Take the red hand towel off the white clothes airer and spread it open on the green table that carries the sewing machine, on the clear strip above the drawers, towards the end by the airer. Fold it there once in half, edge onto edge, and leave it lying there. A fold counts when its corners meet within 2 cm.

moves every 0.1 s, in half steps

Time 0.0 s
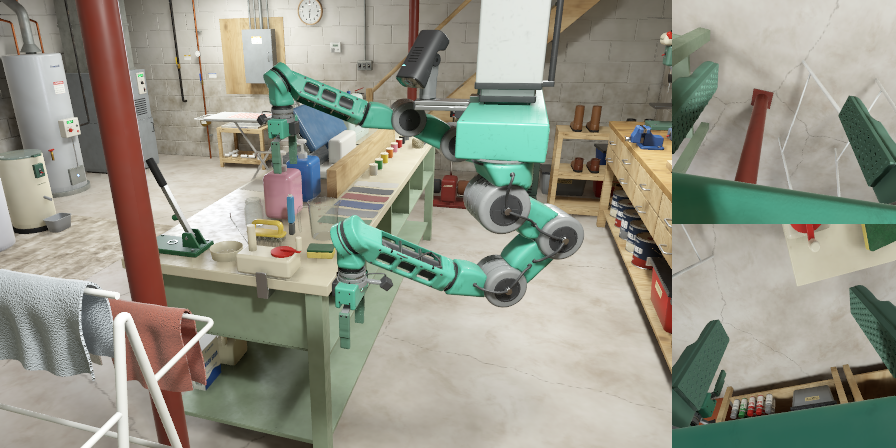C521 R465599630500600500532500595104e555564636 L511674521500600500468500405104e599644530

L500500500500500500460
L506500485494502500460
L518502462486508498460e514504502
L529504441477512499500e523512503
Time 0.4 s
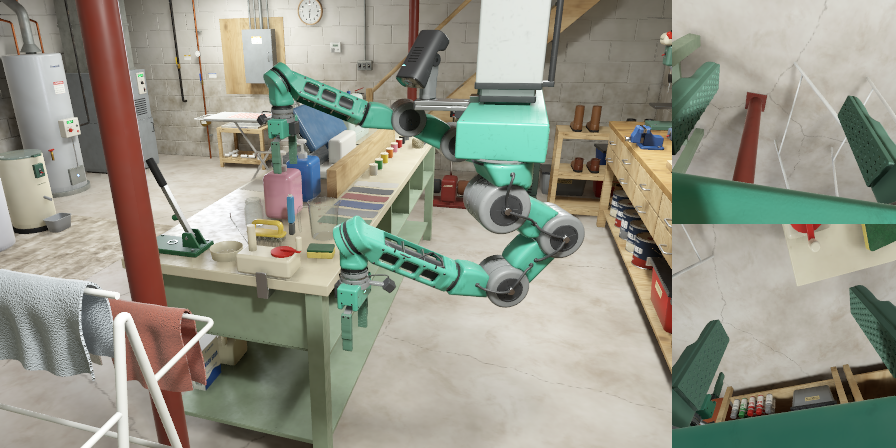C521 R465599630500600500532500595104e555564636 L513674516500600493464494407099e600645530

L534504430470514498460e526520504
L536502424467514495460e524522504
L538502420466514492460
L538502420465516490500
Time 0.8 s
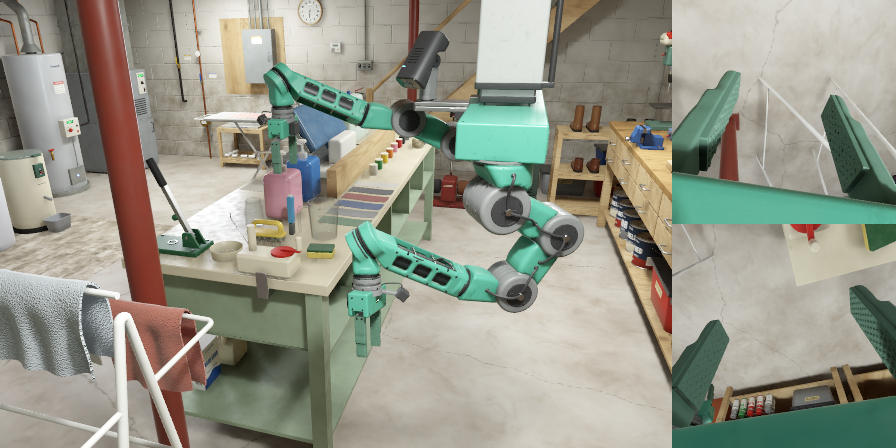C521 R465599630500600500532500595104e555565636 L521675500501596471454475415064e606649531

L538502418466516488500e524524506
L538500420468514484500e517530507
Re498502499 L539498423469512481500e510530506
Re498500499 L540498426471510477500e508520506
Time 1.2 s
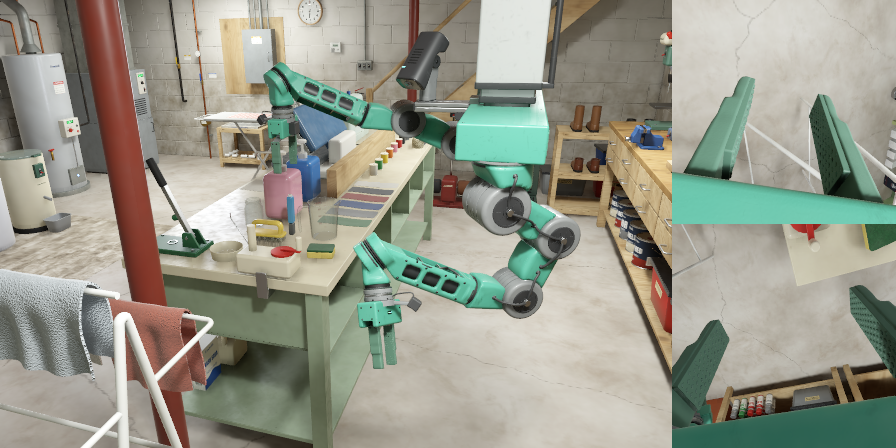C521 R465599630500600500532500595104e555565636 L529675484508586450442463427046e610654532

L539498427471510477500
L538498429474508474500
Re498500499 L537498433477508471500e500514506
L537498433478508469500
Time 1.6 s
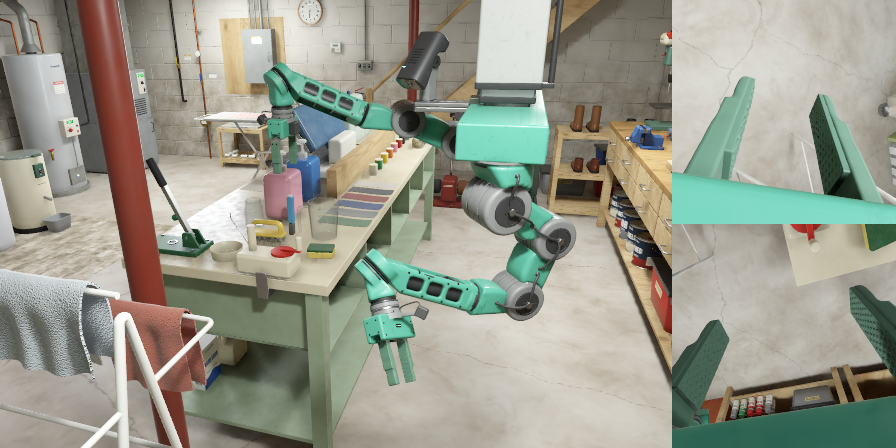C521 R465599630500600500532500595104e555565636 L537674469520573435431463438046e611656534

L537496437478506469500
Re498500499 L537496437479504467500e495514507
L537496437482504466500
L537496437483504467500
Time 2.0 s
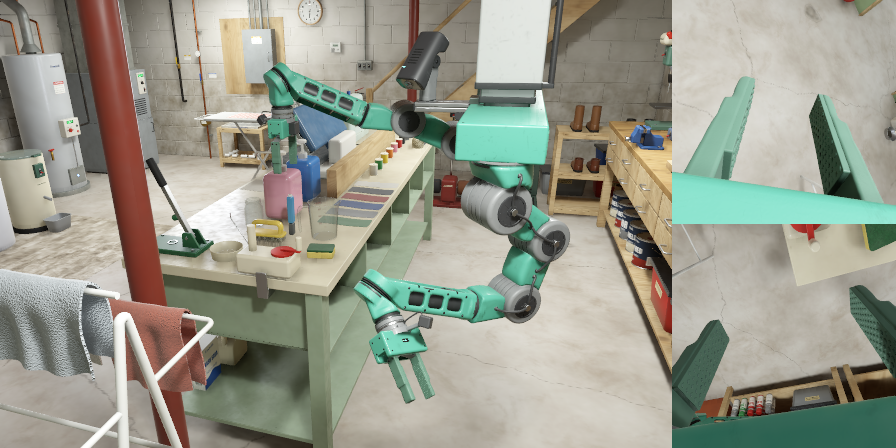C521 R465599630500600500532500595104e555565636 L545674456533558425421473445046e610659535

L537496437484502465500
L535496441486502466500
L535496441489500465500
L533498447490500468500
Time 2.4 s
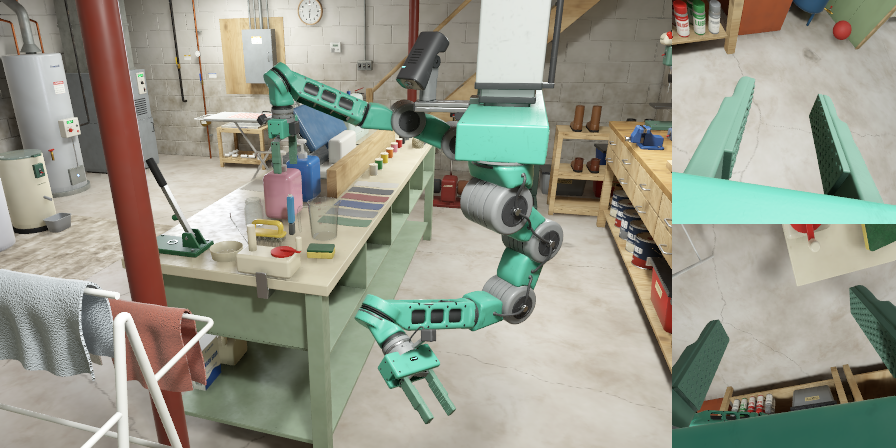C521 R465599630500600500532500595104e555565636 L552673443545541421416488447046e608661537

L527496451491500470500
L525496456492500473500
L522498464493498475500
L514498476496500483500
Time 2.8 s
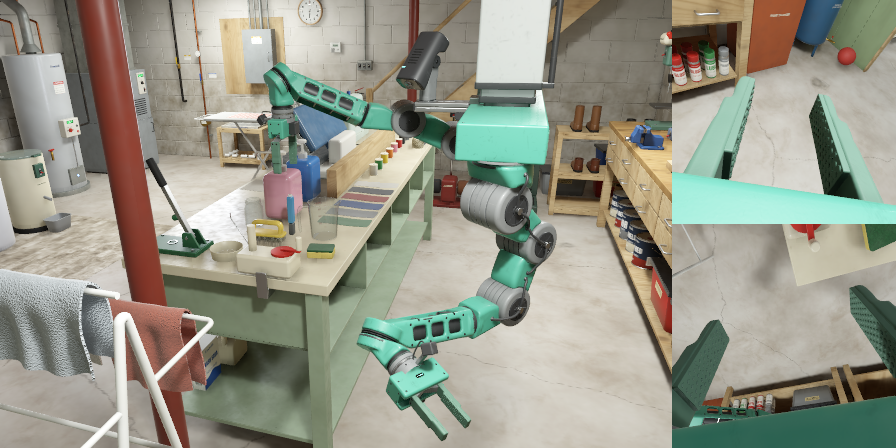C521 R465599630500600500532500595104e555565636 L557672435552528419416502446046e604662536

L506498490499500493500
hold
hold
hold
B499502495
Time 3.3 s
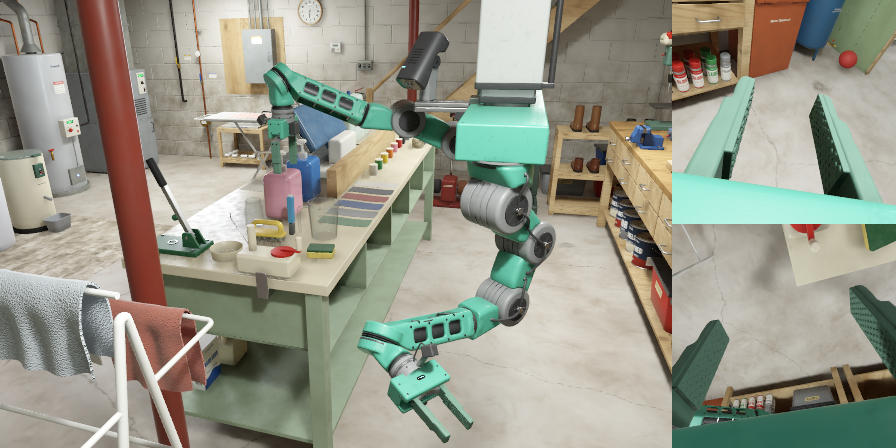C521 R465599630500600500532500595104e555565636 L558672434552526419416503446046e604662536

B497504487
B495507478
B493509470
B491512462
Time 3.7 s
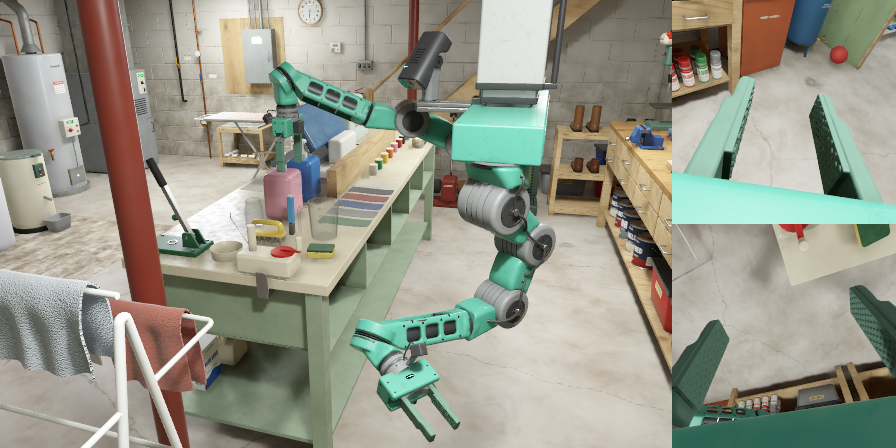C521 R469599635500600500538500593104e559565636 L550672434547527416413503452046e602662534

B489515454
B487518446
B486520440
B485521434
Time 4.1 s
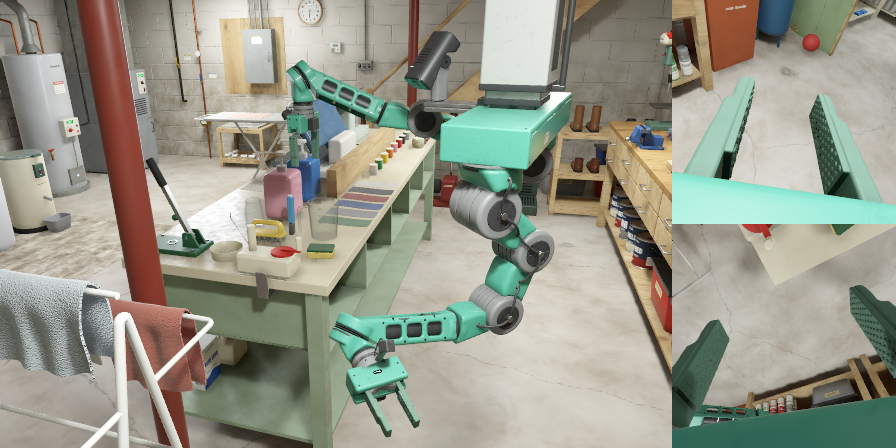C521 R481599648500600500552500586104e570565635 L529672437534526410406503466046e597662527

B484523429
B484524425
L499500497 B483526423
B482526421
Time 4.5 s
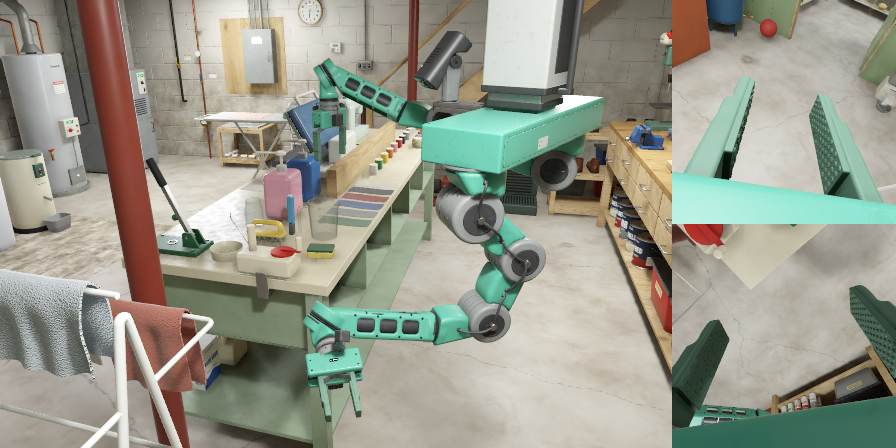C521 R501599663500600500569500572104e585565630 L502672447513526404401503487046e587662520

B482527417
B482527417
B482528416
B482527418
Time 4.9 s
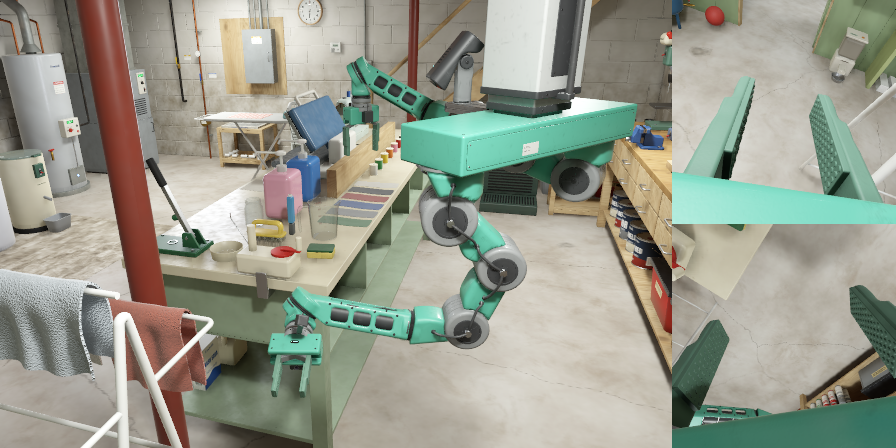C521 R527599674500600500585500552104e600565622 L474672464489526404401503512046e574662514

B483526422
B483525424
L500500500 B484523428
B485521433
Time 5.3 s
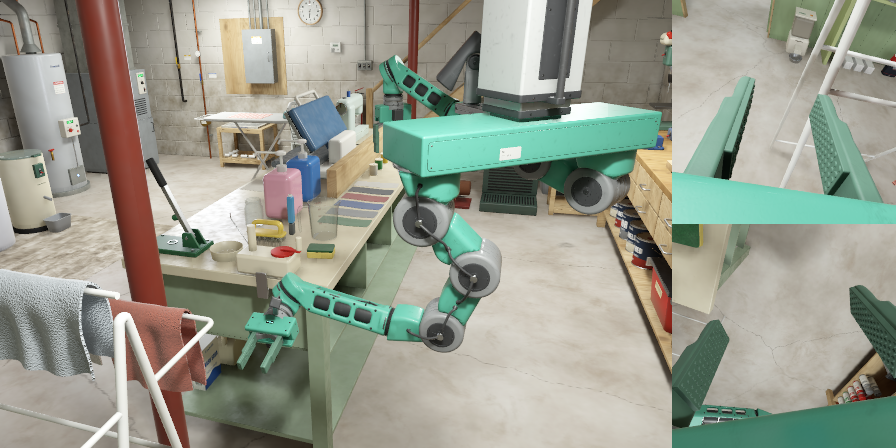C521 R552599678500600500595500532104e612565611 L453672486467526409406503535046e562662512

B486520438
B487518444
B489516451
B490514458
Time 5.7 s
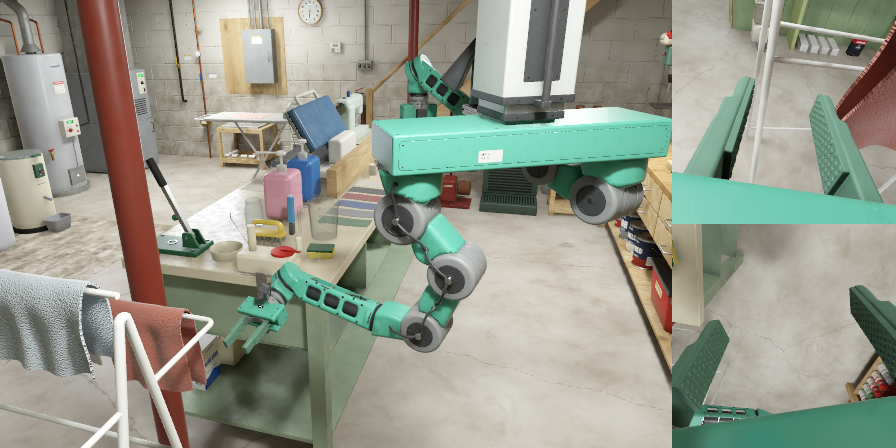C521 R570599678500600500599500517104e618565601 L442672504454526415413503549046e553662512

B492511466
B494508475
B496505483
B498502491
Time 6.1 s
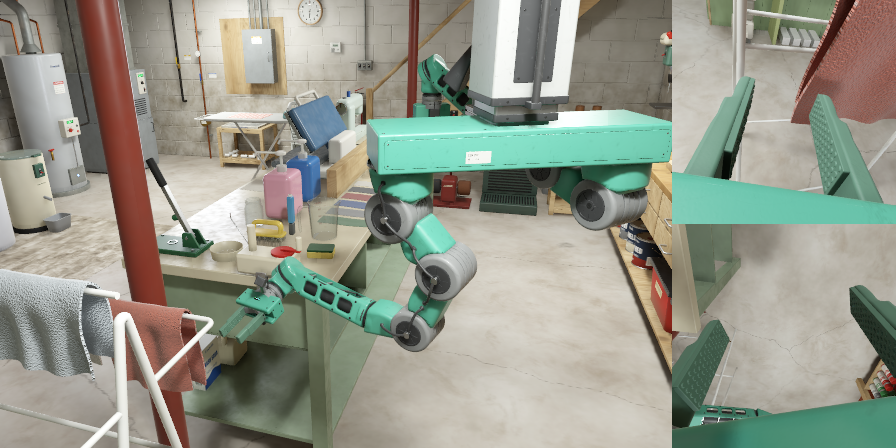C521 R581599676500600500600500507104e621565596 L436672515446526420418503557046e548662512

hold
hold
hold
hold
hold
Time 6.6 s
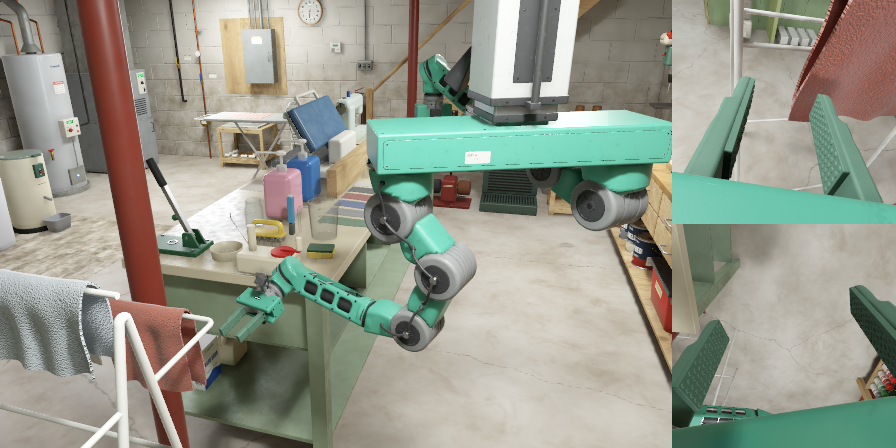C521 R581599676500600500600500506104e621565596 L436672516445527421418503558046e548662512

R500504500 L500504500
R500516500e500516500 L500516500e500516500
R500532500e500532500 L500532500e500532500
R501548498e501542498 L500546500e500542500
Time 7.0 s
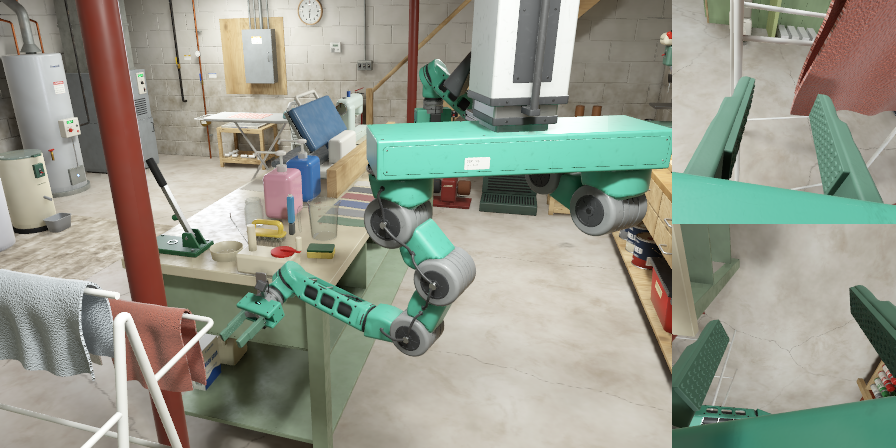C521 R581602676500600500600500506104e621569596 L436676516445527421418503558046e548665512

R501554498e502546496 L500554500e500546500
R500554500e501548498 L500554500e500548500
R500546500e500546500 L500546500e500546500
R500538500e499542502 L500540500e500544500
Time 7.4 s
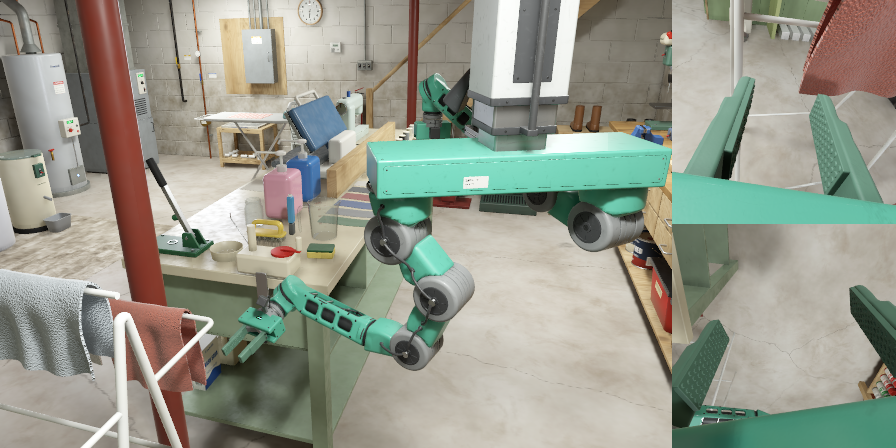C521 R581614676500600500600500506104e621578595 L436687516445527421418503558046e548675512

R500540500e500540500 L500540500e500542500
R500542500e500540500 L500542500e500542500
R500542500e500542500 L500542500e500542500
R500542500e500542500 L500542500e500542500
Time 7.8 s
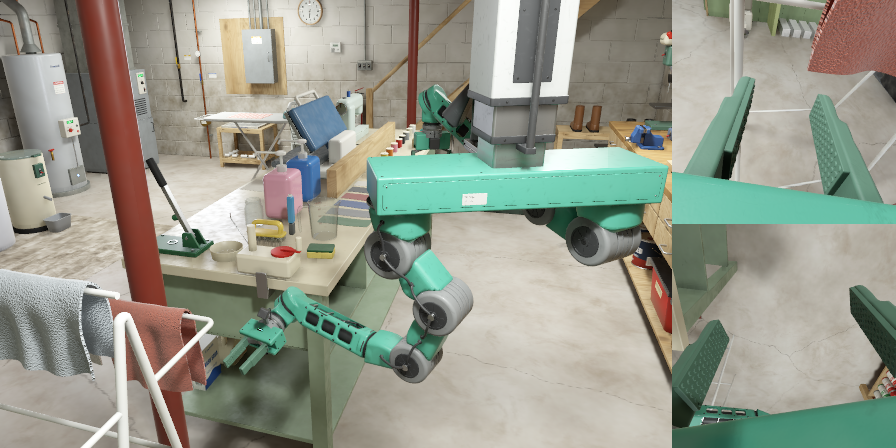C521 R581623676500600500600500506104e621587595 L436696516445527421418503558046e548684512

R500542500e500542500 L500540500e500540500
R500534500e499538502 L500534500e500540500
R500520500e499532502 L500522500e497534501
hold
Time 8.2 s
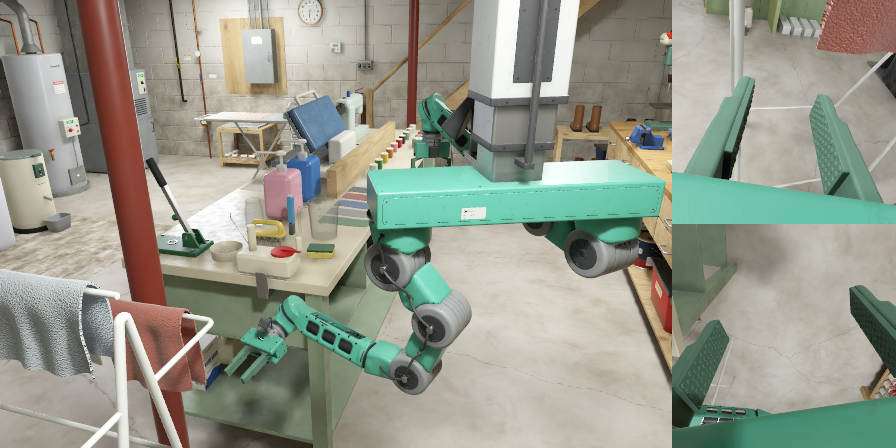C521 R581629676500600500600500506104e621595596 L436702516445527421418503558046e548692512

hold
hold
hold
hold
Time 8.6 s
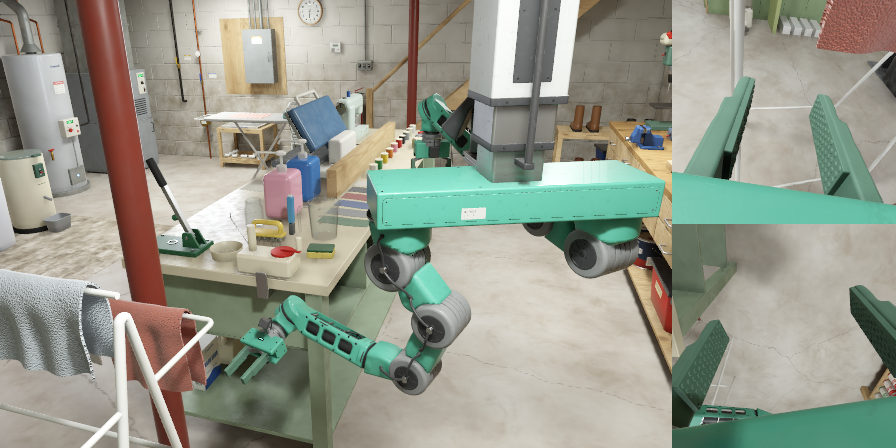C521 R581629676500600500600500506104e621595596 L436702516445527421418503558046e548692513

L498504495486502496500
L493506491472502495500
L490510487462504493500
L488508486456504492500
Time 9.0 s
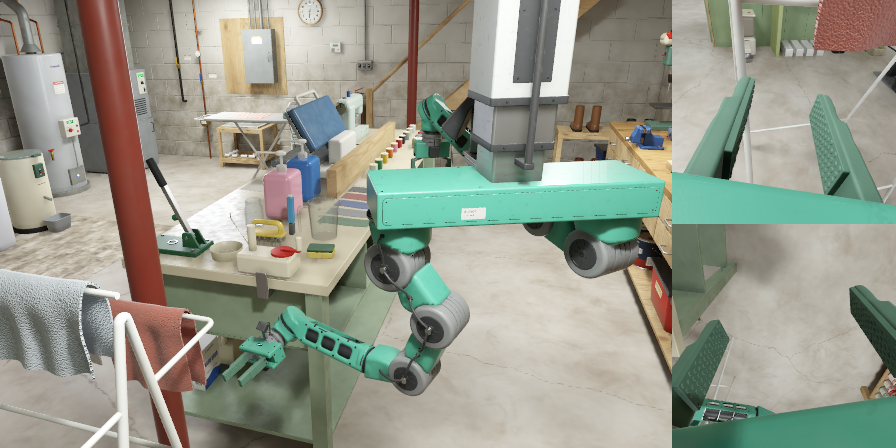C521 R581629676500600500600500506104e621595596 L434703514444512418420518557046e548693513

L489512485450504490500
L488512486448504489500
L488512488447504487500
L487510490448502485500
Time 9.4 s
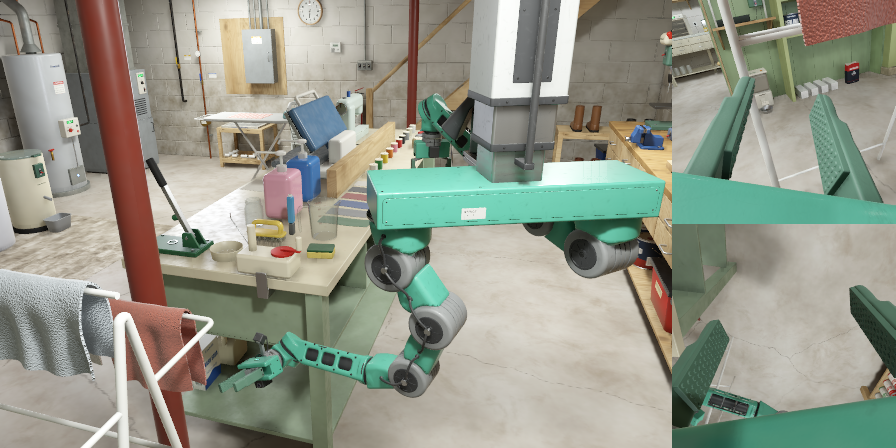C521 R581629676500600500600500506104e621595596 L432706511442486420424545547046e547695514

L486512492448502485500
L486512492448502485500
L486512492448502485500
L485512494447500482500
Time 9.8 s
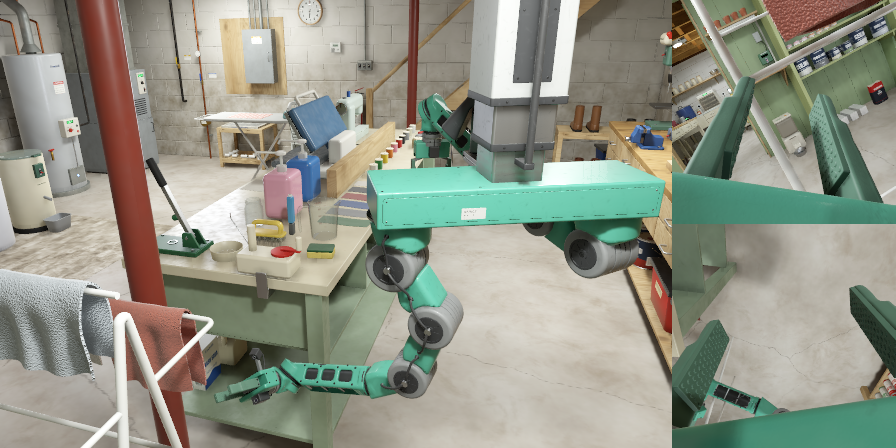C521 R581629676500600500600500506104e621595596 L429708510439464430431567526046e547697515

L486512496449500483500
L486512498449500483500
L487512499449500481500
L487510501449498481500
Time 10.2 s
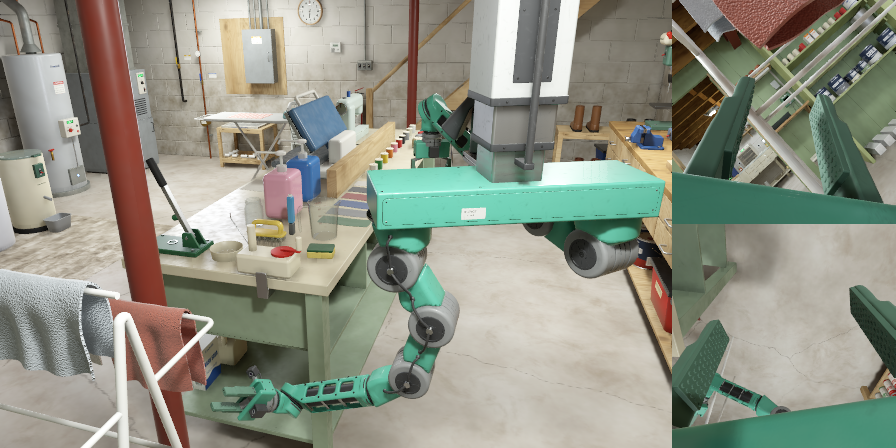C521 R581629676500600500600500506104e621595596 L426710509433449446440580497046e547698517

L486510503449498481500
L485508505449498483500
L487510505449498483500
L487510505447496482500
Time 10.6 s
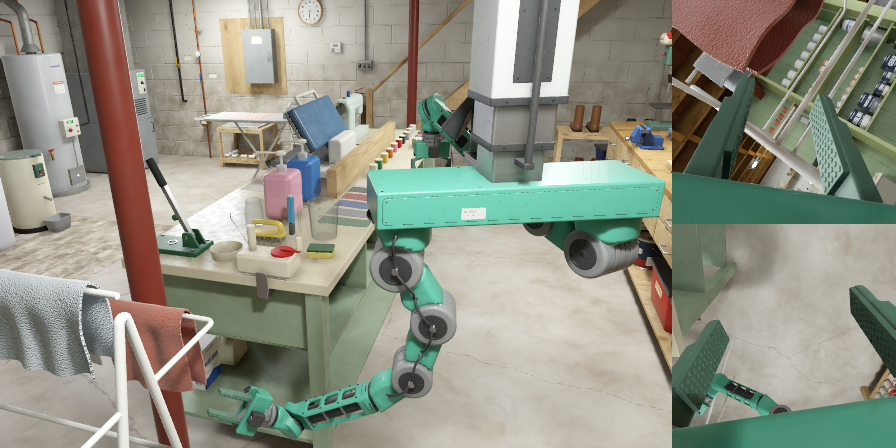C521 R581629676500600500600500506104e621595596 L423712510427441465451580465046e547699518

L487510505449496481500
L486510507449496481500
L486512507449496483500
L486512507448496485500
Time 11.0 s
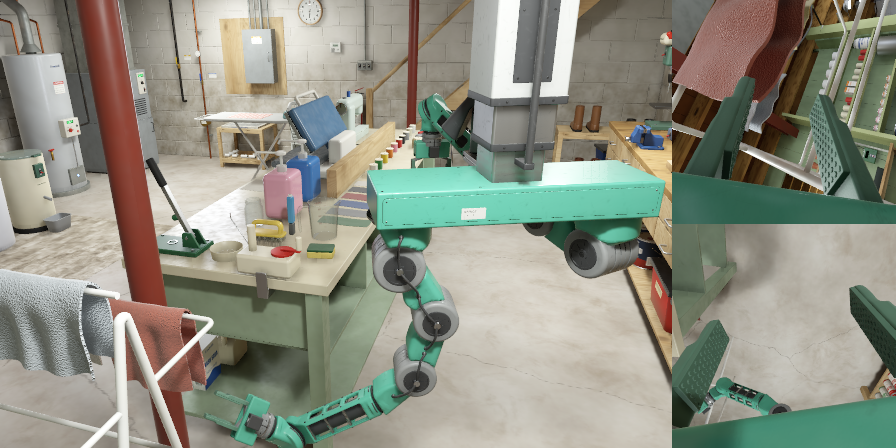C521 R581629676500600500600500506104e621595596 L420715512421441485462567436046e549699520

L486510507448494485500
L488510508448494485500
L488512508448494485500
L487510505448494485500
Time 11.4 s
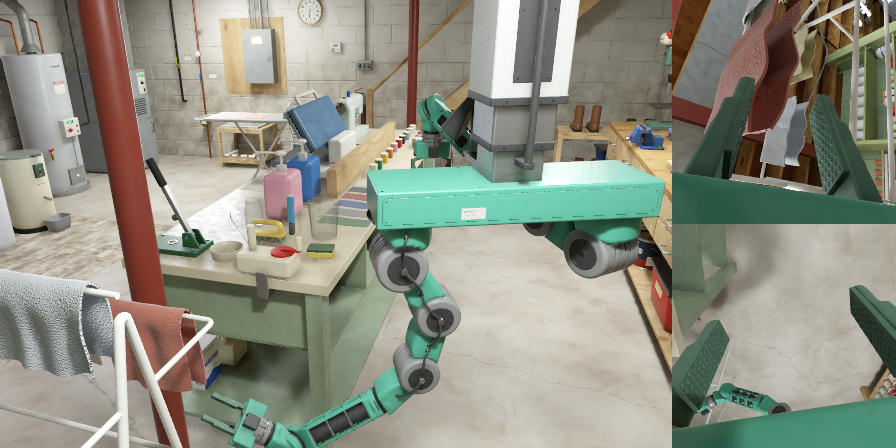C521 R581629676500600500600500506104e621595596 L417717513415448503472541413046e550699522

L487508505451494488500
L491508507454494490500
L492508508461496490500
L493506506464496492500
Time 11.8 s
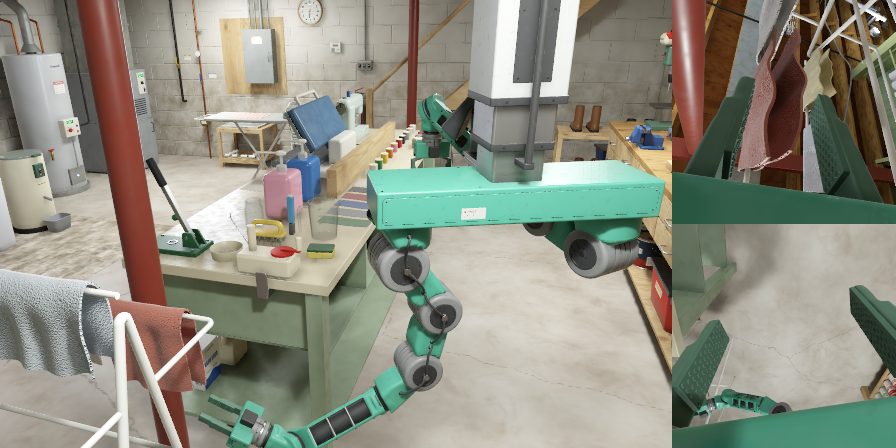C521 R581629676500600500600500506104e621595596 L415719515411457515477514404046e551698523

L494502504470498494500
L494502504476498494500
L497502503486498496500
hold
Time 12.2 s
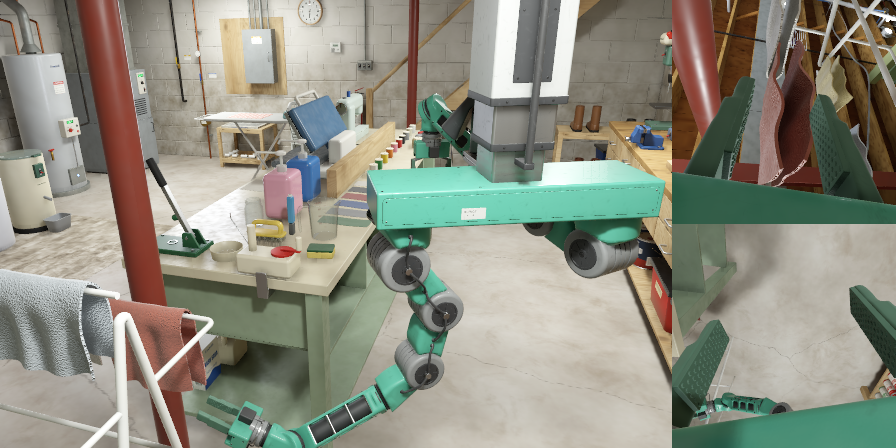C521 R581629676500600500600500506104e621595596 L414719515409462519479500402046e552697524

L500500500
hold
L497500501
L480496502501504507500
L461492505505506515500
L445484507506508522500
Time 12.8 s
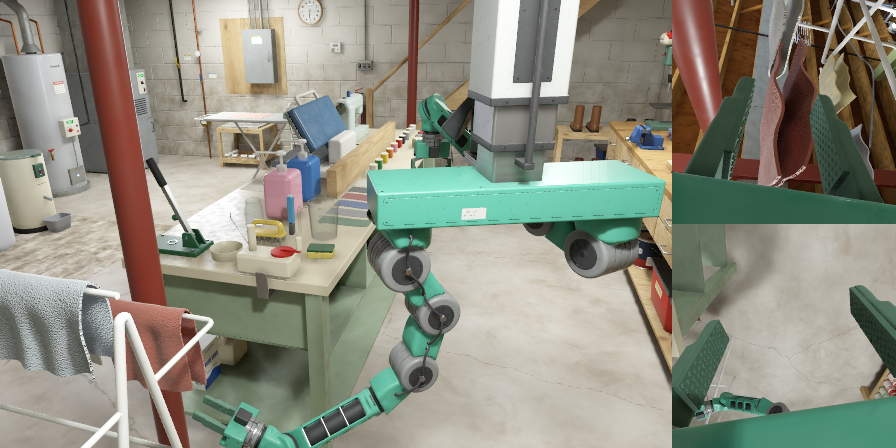C521 R582629676500600500600500506104e621595596 L410718516412457521477500403046e546699522

L442480510507508525500
L441474512506508526500
L442466515508510527500
L443454517508508527500
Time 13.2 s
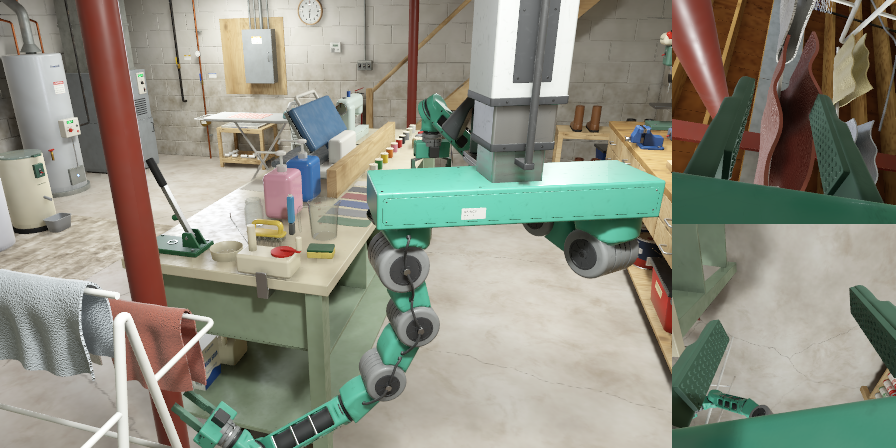C521 R581629676500600500600500506104e621595596 L398713518423440523471501404046e526701518

L448444515506504526500
L459436515506502522500
L469434511506500518500
L476440510504500510500
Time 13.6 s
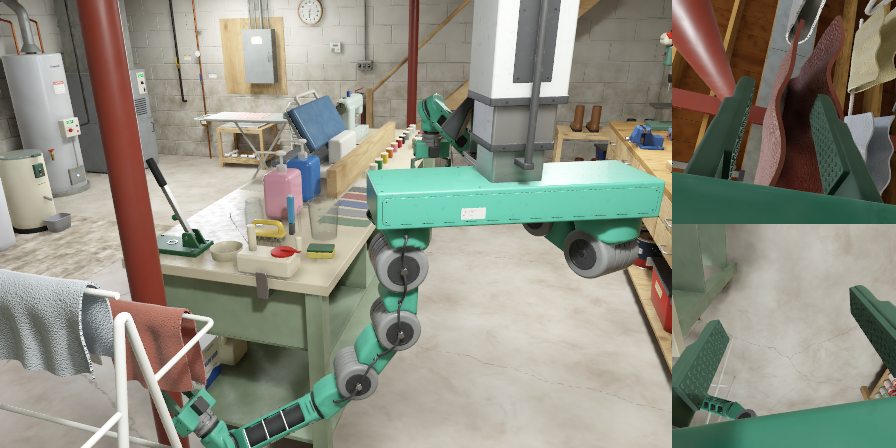C521 R581629676500600500600500506104e621595596 L389700521435427521469500405046e511698517

L480446507
L483452504
L488462504
L495476502
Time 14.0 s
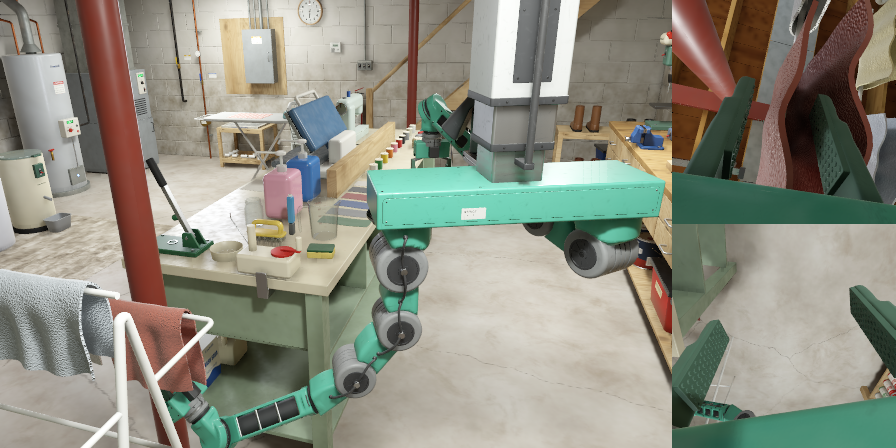C521 R581629676500600500600500506104e621595596 L386691522436426521469500405046e511697518

hold
hold
hold
L498500499500500500460
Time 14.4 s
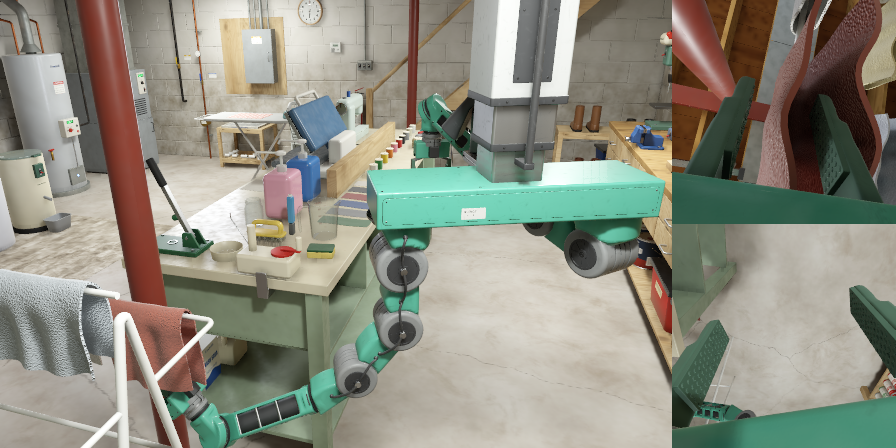C521 R581629676500600500600500506104e621595596 L385689523436426521469500405046e512697518

L498500499500500500460
L500500500500500500460
hold
hold
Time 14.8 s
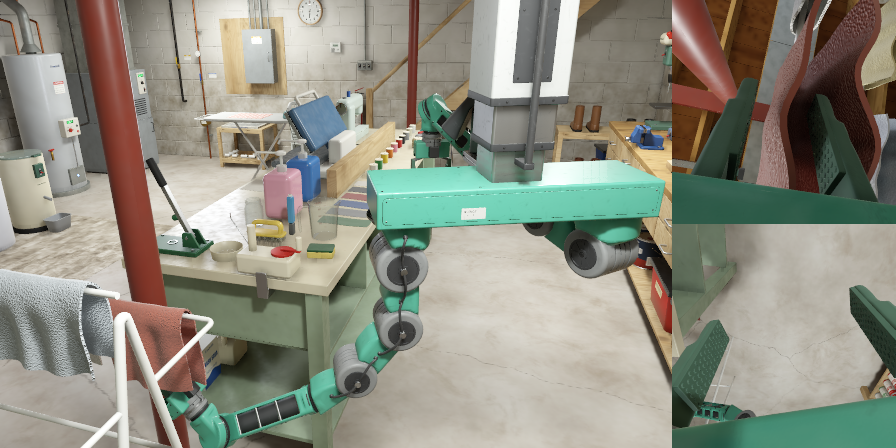C521 R581629676500600500600500506104e621595596 L385689523436426521469500405038e512697518

L500500500500500500460
L500500500500500500466
hold
hold
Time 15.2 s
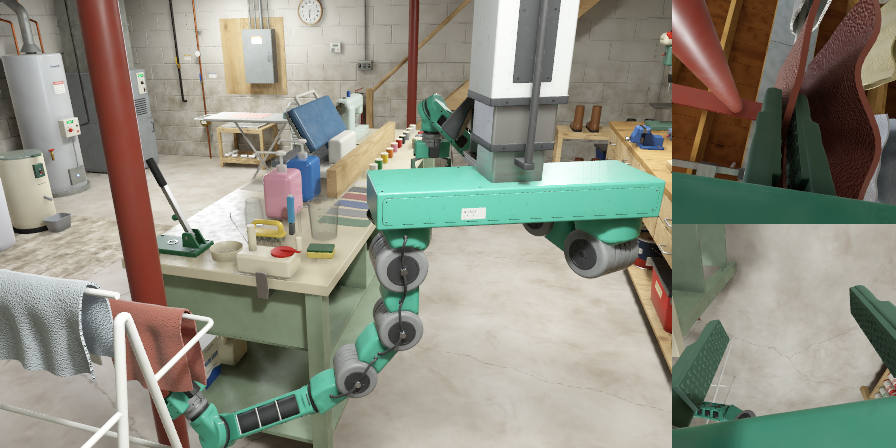C521 R581629676500600500600500506104e621595596 L385689523436426521469500405007e512697518

hold
hold
hold
hold
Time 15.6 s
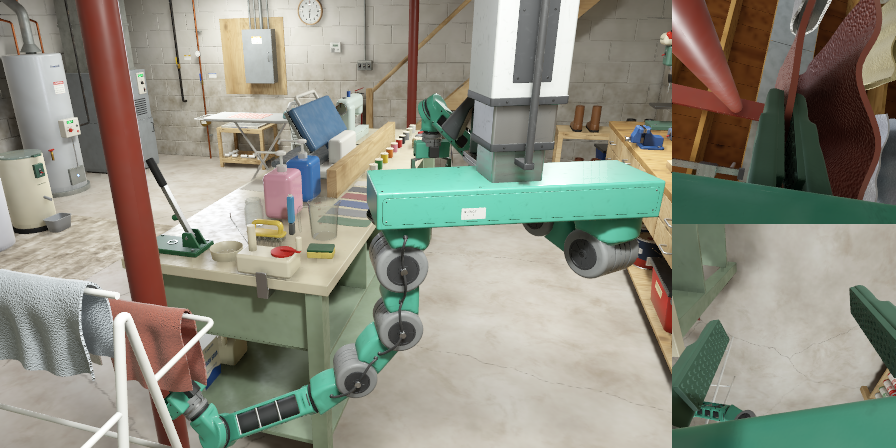C521 R581629676500600500600500506104e621595596 L385689523436426521469500405004e512697518

hold
hold
hold
L501498507510500496500
L505496515523500492500
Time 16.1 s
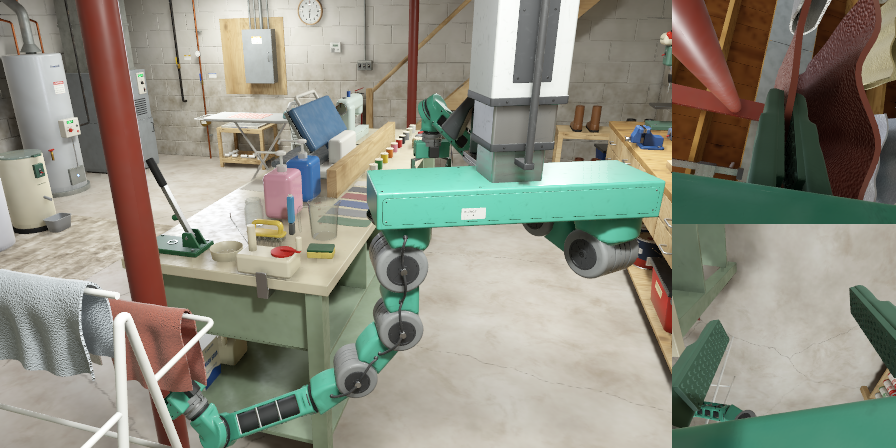C521 R581629676500600500600500506104e621595596 L385688523436426519469503405004e513697518

L510494522532500490500
L510490524537500489500
L510486524542500487500
L512484524543498485500
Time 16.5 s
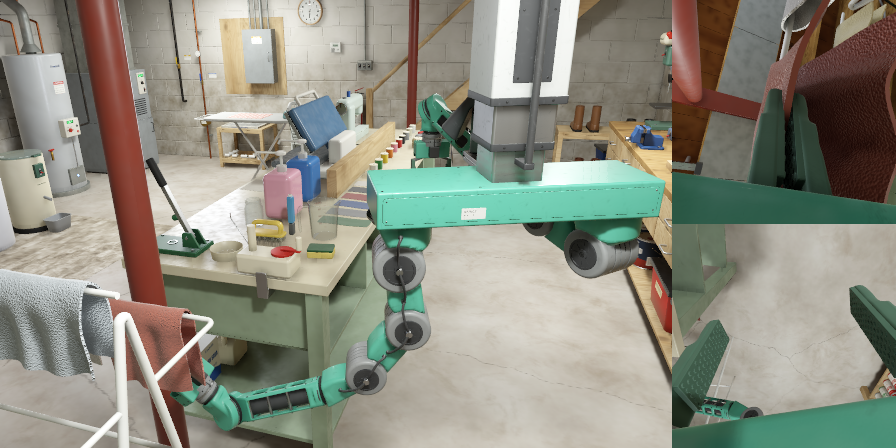C521 R581629676500600500600500506104e621595596 L387686528430429500470529409003e520698521

L513484525545498486500e535490510
L512482524545498486500
L510480522545500486500
L510478522545500486500
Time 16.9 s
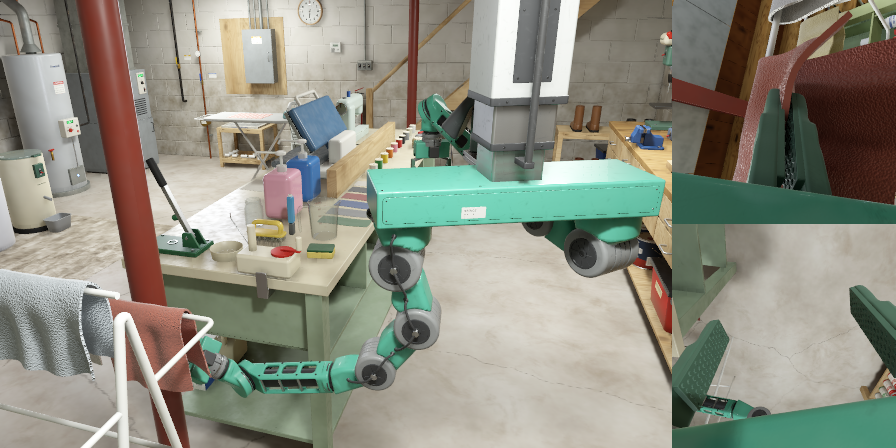C521 R581629676500600500600500506104e621595596 L390682533423440479475559423003e527696523

L512474522545500486500
L513468525545500486500
L514468523546500484500
L514466523546500484500
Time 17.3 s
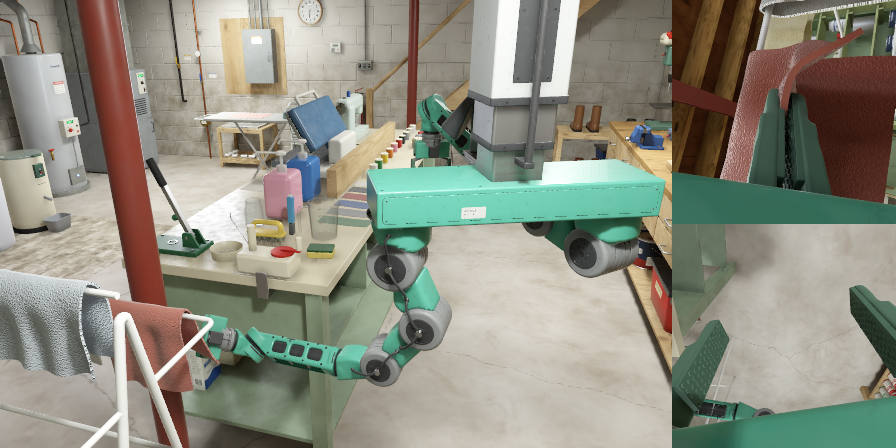C521 R581629676500600500600500506104e621595596 L393676538417458462482583447003e531693523

L511462520545500486500
L511462515545500486500
L511462511546500484500
L511462509546500484500
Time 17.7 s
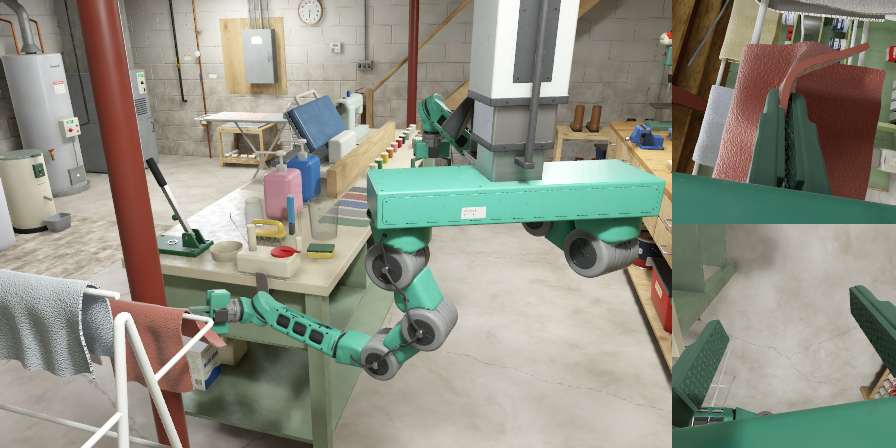C521 R581629676500600500600500506104e621595596 L395669541414481453492597476003e531689524

L510460506545500486500
L509458504543498485500
L509456504544500484500
L509456504546500484500e482470512
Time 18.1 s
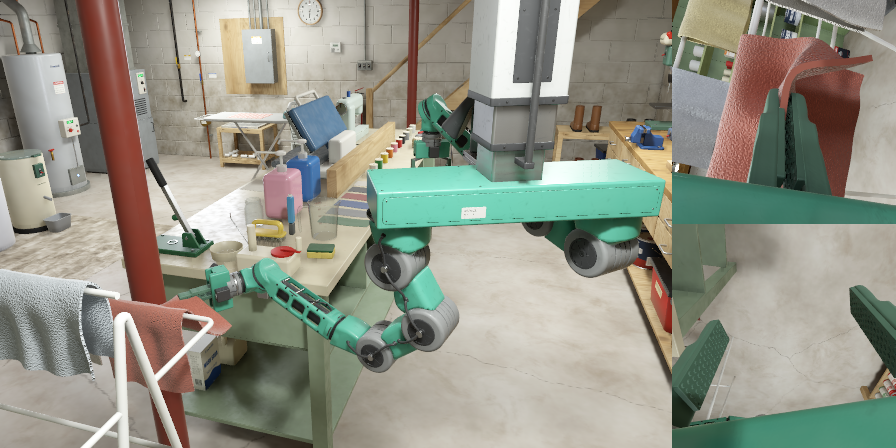C521 R581629676500600500600500506104e621595596 L397660543413505450502600507003e528685526

L509452504545500486500e479468513
L509452504543500485500e475468513
L511450505545500486500
L511448505546500484500
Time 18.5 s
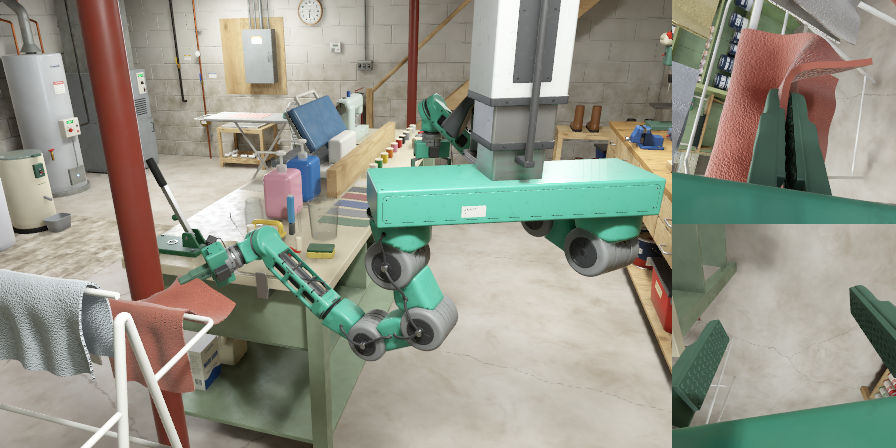C521 R581629676500600500600500506104e621595596 L399650544415529456512592538003e523678529

L512448503546500484500
L510444502545500486500e452470517
L510444498545502486500e446476516
L509442495546502489500e443472511
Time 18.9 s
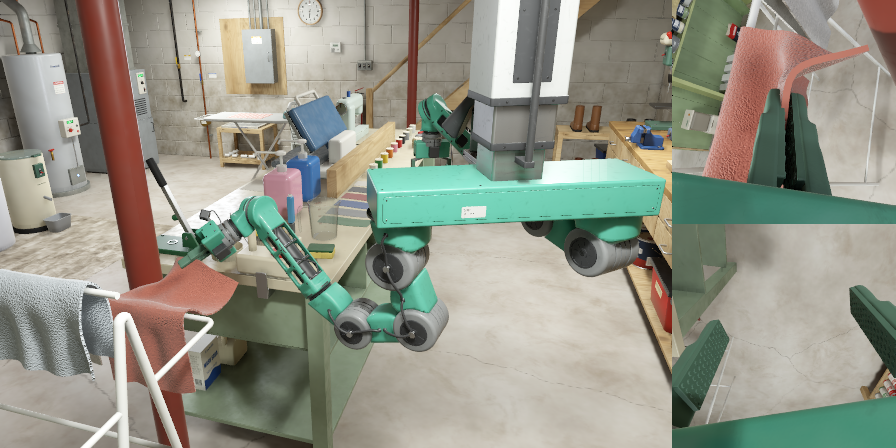C521 R581629676500600500600500506104e621595596 L402639544419550470521573565003e514672532

L507440488546502489500e440464503
L506440485544502488500e441456495
L505434483544502488500e442448489
L505428483546502489500e439442481
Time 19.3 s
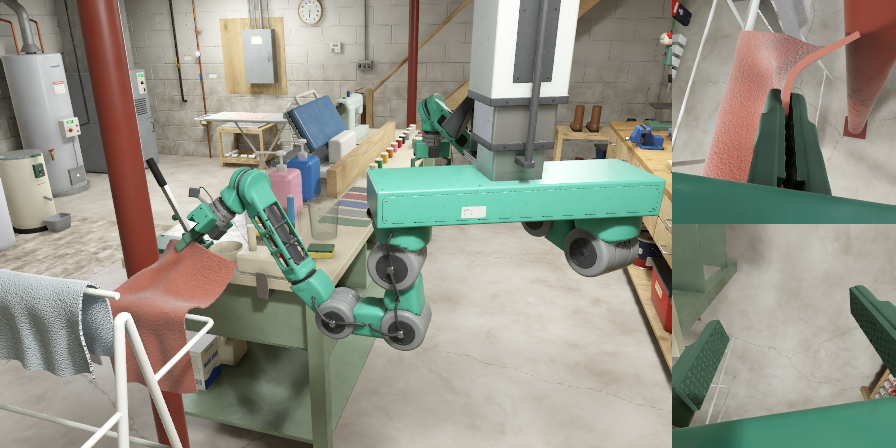C521 R581629676500600500600500506104e621595596 L403626541423563489527547584003e502664532

L503416482543502490500
L503406482538502492500
L503396482531502493500
L503390482526502496500e450414475
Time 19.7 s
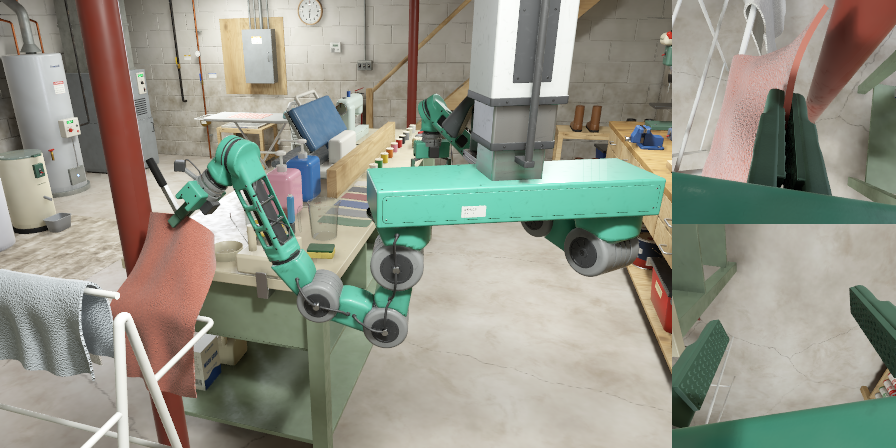C521 R581629676500600500600500506104e621595596 L404607537428569509530520593003e491648526

L503390482522500498500
L500398485520500500500
L501410487515500500500
L500420489513500501500
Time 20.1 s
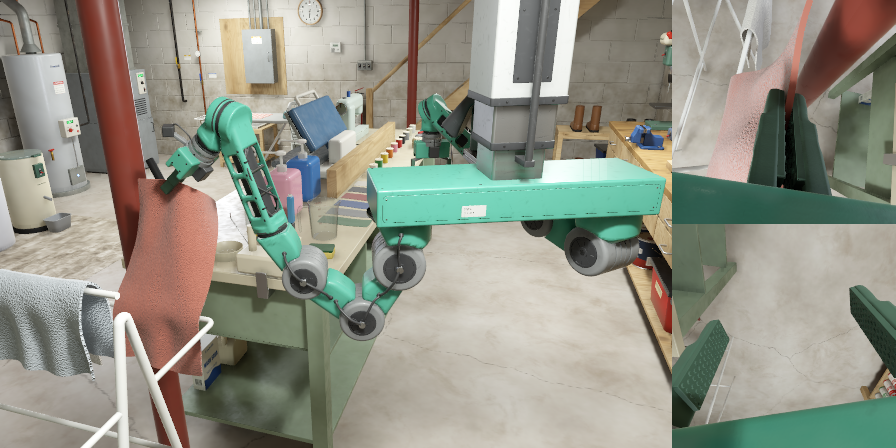C521 R581629676500600500600500506104e621595596 L404585534429568518531506595003e484630522

L500432489511500500500
L501446492509500499500
L502468496506500500500e506468492
hold
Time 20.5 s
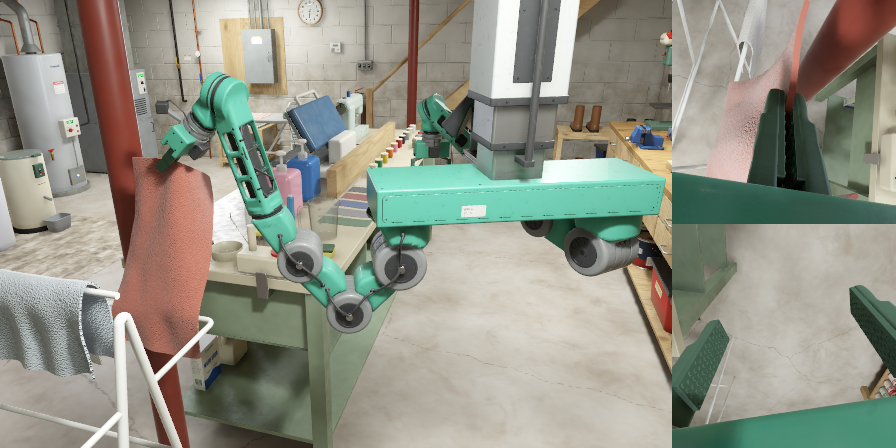C521 R581629676500600500600500506104e621595596 L404574533429567523531500595003e483620519

L500500500
hold
hold
R500496500 L500496500
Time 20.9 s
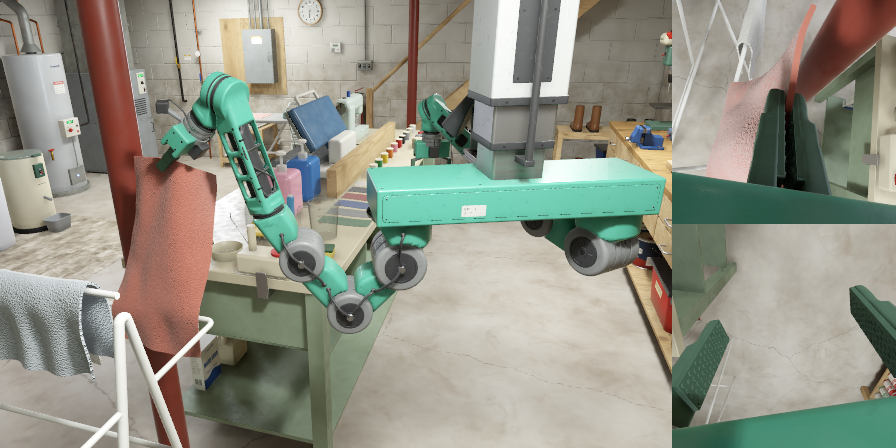C521 R581629676500600500600500506104e621595596 L404574533429567523531500595003e483620519

R500486500e500486500 L500486500e500484500
R500468500e500470500 L500470500e500468500
R500456500e500458500 L500454500e500456500
R500448500e499452502 L500448500e498448499
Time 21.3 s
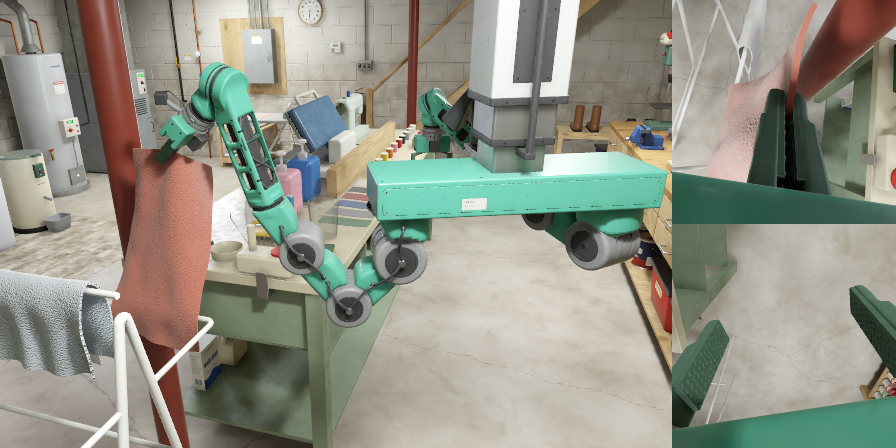C521 R582624676500600500600500506104e621589596 L404569533429567523531500595003e483614519

R500448500e499450502 L500448500e498448499
R499450502e500450500 L500452500e500450500
R499454502e500454500 L500454500e500454500
R500456500e500456500 L500456500e500456500
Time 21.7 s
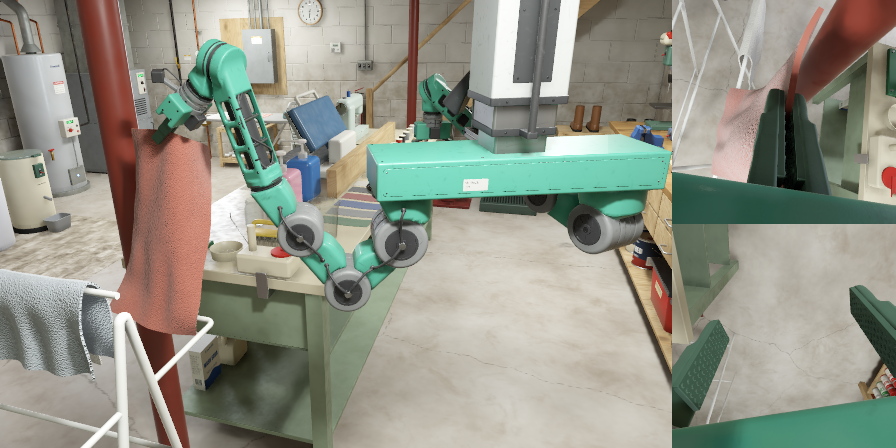C521 R581612676500600500600500506104e621579596 L404557533429567523531500595003e483603519

R500460500e500458500 L500458500e498458499
R500458500e500458500 L500458500e500458500
R500460500e500460500 L500458500e500458500
R500460500e500460500 L500460500e500460500
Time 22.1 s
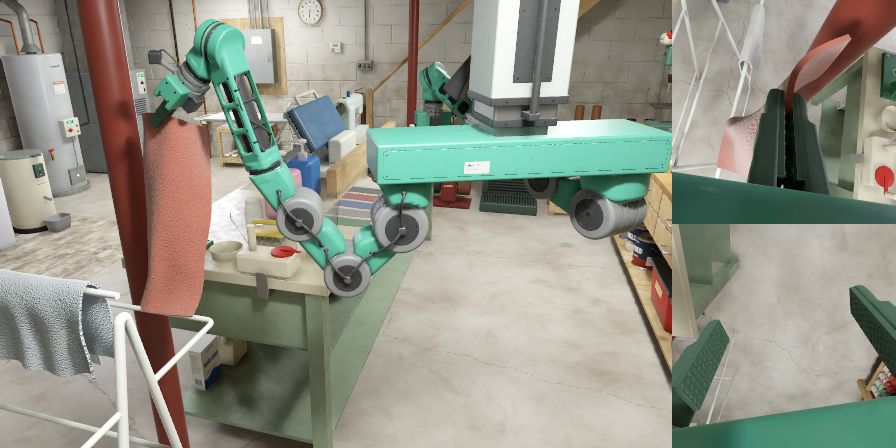C521 R581603676500600500600500506104e621570596 L404548533429567523531500595003e483594519

R500468500e500464500 L500468500e501466498
R500482500e500476500 L500482500e503480499
Le500494500
Re498498499 Le498498499
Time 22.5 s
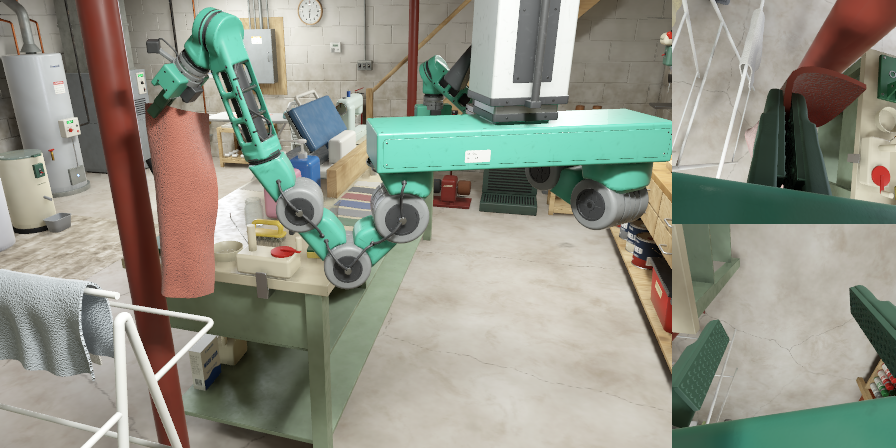C521 R581599676500600500600500506104e621565596 L404544532429567523531500595003e484590519

hold
hold
hold
hold
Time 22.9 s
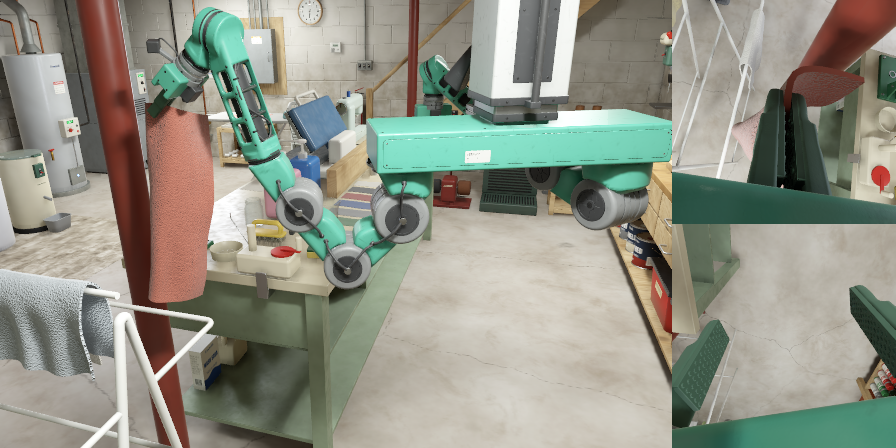C521 R581599676500600500600500506104e621565596 L404544532429567523531500595003e484590519

hold
hold
hold
hold
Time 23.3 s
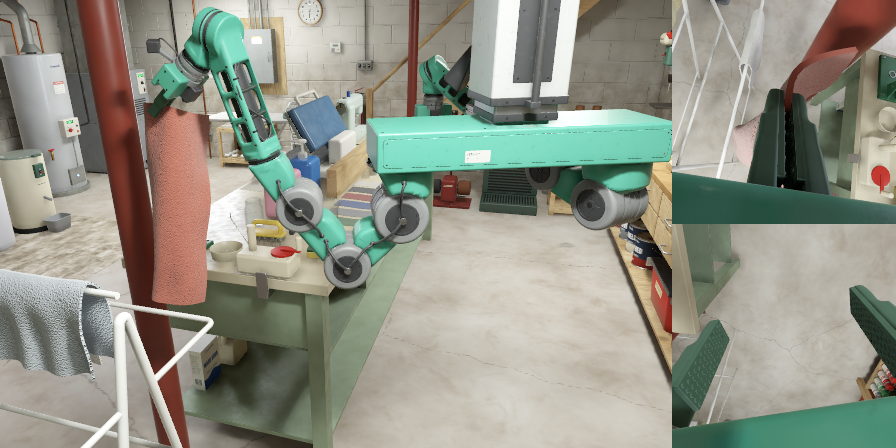C521 R581599676500600500600500506104e621565596 L404544532429567523531500595003e484590519

hold
hold
hold
hold
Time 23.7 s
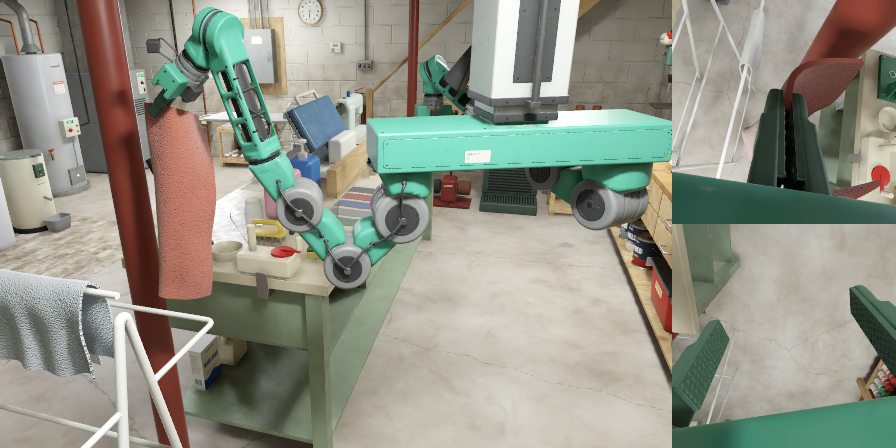C521 R581599676500600500600500506104e621565596 L404544532429567523531500595003e484590519

hold
hold
hold
hold
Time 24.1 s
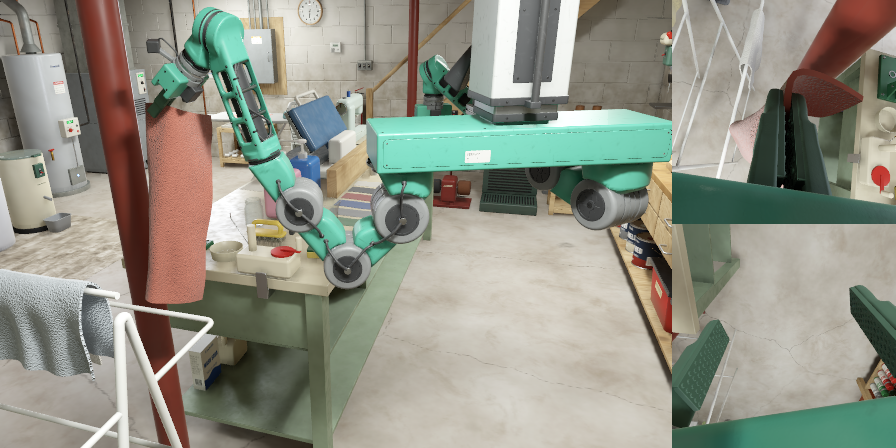C521 R581599676500600500600500506104e621565596 L404544532429567523531500595003e484590519

hold
hold
hold
hold
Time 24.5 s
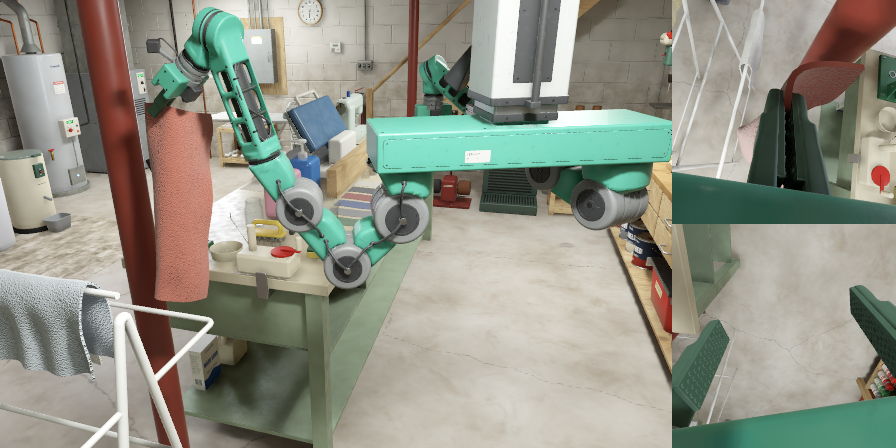C521 R581599676500600500600500506104e621565596 L404544532429567523531500595003e484590519

hold
hold
hold
hold
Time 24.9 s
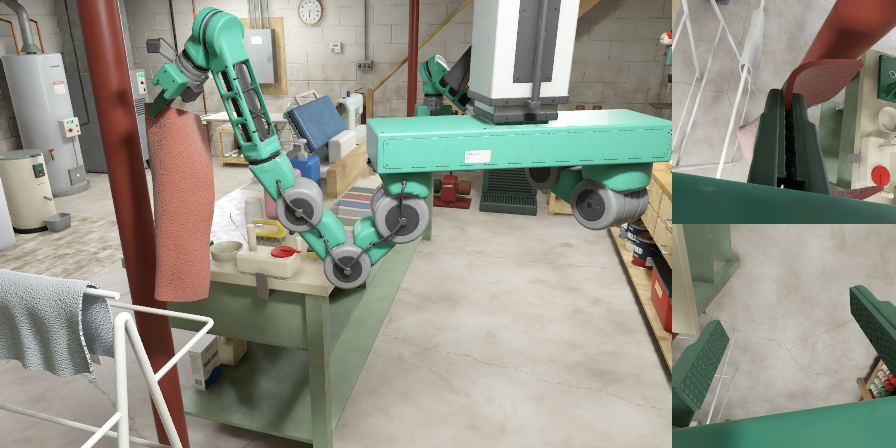C521 R581599676500600500600500506104e621565596 L404544532429567523531500595003e484590519

hold
hold
hold
hold
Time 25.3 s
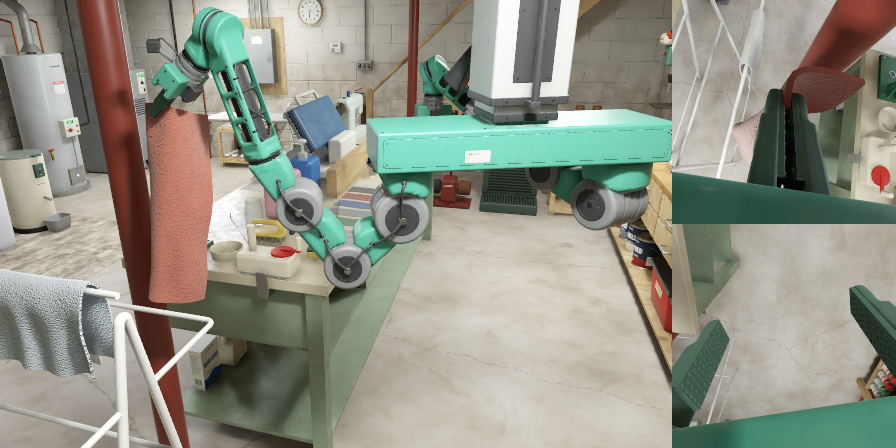C521 R581599676500600500600500506104e621565596 L404544532429567523531500595003e484590519

hold
hold
hold
hold
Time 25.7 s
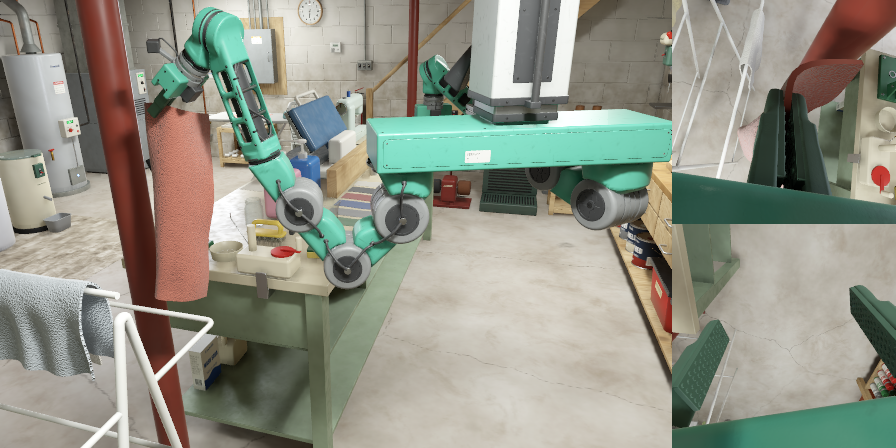C521 R581599676500600500600500506104e621565596 L404544532429567523531500595003e484590519

hold
B501500500
B504499500
B509499500
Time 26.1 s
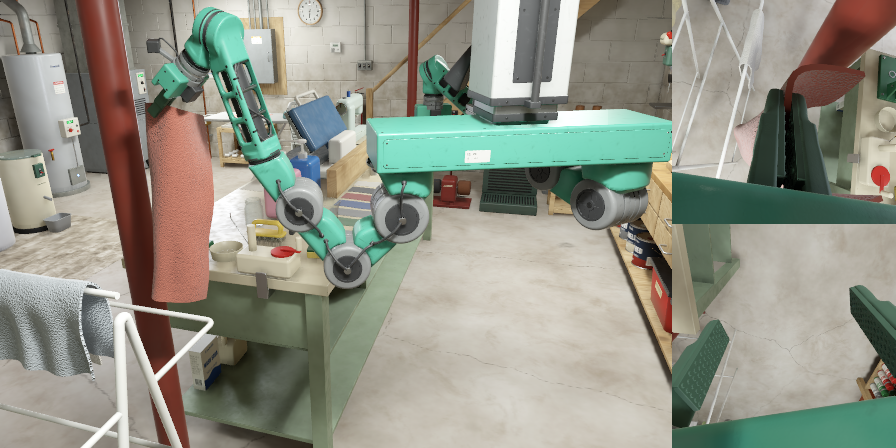C521 R582599677500600500600500506104e621565596 L404544533429567523531500595003e484590520

B515498500
B521497500
B527496500
B532496500
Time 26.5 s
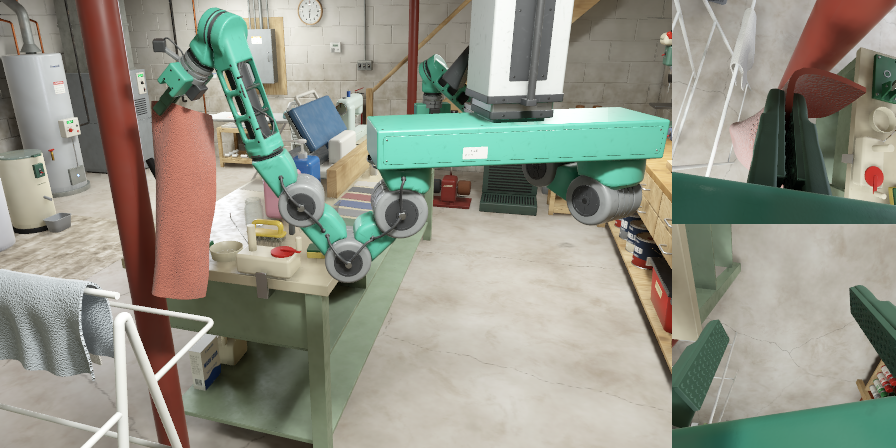C521 R582599685500600500600500506104e622565605 L405544542429567523531500595003e484590528

B538495500
B543494499
B547493499
B551493499
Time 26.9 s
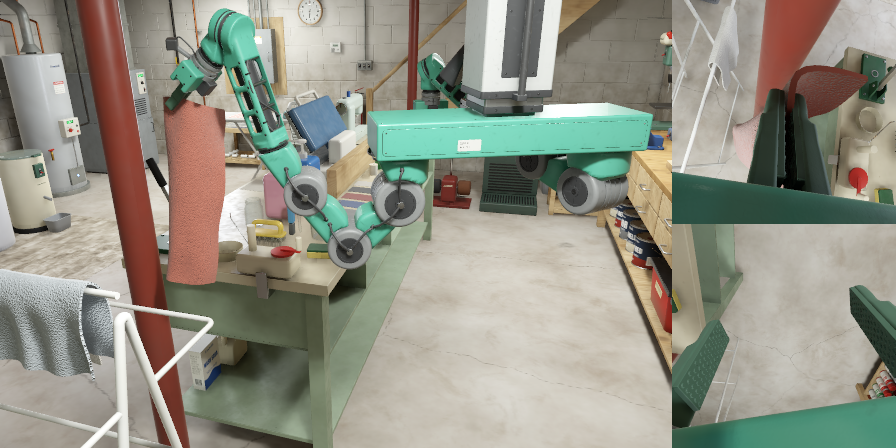C521 R584599704500600500600500506104e624565623 L406544560429567523531500595003e486590547

B555493500
B559492500
B563491500
B566491499
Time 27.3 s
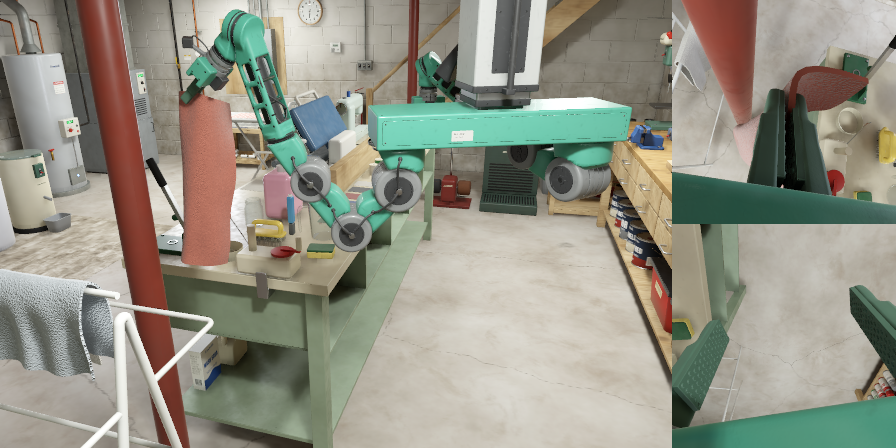C521 R586599729500600500600500506104e625565648 L408544586429567523531500595003e488590572

B568491499
B570491499
B572490500
B572490500
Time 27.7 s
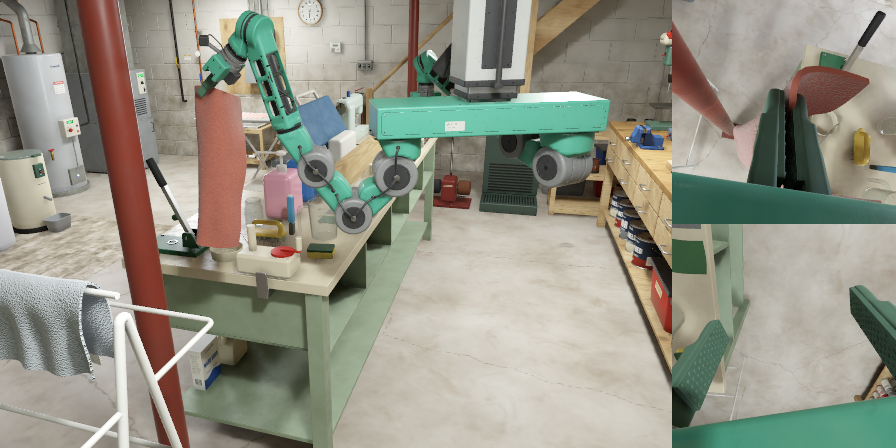C521 R588599760500600500600500506104e628565679 L410544617429567523531500595003e490590603

B572490499
B574490499
B575490499
B574490499
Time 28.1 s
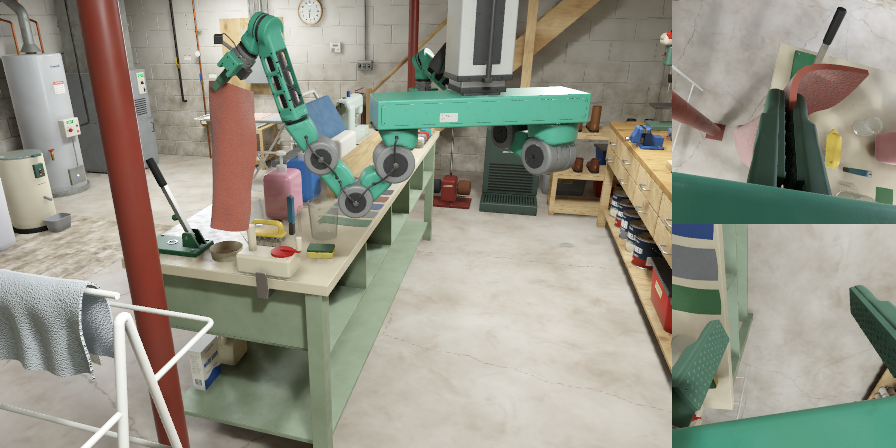C521 R591599791500600500600500506104e630565710 L413544649429567523531500595003e492590635

B572490499
B570490500
B567491500
B565491499
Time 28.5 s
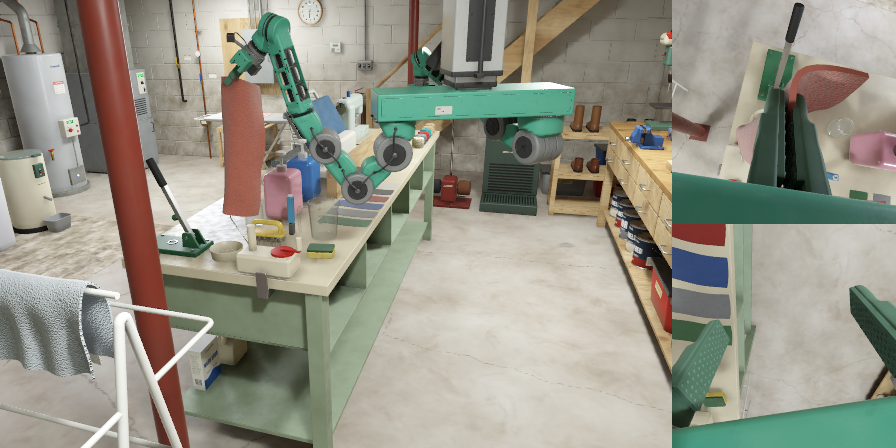C521 R594599822500600500600500506104e633565741 L415544680429567523531500595003e495590666

B562491499
B558492500
B555493500
B551493499
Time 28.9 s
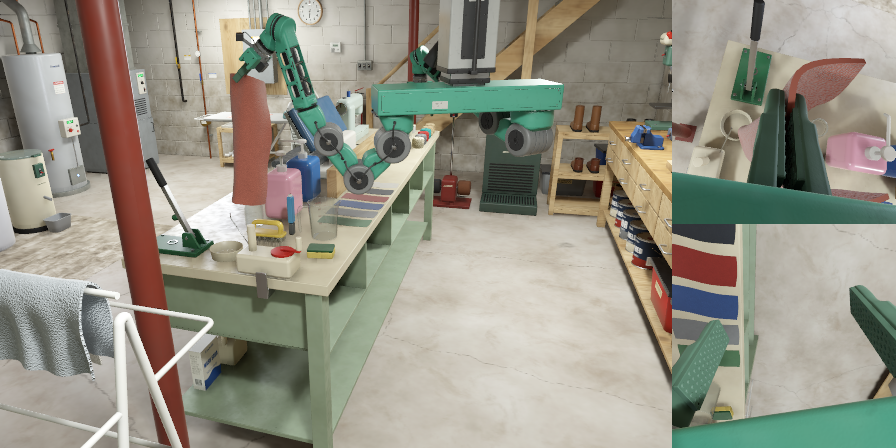C521 R596599848500600500600500505104e635565767 L417544706429567523532500595003e497590692

B546494499
B541494500
B536495500
B531496500
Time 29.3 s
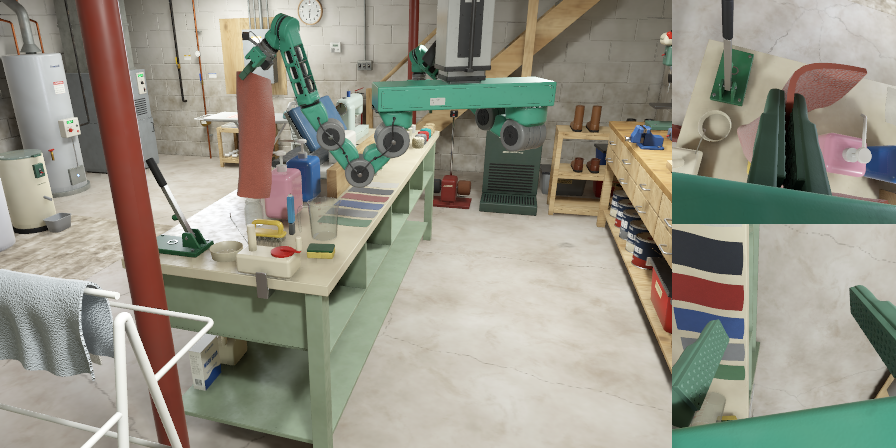C521 R598599866500600500600500505104e637565785 L419544725429567523532500595003e498590710

B526497500
B520497500
B514498500
B508499500
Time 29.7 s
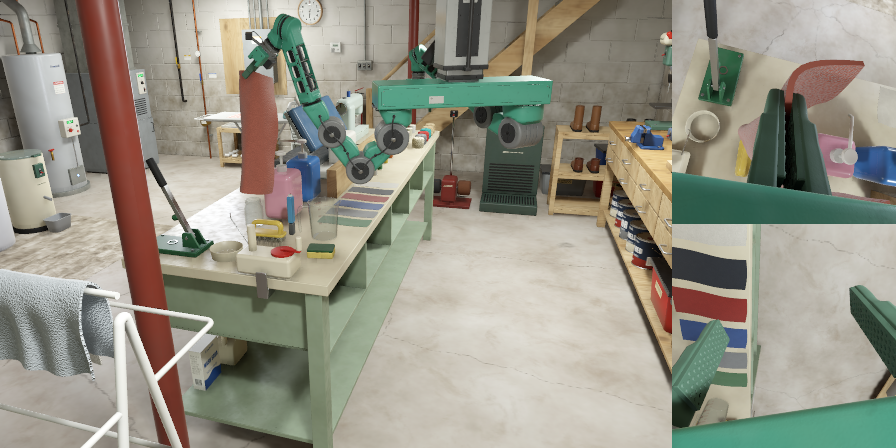C521 R599599876500600500600500505104e638565794 L420544734429567523532500595003e499590719

hold
hold
hold
hold
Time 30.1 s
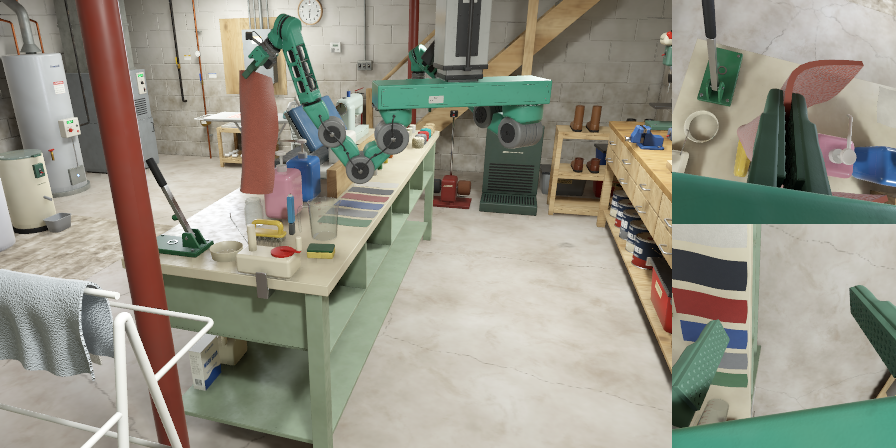C521 R599599876500600500600500505104e638565795 L420544734429567523532500595003e499590720

hold
hold
L473502513e492492508
L445502527501500498500
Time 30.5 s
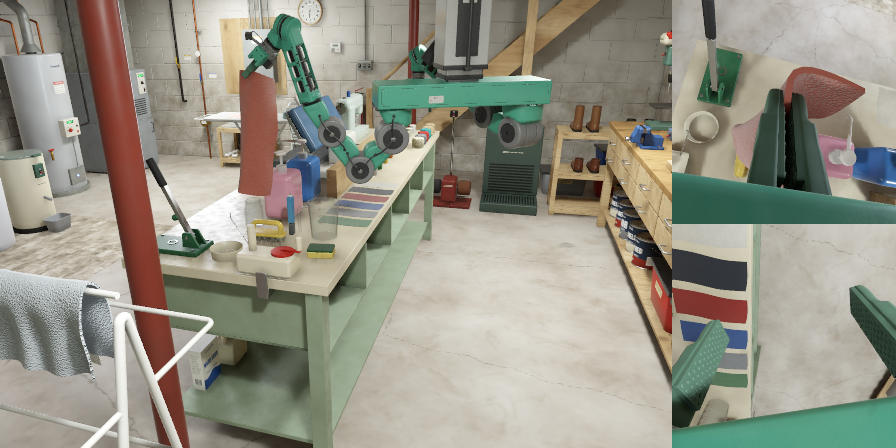C521 R599599876500600500600500505104e638565795 L418544735429567523532500595003e499589721

L427504541
L418506550500500500500
L412510561500500500500
L412512570501498498500
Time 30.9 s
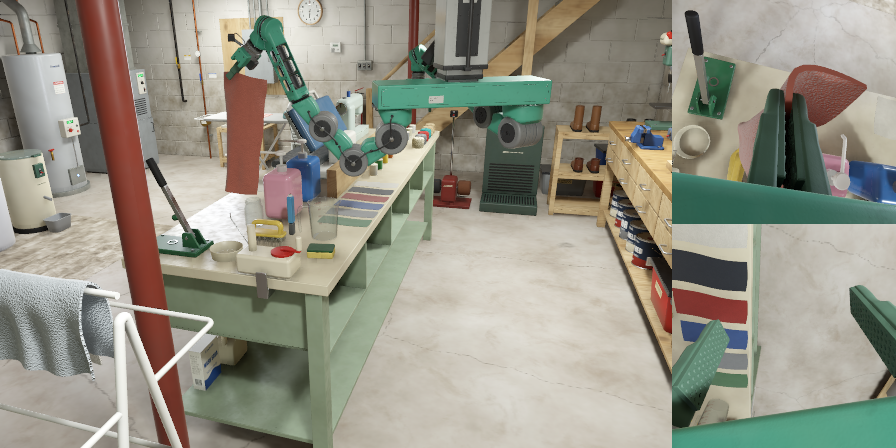C521 R599599876500600500600500505104e638565795 L401546745431569523532500595003e491585726

L416514577
L419518585500500500500
L425520590498500499500
L435522594499500497500
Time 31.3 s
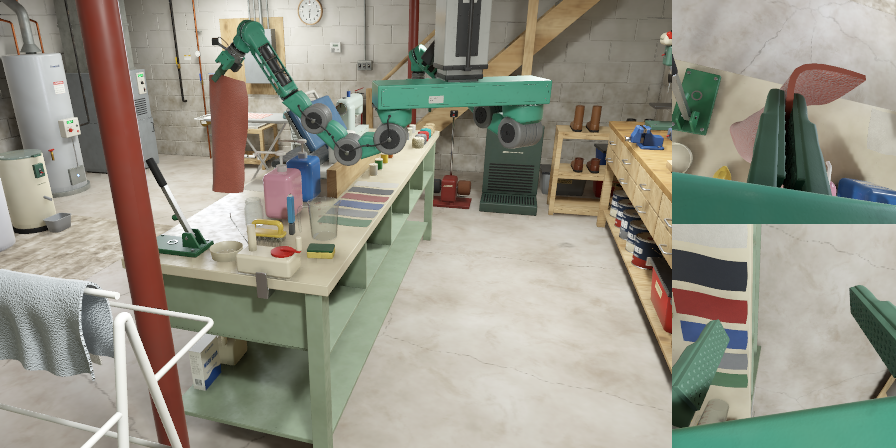C521 R599599876500600500600500505104e638565795 L384550762433570522531500595003e485579736

L446526599501500498500
L452530604501500498500
L463530608499500497500
L473528610
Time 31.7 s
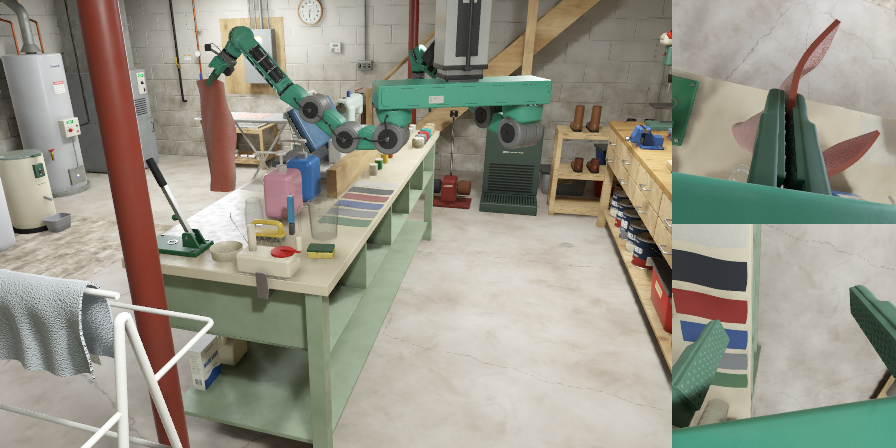C521 R599599876500600500600500505104e638565795 L374556784435573522531500595003e484571746

L489530610501500498500
L503534612501500498500
L518528614501504503500
L530526614502508505500
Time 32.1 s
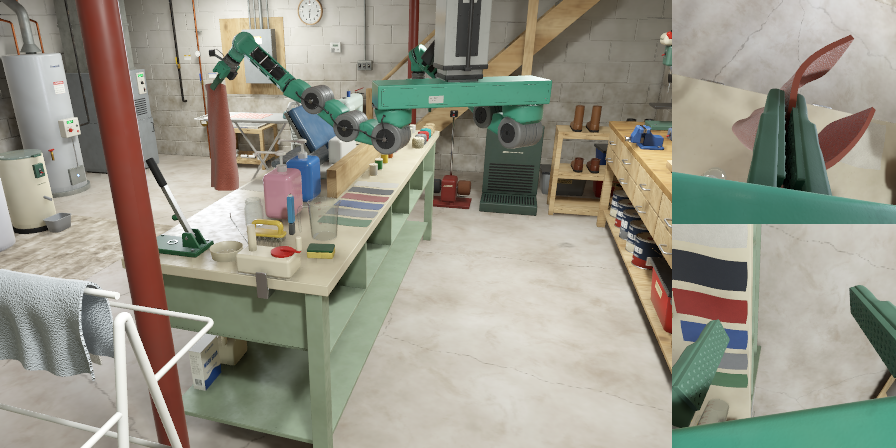C521 R599599876500600500600500505104e638565795 L375562807435573522532500595003e487566756

L535524612503510508500
L535520612503510508500
L537520613503510508500
L538520611503510508500
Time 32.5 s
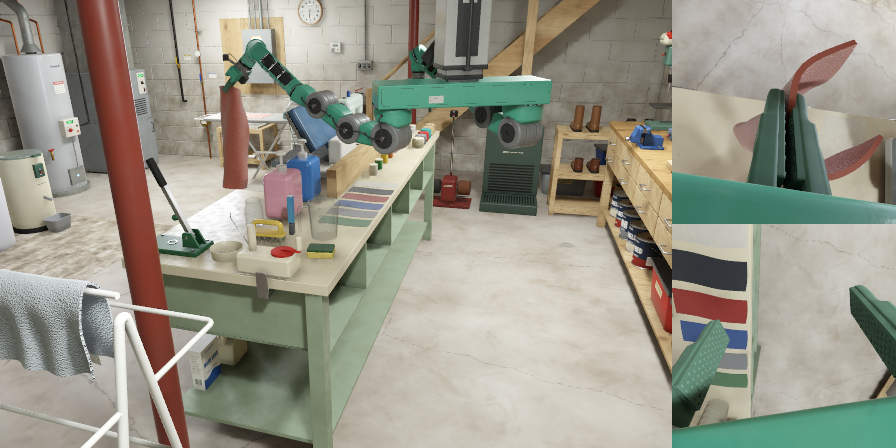C521 R599599876500600500600500505104e638565795 L382567830433569528538500592003e490572765

L536526610503508508500
L535528608505508509500
L534530605505508509500
L532538600505508509500
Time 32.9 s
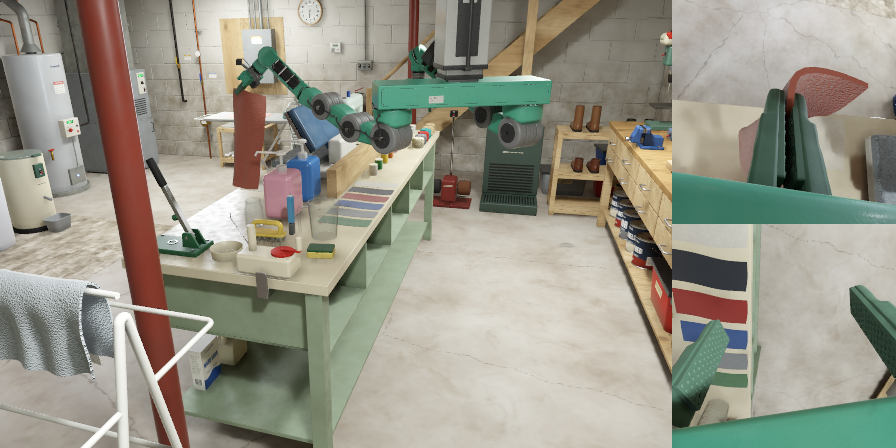C521 R599599876500600500600500505104e638565795 L390573853431565533544500590003e495574774

L528540590505506509500
L523544570504504506500
L510552534500502500500
L497556492496498490500
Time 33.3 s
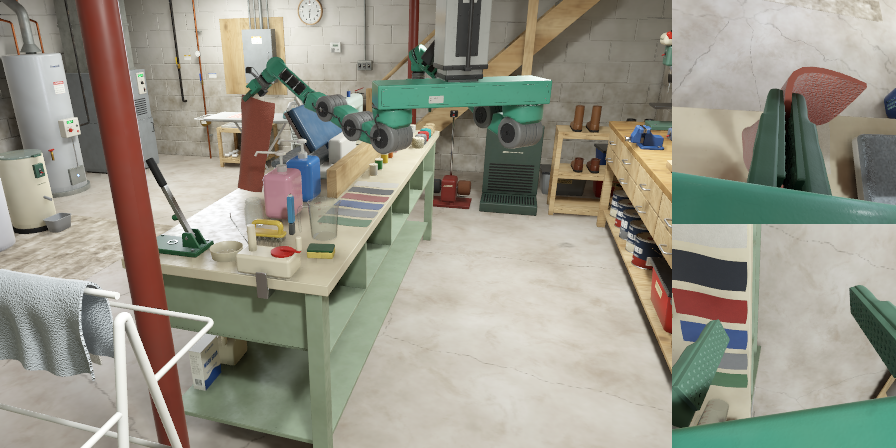C521 R599599876500600500600500505104e638565795 L395582867430561536546500589003e499578779

L484560454492494484500
L479558431491492479500
L474564411490490476500
L473562404490488476500
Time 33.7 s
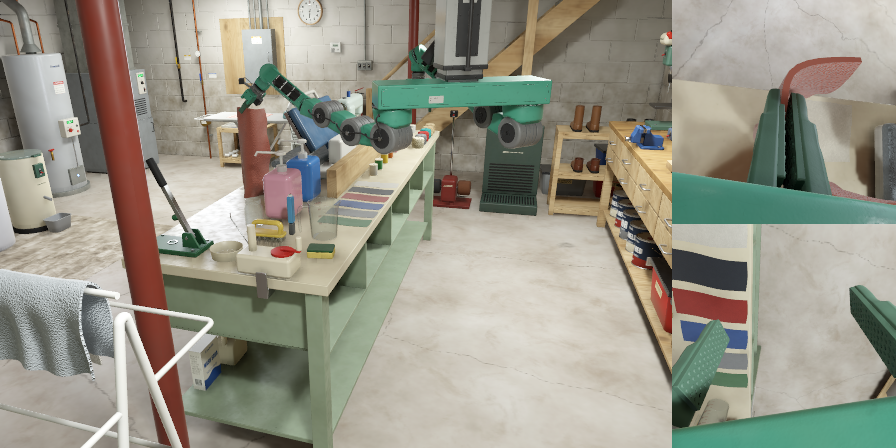C521 R599599876500600500600500505104e638565795 L390595854437572529541499591003e494584776

L471560399490488478500
L469558398491488479500
L469556398492490482500
L470558401494492484500
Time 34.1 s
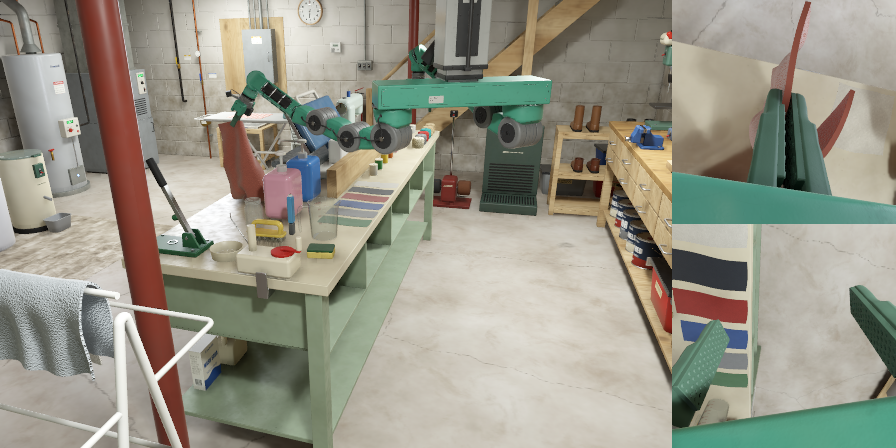C521 R599599876500600500600500505104e638565795 L384607833447582519533499594003e488590768

L471562403495494487500
L470566405498498490500
L471568410499500493500
L471572410498500495500
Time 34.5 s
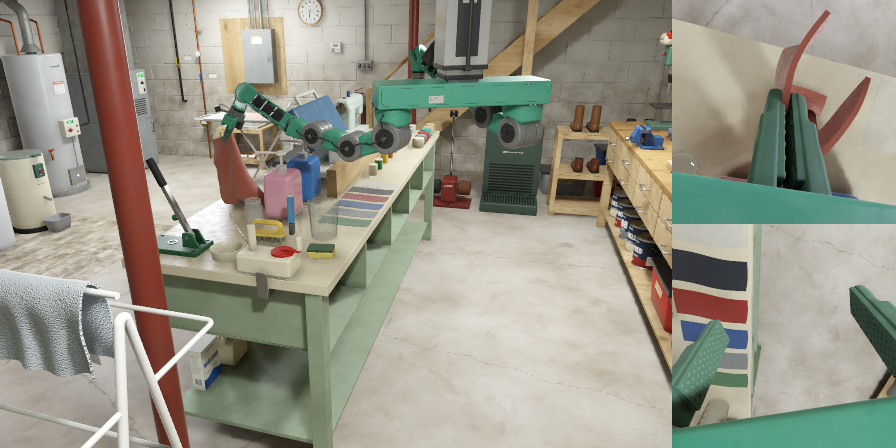C521 R599599876500600500600500505104e638565795 L378621813453587516532499595003e484601760

L471576414495500496500
L473580419493498497500
L475586425493498497500
L474590426493500497500
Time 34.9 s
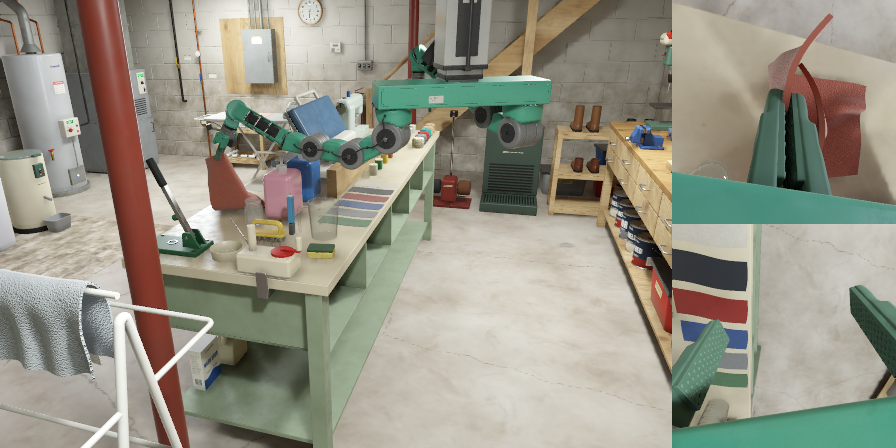C521 R599599876500600500600500505104e638565795 L372638796455588512531502595003e482612752

L474590428494500500500
L474590428494498500500
L478592428493498497500
L476588427493500497500
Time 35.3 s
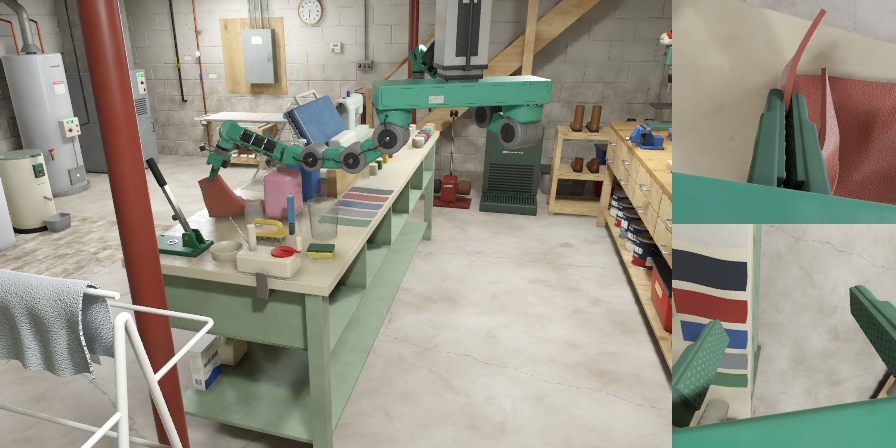C521 R599599876500600500600500505104e638565795 L367657781457590508531507595003e482619746

L477586430492500499500
L477586430490500498500
L477582432490498498500
L477572432492498499500
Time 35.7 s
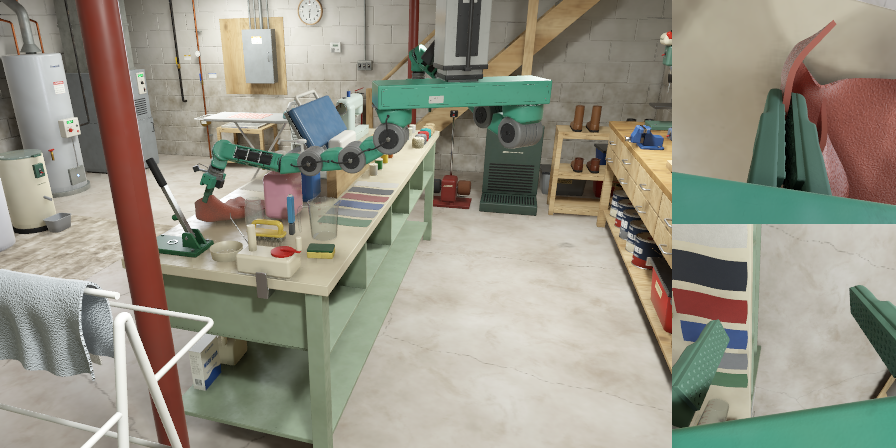C521 R599599876500600500600500505104e638565795 L362673768459591503531511594003e479621740

L477564430492500503500
L477556430494502508500
L477548432494502508500
L479538437496500509500
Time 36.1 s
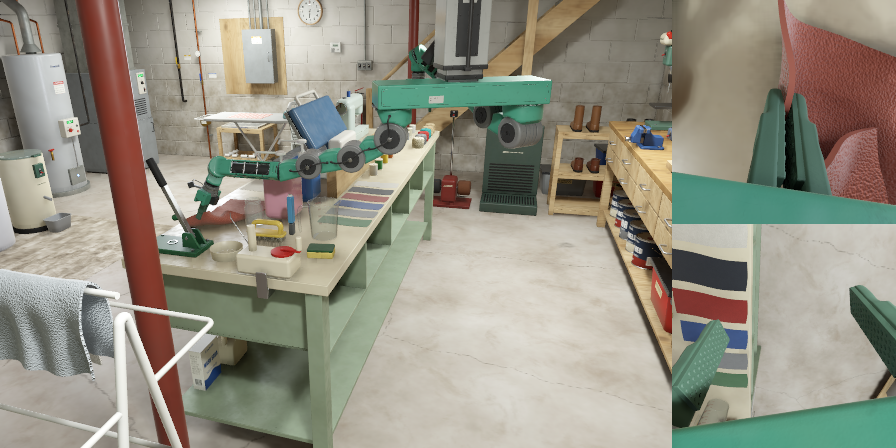C521 R599599876500600500600500505104e638565795 L357687752456590498531517594003e478623735

L479528446496500509500
L485526453497500507500
L490514472
hold
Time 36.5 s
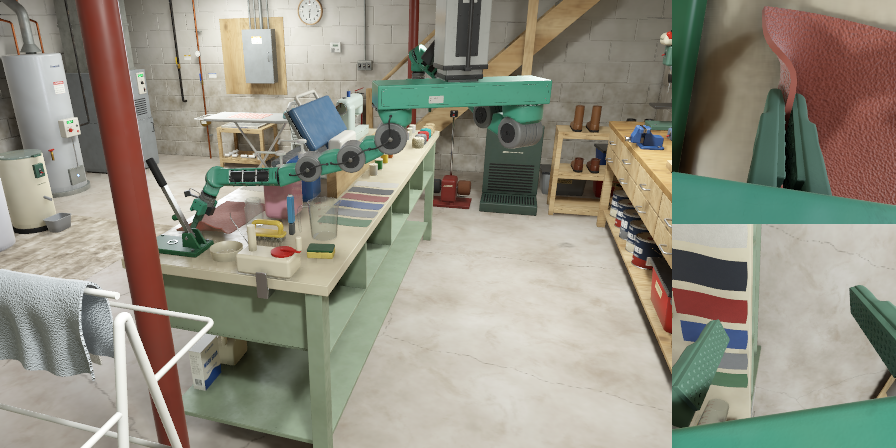C521 R599599876500600500600500505104e638565795 L354692742451587497530520593003e478624731

L500500500497500501500
L500500500
hold
hold
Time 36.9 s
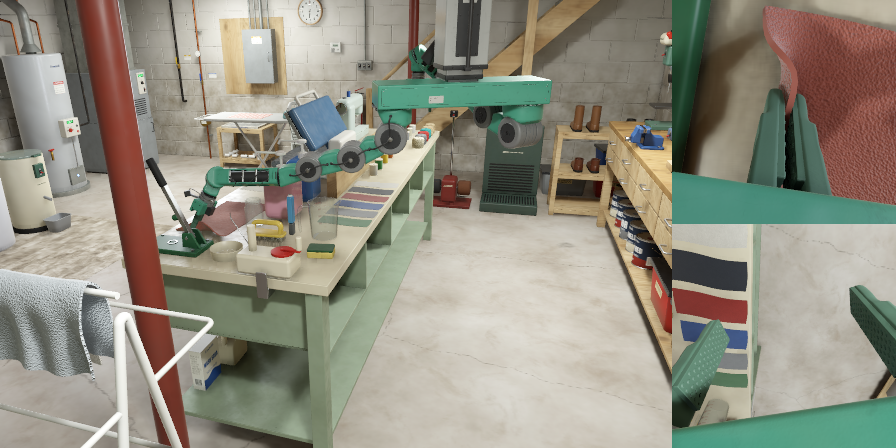C521 R599599876500600500600500505104e638565795 L354692742451587496530521593003e478625731

hold
hold
hold
hold
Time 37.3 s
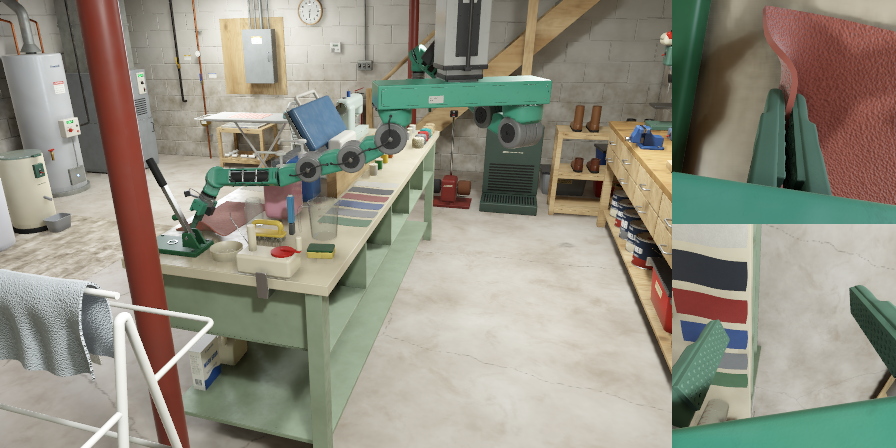C521 R599599876500600500600500505104e638565795 L354692742451587496530521593003e478625731

hold
hold
hold
L500500500500500500540
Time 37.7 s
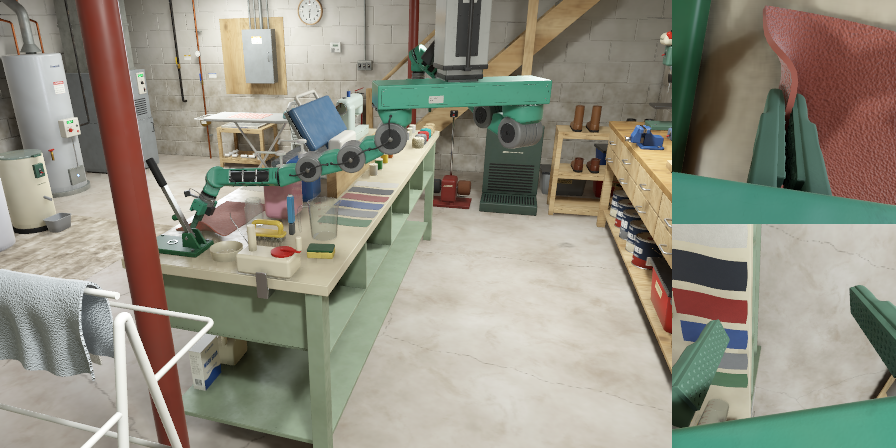C521 R599599876500600500600500505104e638565795 L354692742451587496530521593003e478625731

L500500500500500500540
L500500500500500500540
L500500500500500500540
L500500500500500500538
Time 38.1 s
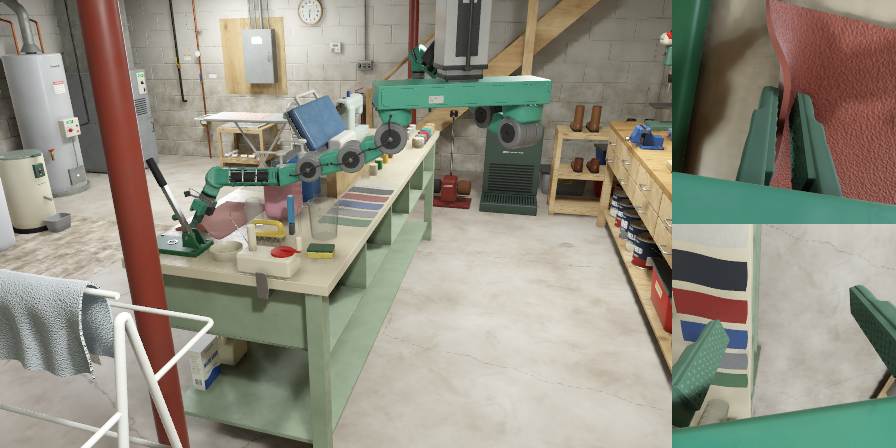C521 R599599876500600500600500505104e638565795 L354692742451587497530521593016e478625731

hold
hold
hold
hold
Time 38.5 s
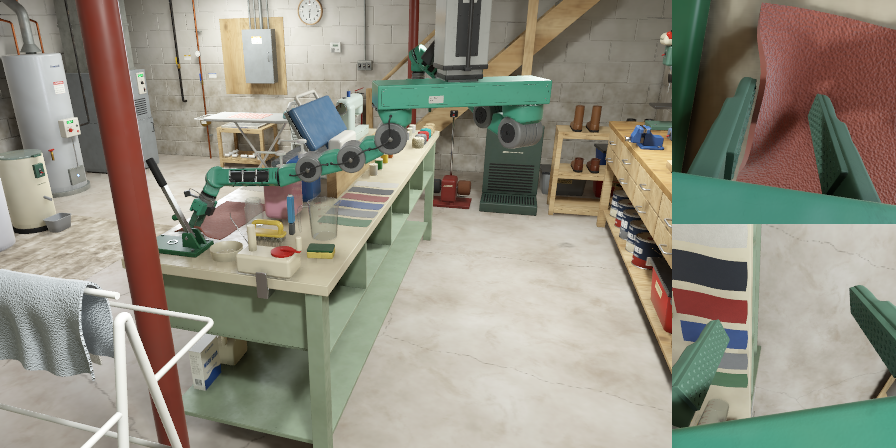C521 R599599876500600500600500505104e638565795 L354692742451587497530521593044e478625731

hold
L501488498
L500464496
L498440495
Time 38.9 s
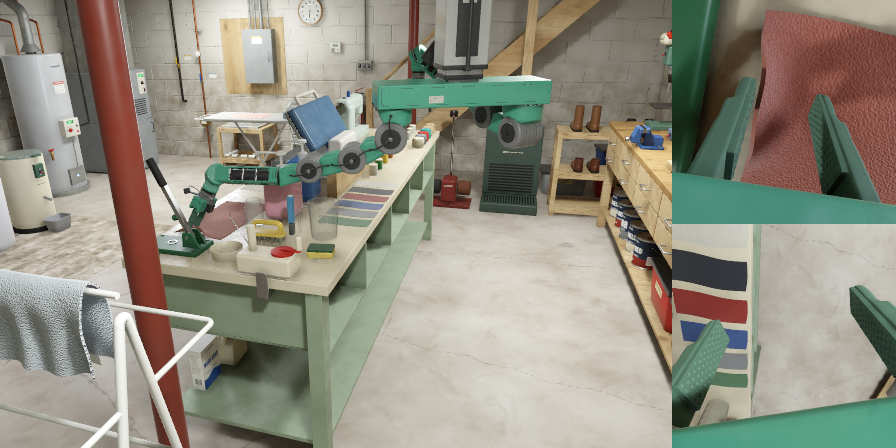C521 R599599876500600500600500505104e638565795 L354687742451587497530521593044e478625731

L498424499503500499500
L500416506504500495492
L502408516507500494500
L505402530509500493500
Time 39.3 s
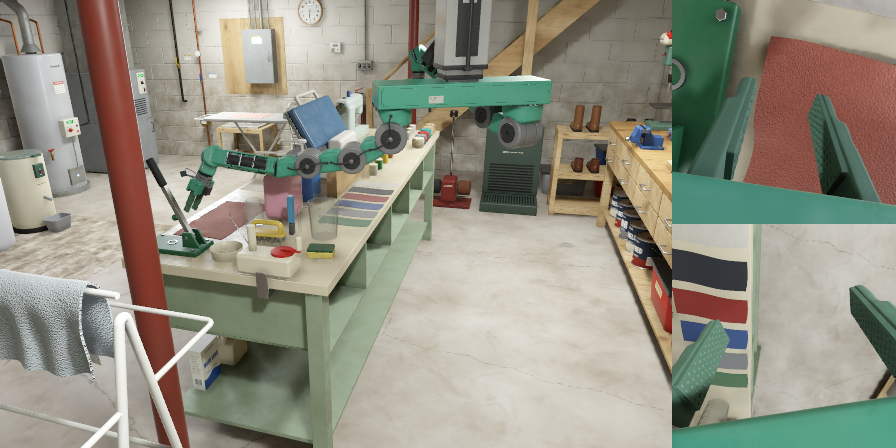C521 R599599876500600500600500505104e638565795 L354669744453588500531516594044e477621731

L510408543511500494500
L513412553511500494500
L514420560511500494500
L513428566509500493500
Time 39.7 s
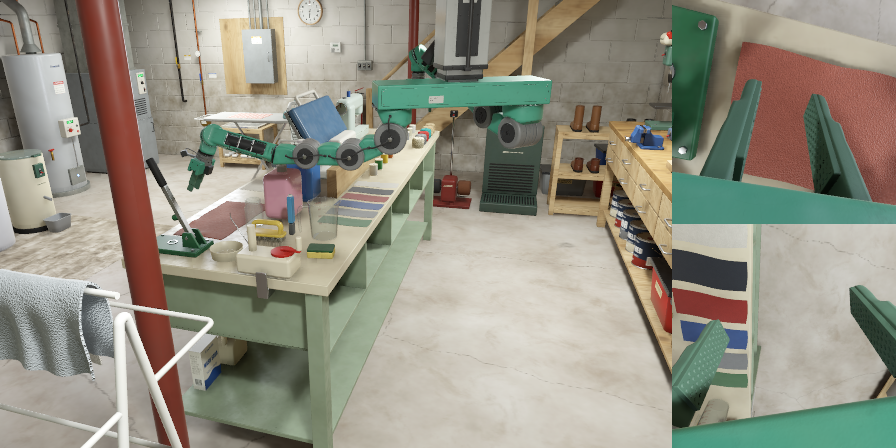C521 R599599876500600500600500505104e638565795 L356651755457590507531508595036e476612734

L513436568509500495500
L511448561507500494500
L513458557506500496500
L511462552505500498500
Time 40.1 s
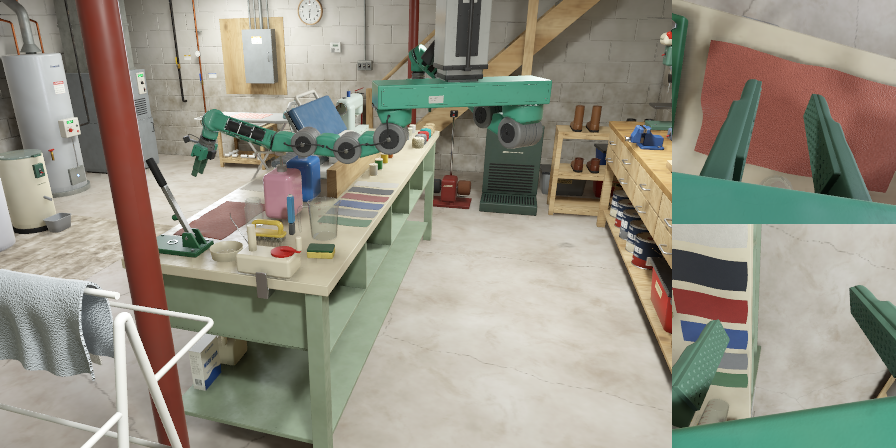C521 R599599876500600500600500505104e638565795 L359640768459591511531502595036e475602739

L511472546505500498500
L507478531503500497500
L502490516
L500498504
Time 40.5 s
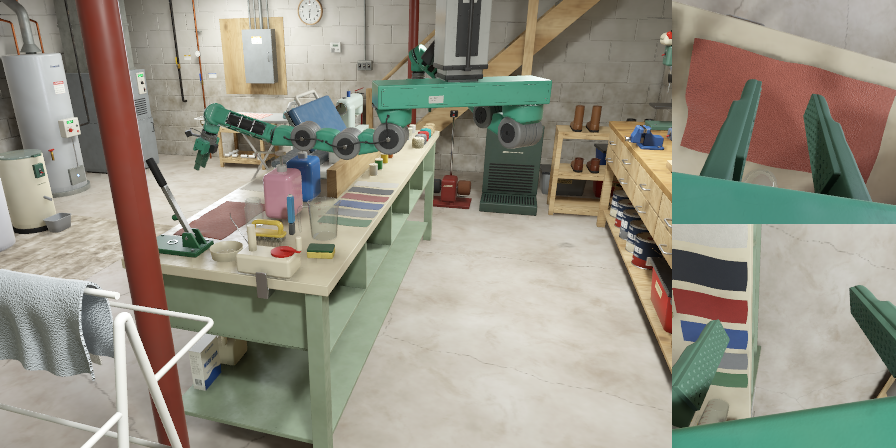C521 R599599876500600500600500505104e638565795 L360637774461591513531500595036e475597741

hold
hold
L500500500
L501502498500500500540
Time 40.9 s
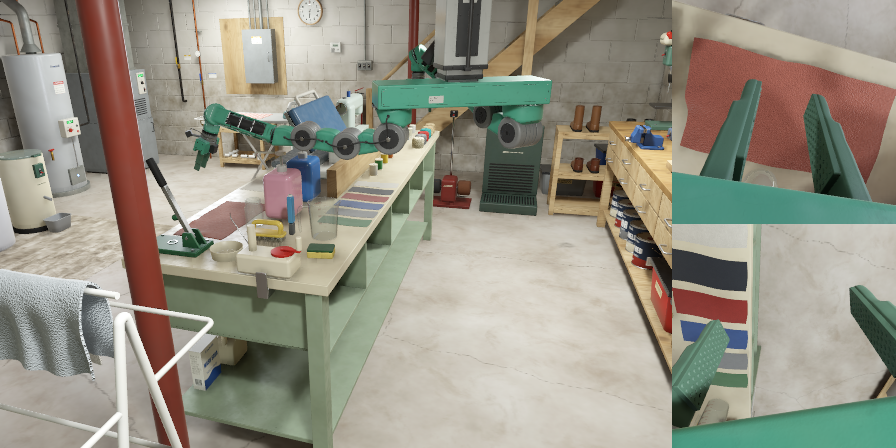C521 R599599876500600500600500505104e638565795 L360637774461591513531500595036e475597741

L501514481500498500540
L504528460501496498540
L507546442499496497540e506548474
L505550435499494497540
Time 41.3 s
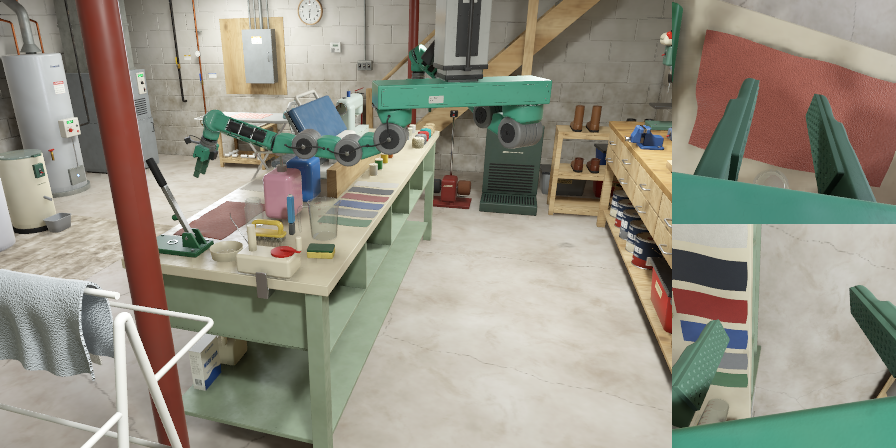C521 R599599876500600500600500505104e638565795 L361643765461592512529500596044e475604738

L504562432499494497540
L505572431499494497540
L505578435499492497500
L504582439499492497500
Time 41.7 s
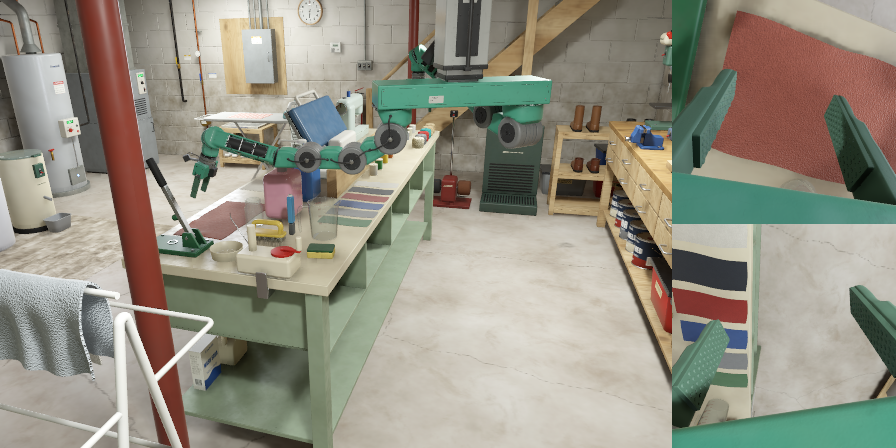C521 R599599876500600500600500505104e638565795 L362659751463592509524500597079e477615732

L503586445501492498500
L501588451501494498500
L501584461498496499500
L499578471
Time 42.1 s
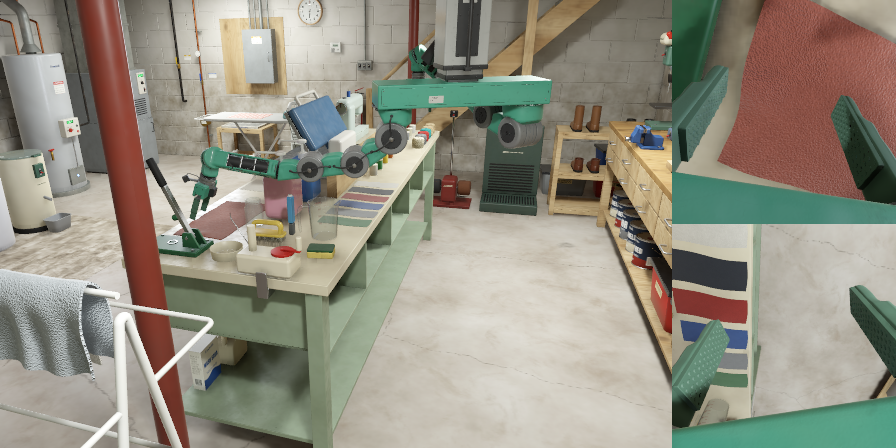C521 R599599876500600500600500505104e638565795 L362674742464593508520500598088e479623728

L501574483
L500568494
L498556499
L500546500
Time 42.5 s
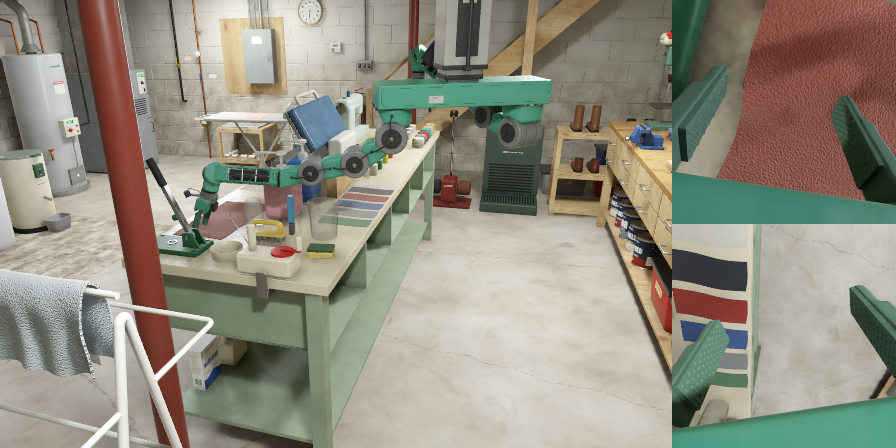C521 R599599876500600500600500505104e638565795 L362690740464593507520500598088e479627727

L500526500
hold
hold
L500500500
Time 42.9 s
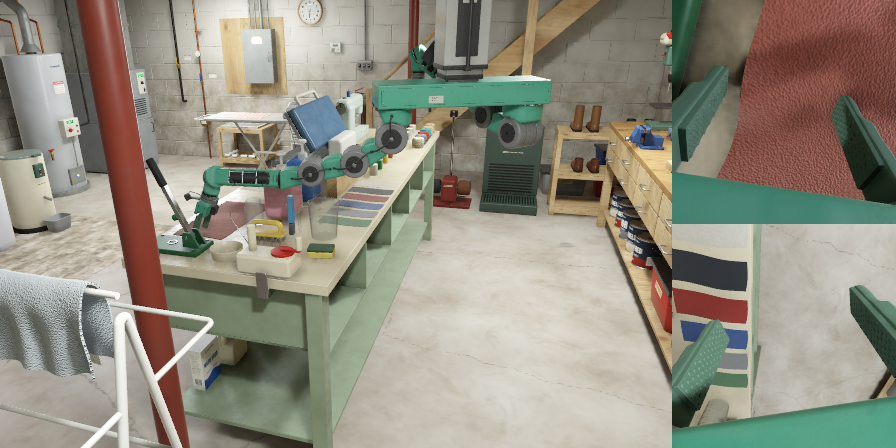C521 R599599876500600500600500505104e638565795 L362692740463593507520500598088e479628727

hold
hold
L500502500
L500504500
L500508500
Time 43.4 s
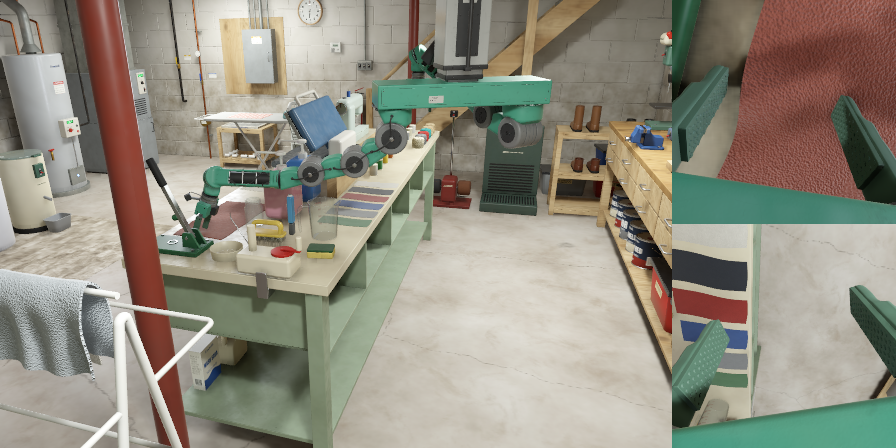C521 R599599876500600500600500505104e638565795 L362692740463593507520500598088e480628727

L500508500
L502510501
hold
L503510499
hold
L503510499
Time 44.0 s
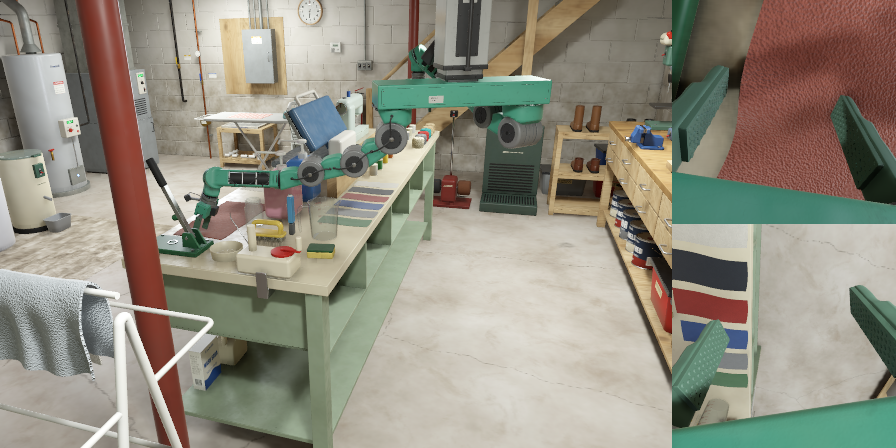C521 R599599876500600500600500505104e638565795 L362693740463593508520500598087e479628727

hold
hold
L502512501498500499487
L501514503498500499474
L503516503
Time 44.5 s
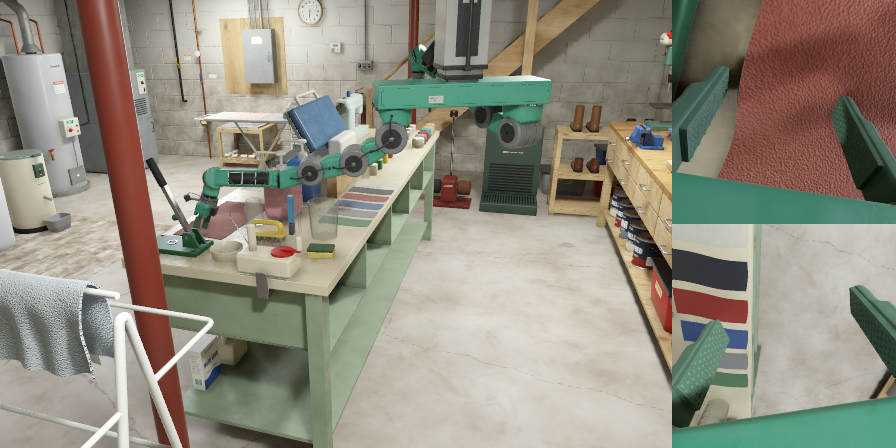C521 R599599876500600500600500505104e638565795 L362693740463593509521499598085e479627727

L505518504498500499461
L504520502
L503520499498498499490
L504518502498498499490
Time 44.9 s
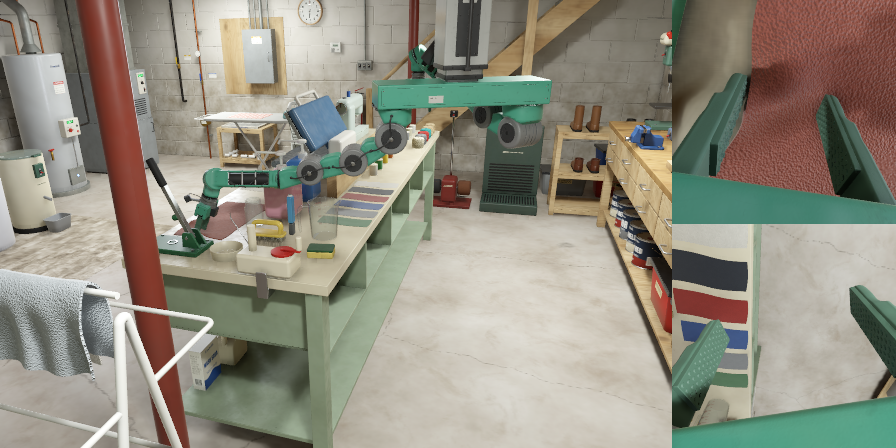C521 R599599876500600500600500505104e638565795 L361694742463592509520499598055e479627727

L504518502496500498490
L505518504496500498490
L506518502498500499490
L506520502498500499490
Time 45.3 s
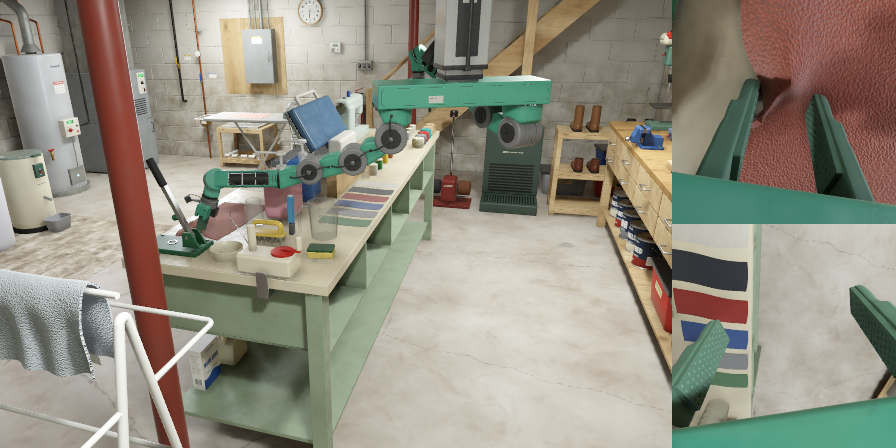C521 R599599876500600500600500505104e638565795 L361695743463592509520499598037e478626728

L504520500498500499490
L504518500498500499490
L505518498498500499490
L506516496496500498490
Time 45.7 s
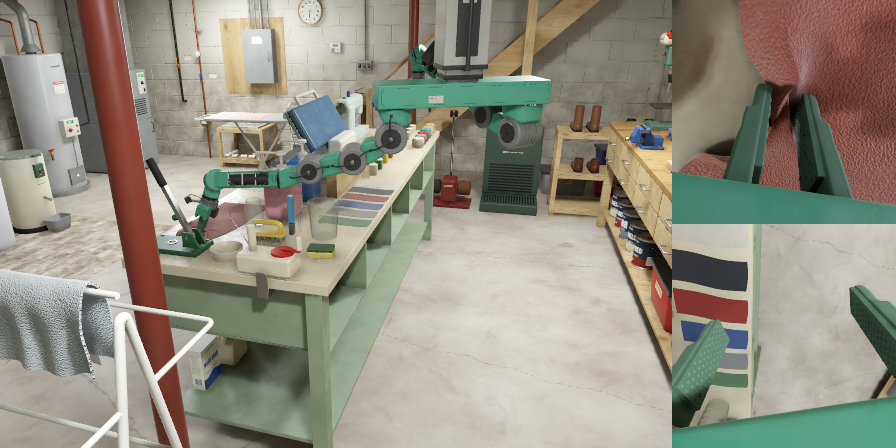C521 R599599876500600500600500505104e638565795 L361696743463592509520499598018e478626728

L506514496496500498490
L506512496498500499492
L506512496499500497494
hold
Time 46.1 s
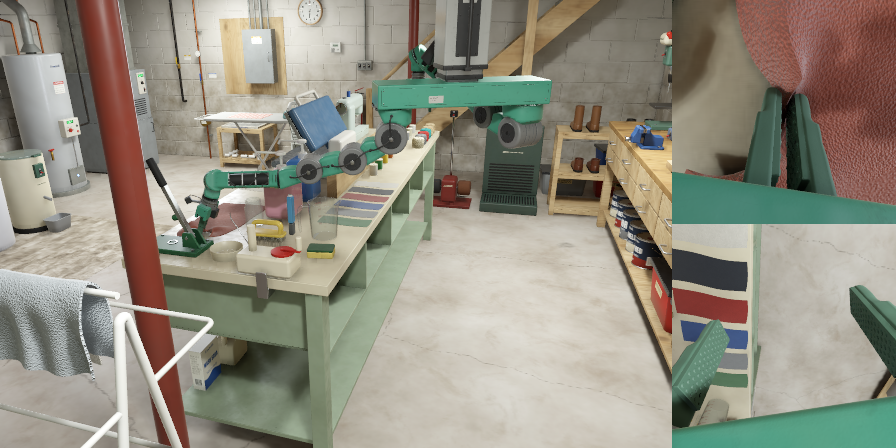C521 R599599876500600500600500505104e638565795 L361696743463593508520500598007e478626728

hold
hold
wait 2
L500486485496500500500
L496462472493500501500
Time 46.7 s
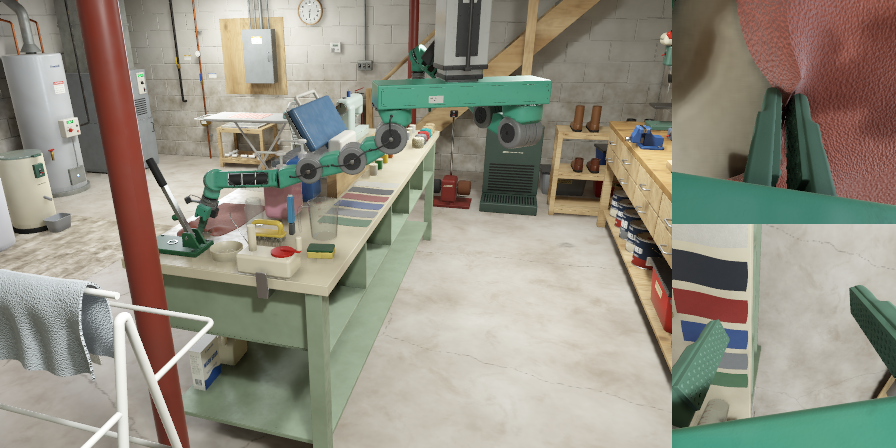C521 R599599876500600500600500505104e638565795 L361696743463593508520500598007e478625728

L492436468490500502500
L489424474488500502500
L492426482488500502500
L495428487488500502500
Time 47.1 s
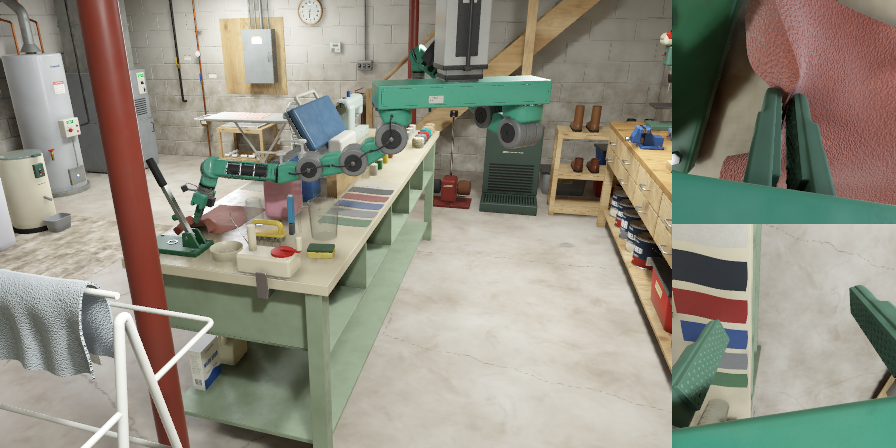C521 R599599876500600500600500505104e638565795 L360681736462592500520508598007e478623728

L497434492488500502500
L498438495488502502500
L503454503487504499500
L507474514486508496500
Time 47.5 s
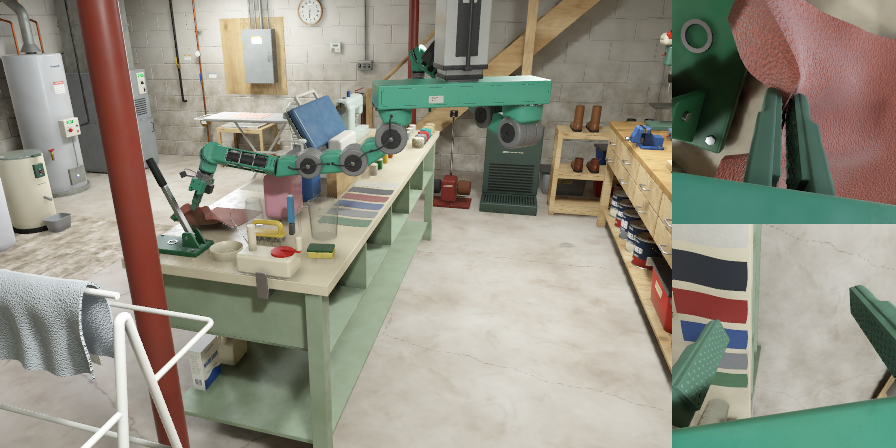C521 R599599876500600500600500505104e638565795 L359669735461592493521516596007e478620729

L514488534487510495500
L522496552489510495500
L529500566492510494500
L530504569494510493500
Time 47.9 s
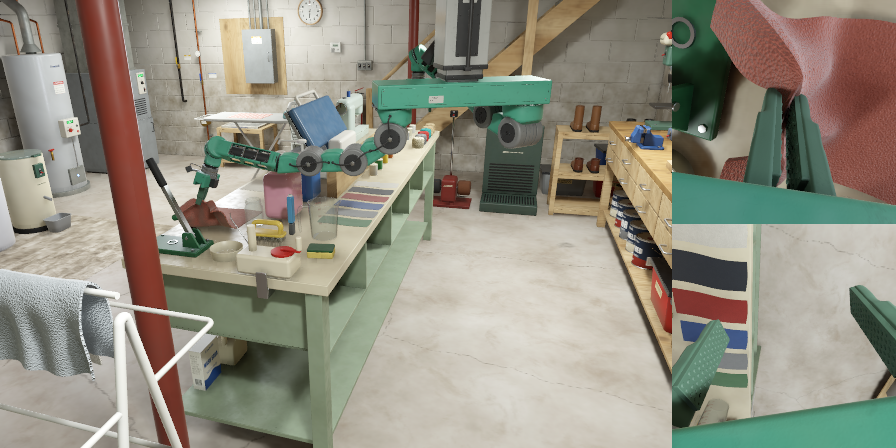C521 R599599876500600500600500505104e638565795 L363667744463592489528522593007e479620735

L528512568499506493500
L529524571505502493500
L529532571509500495500
L527534570509500495500
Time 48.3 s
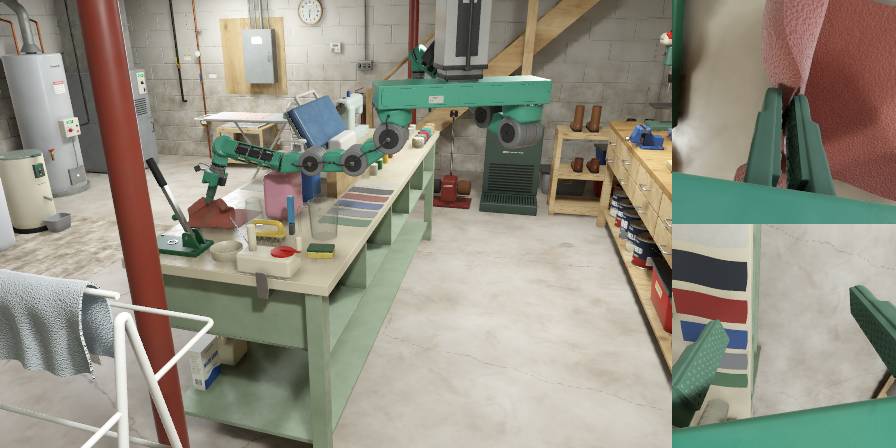C521 R599599876500600500600500505104e638565795 L369671760467594492532520593007e481622740

L525538571511500494500
L523538568515500495500
L522542566517500496500
L524544566518502494500
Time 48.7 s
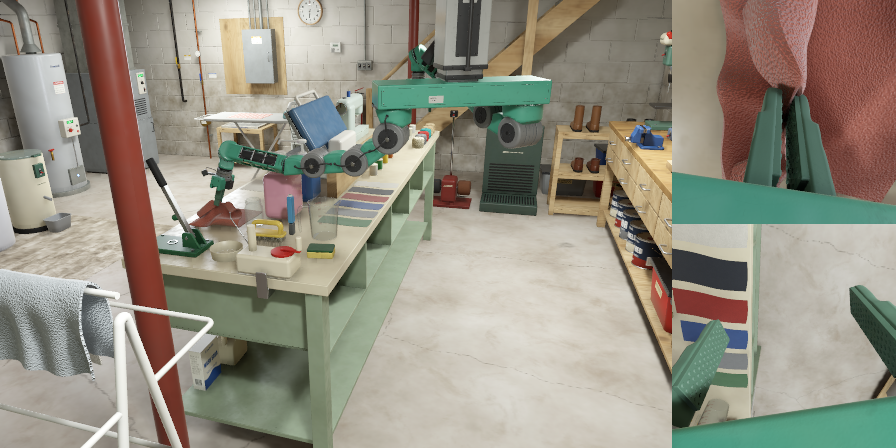C521 R599599876500600500600500505104e638565795 L375680774470596500532510594007e483625744

L519536564518502494500
L518532562518500494500
L519530553516500494500
L515524543513500495500
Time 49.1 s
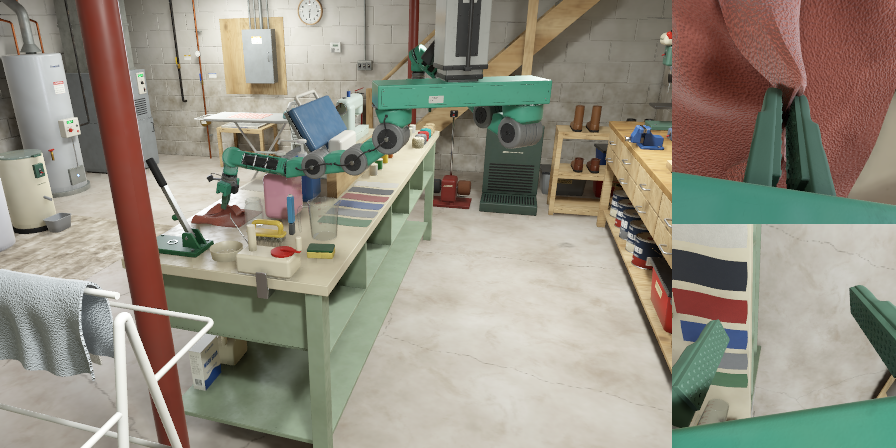C521 R599599876500600500600500505104e638565795 L379687787475596512533497594007e484626746

L507514525510500498500
L502506510
hold
hold
hold
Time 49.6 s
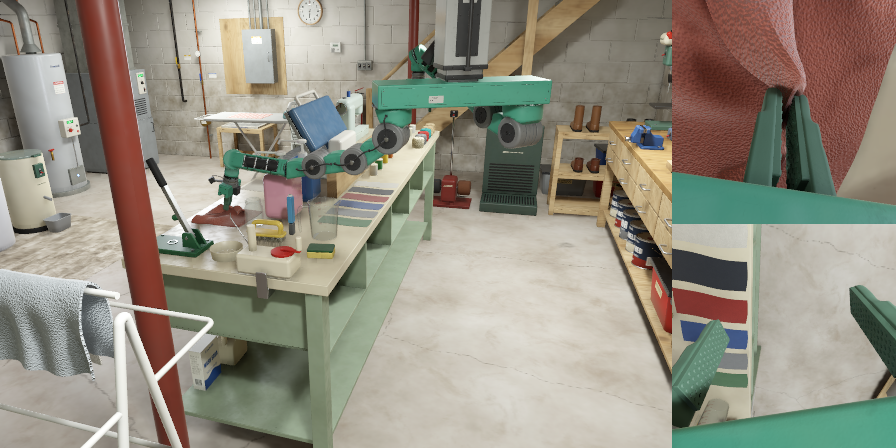C521 R599599876500600500600500505104e638565795 L380689790476596515533493594007e484626747

hold
L505508515505500498500
L507514529510500498500
L508518534510500498500
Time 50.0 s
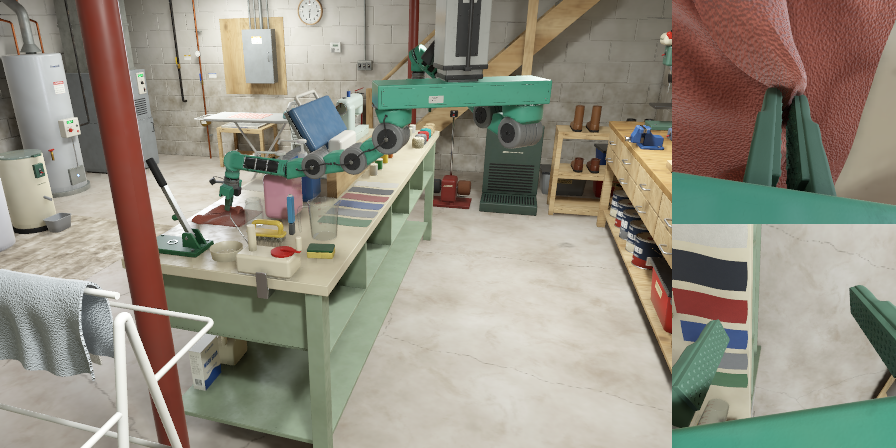C521 R599599876500600500600500505104e638565795 L381690793477595518533490594007e484626747

L505514530508498497500
L503508519
L503502508503500499500
L502504501
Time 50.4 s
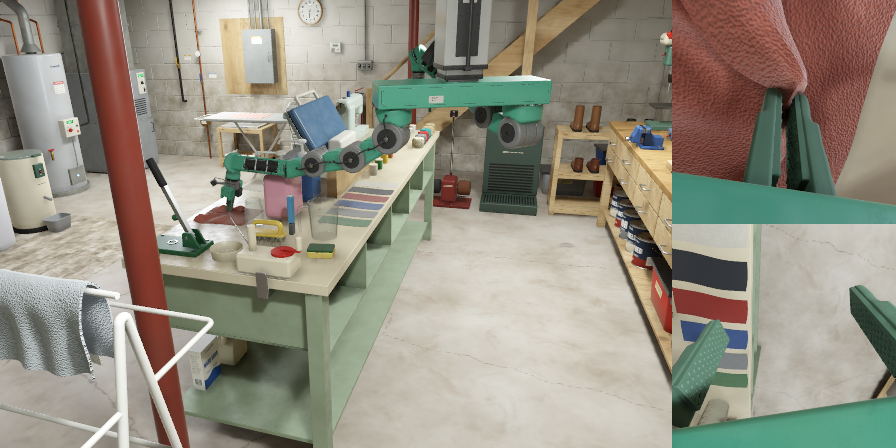C521 R599599876500600500600500505104e638565795 L382692797478595522532486594007e483625748

hold
hold
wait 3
L502500501500500500533
hold
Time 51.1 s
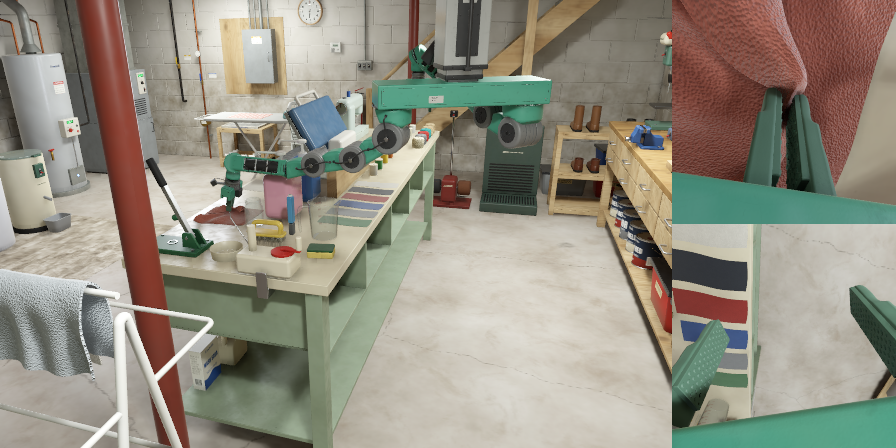C521 R599599876500600500600500505104e638565795 L381692797478595521532486594007e483625748

hold
hold
hold
hold
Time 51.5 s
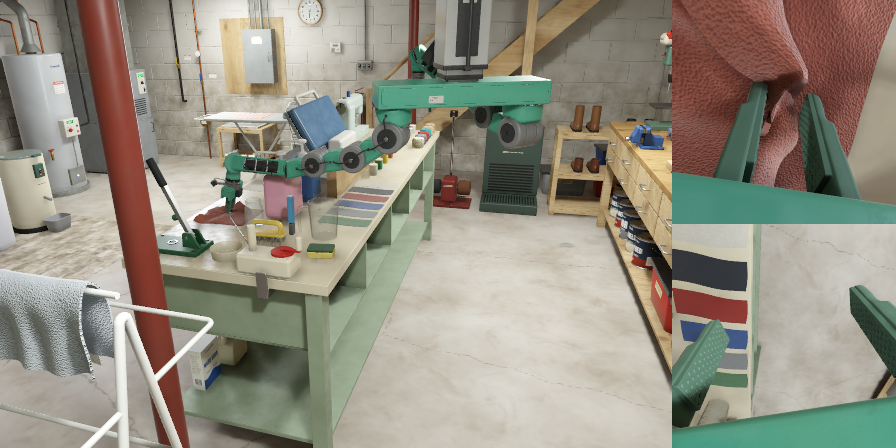C521 R599599876500600500600500505104e638565795 L382692797478595522532486594032e483625748

hold
hold
L497486501
L498460504
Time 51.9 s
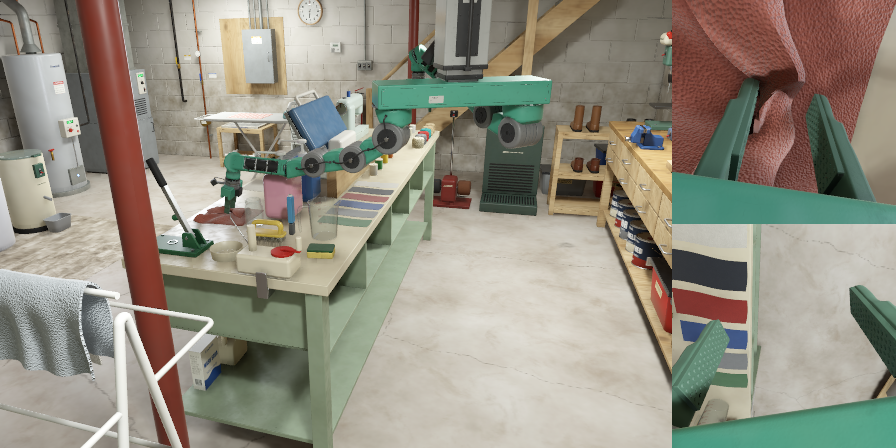C521 R599599876500600500600500505104e638565795 L382692797478595522532486594040e483625748

L496432505499500502500
L492416503498500504500
L486406496498500506530
L478398491496498509500
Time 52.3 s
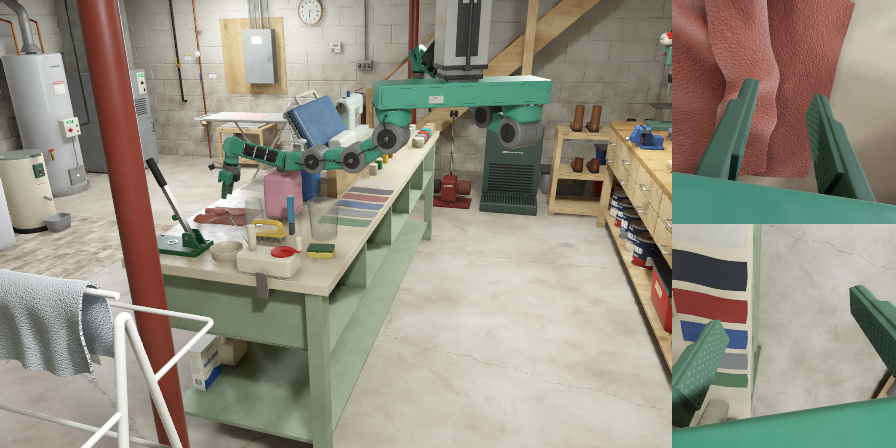C521 R599599876500600500600500505104e638565795 L379673797474594521532488594040e483622749

L470398483495498511500
L464400476495498513500
L461406469495498513500
L460418466495498511500
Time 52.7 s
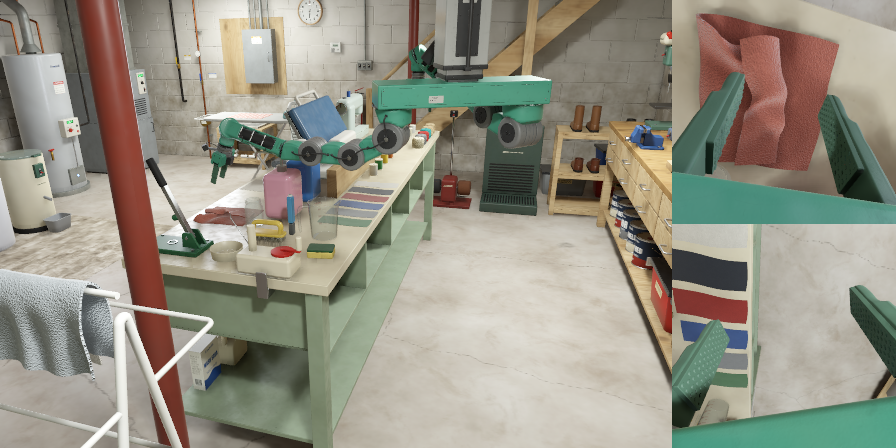C521 R599599876500600500600500505104e638565795 L372652792466592517532495595067e481614748

L460426466496498509500
L462438467496498509500
L467450471497500507500
L471460475496500505500
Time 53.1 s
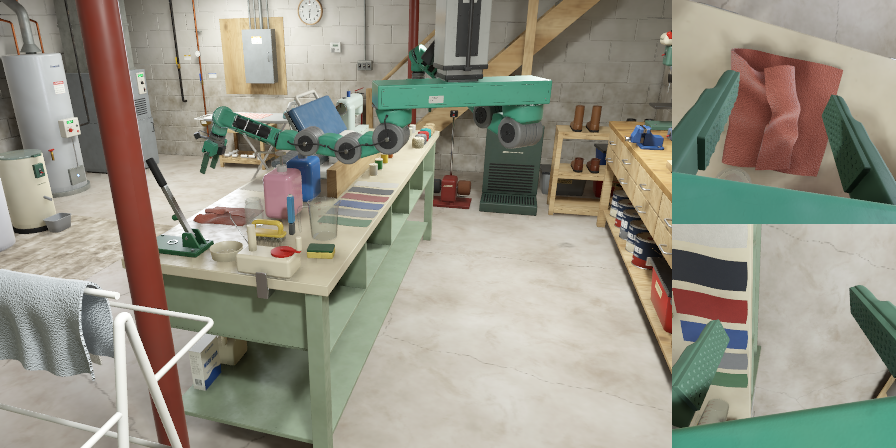C521 R599599876500600500600500505104e638565795 L364640785460591514531499595070e478603747

L478468480
L490486492499500502500
L499500497
hold
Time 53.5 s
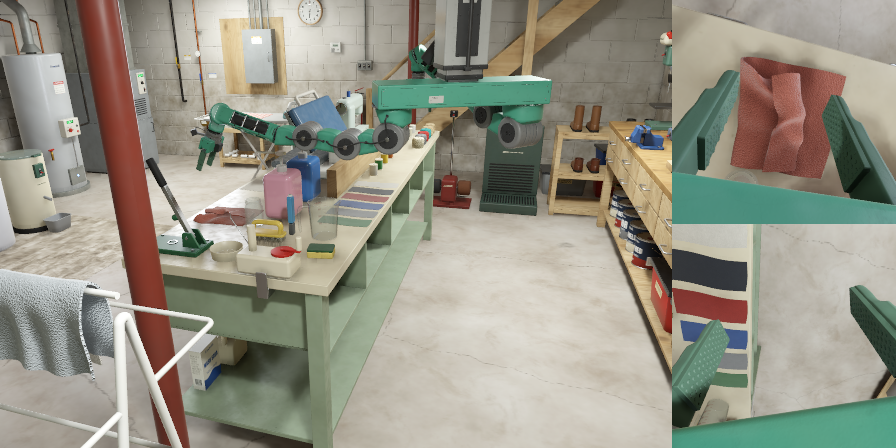C521 R599599876500600500600500505104e638565795 L362637783459590514531500595070e476598746

hold
hold
L508526492501498498460
L514550482500498496460
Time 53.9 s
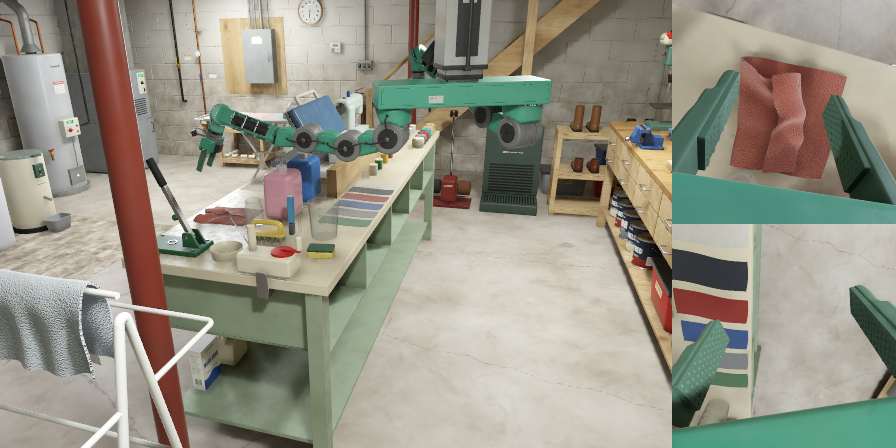C521 R599599876500600500600500505104e638565795 L363640783460591514531499595070e477600746

L521576476500498494460
L519578475501498492460
L523592475501498492460
L523598477502498490460
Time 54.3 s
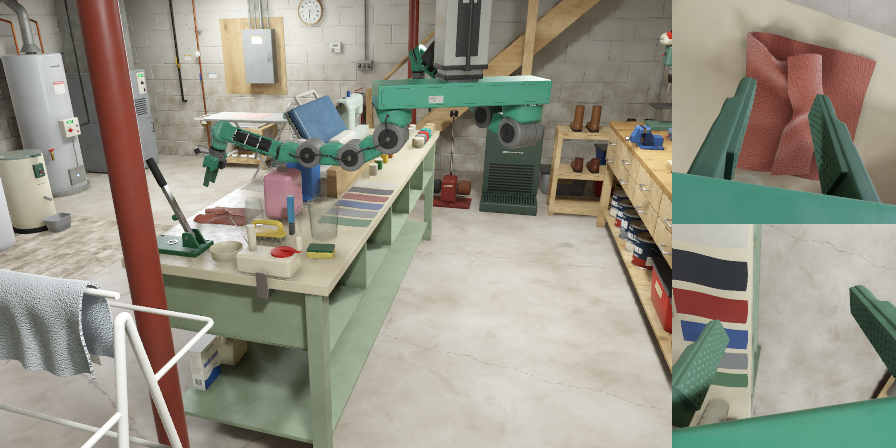C521 R599599876500600500600500505104e638565795 L368658777465593514529497596040e479614743

L524604484502496490460
L520600489502496490465
L520598493502498490500
L519592495503500488500
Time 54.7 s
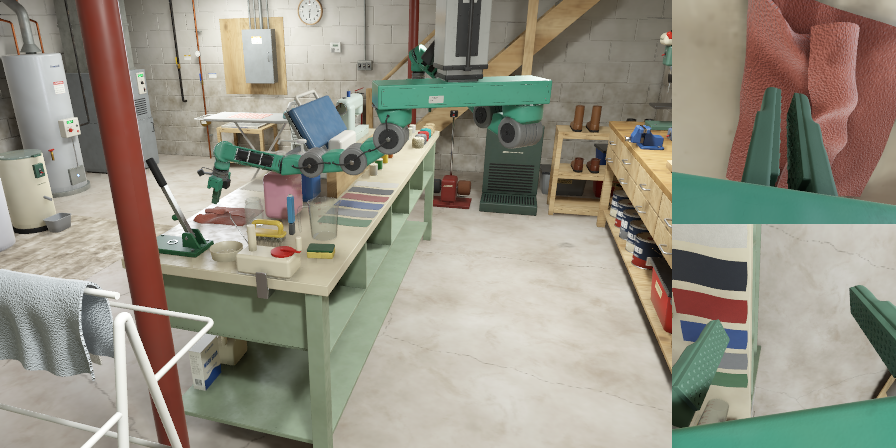C521 R599599876500600500600500505104e638565795 L372679775472595514527493596004e481623741

L515578500505502489500
L511566505504502491500
L506554507505500493500
L505542513
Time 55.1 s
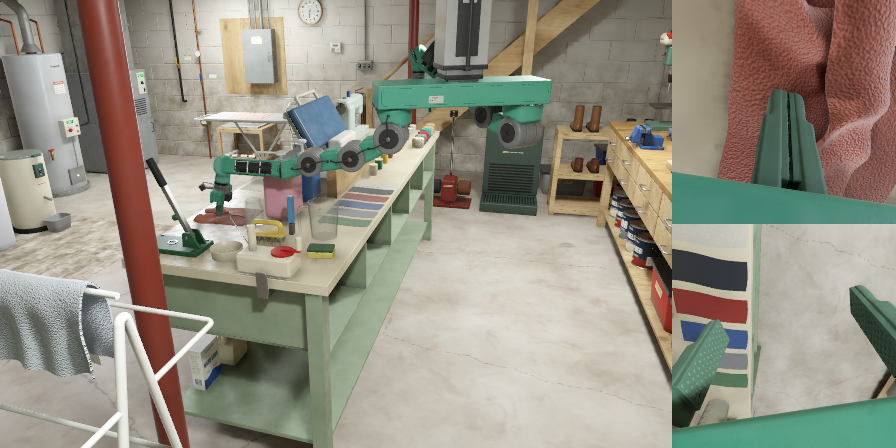C521 R599599876500600500600500505104e638565795 L374692776478596518527489596000e479622741

L506524518
L508512527502500501500
L509504530
L510502532
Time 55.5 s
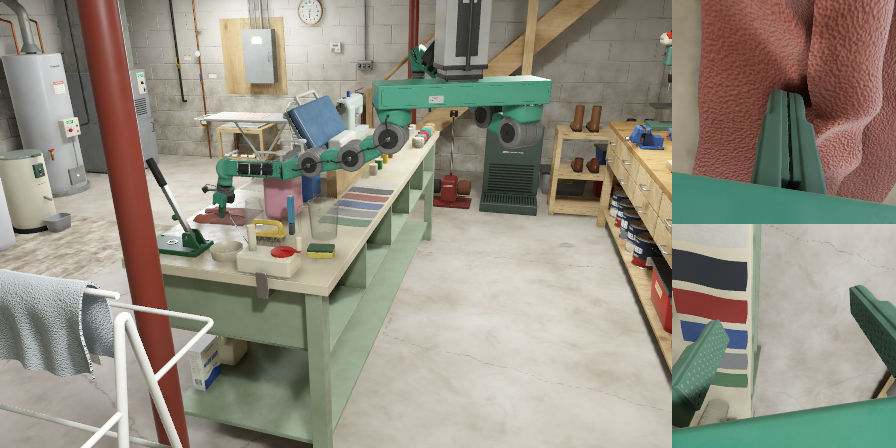C521 R599599876500600500600500505104e638565795 L376695781478596518527488596000e480623742

L512500538503500499500
L511498541
L513498542
L514500545503502499500
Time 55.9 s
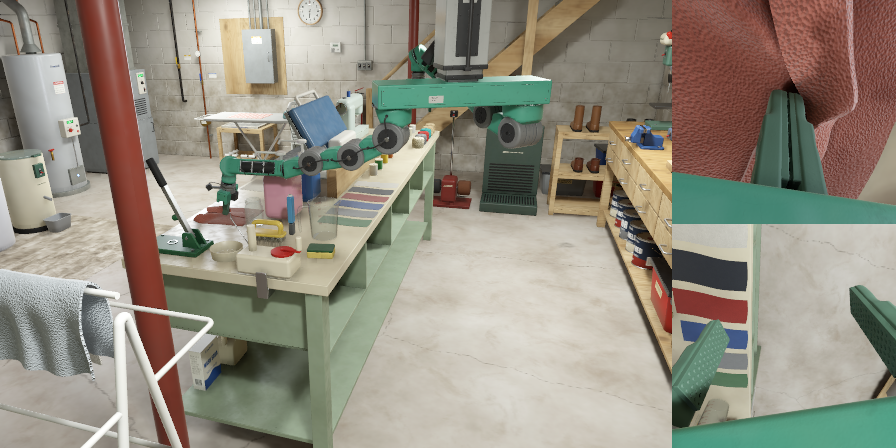C521 R599599876500600500600500505104e638565795 L379694790478596520527486595000e481623746

L516500546
L514496545503500499500
L512488544
L508478534
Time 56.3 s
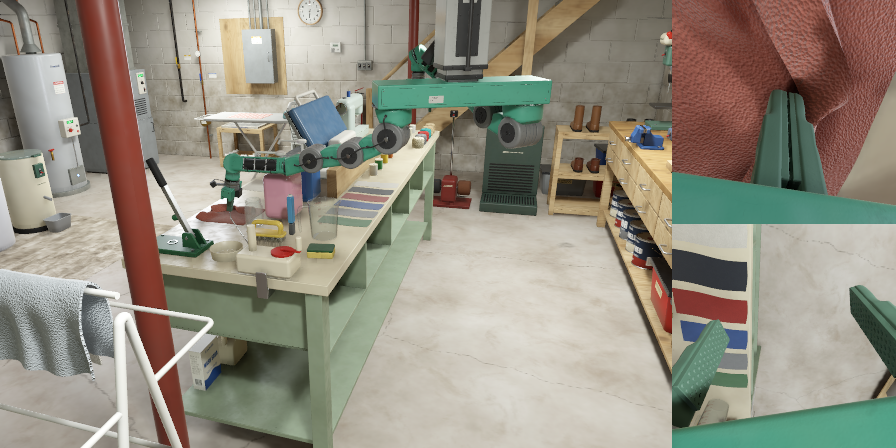C521 R599599876500600500600500505104e638565795 L381693799479596521527485595000e481621750

L501464524
L495454513499500502500
L488448504497500501500
L487448499496500500500
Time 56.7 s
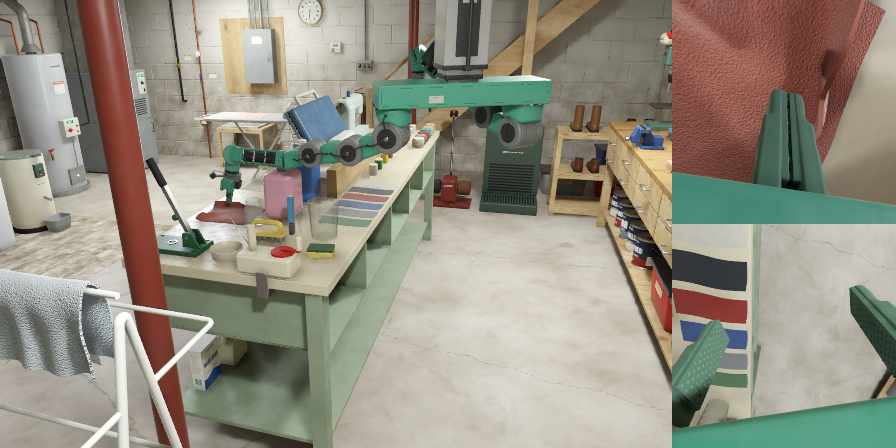C521 R599599876500600500600500505104e638565795 L380684802479596520527486595000e481616752

L484448491
L486460486497500501500
L492478488
L497490497
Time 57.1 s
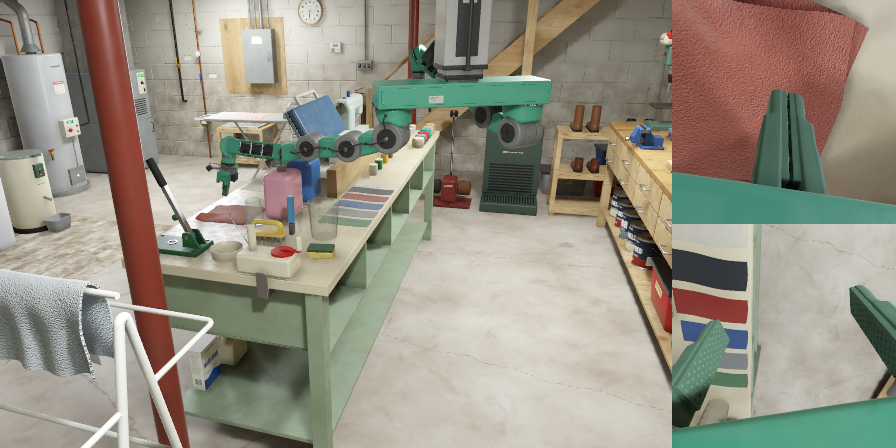C521 R599599876500600500600500505104e638565795 L378676800478596519527488595000e479610752

hold
hold
L482500480497500507500
L468500458494500515500
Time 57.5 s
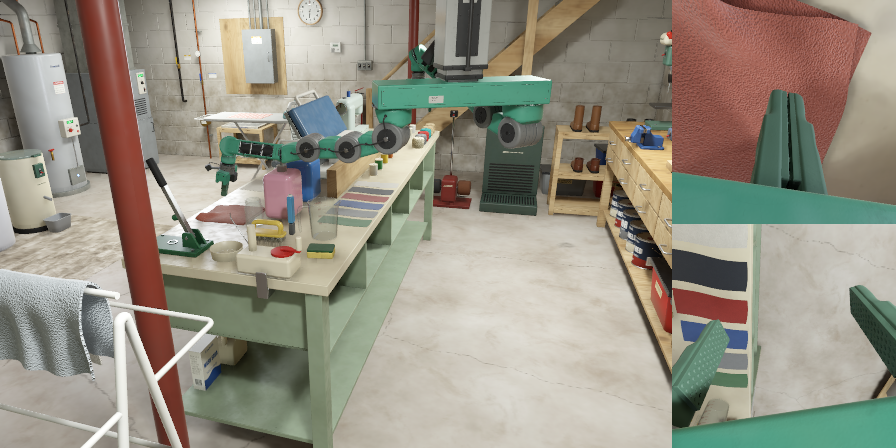C521 R599599876500600500600500505104e638565795 L376676799476595518528489595000e479611751

L456500440492500520500
L449498435492500525500
L443496433490498528500
L440500431490498528500
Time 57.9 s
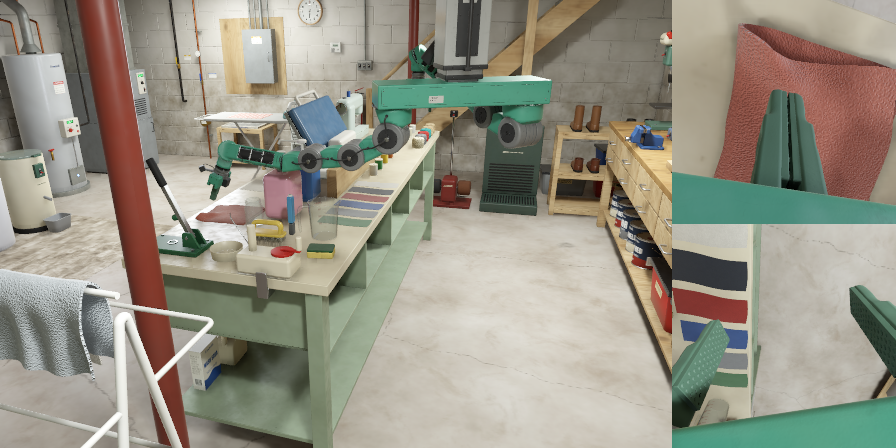C521 R599599876500600500600500505104e638565795 L365676783458590511528501596000e480620746

L443512439492500525500
L446522447494502524500
L457534458496502520500
L464538468496500516500
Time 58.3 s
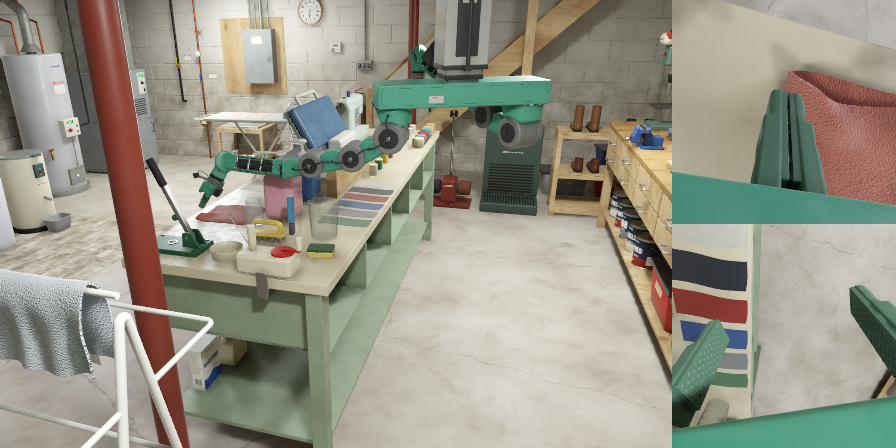C521 R599599876500600500600500505104e638565795 L354681773445583508528509596000e480624742

L469534476497500512500
L475528481498500510500
L488520488500500506500
hold
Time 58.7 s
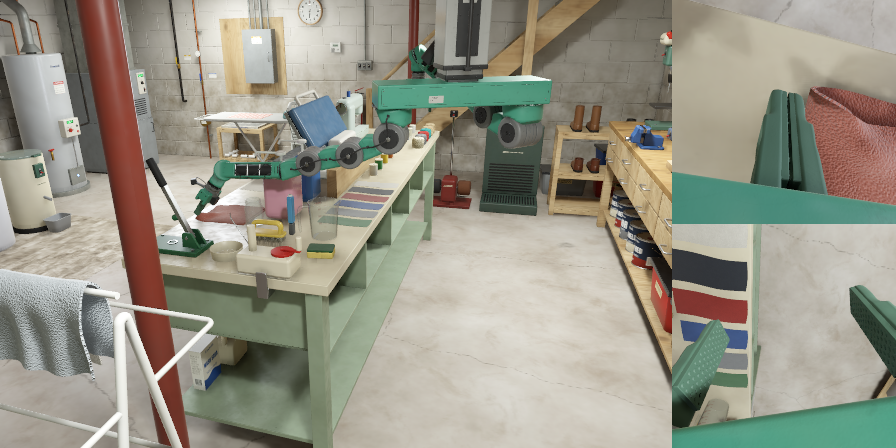C521 R599599876500600500600500505104e638565795 L350686770441580507527512595000e478622741

hold
hold
L501516507501502503500
L503530514504502506500
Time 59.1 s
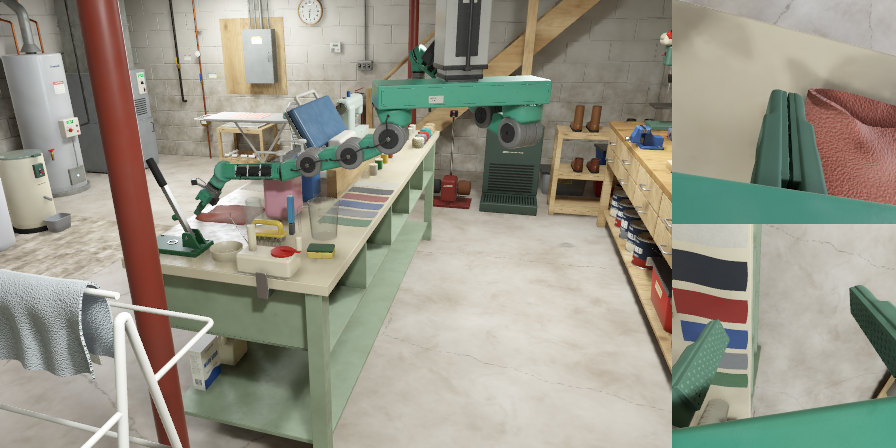C521 R599599876500600500600500505104e638565795 L350688771439579508528512595000e479622741

L507532520505500504500
L507516525504500502500
L506502528504500500500
L508506527
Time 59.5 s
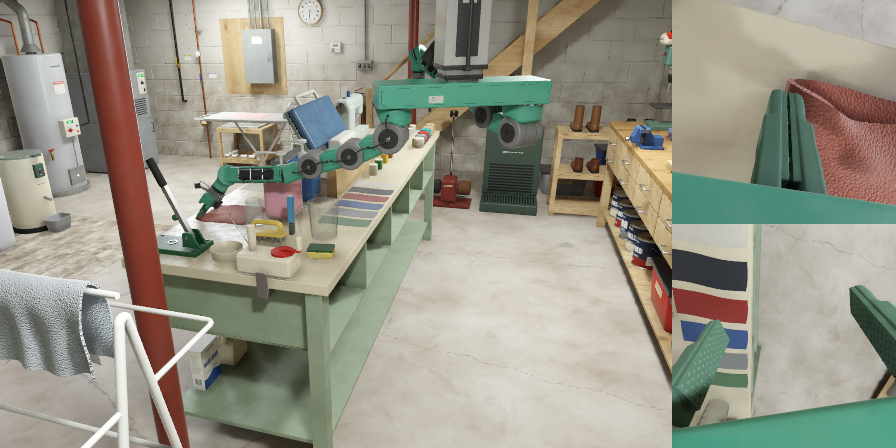C521 R599599876500600500600500505104e638565795 L352691776439578510528509596000e480625742

L508506527503500499500
L508502527504500500500
L508502527504500500500
L509504525504500500500
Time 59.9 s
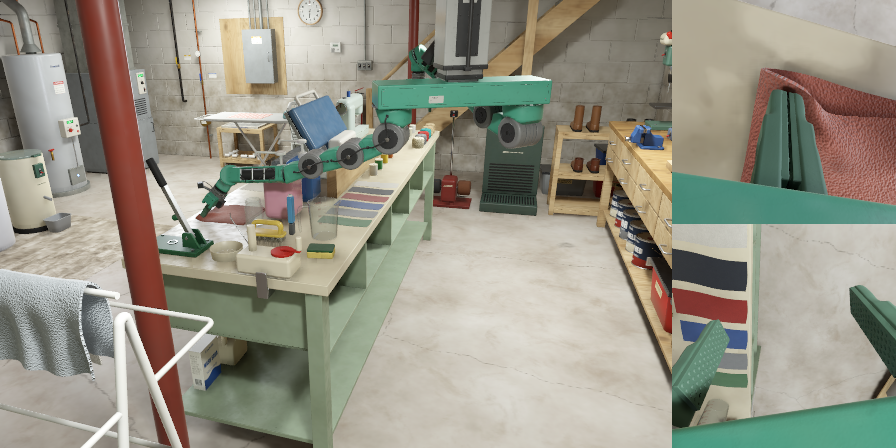C521 R599599876500600500600500505104e638565795 L354692781439578512528506596000e480625744

L504498517
hold
hold
hold
L501500507503502499525
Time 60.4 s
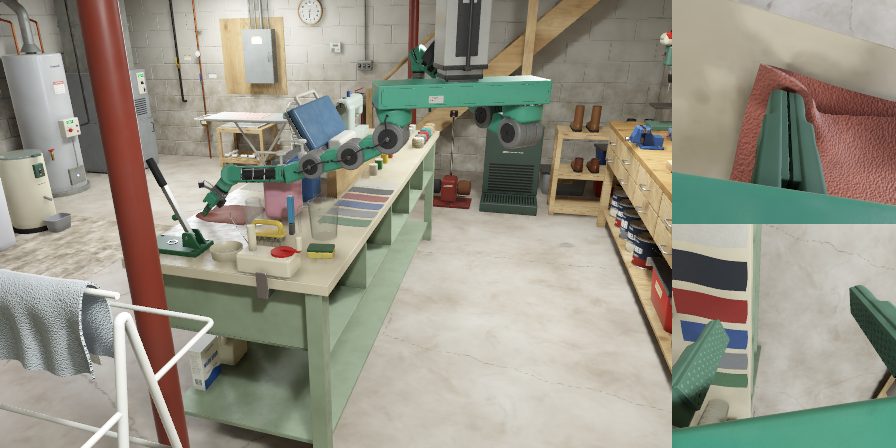C521 R599599876500600500600500505104e638565795 L354692783439578513528506596000e481625745

L505498513503502497537
L506498516503500497500
L507498514505500498540
L506498511505500498540
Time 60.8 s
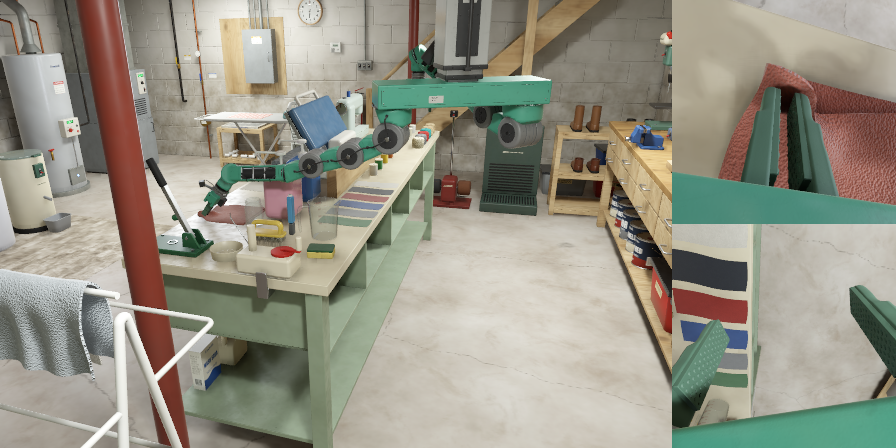C521 R599599876500600500600500505104e638565795 L355692786440579516528502596013e481625745

L506498511503500497540
L505496515502500496540
L505496513502500496540
L505496513501500498534
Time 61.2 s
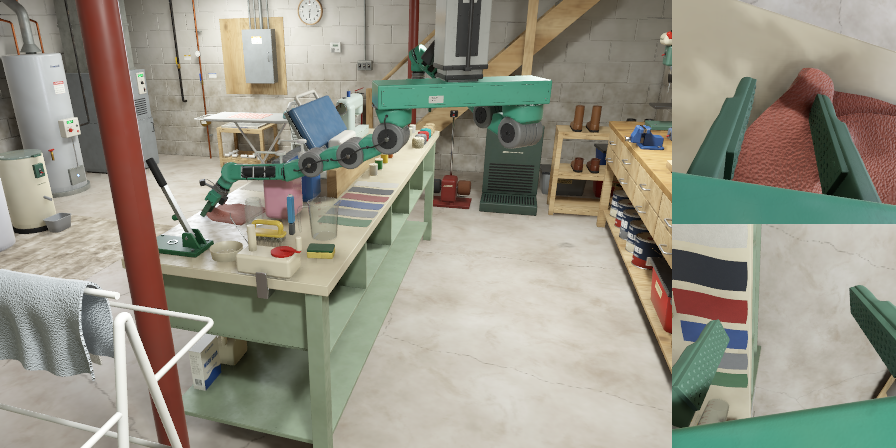C521 R599599876500600500600500505104e638565795 L356691788442580517528500596049e481624746

L507498514500500500537
L507496514498500499500
L508498512499500497500
L505496513499500497500
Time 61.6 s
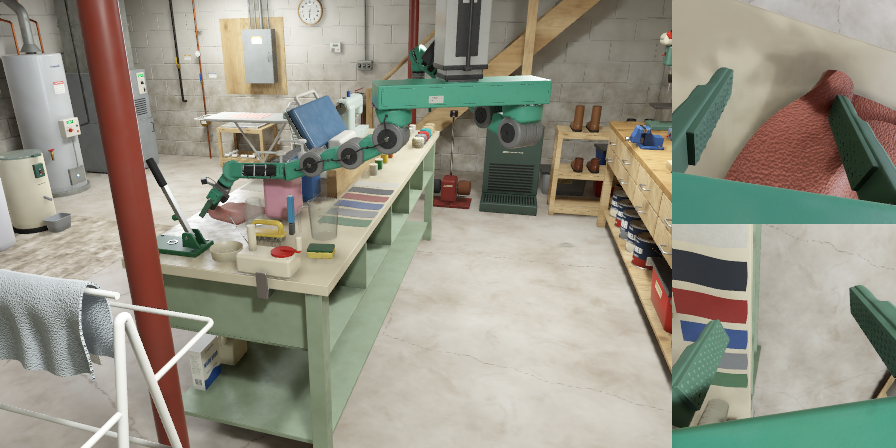C521 R599599876500600500600500505104e638565795 L357690791443580517528500596084e481624747

L506500511499500497500
L503498508
hold
hold
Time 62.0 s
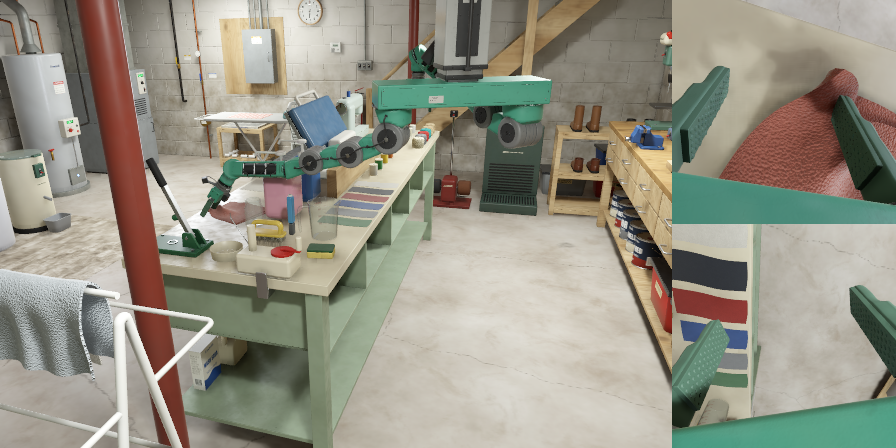C521 R599599876500600500600500505104e638565795 L358690792443581516528500596086e481623748

L498500490
L495500481
L492500473
L491500470
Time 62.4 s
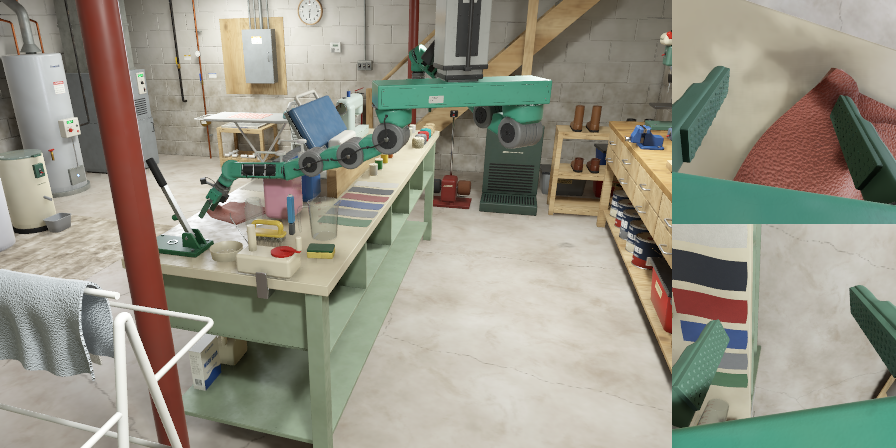C521 R599599876500600500600500505104e638565795 L357690788443581516528500596086e481624747

L492498468
L492500468
L491502470
L491498475
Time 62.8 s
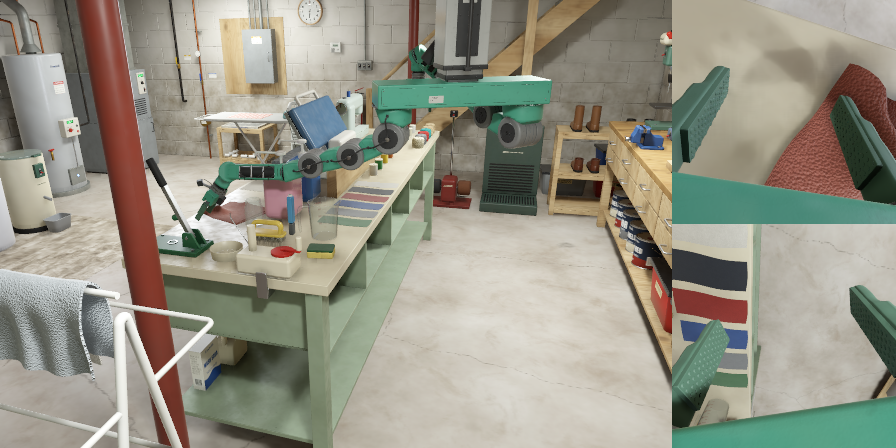C521 R599599876500600500600500505104e638565795 L355690782443581516528500596086e480624744

hold
hold
L500500500
hold
L500496500500500500460
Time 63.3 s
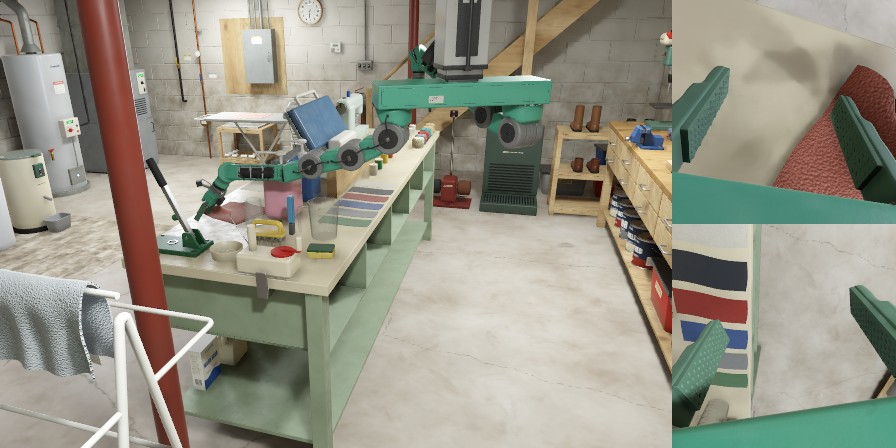C521 R599599876500600500600500505104e638565795 L355690781444581516528500596086e480625743

L500474500500500500460
L503452499500500500460
L509450499500500496500
L519464501498498490500
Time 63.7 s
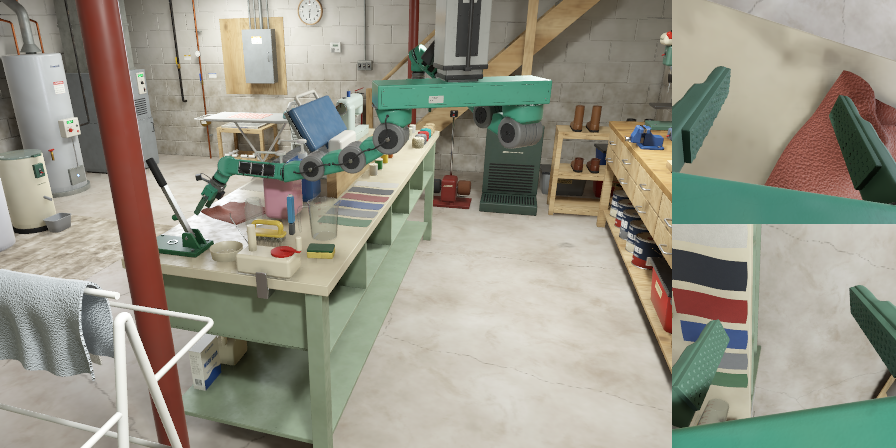C521 R599599876500600500600500505104e638565795 L356682781444581516528500596081e482627743

L530482510494498482460
L544498520494498478460
L550508525493498475460
L552512526493498475460
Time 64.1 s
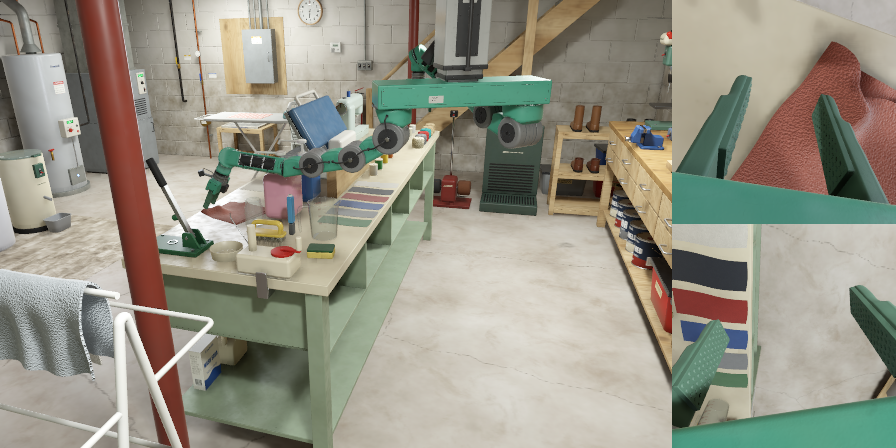C521 R599599876500600500600500505104e638565795 L364681784456589512527500596047e481623745

L544520518495500481460
L533530509495500485460
L523544503498500490464
L511542505
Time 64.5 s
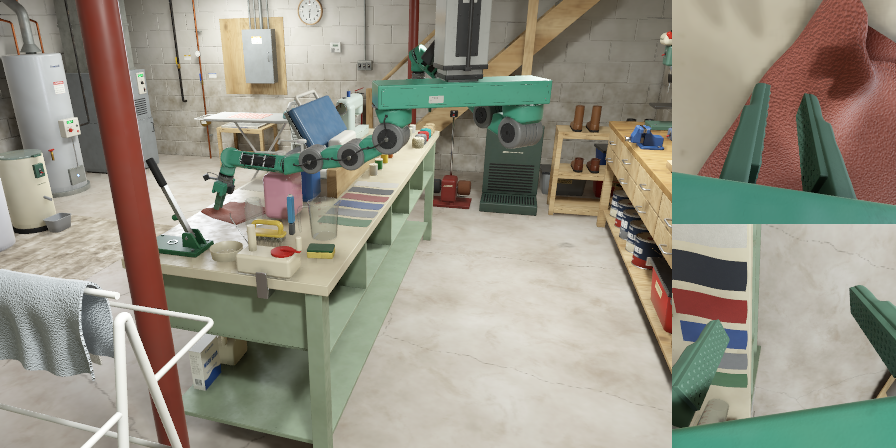C521 R599599876500600500600500505104e638565795 L371686787466593509526500596023e481621748

L509546499
L504540500
L501522498
hold
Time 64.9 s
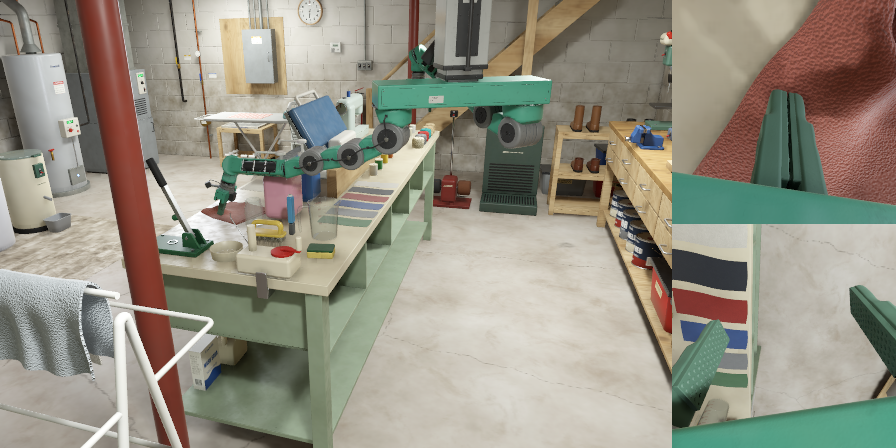C521 R599599876500600500600500505104e638565795 L372694787466594509526500596000e481623748

hold
hold
hold
L500502500
hold
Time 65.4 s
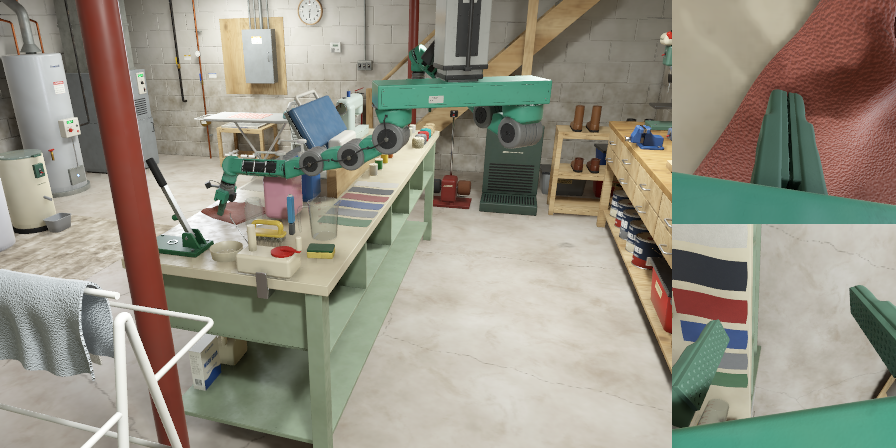C521 R599599876500600500600500505104e638565795 L372694787466594509526500596000e481623748

L500504500
hold
L500504500
L499504497
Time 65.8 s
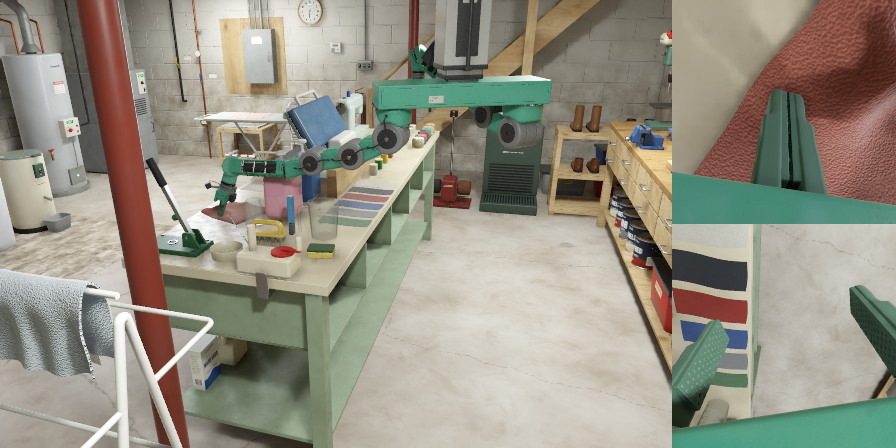C521 R599599876500600500600500505104e638565795 L372695787466594509526500596000e481623748

L497504481499500497500
L496504464
L493502454500500496500
L498506454498500495500
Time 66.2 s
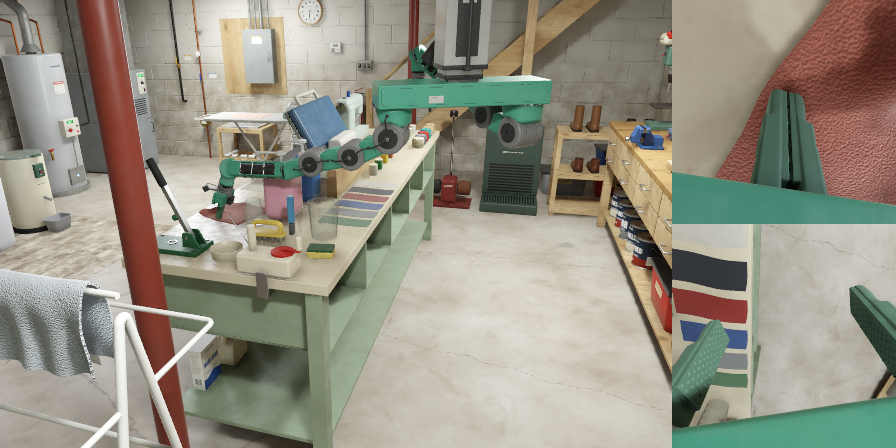C521 R599599876500600500600500505104e638565795 L371696780469594509527500596000e480623745

L493500454498500495500
L496506453498500495500
L494500452
L493500454499500497500
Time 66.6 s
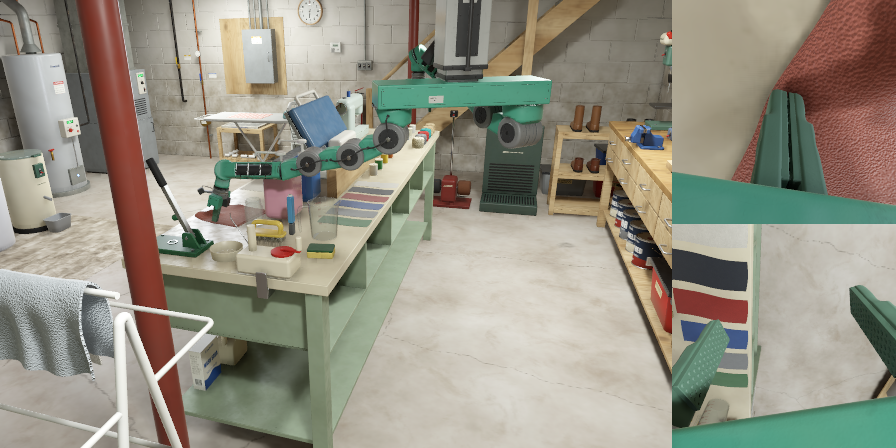C521 R599599876500600500600500505104e638565795 L370696770471595508526500596000e479622741

L496504453
L494500458499500497500
L499506471
hold
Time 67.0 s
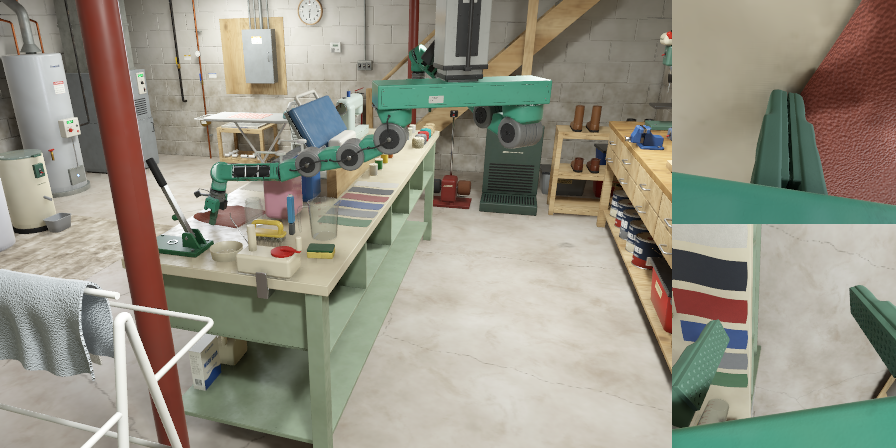C521 R599599876500600500600500505104e638565795 L369696763473596508526500596000e478621738

hold
hold
hold
L500476500
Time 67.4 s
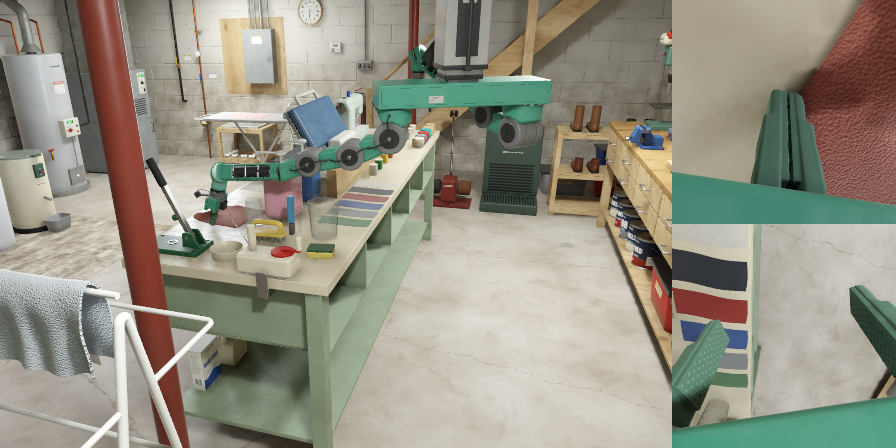C521 R599599876500600500600500505104e638565795 L369696763473596507526500596000e478621738

L497450501500500500540
L490434502499500502540
L487434505500500504540
L478434510500500511540
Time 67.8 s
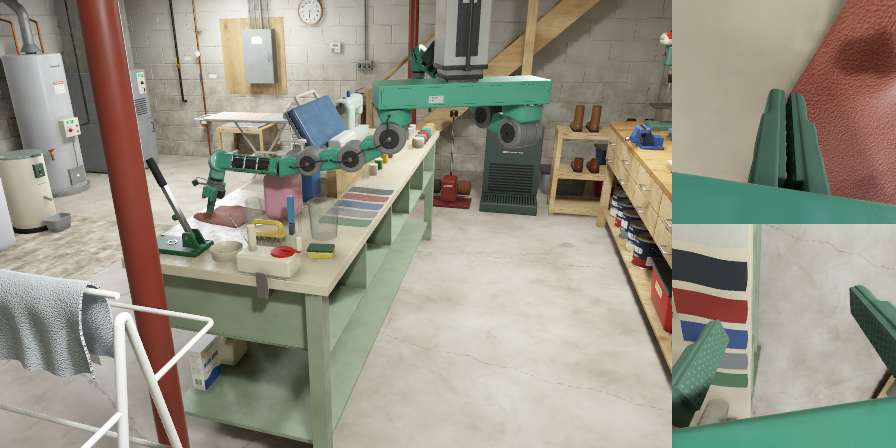C521 R599599876500600500600500505104e638565795 L367683763470595508526501596006e478620738

L470440516499500517540
L460448522500500522540
L455460525501500524540
L458486524501500524540
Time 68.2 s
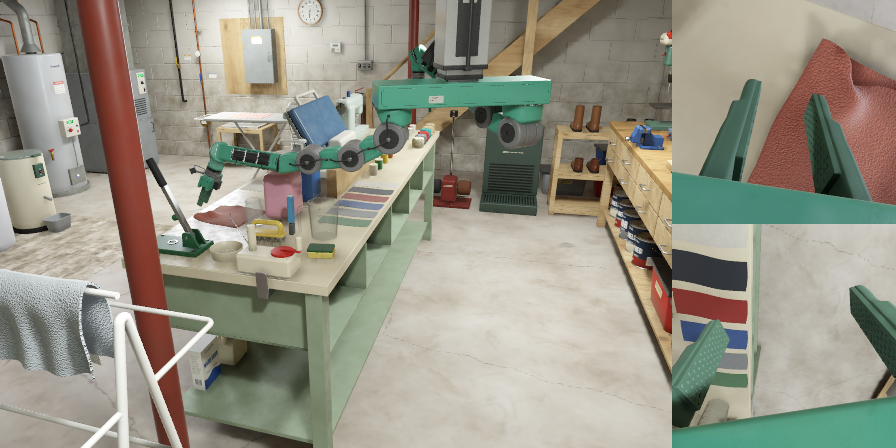C521 R599599876500600500600500505104e638565795 L358673768456589508526505596041e478619739

L467514521504500521540
L475532518504500517540
L482534512503500514540
L488520508502502510537
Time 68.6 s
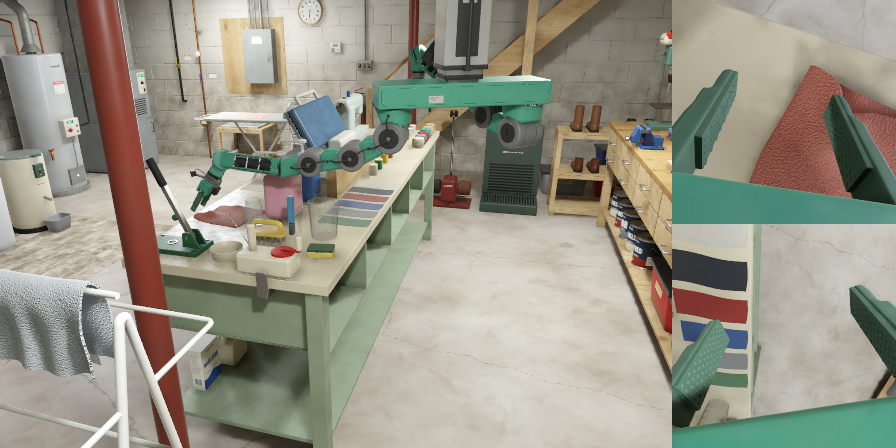C521 R599599876500600500600500505104e638565795 L354678771446583509525506597077e479622741

L497512501
hold
hold
L501520503503500499500
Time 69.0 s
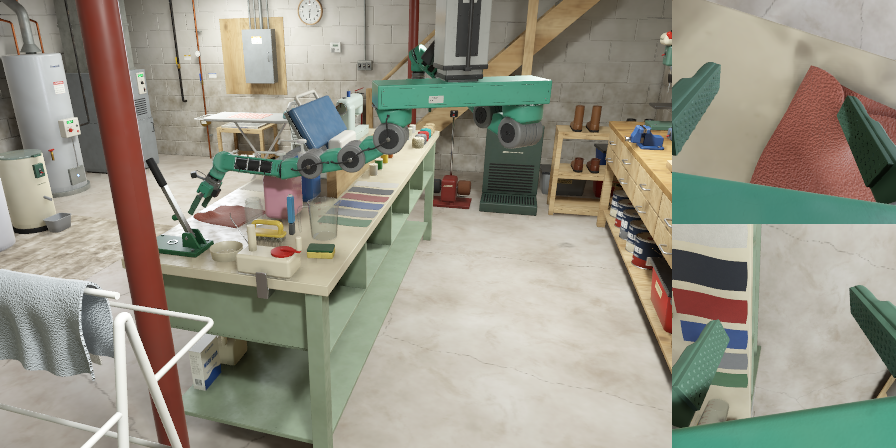C521 R599599876500600500600500505104e638565795 L353679771445583510526505596101e480624740

L503536508
L504542510503500499500
L504534512502500501500
L502526510
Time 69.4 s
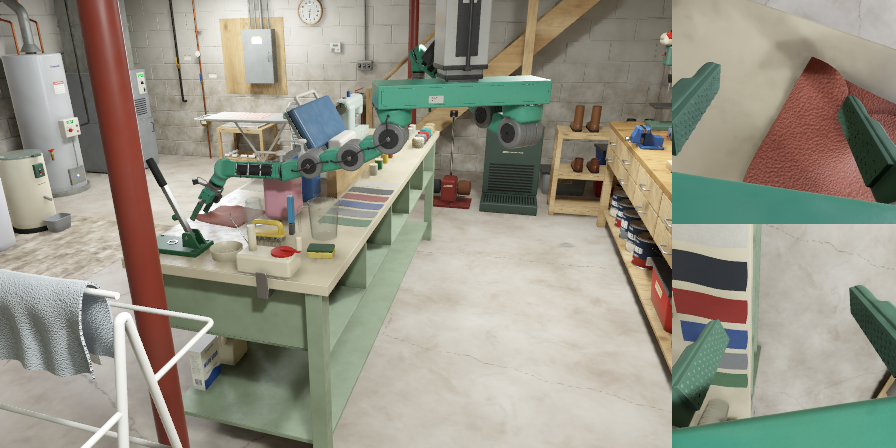C521 R599599876500600500600500505104e638565795 L354686773445583512526503597101e479624741

L504524510501500503500
L503514508
L503504503500500500500
L500484500499500497500
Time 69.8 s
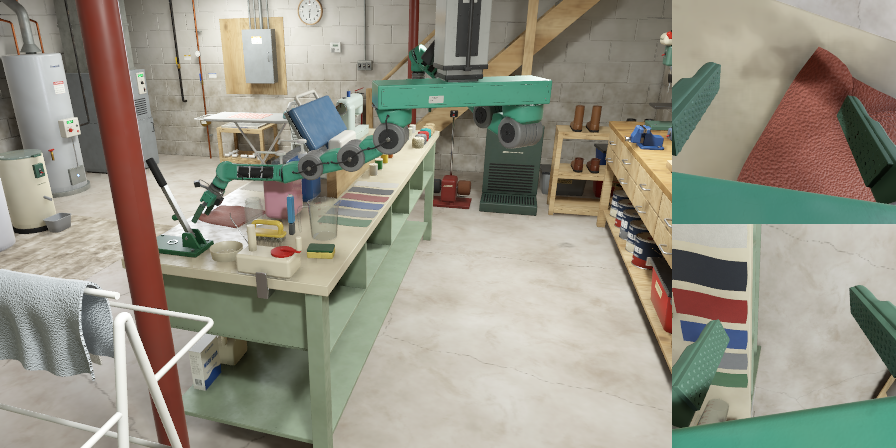C521 R599599876500600500600500505104e638565795 L355689775445583512526503597101e480625741

L499470502498500495500
L501462509
L504462517
L507480514
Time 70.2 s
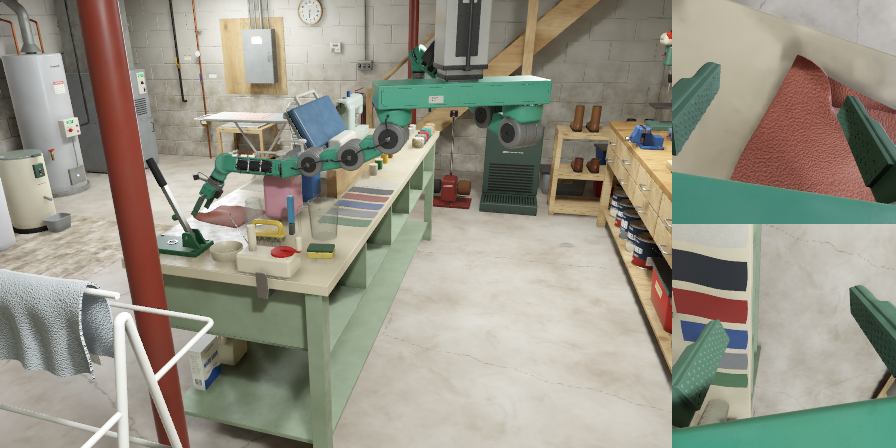C521 R599599876500600500600500505104e638565795 L355682777447584511526503597101e479623742

hold
hold
hold
L496500505504496502460
L494500510507492505460
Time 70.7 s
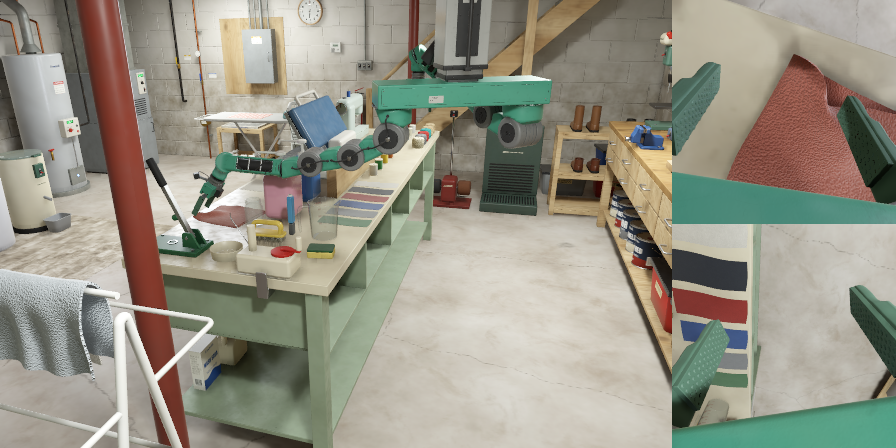C521 R599599876500600500600500505104e638565795 L355682777446584511525503597101e480623743

L495502513506492507460
L498506510505492504500
L497508507505494504460
L498510506504498502460
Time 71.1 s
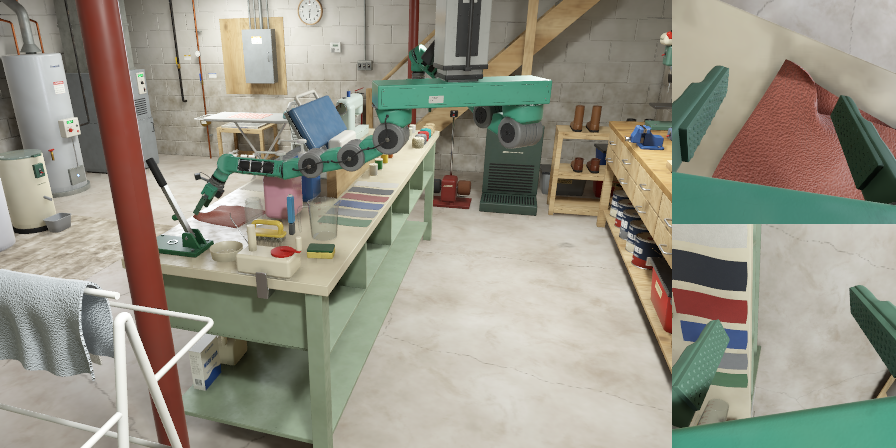C521 R599599876500600500600500505104e638565795 L354682779443581511520500598087e481624744

L503516503502500501460
L501516503502500501460
L503520503503500499460
L501518503501500498460
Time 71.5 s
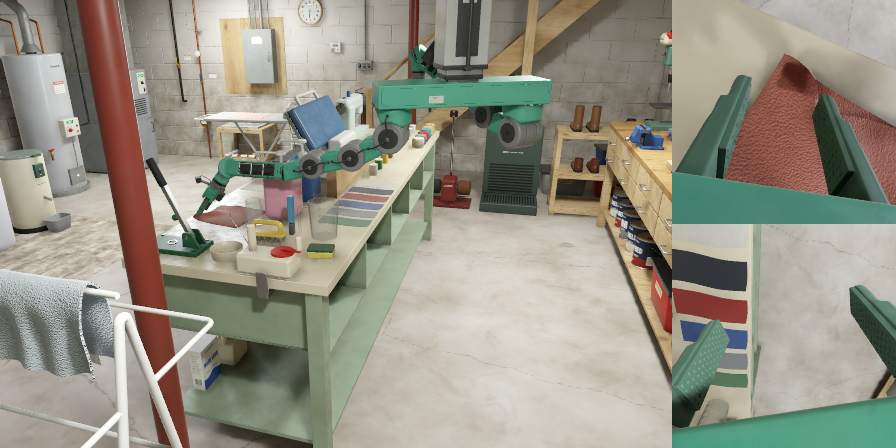C521 R599599876500600500600500505104e638565795 L355686780443581513519498598047e481625744

L500516504500500500467
L502520505
L502520505
L500516504
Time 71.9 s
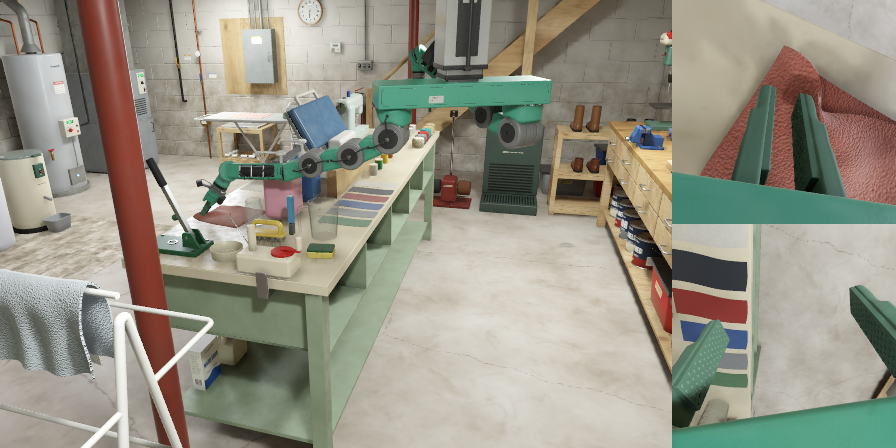C521 R599599876500600500600500505104e638565795 L355690781443581513519498598014e480624744

L501514507
L502516505
hold
L499504502
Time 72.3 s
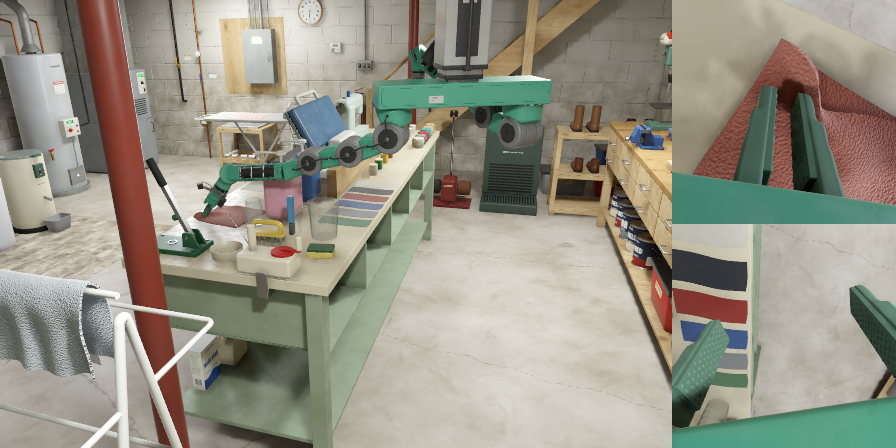C521 R599599876500600500600500505104e638565795 L355693782443581513519498598014e479622745

hold
hold
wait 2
L500502500
L500504500
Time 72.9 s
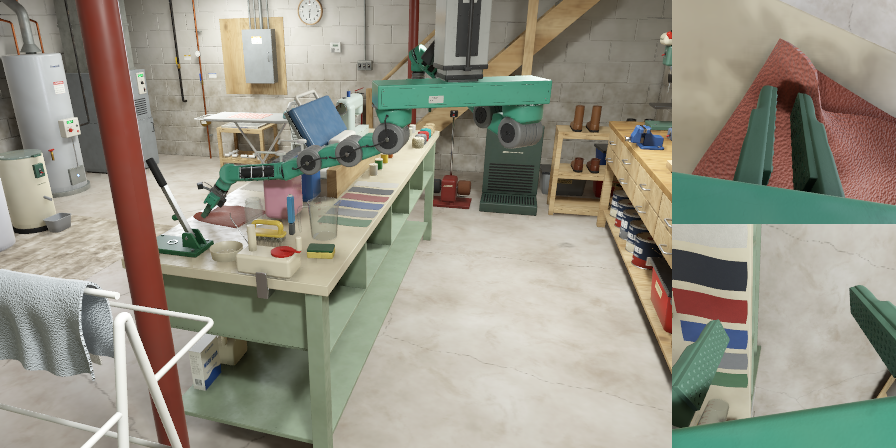C521 R599599876500600500600500505104e638565795 L355693782443581513519498598014e479621745

L500506500
L500506500
L501508498
hold
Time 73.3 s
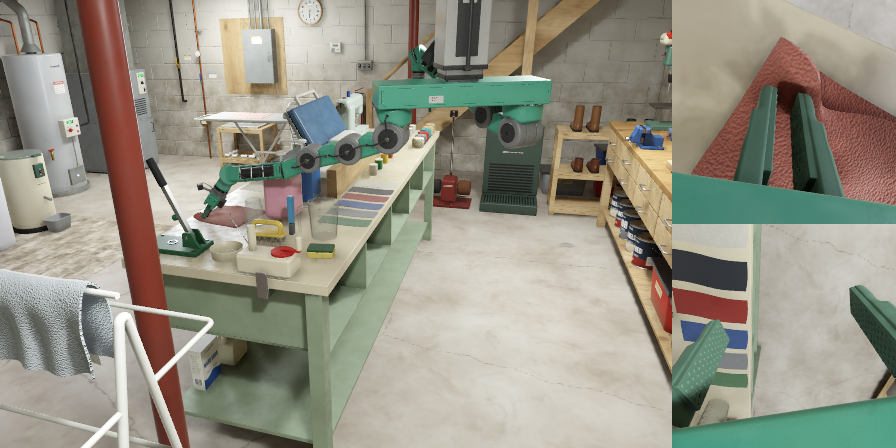C521 R599599876500600500600500505104e638565795 L355694782443581513519498598014e479619745

L503506499
hold
hold
L503506499500500500508
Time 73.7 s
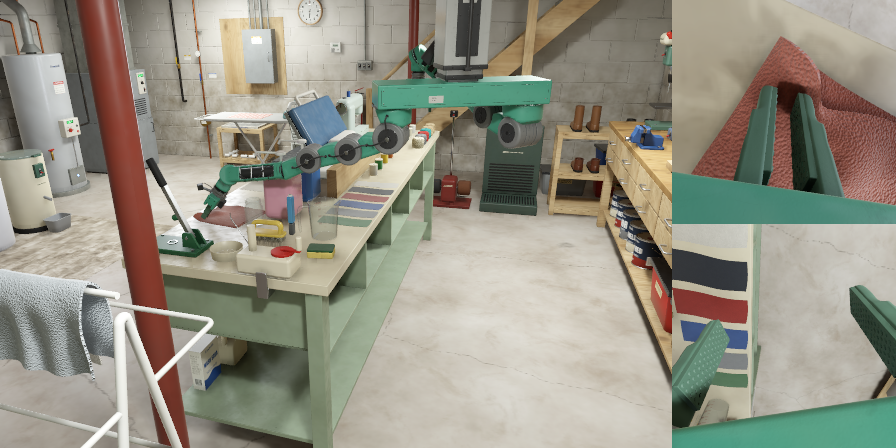C521 R599599876500600500600500505104e638565795 L355694782442581513519498598014e479620745

hold
hold
hold
L503506499
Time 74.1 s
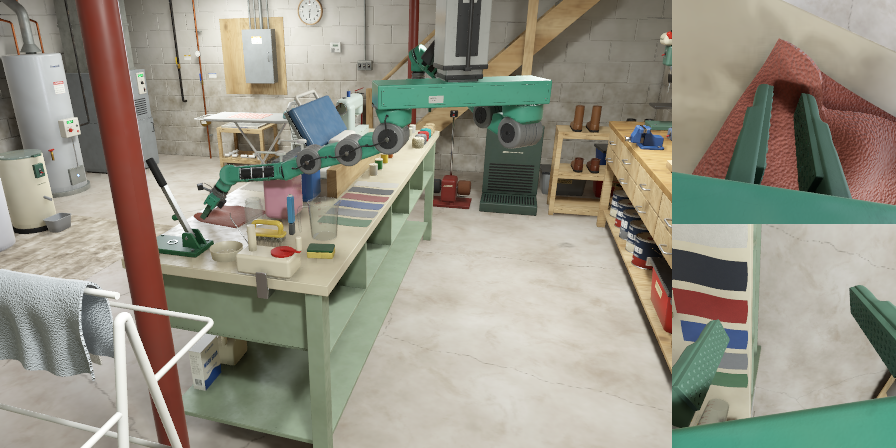C521 R599599876500600500600500505104e638565795 L355694782442580513519498598020e479621745

hold
L503508499499500497509
L504506502
L506504507501500498513e501502503
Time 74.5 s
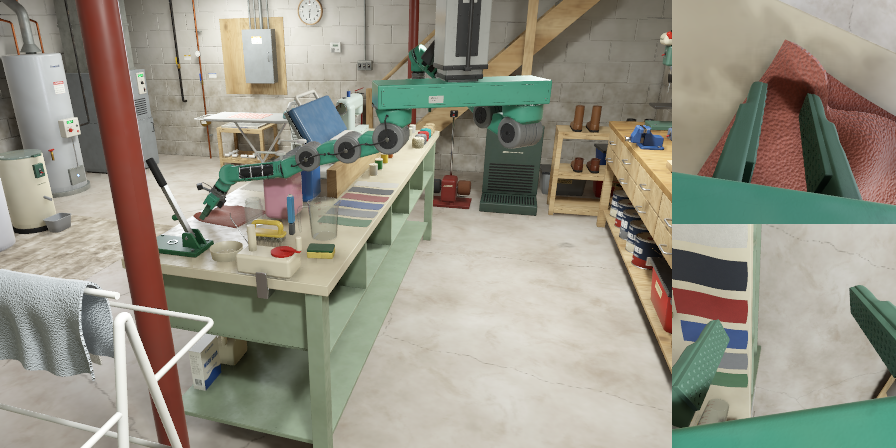C521 R599599876500600500600500505104e638565795 L355693782442581513519498598028e478617745

L511506511e503512503
L509506510499500497512e505502504
L509504510499500497500e500498504
L510504508499500497512e500504506
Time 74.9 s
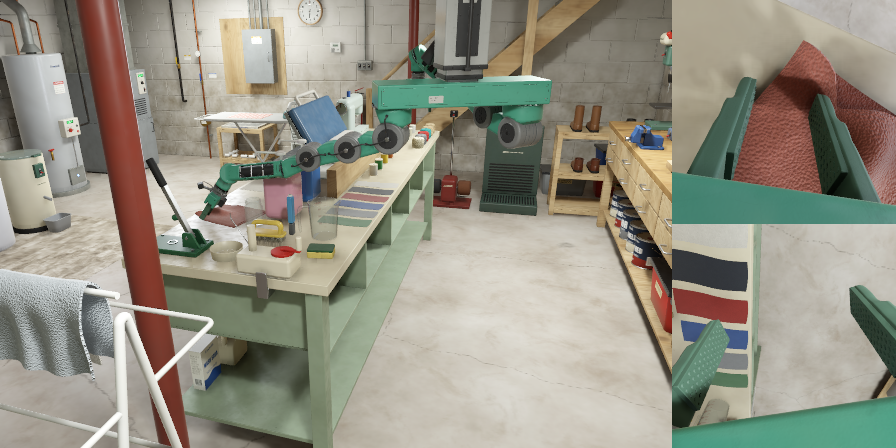C521 R599599876500600500600500505104e638565795 L355693784443581513519498598045e478619746

L510506508e503506503
L509504510501500498512e501510503
L509504510
L509504510
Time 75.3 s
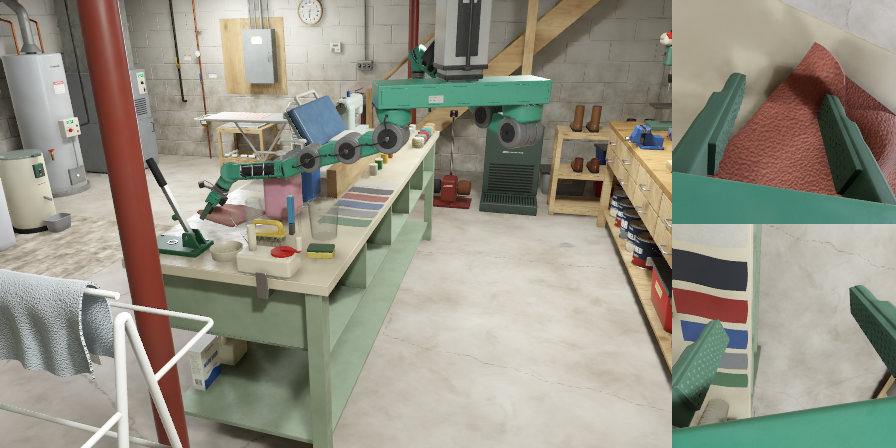C521 R599599876500600500600500505104e638565795 L356692786444581513519497598061e479620747

L507504509499500497500
L507504509e498488506
L508502508e499504502
L507506503501500498500
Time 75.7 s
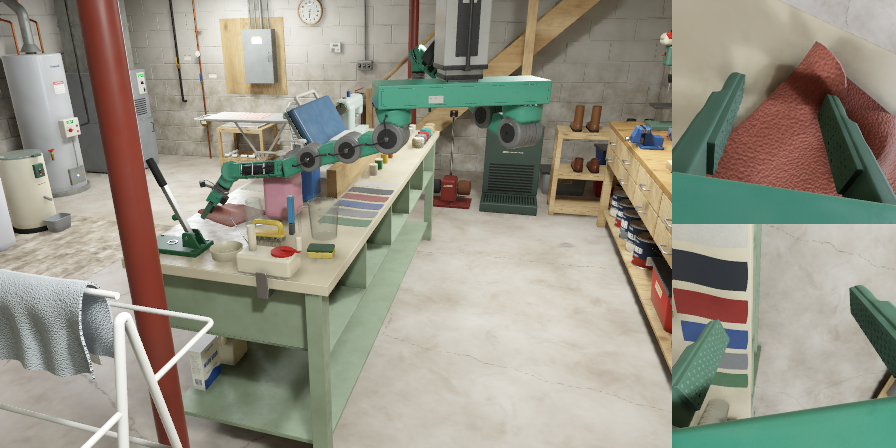C521 R599599876500600500600500505104e638565795 L357693788444582513519497598061e479620748

hold
hold
hold
L500502494498500504500
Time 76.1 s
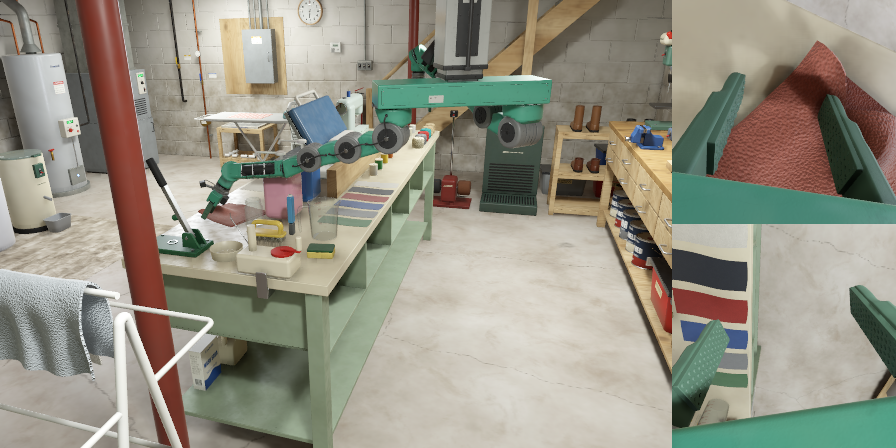C521 R599599876500600500600500505104e638565795 L357692788444582514519497598061e479619747

L499502487499498508500
L499504476499496508500
L493502469498494506500
L490502466495492502500
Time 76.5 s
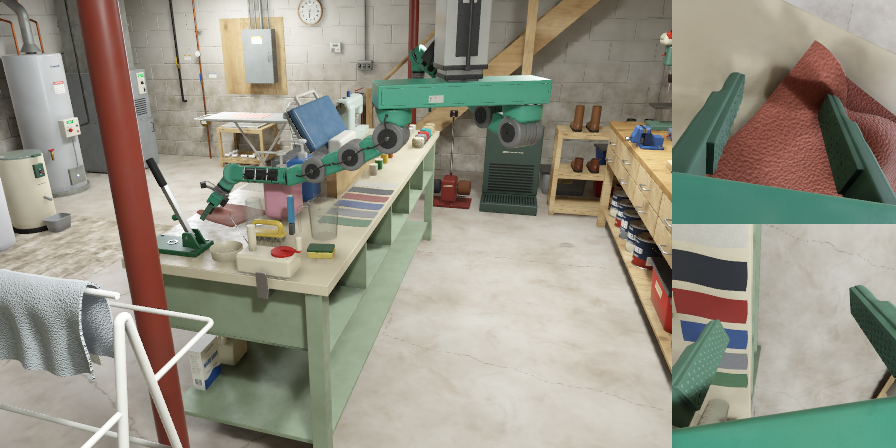C521 R599599876500600500600500505104e638565795 L356692783440579511517499599062e483630745

L491502464495492502500
L492504462497494501500
L493504460497494501500
L492502462497492501500
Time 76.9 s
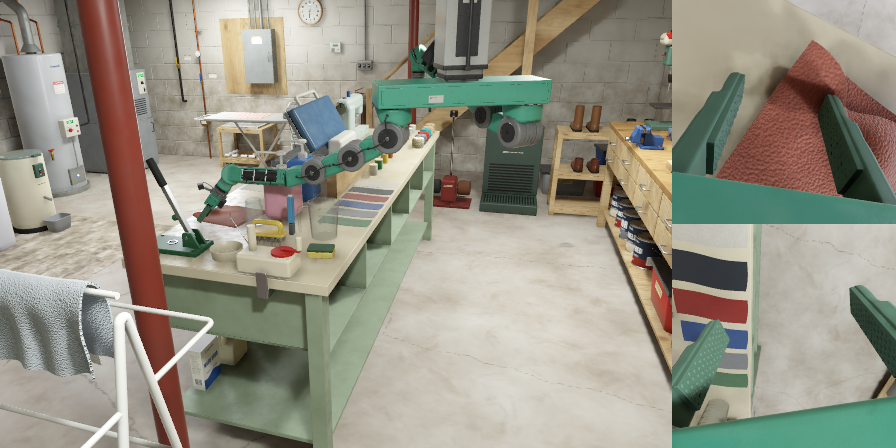C521 R599599876500600500600500505104e638565795 L355692777439579508513500599062e483631743

L493504465499492502500
L494504467499494502500
L494504472500494500500
L497502481498496499500
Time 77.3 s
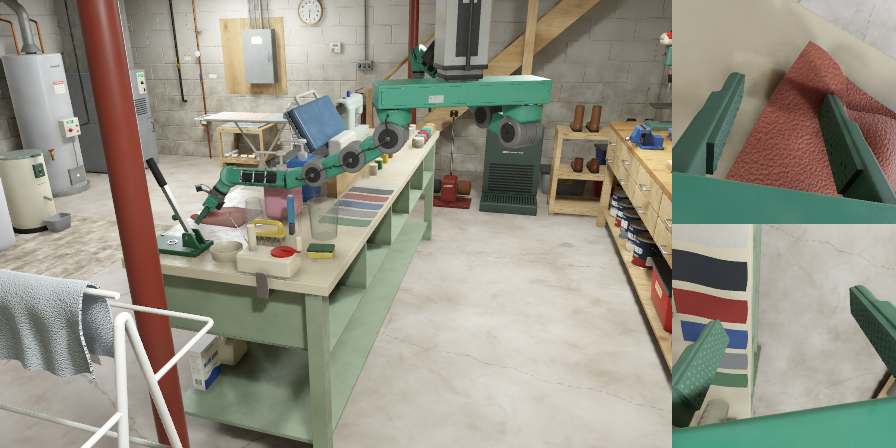C521 R599599876500600500600500505104e638565795 L354692771438578505508500600062e483632741

L498502488
hold
hold
L500500500500500500500
L501496498499502502500
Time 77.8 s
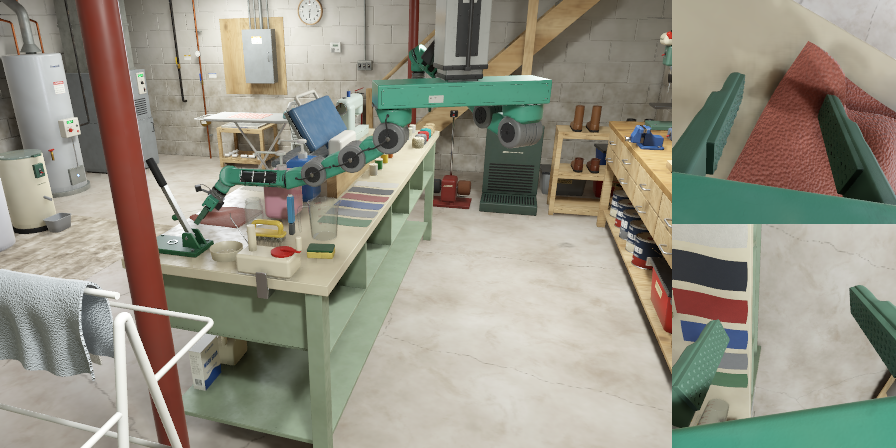C521 R599599876500600500600500505104e638565795 L353692770438578505508500600062e483632741

L501494498
L500494500499504502500
L500494506
L502498512498504499500
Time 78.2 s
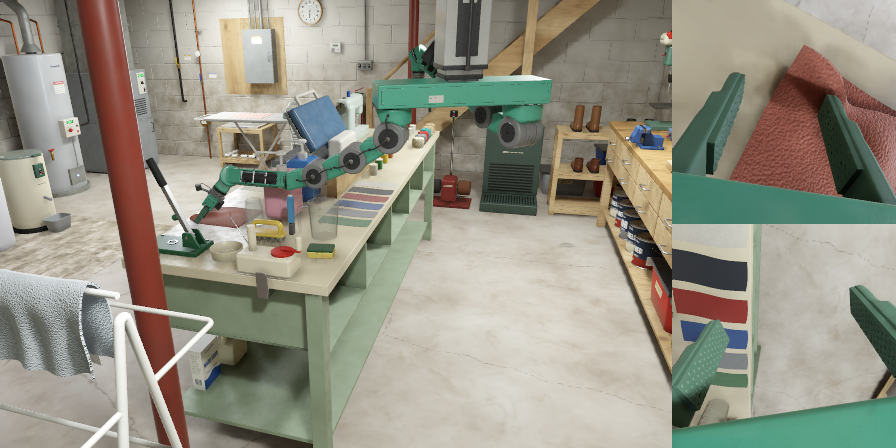C521 R599599876500600500600500505104e638565795 L353691770437578506510500600061e484634741

L502498516496506500500
L501496518
L504502517499504497500
L504500517501506498500
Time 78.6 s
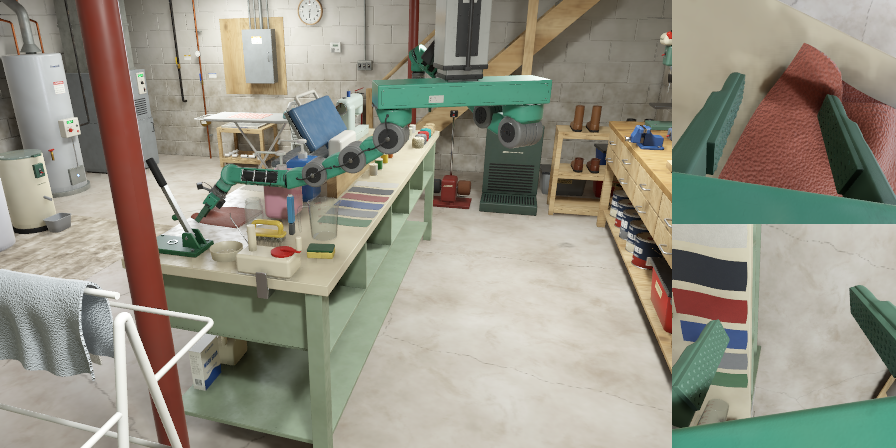C521 R599599876500600500600500505104e638565795 L354691774438578506513502599061e483632742

L503498514
L504502510
L501494507500502500500
L499484502499504497500
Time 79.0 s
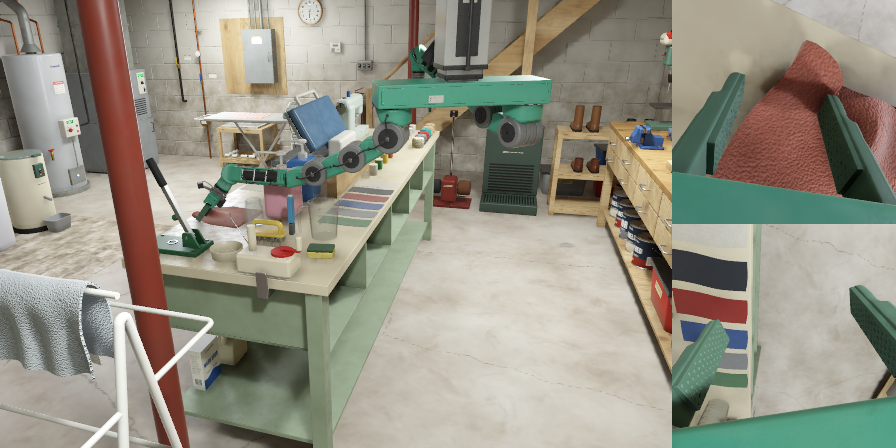C521 R599599876500600500600500505104e638565795 L354691776438578508515502599061e484632743

L499474502498504495500
L498460506500504496500
L501460509501504498500
L504478506
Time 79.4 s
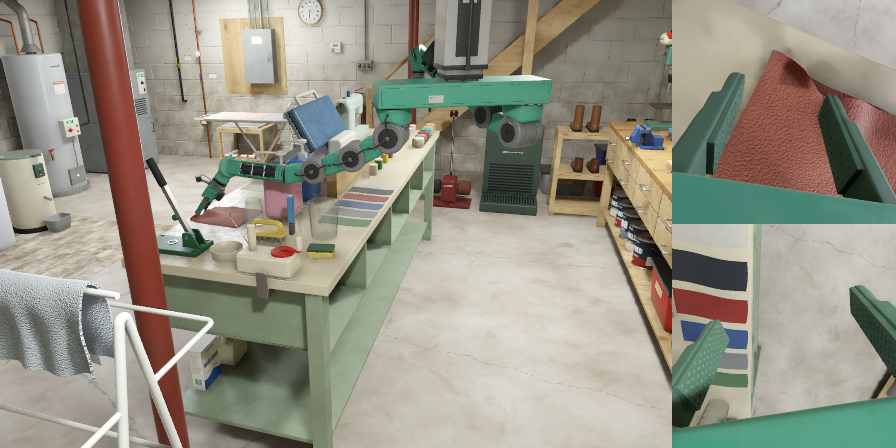C521 R599599876500600500600500505104e638565795 L354683777440580510519502598061e482630743

hold
hold
hold
L495508502499506497500
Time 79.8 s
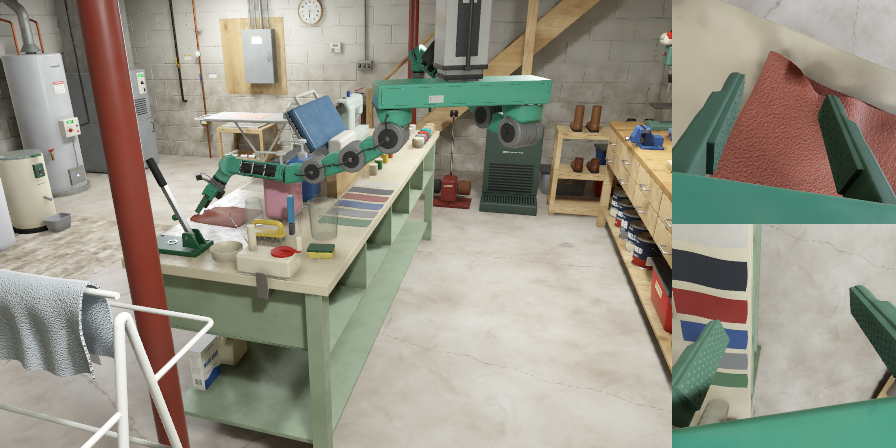C521 R599599876500600500600500505104e638565795 L355683778441580510519502598061e483630743

L491518505497512497500
L496522509
L505526515500504500500
L509528521501500503500
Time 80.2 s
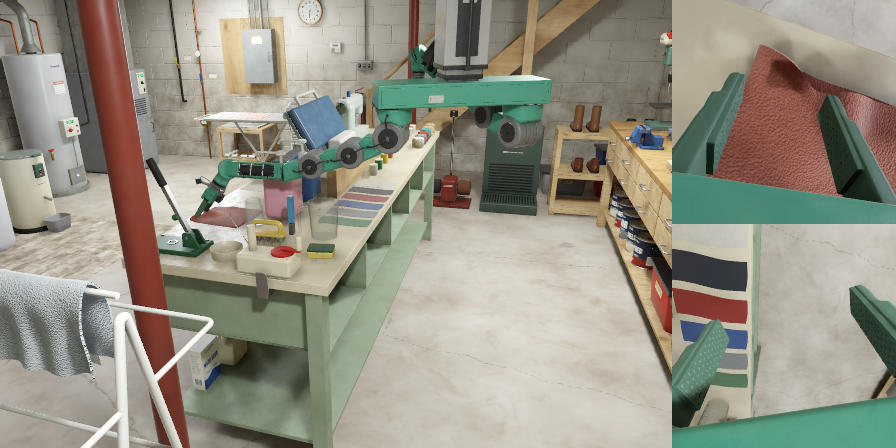C521 R599599876500600500600500505104e638565795 L354688780442581512525503597061e480625744

L505520519501500503500
L506518516501500503500
L504514512501500503500
L502510510501500503500
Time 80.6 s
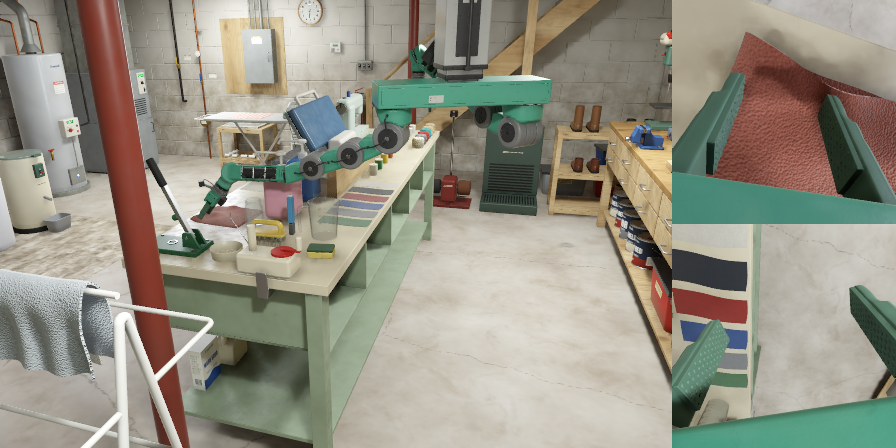C521 R599599876500600500600500505104e638565795 L355691783441579513524503597061e482627745

L501504507
hold
L502500501
L500488500499500497500
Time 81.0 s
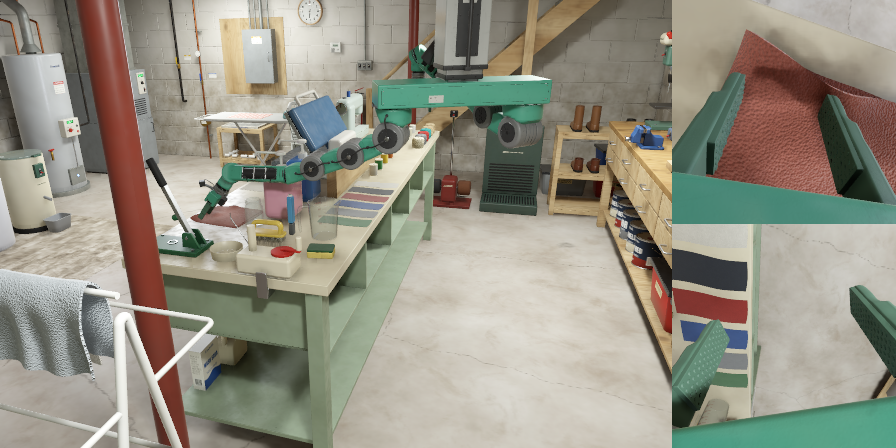C521 R599599876500600500600500505104e638565795 L356691784440579513524503597061e482628745

L500476500498500495500
L499460502
L501460503499500497500
L502478501
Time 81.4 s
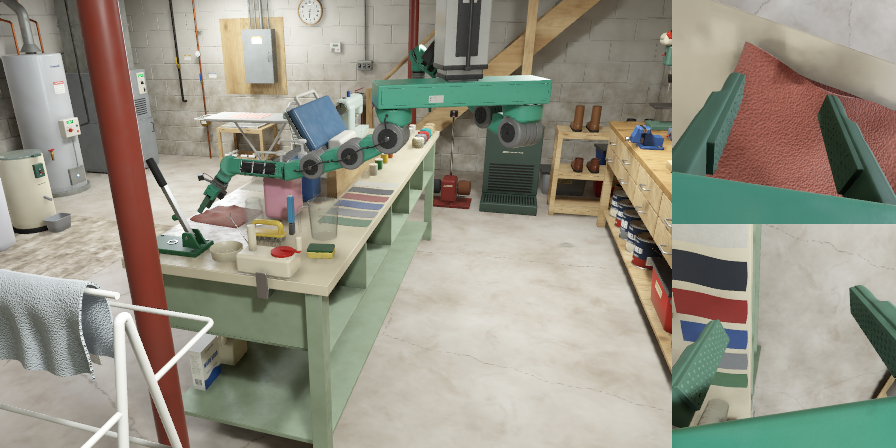C521 R599599876500600500600500505104e638565795 L356684784442581512524503597061e481626746

hold
L500500500
hold
L499502502
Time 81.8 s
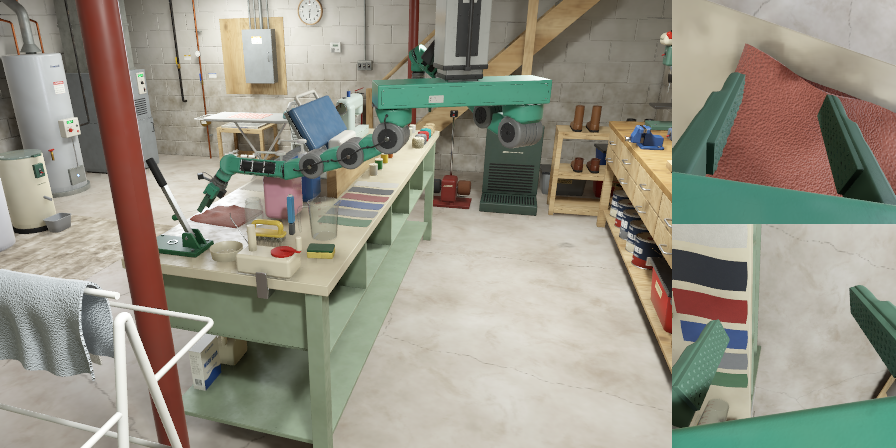C521 R599599876500600500600500505104e638565795 L356684784442581512524503597061e481625746

L500514504500502500500
L503526508502504501500
L504528510
L505522513501502503500
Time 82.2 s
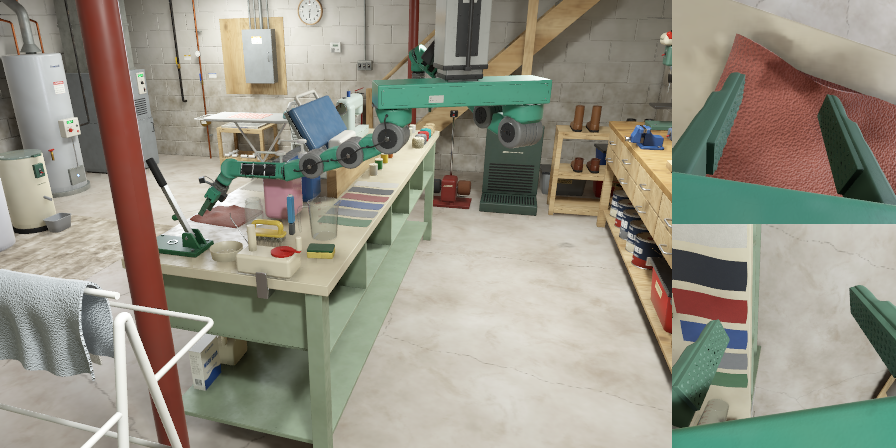C521 R599599876500600500600500505104e638565795 L356688786442581514526502597061e481625746

L505516519
L508518518501500503500
L503510514
L501506507501500503500
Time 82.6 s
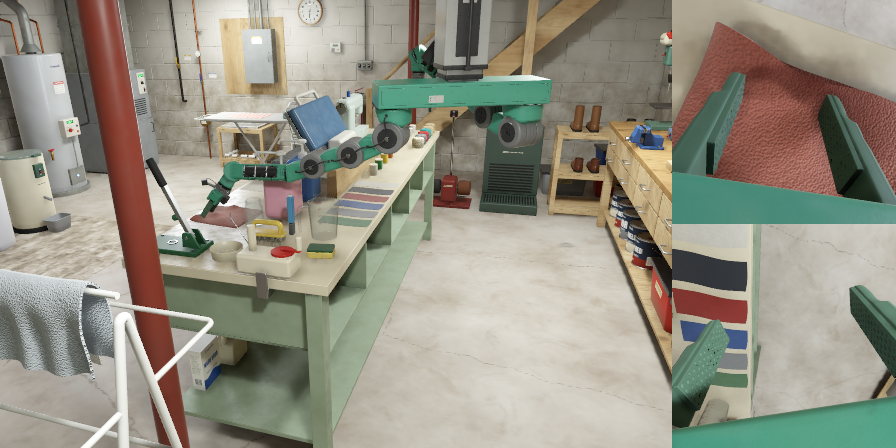C521 R599599876500600500600500505104e638565795 L357691789441580514526502596061e482626747

hold
L502502501
L503494499499500497500
L503478499498500495500
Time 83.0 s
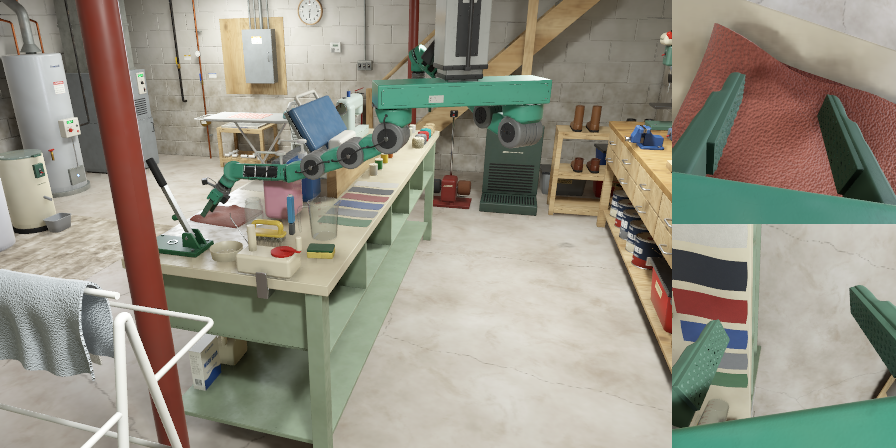C521 R599599876500600500600500505104e638565795 L357690789441580514526502596061e482627747

L499454497
L497446497499500497500
L502468496
hold
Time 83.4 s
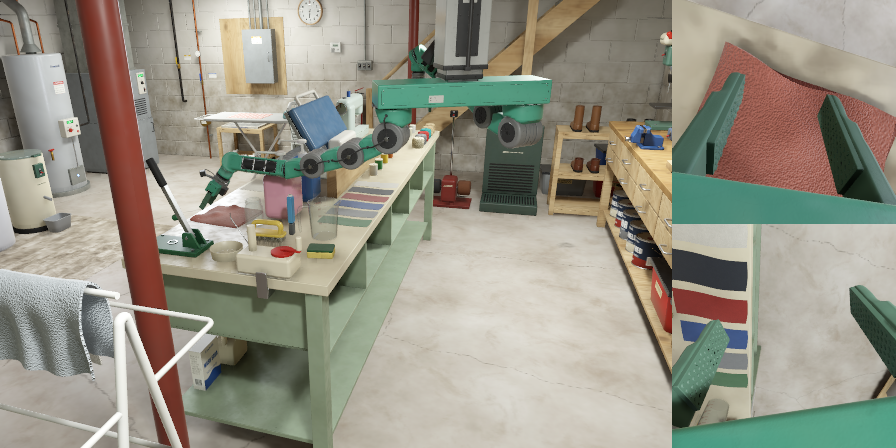C521 R599599876500600500600500505104e638565795 L357681789443581514526503596061e482626747

hold
hold
L500474494500502496529
L502448486500504489500
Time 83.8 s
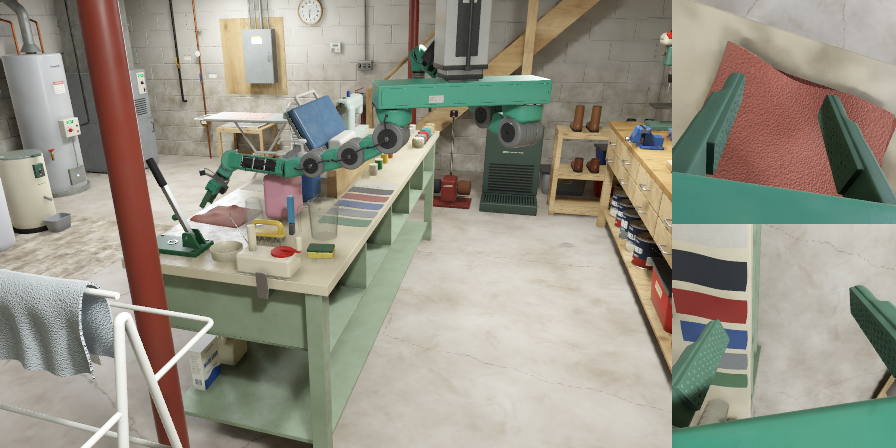C521 R599599876500600500600500505104e638565795 L358681789444582514527502596061e482625747

L501422481499504487500
L507420483498504484500
L509410484499504487500
L508402482498504488500
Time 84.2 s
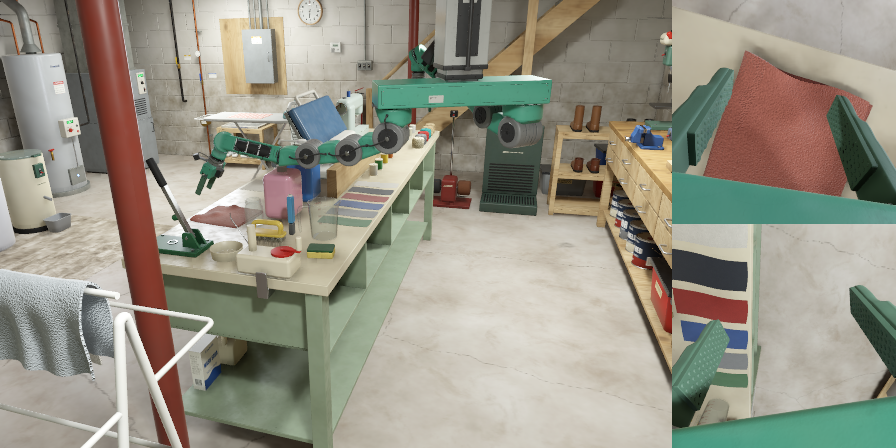C521 R599599876500600500600500505104e638565795 L358661784453587515530500595084e478615746

L509404484498502490500
L509410489499500493500
L508422490498500495500
L508434490
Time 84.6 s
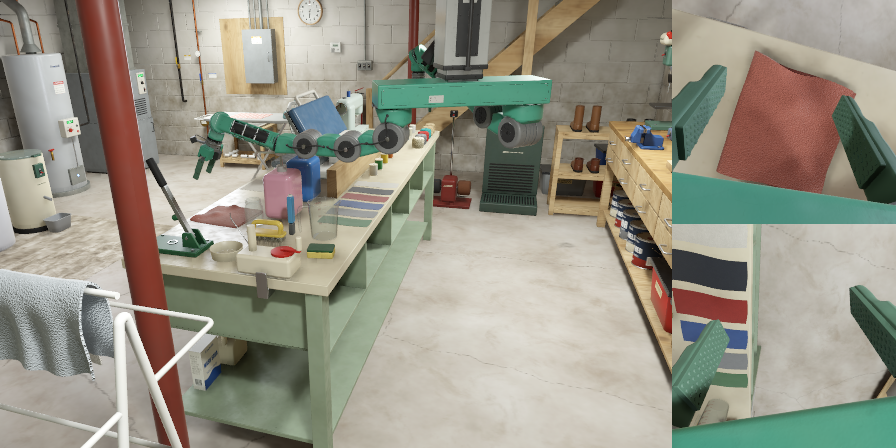C521 R599599876500600500600500505104e638565795 L360643782457589514531500595090e476606745

L505440493499500497500
L507454494500500496500
L503472497
hold
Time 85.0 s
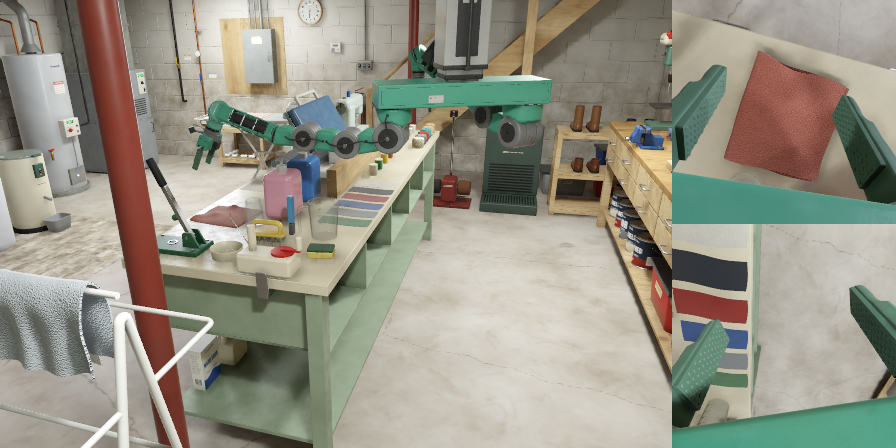C521 R599599876500600500600500505104e638565795 L361634781458590514531500595090e476598745

hold
hold
hold
hold
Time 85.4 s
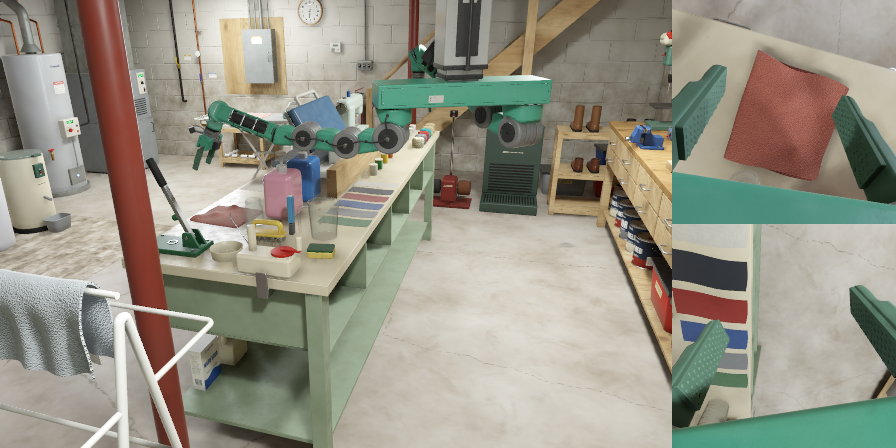C521 R599599876500600500600500505104e638565795 L361635781459590514531500595090e475598745

hold
hold
hold
hold
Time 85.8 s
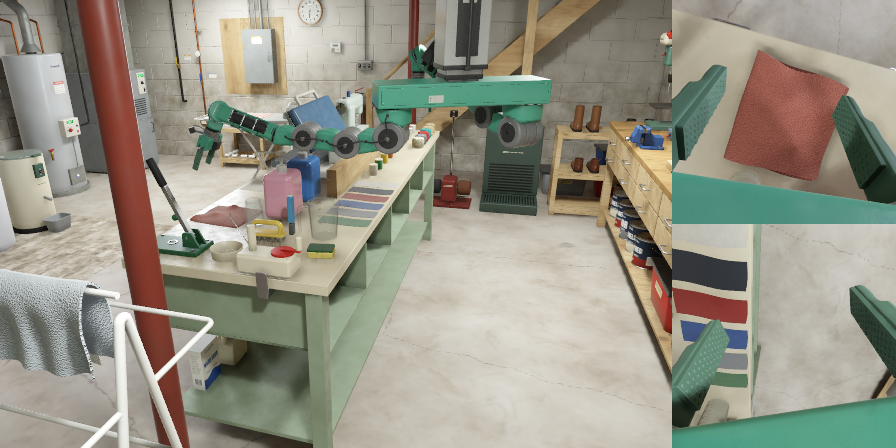C521 R599599876500600500600500505104e638565795 L361635781459590514531500595090e475598745

done
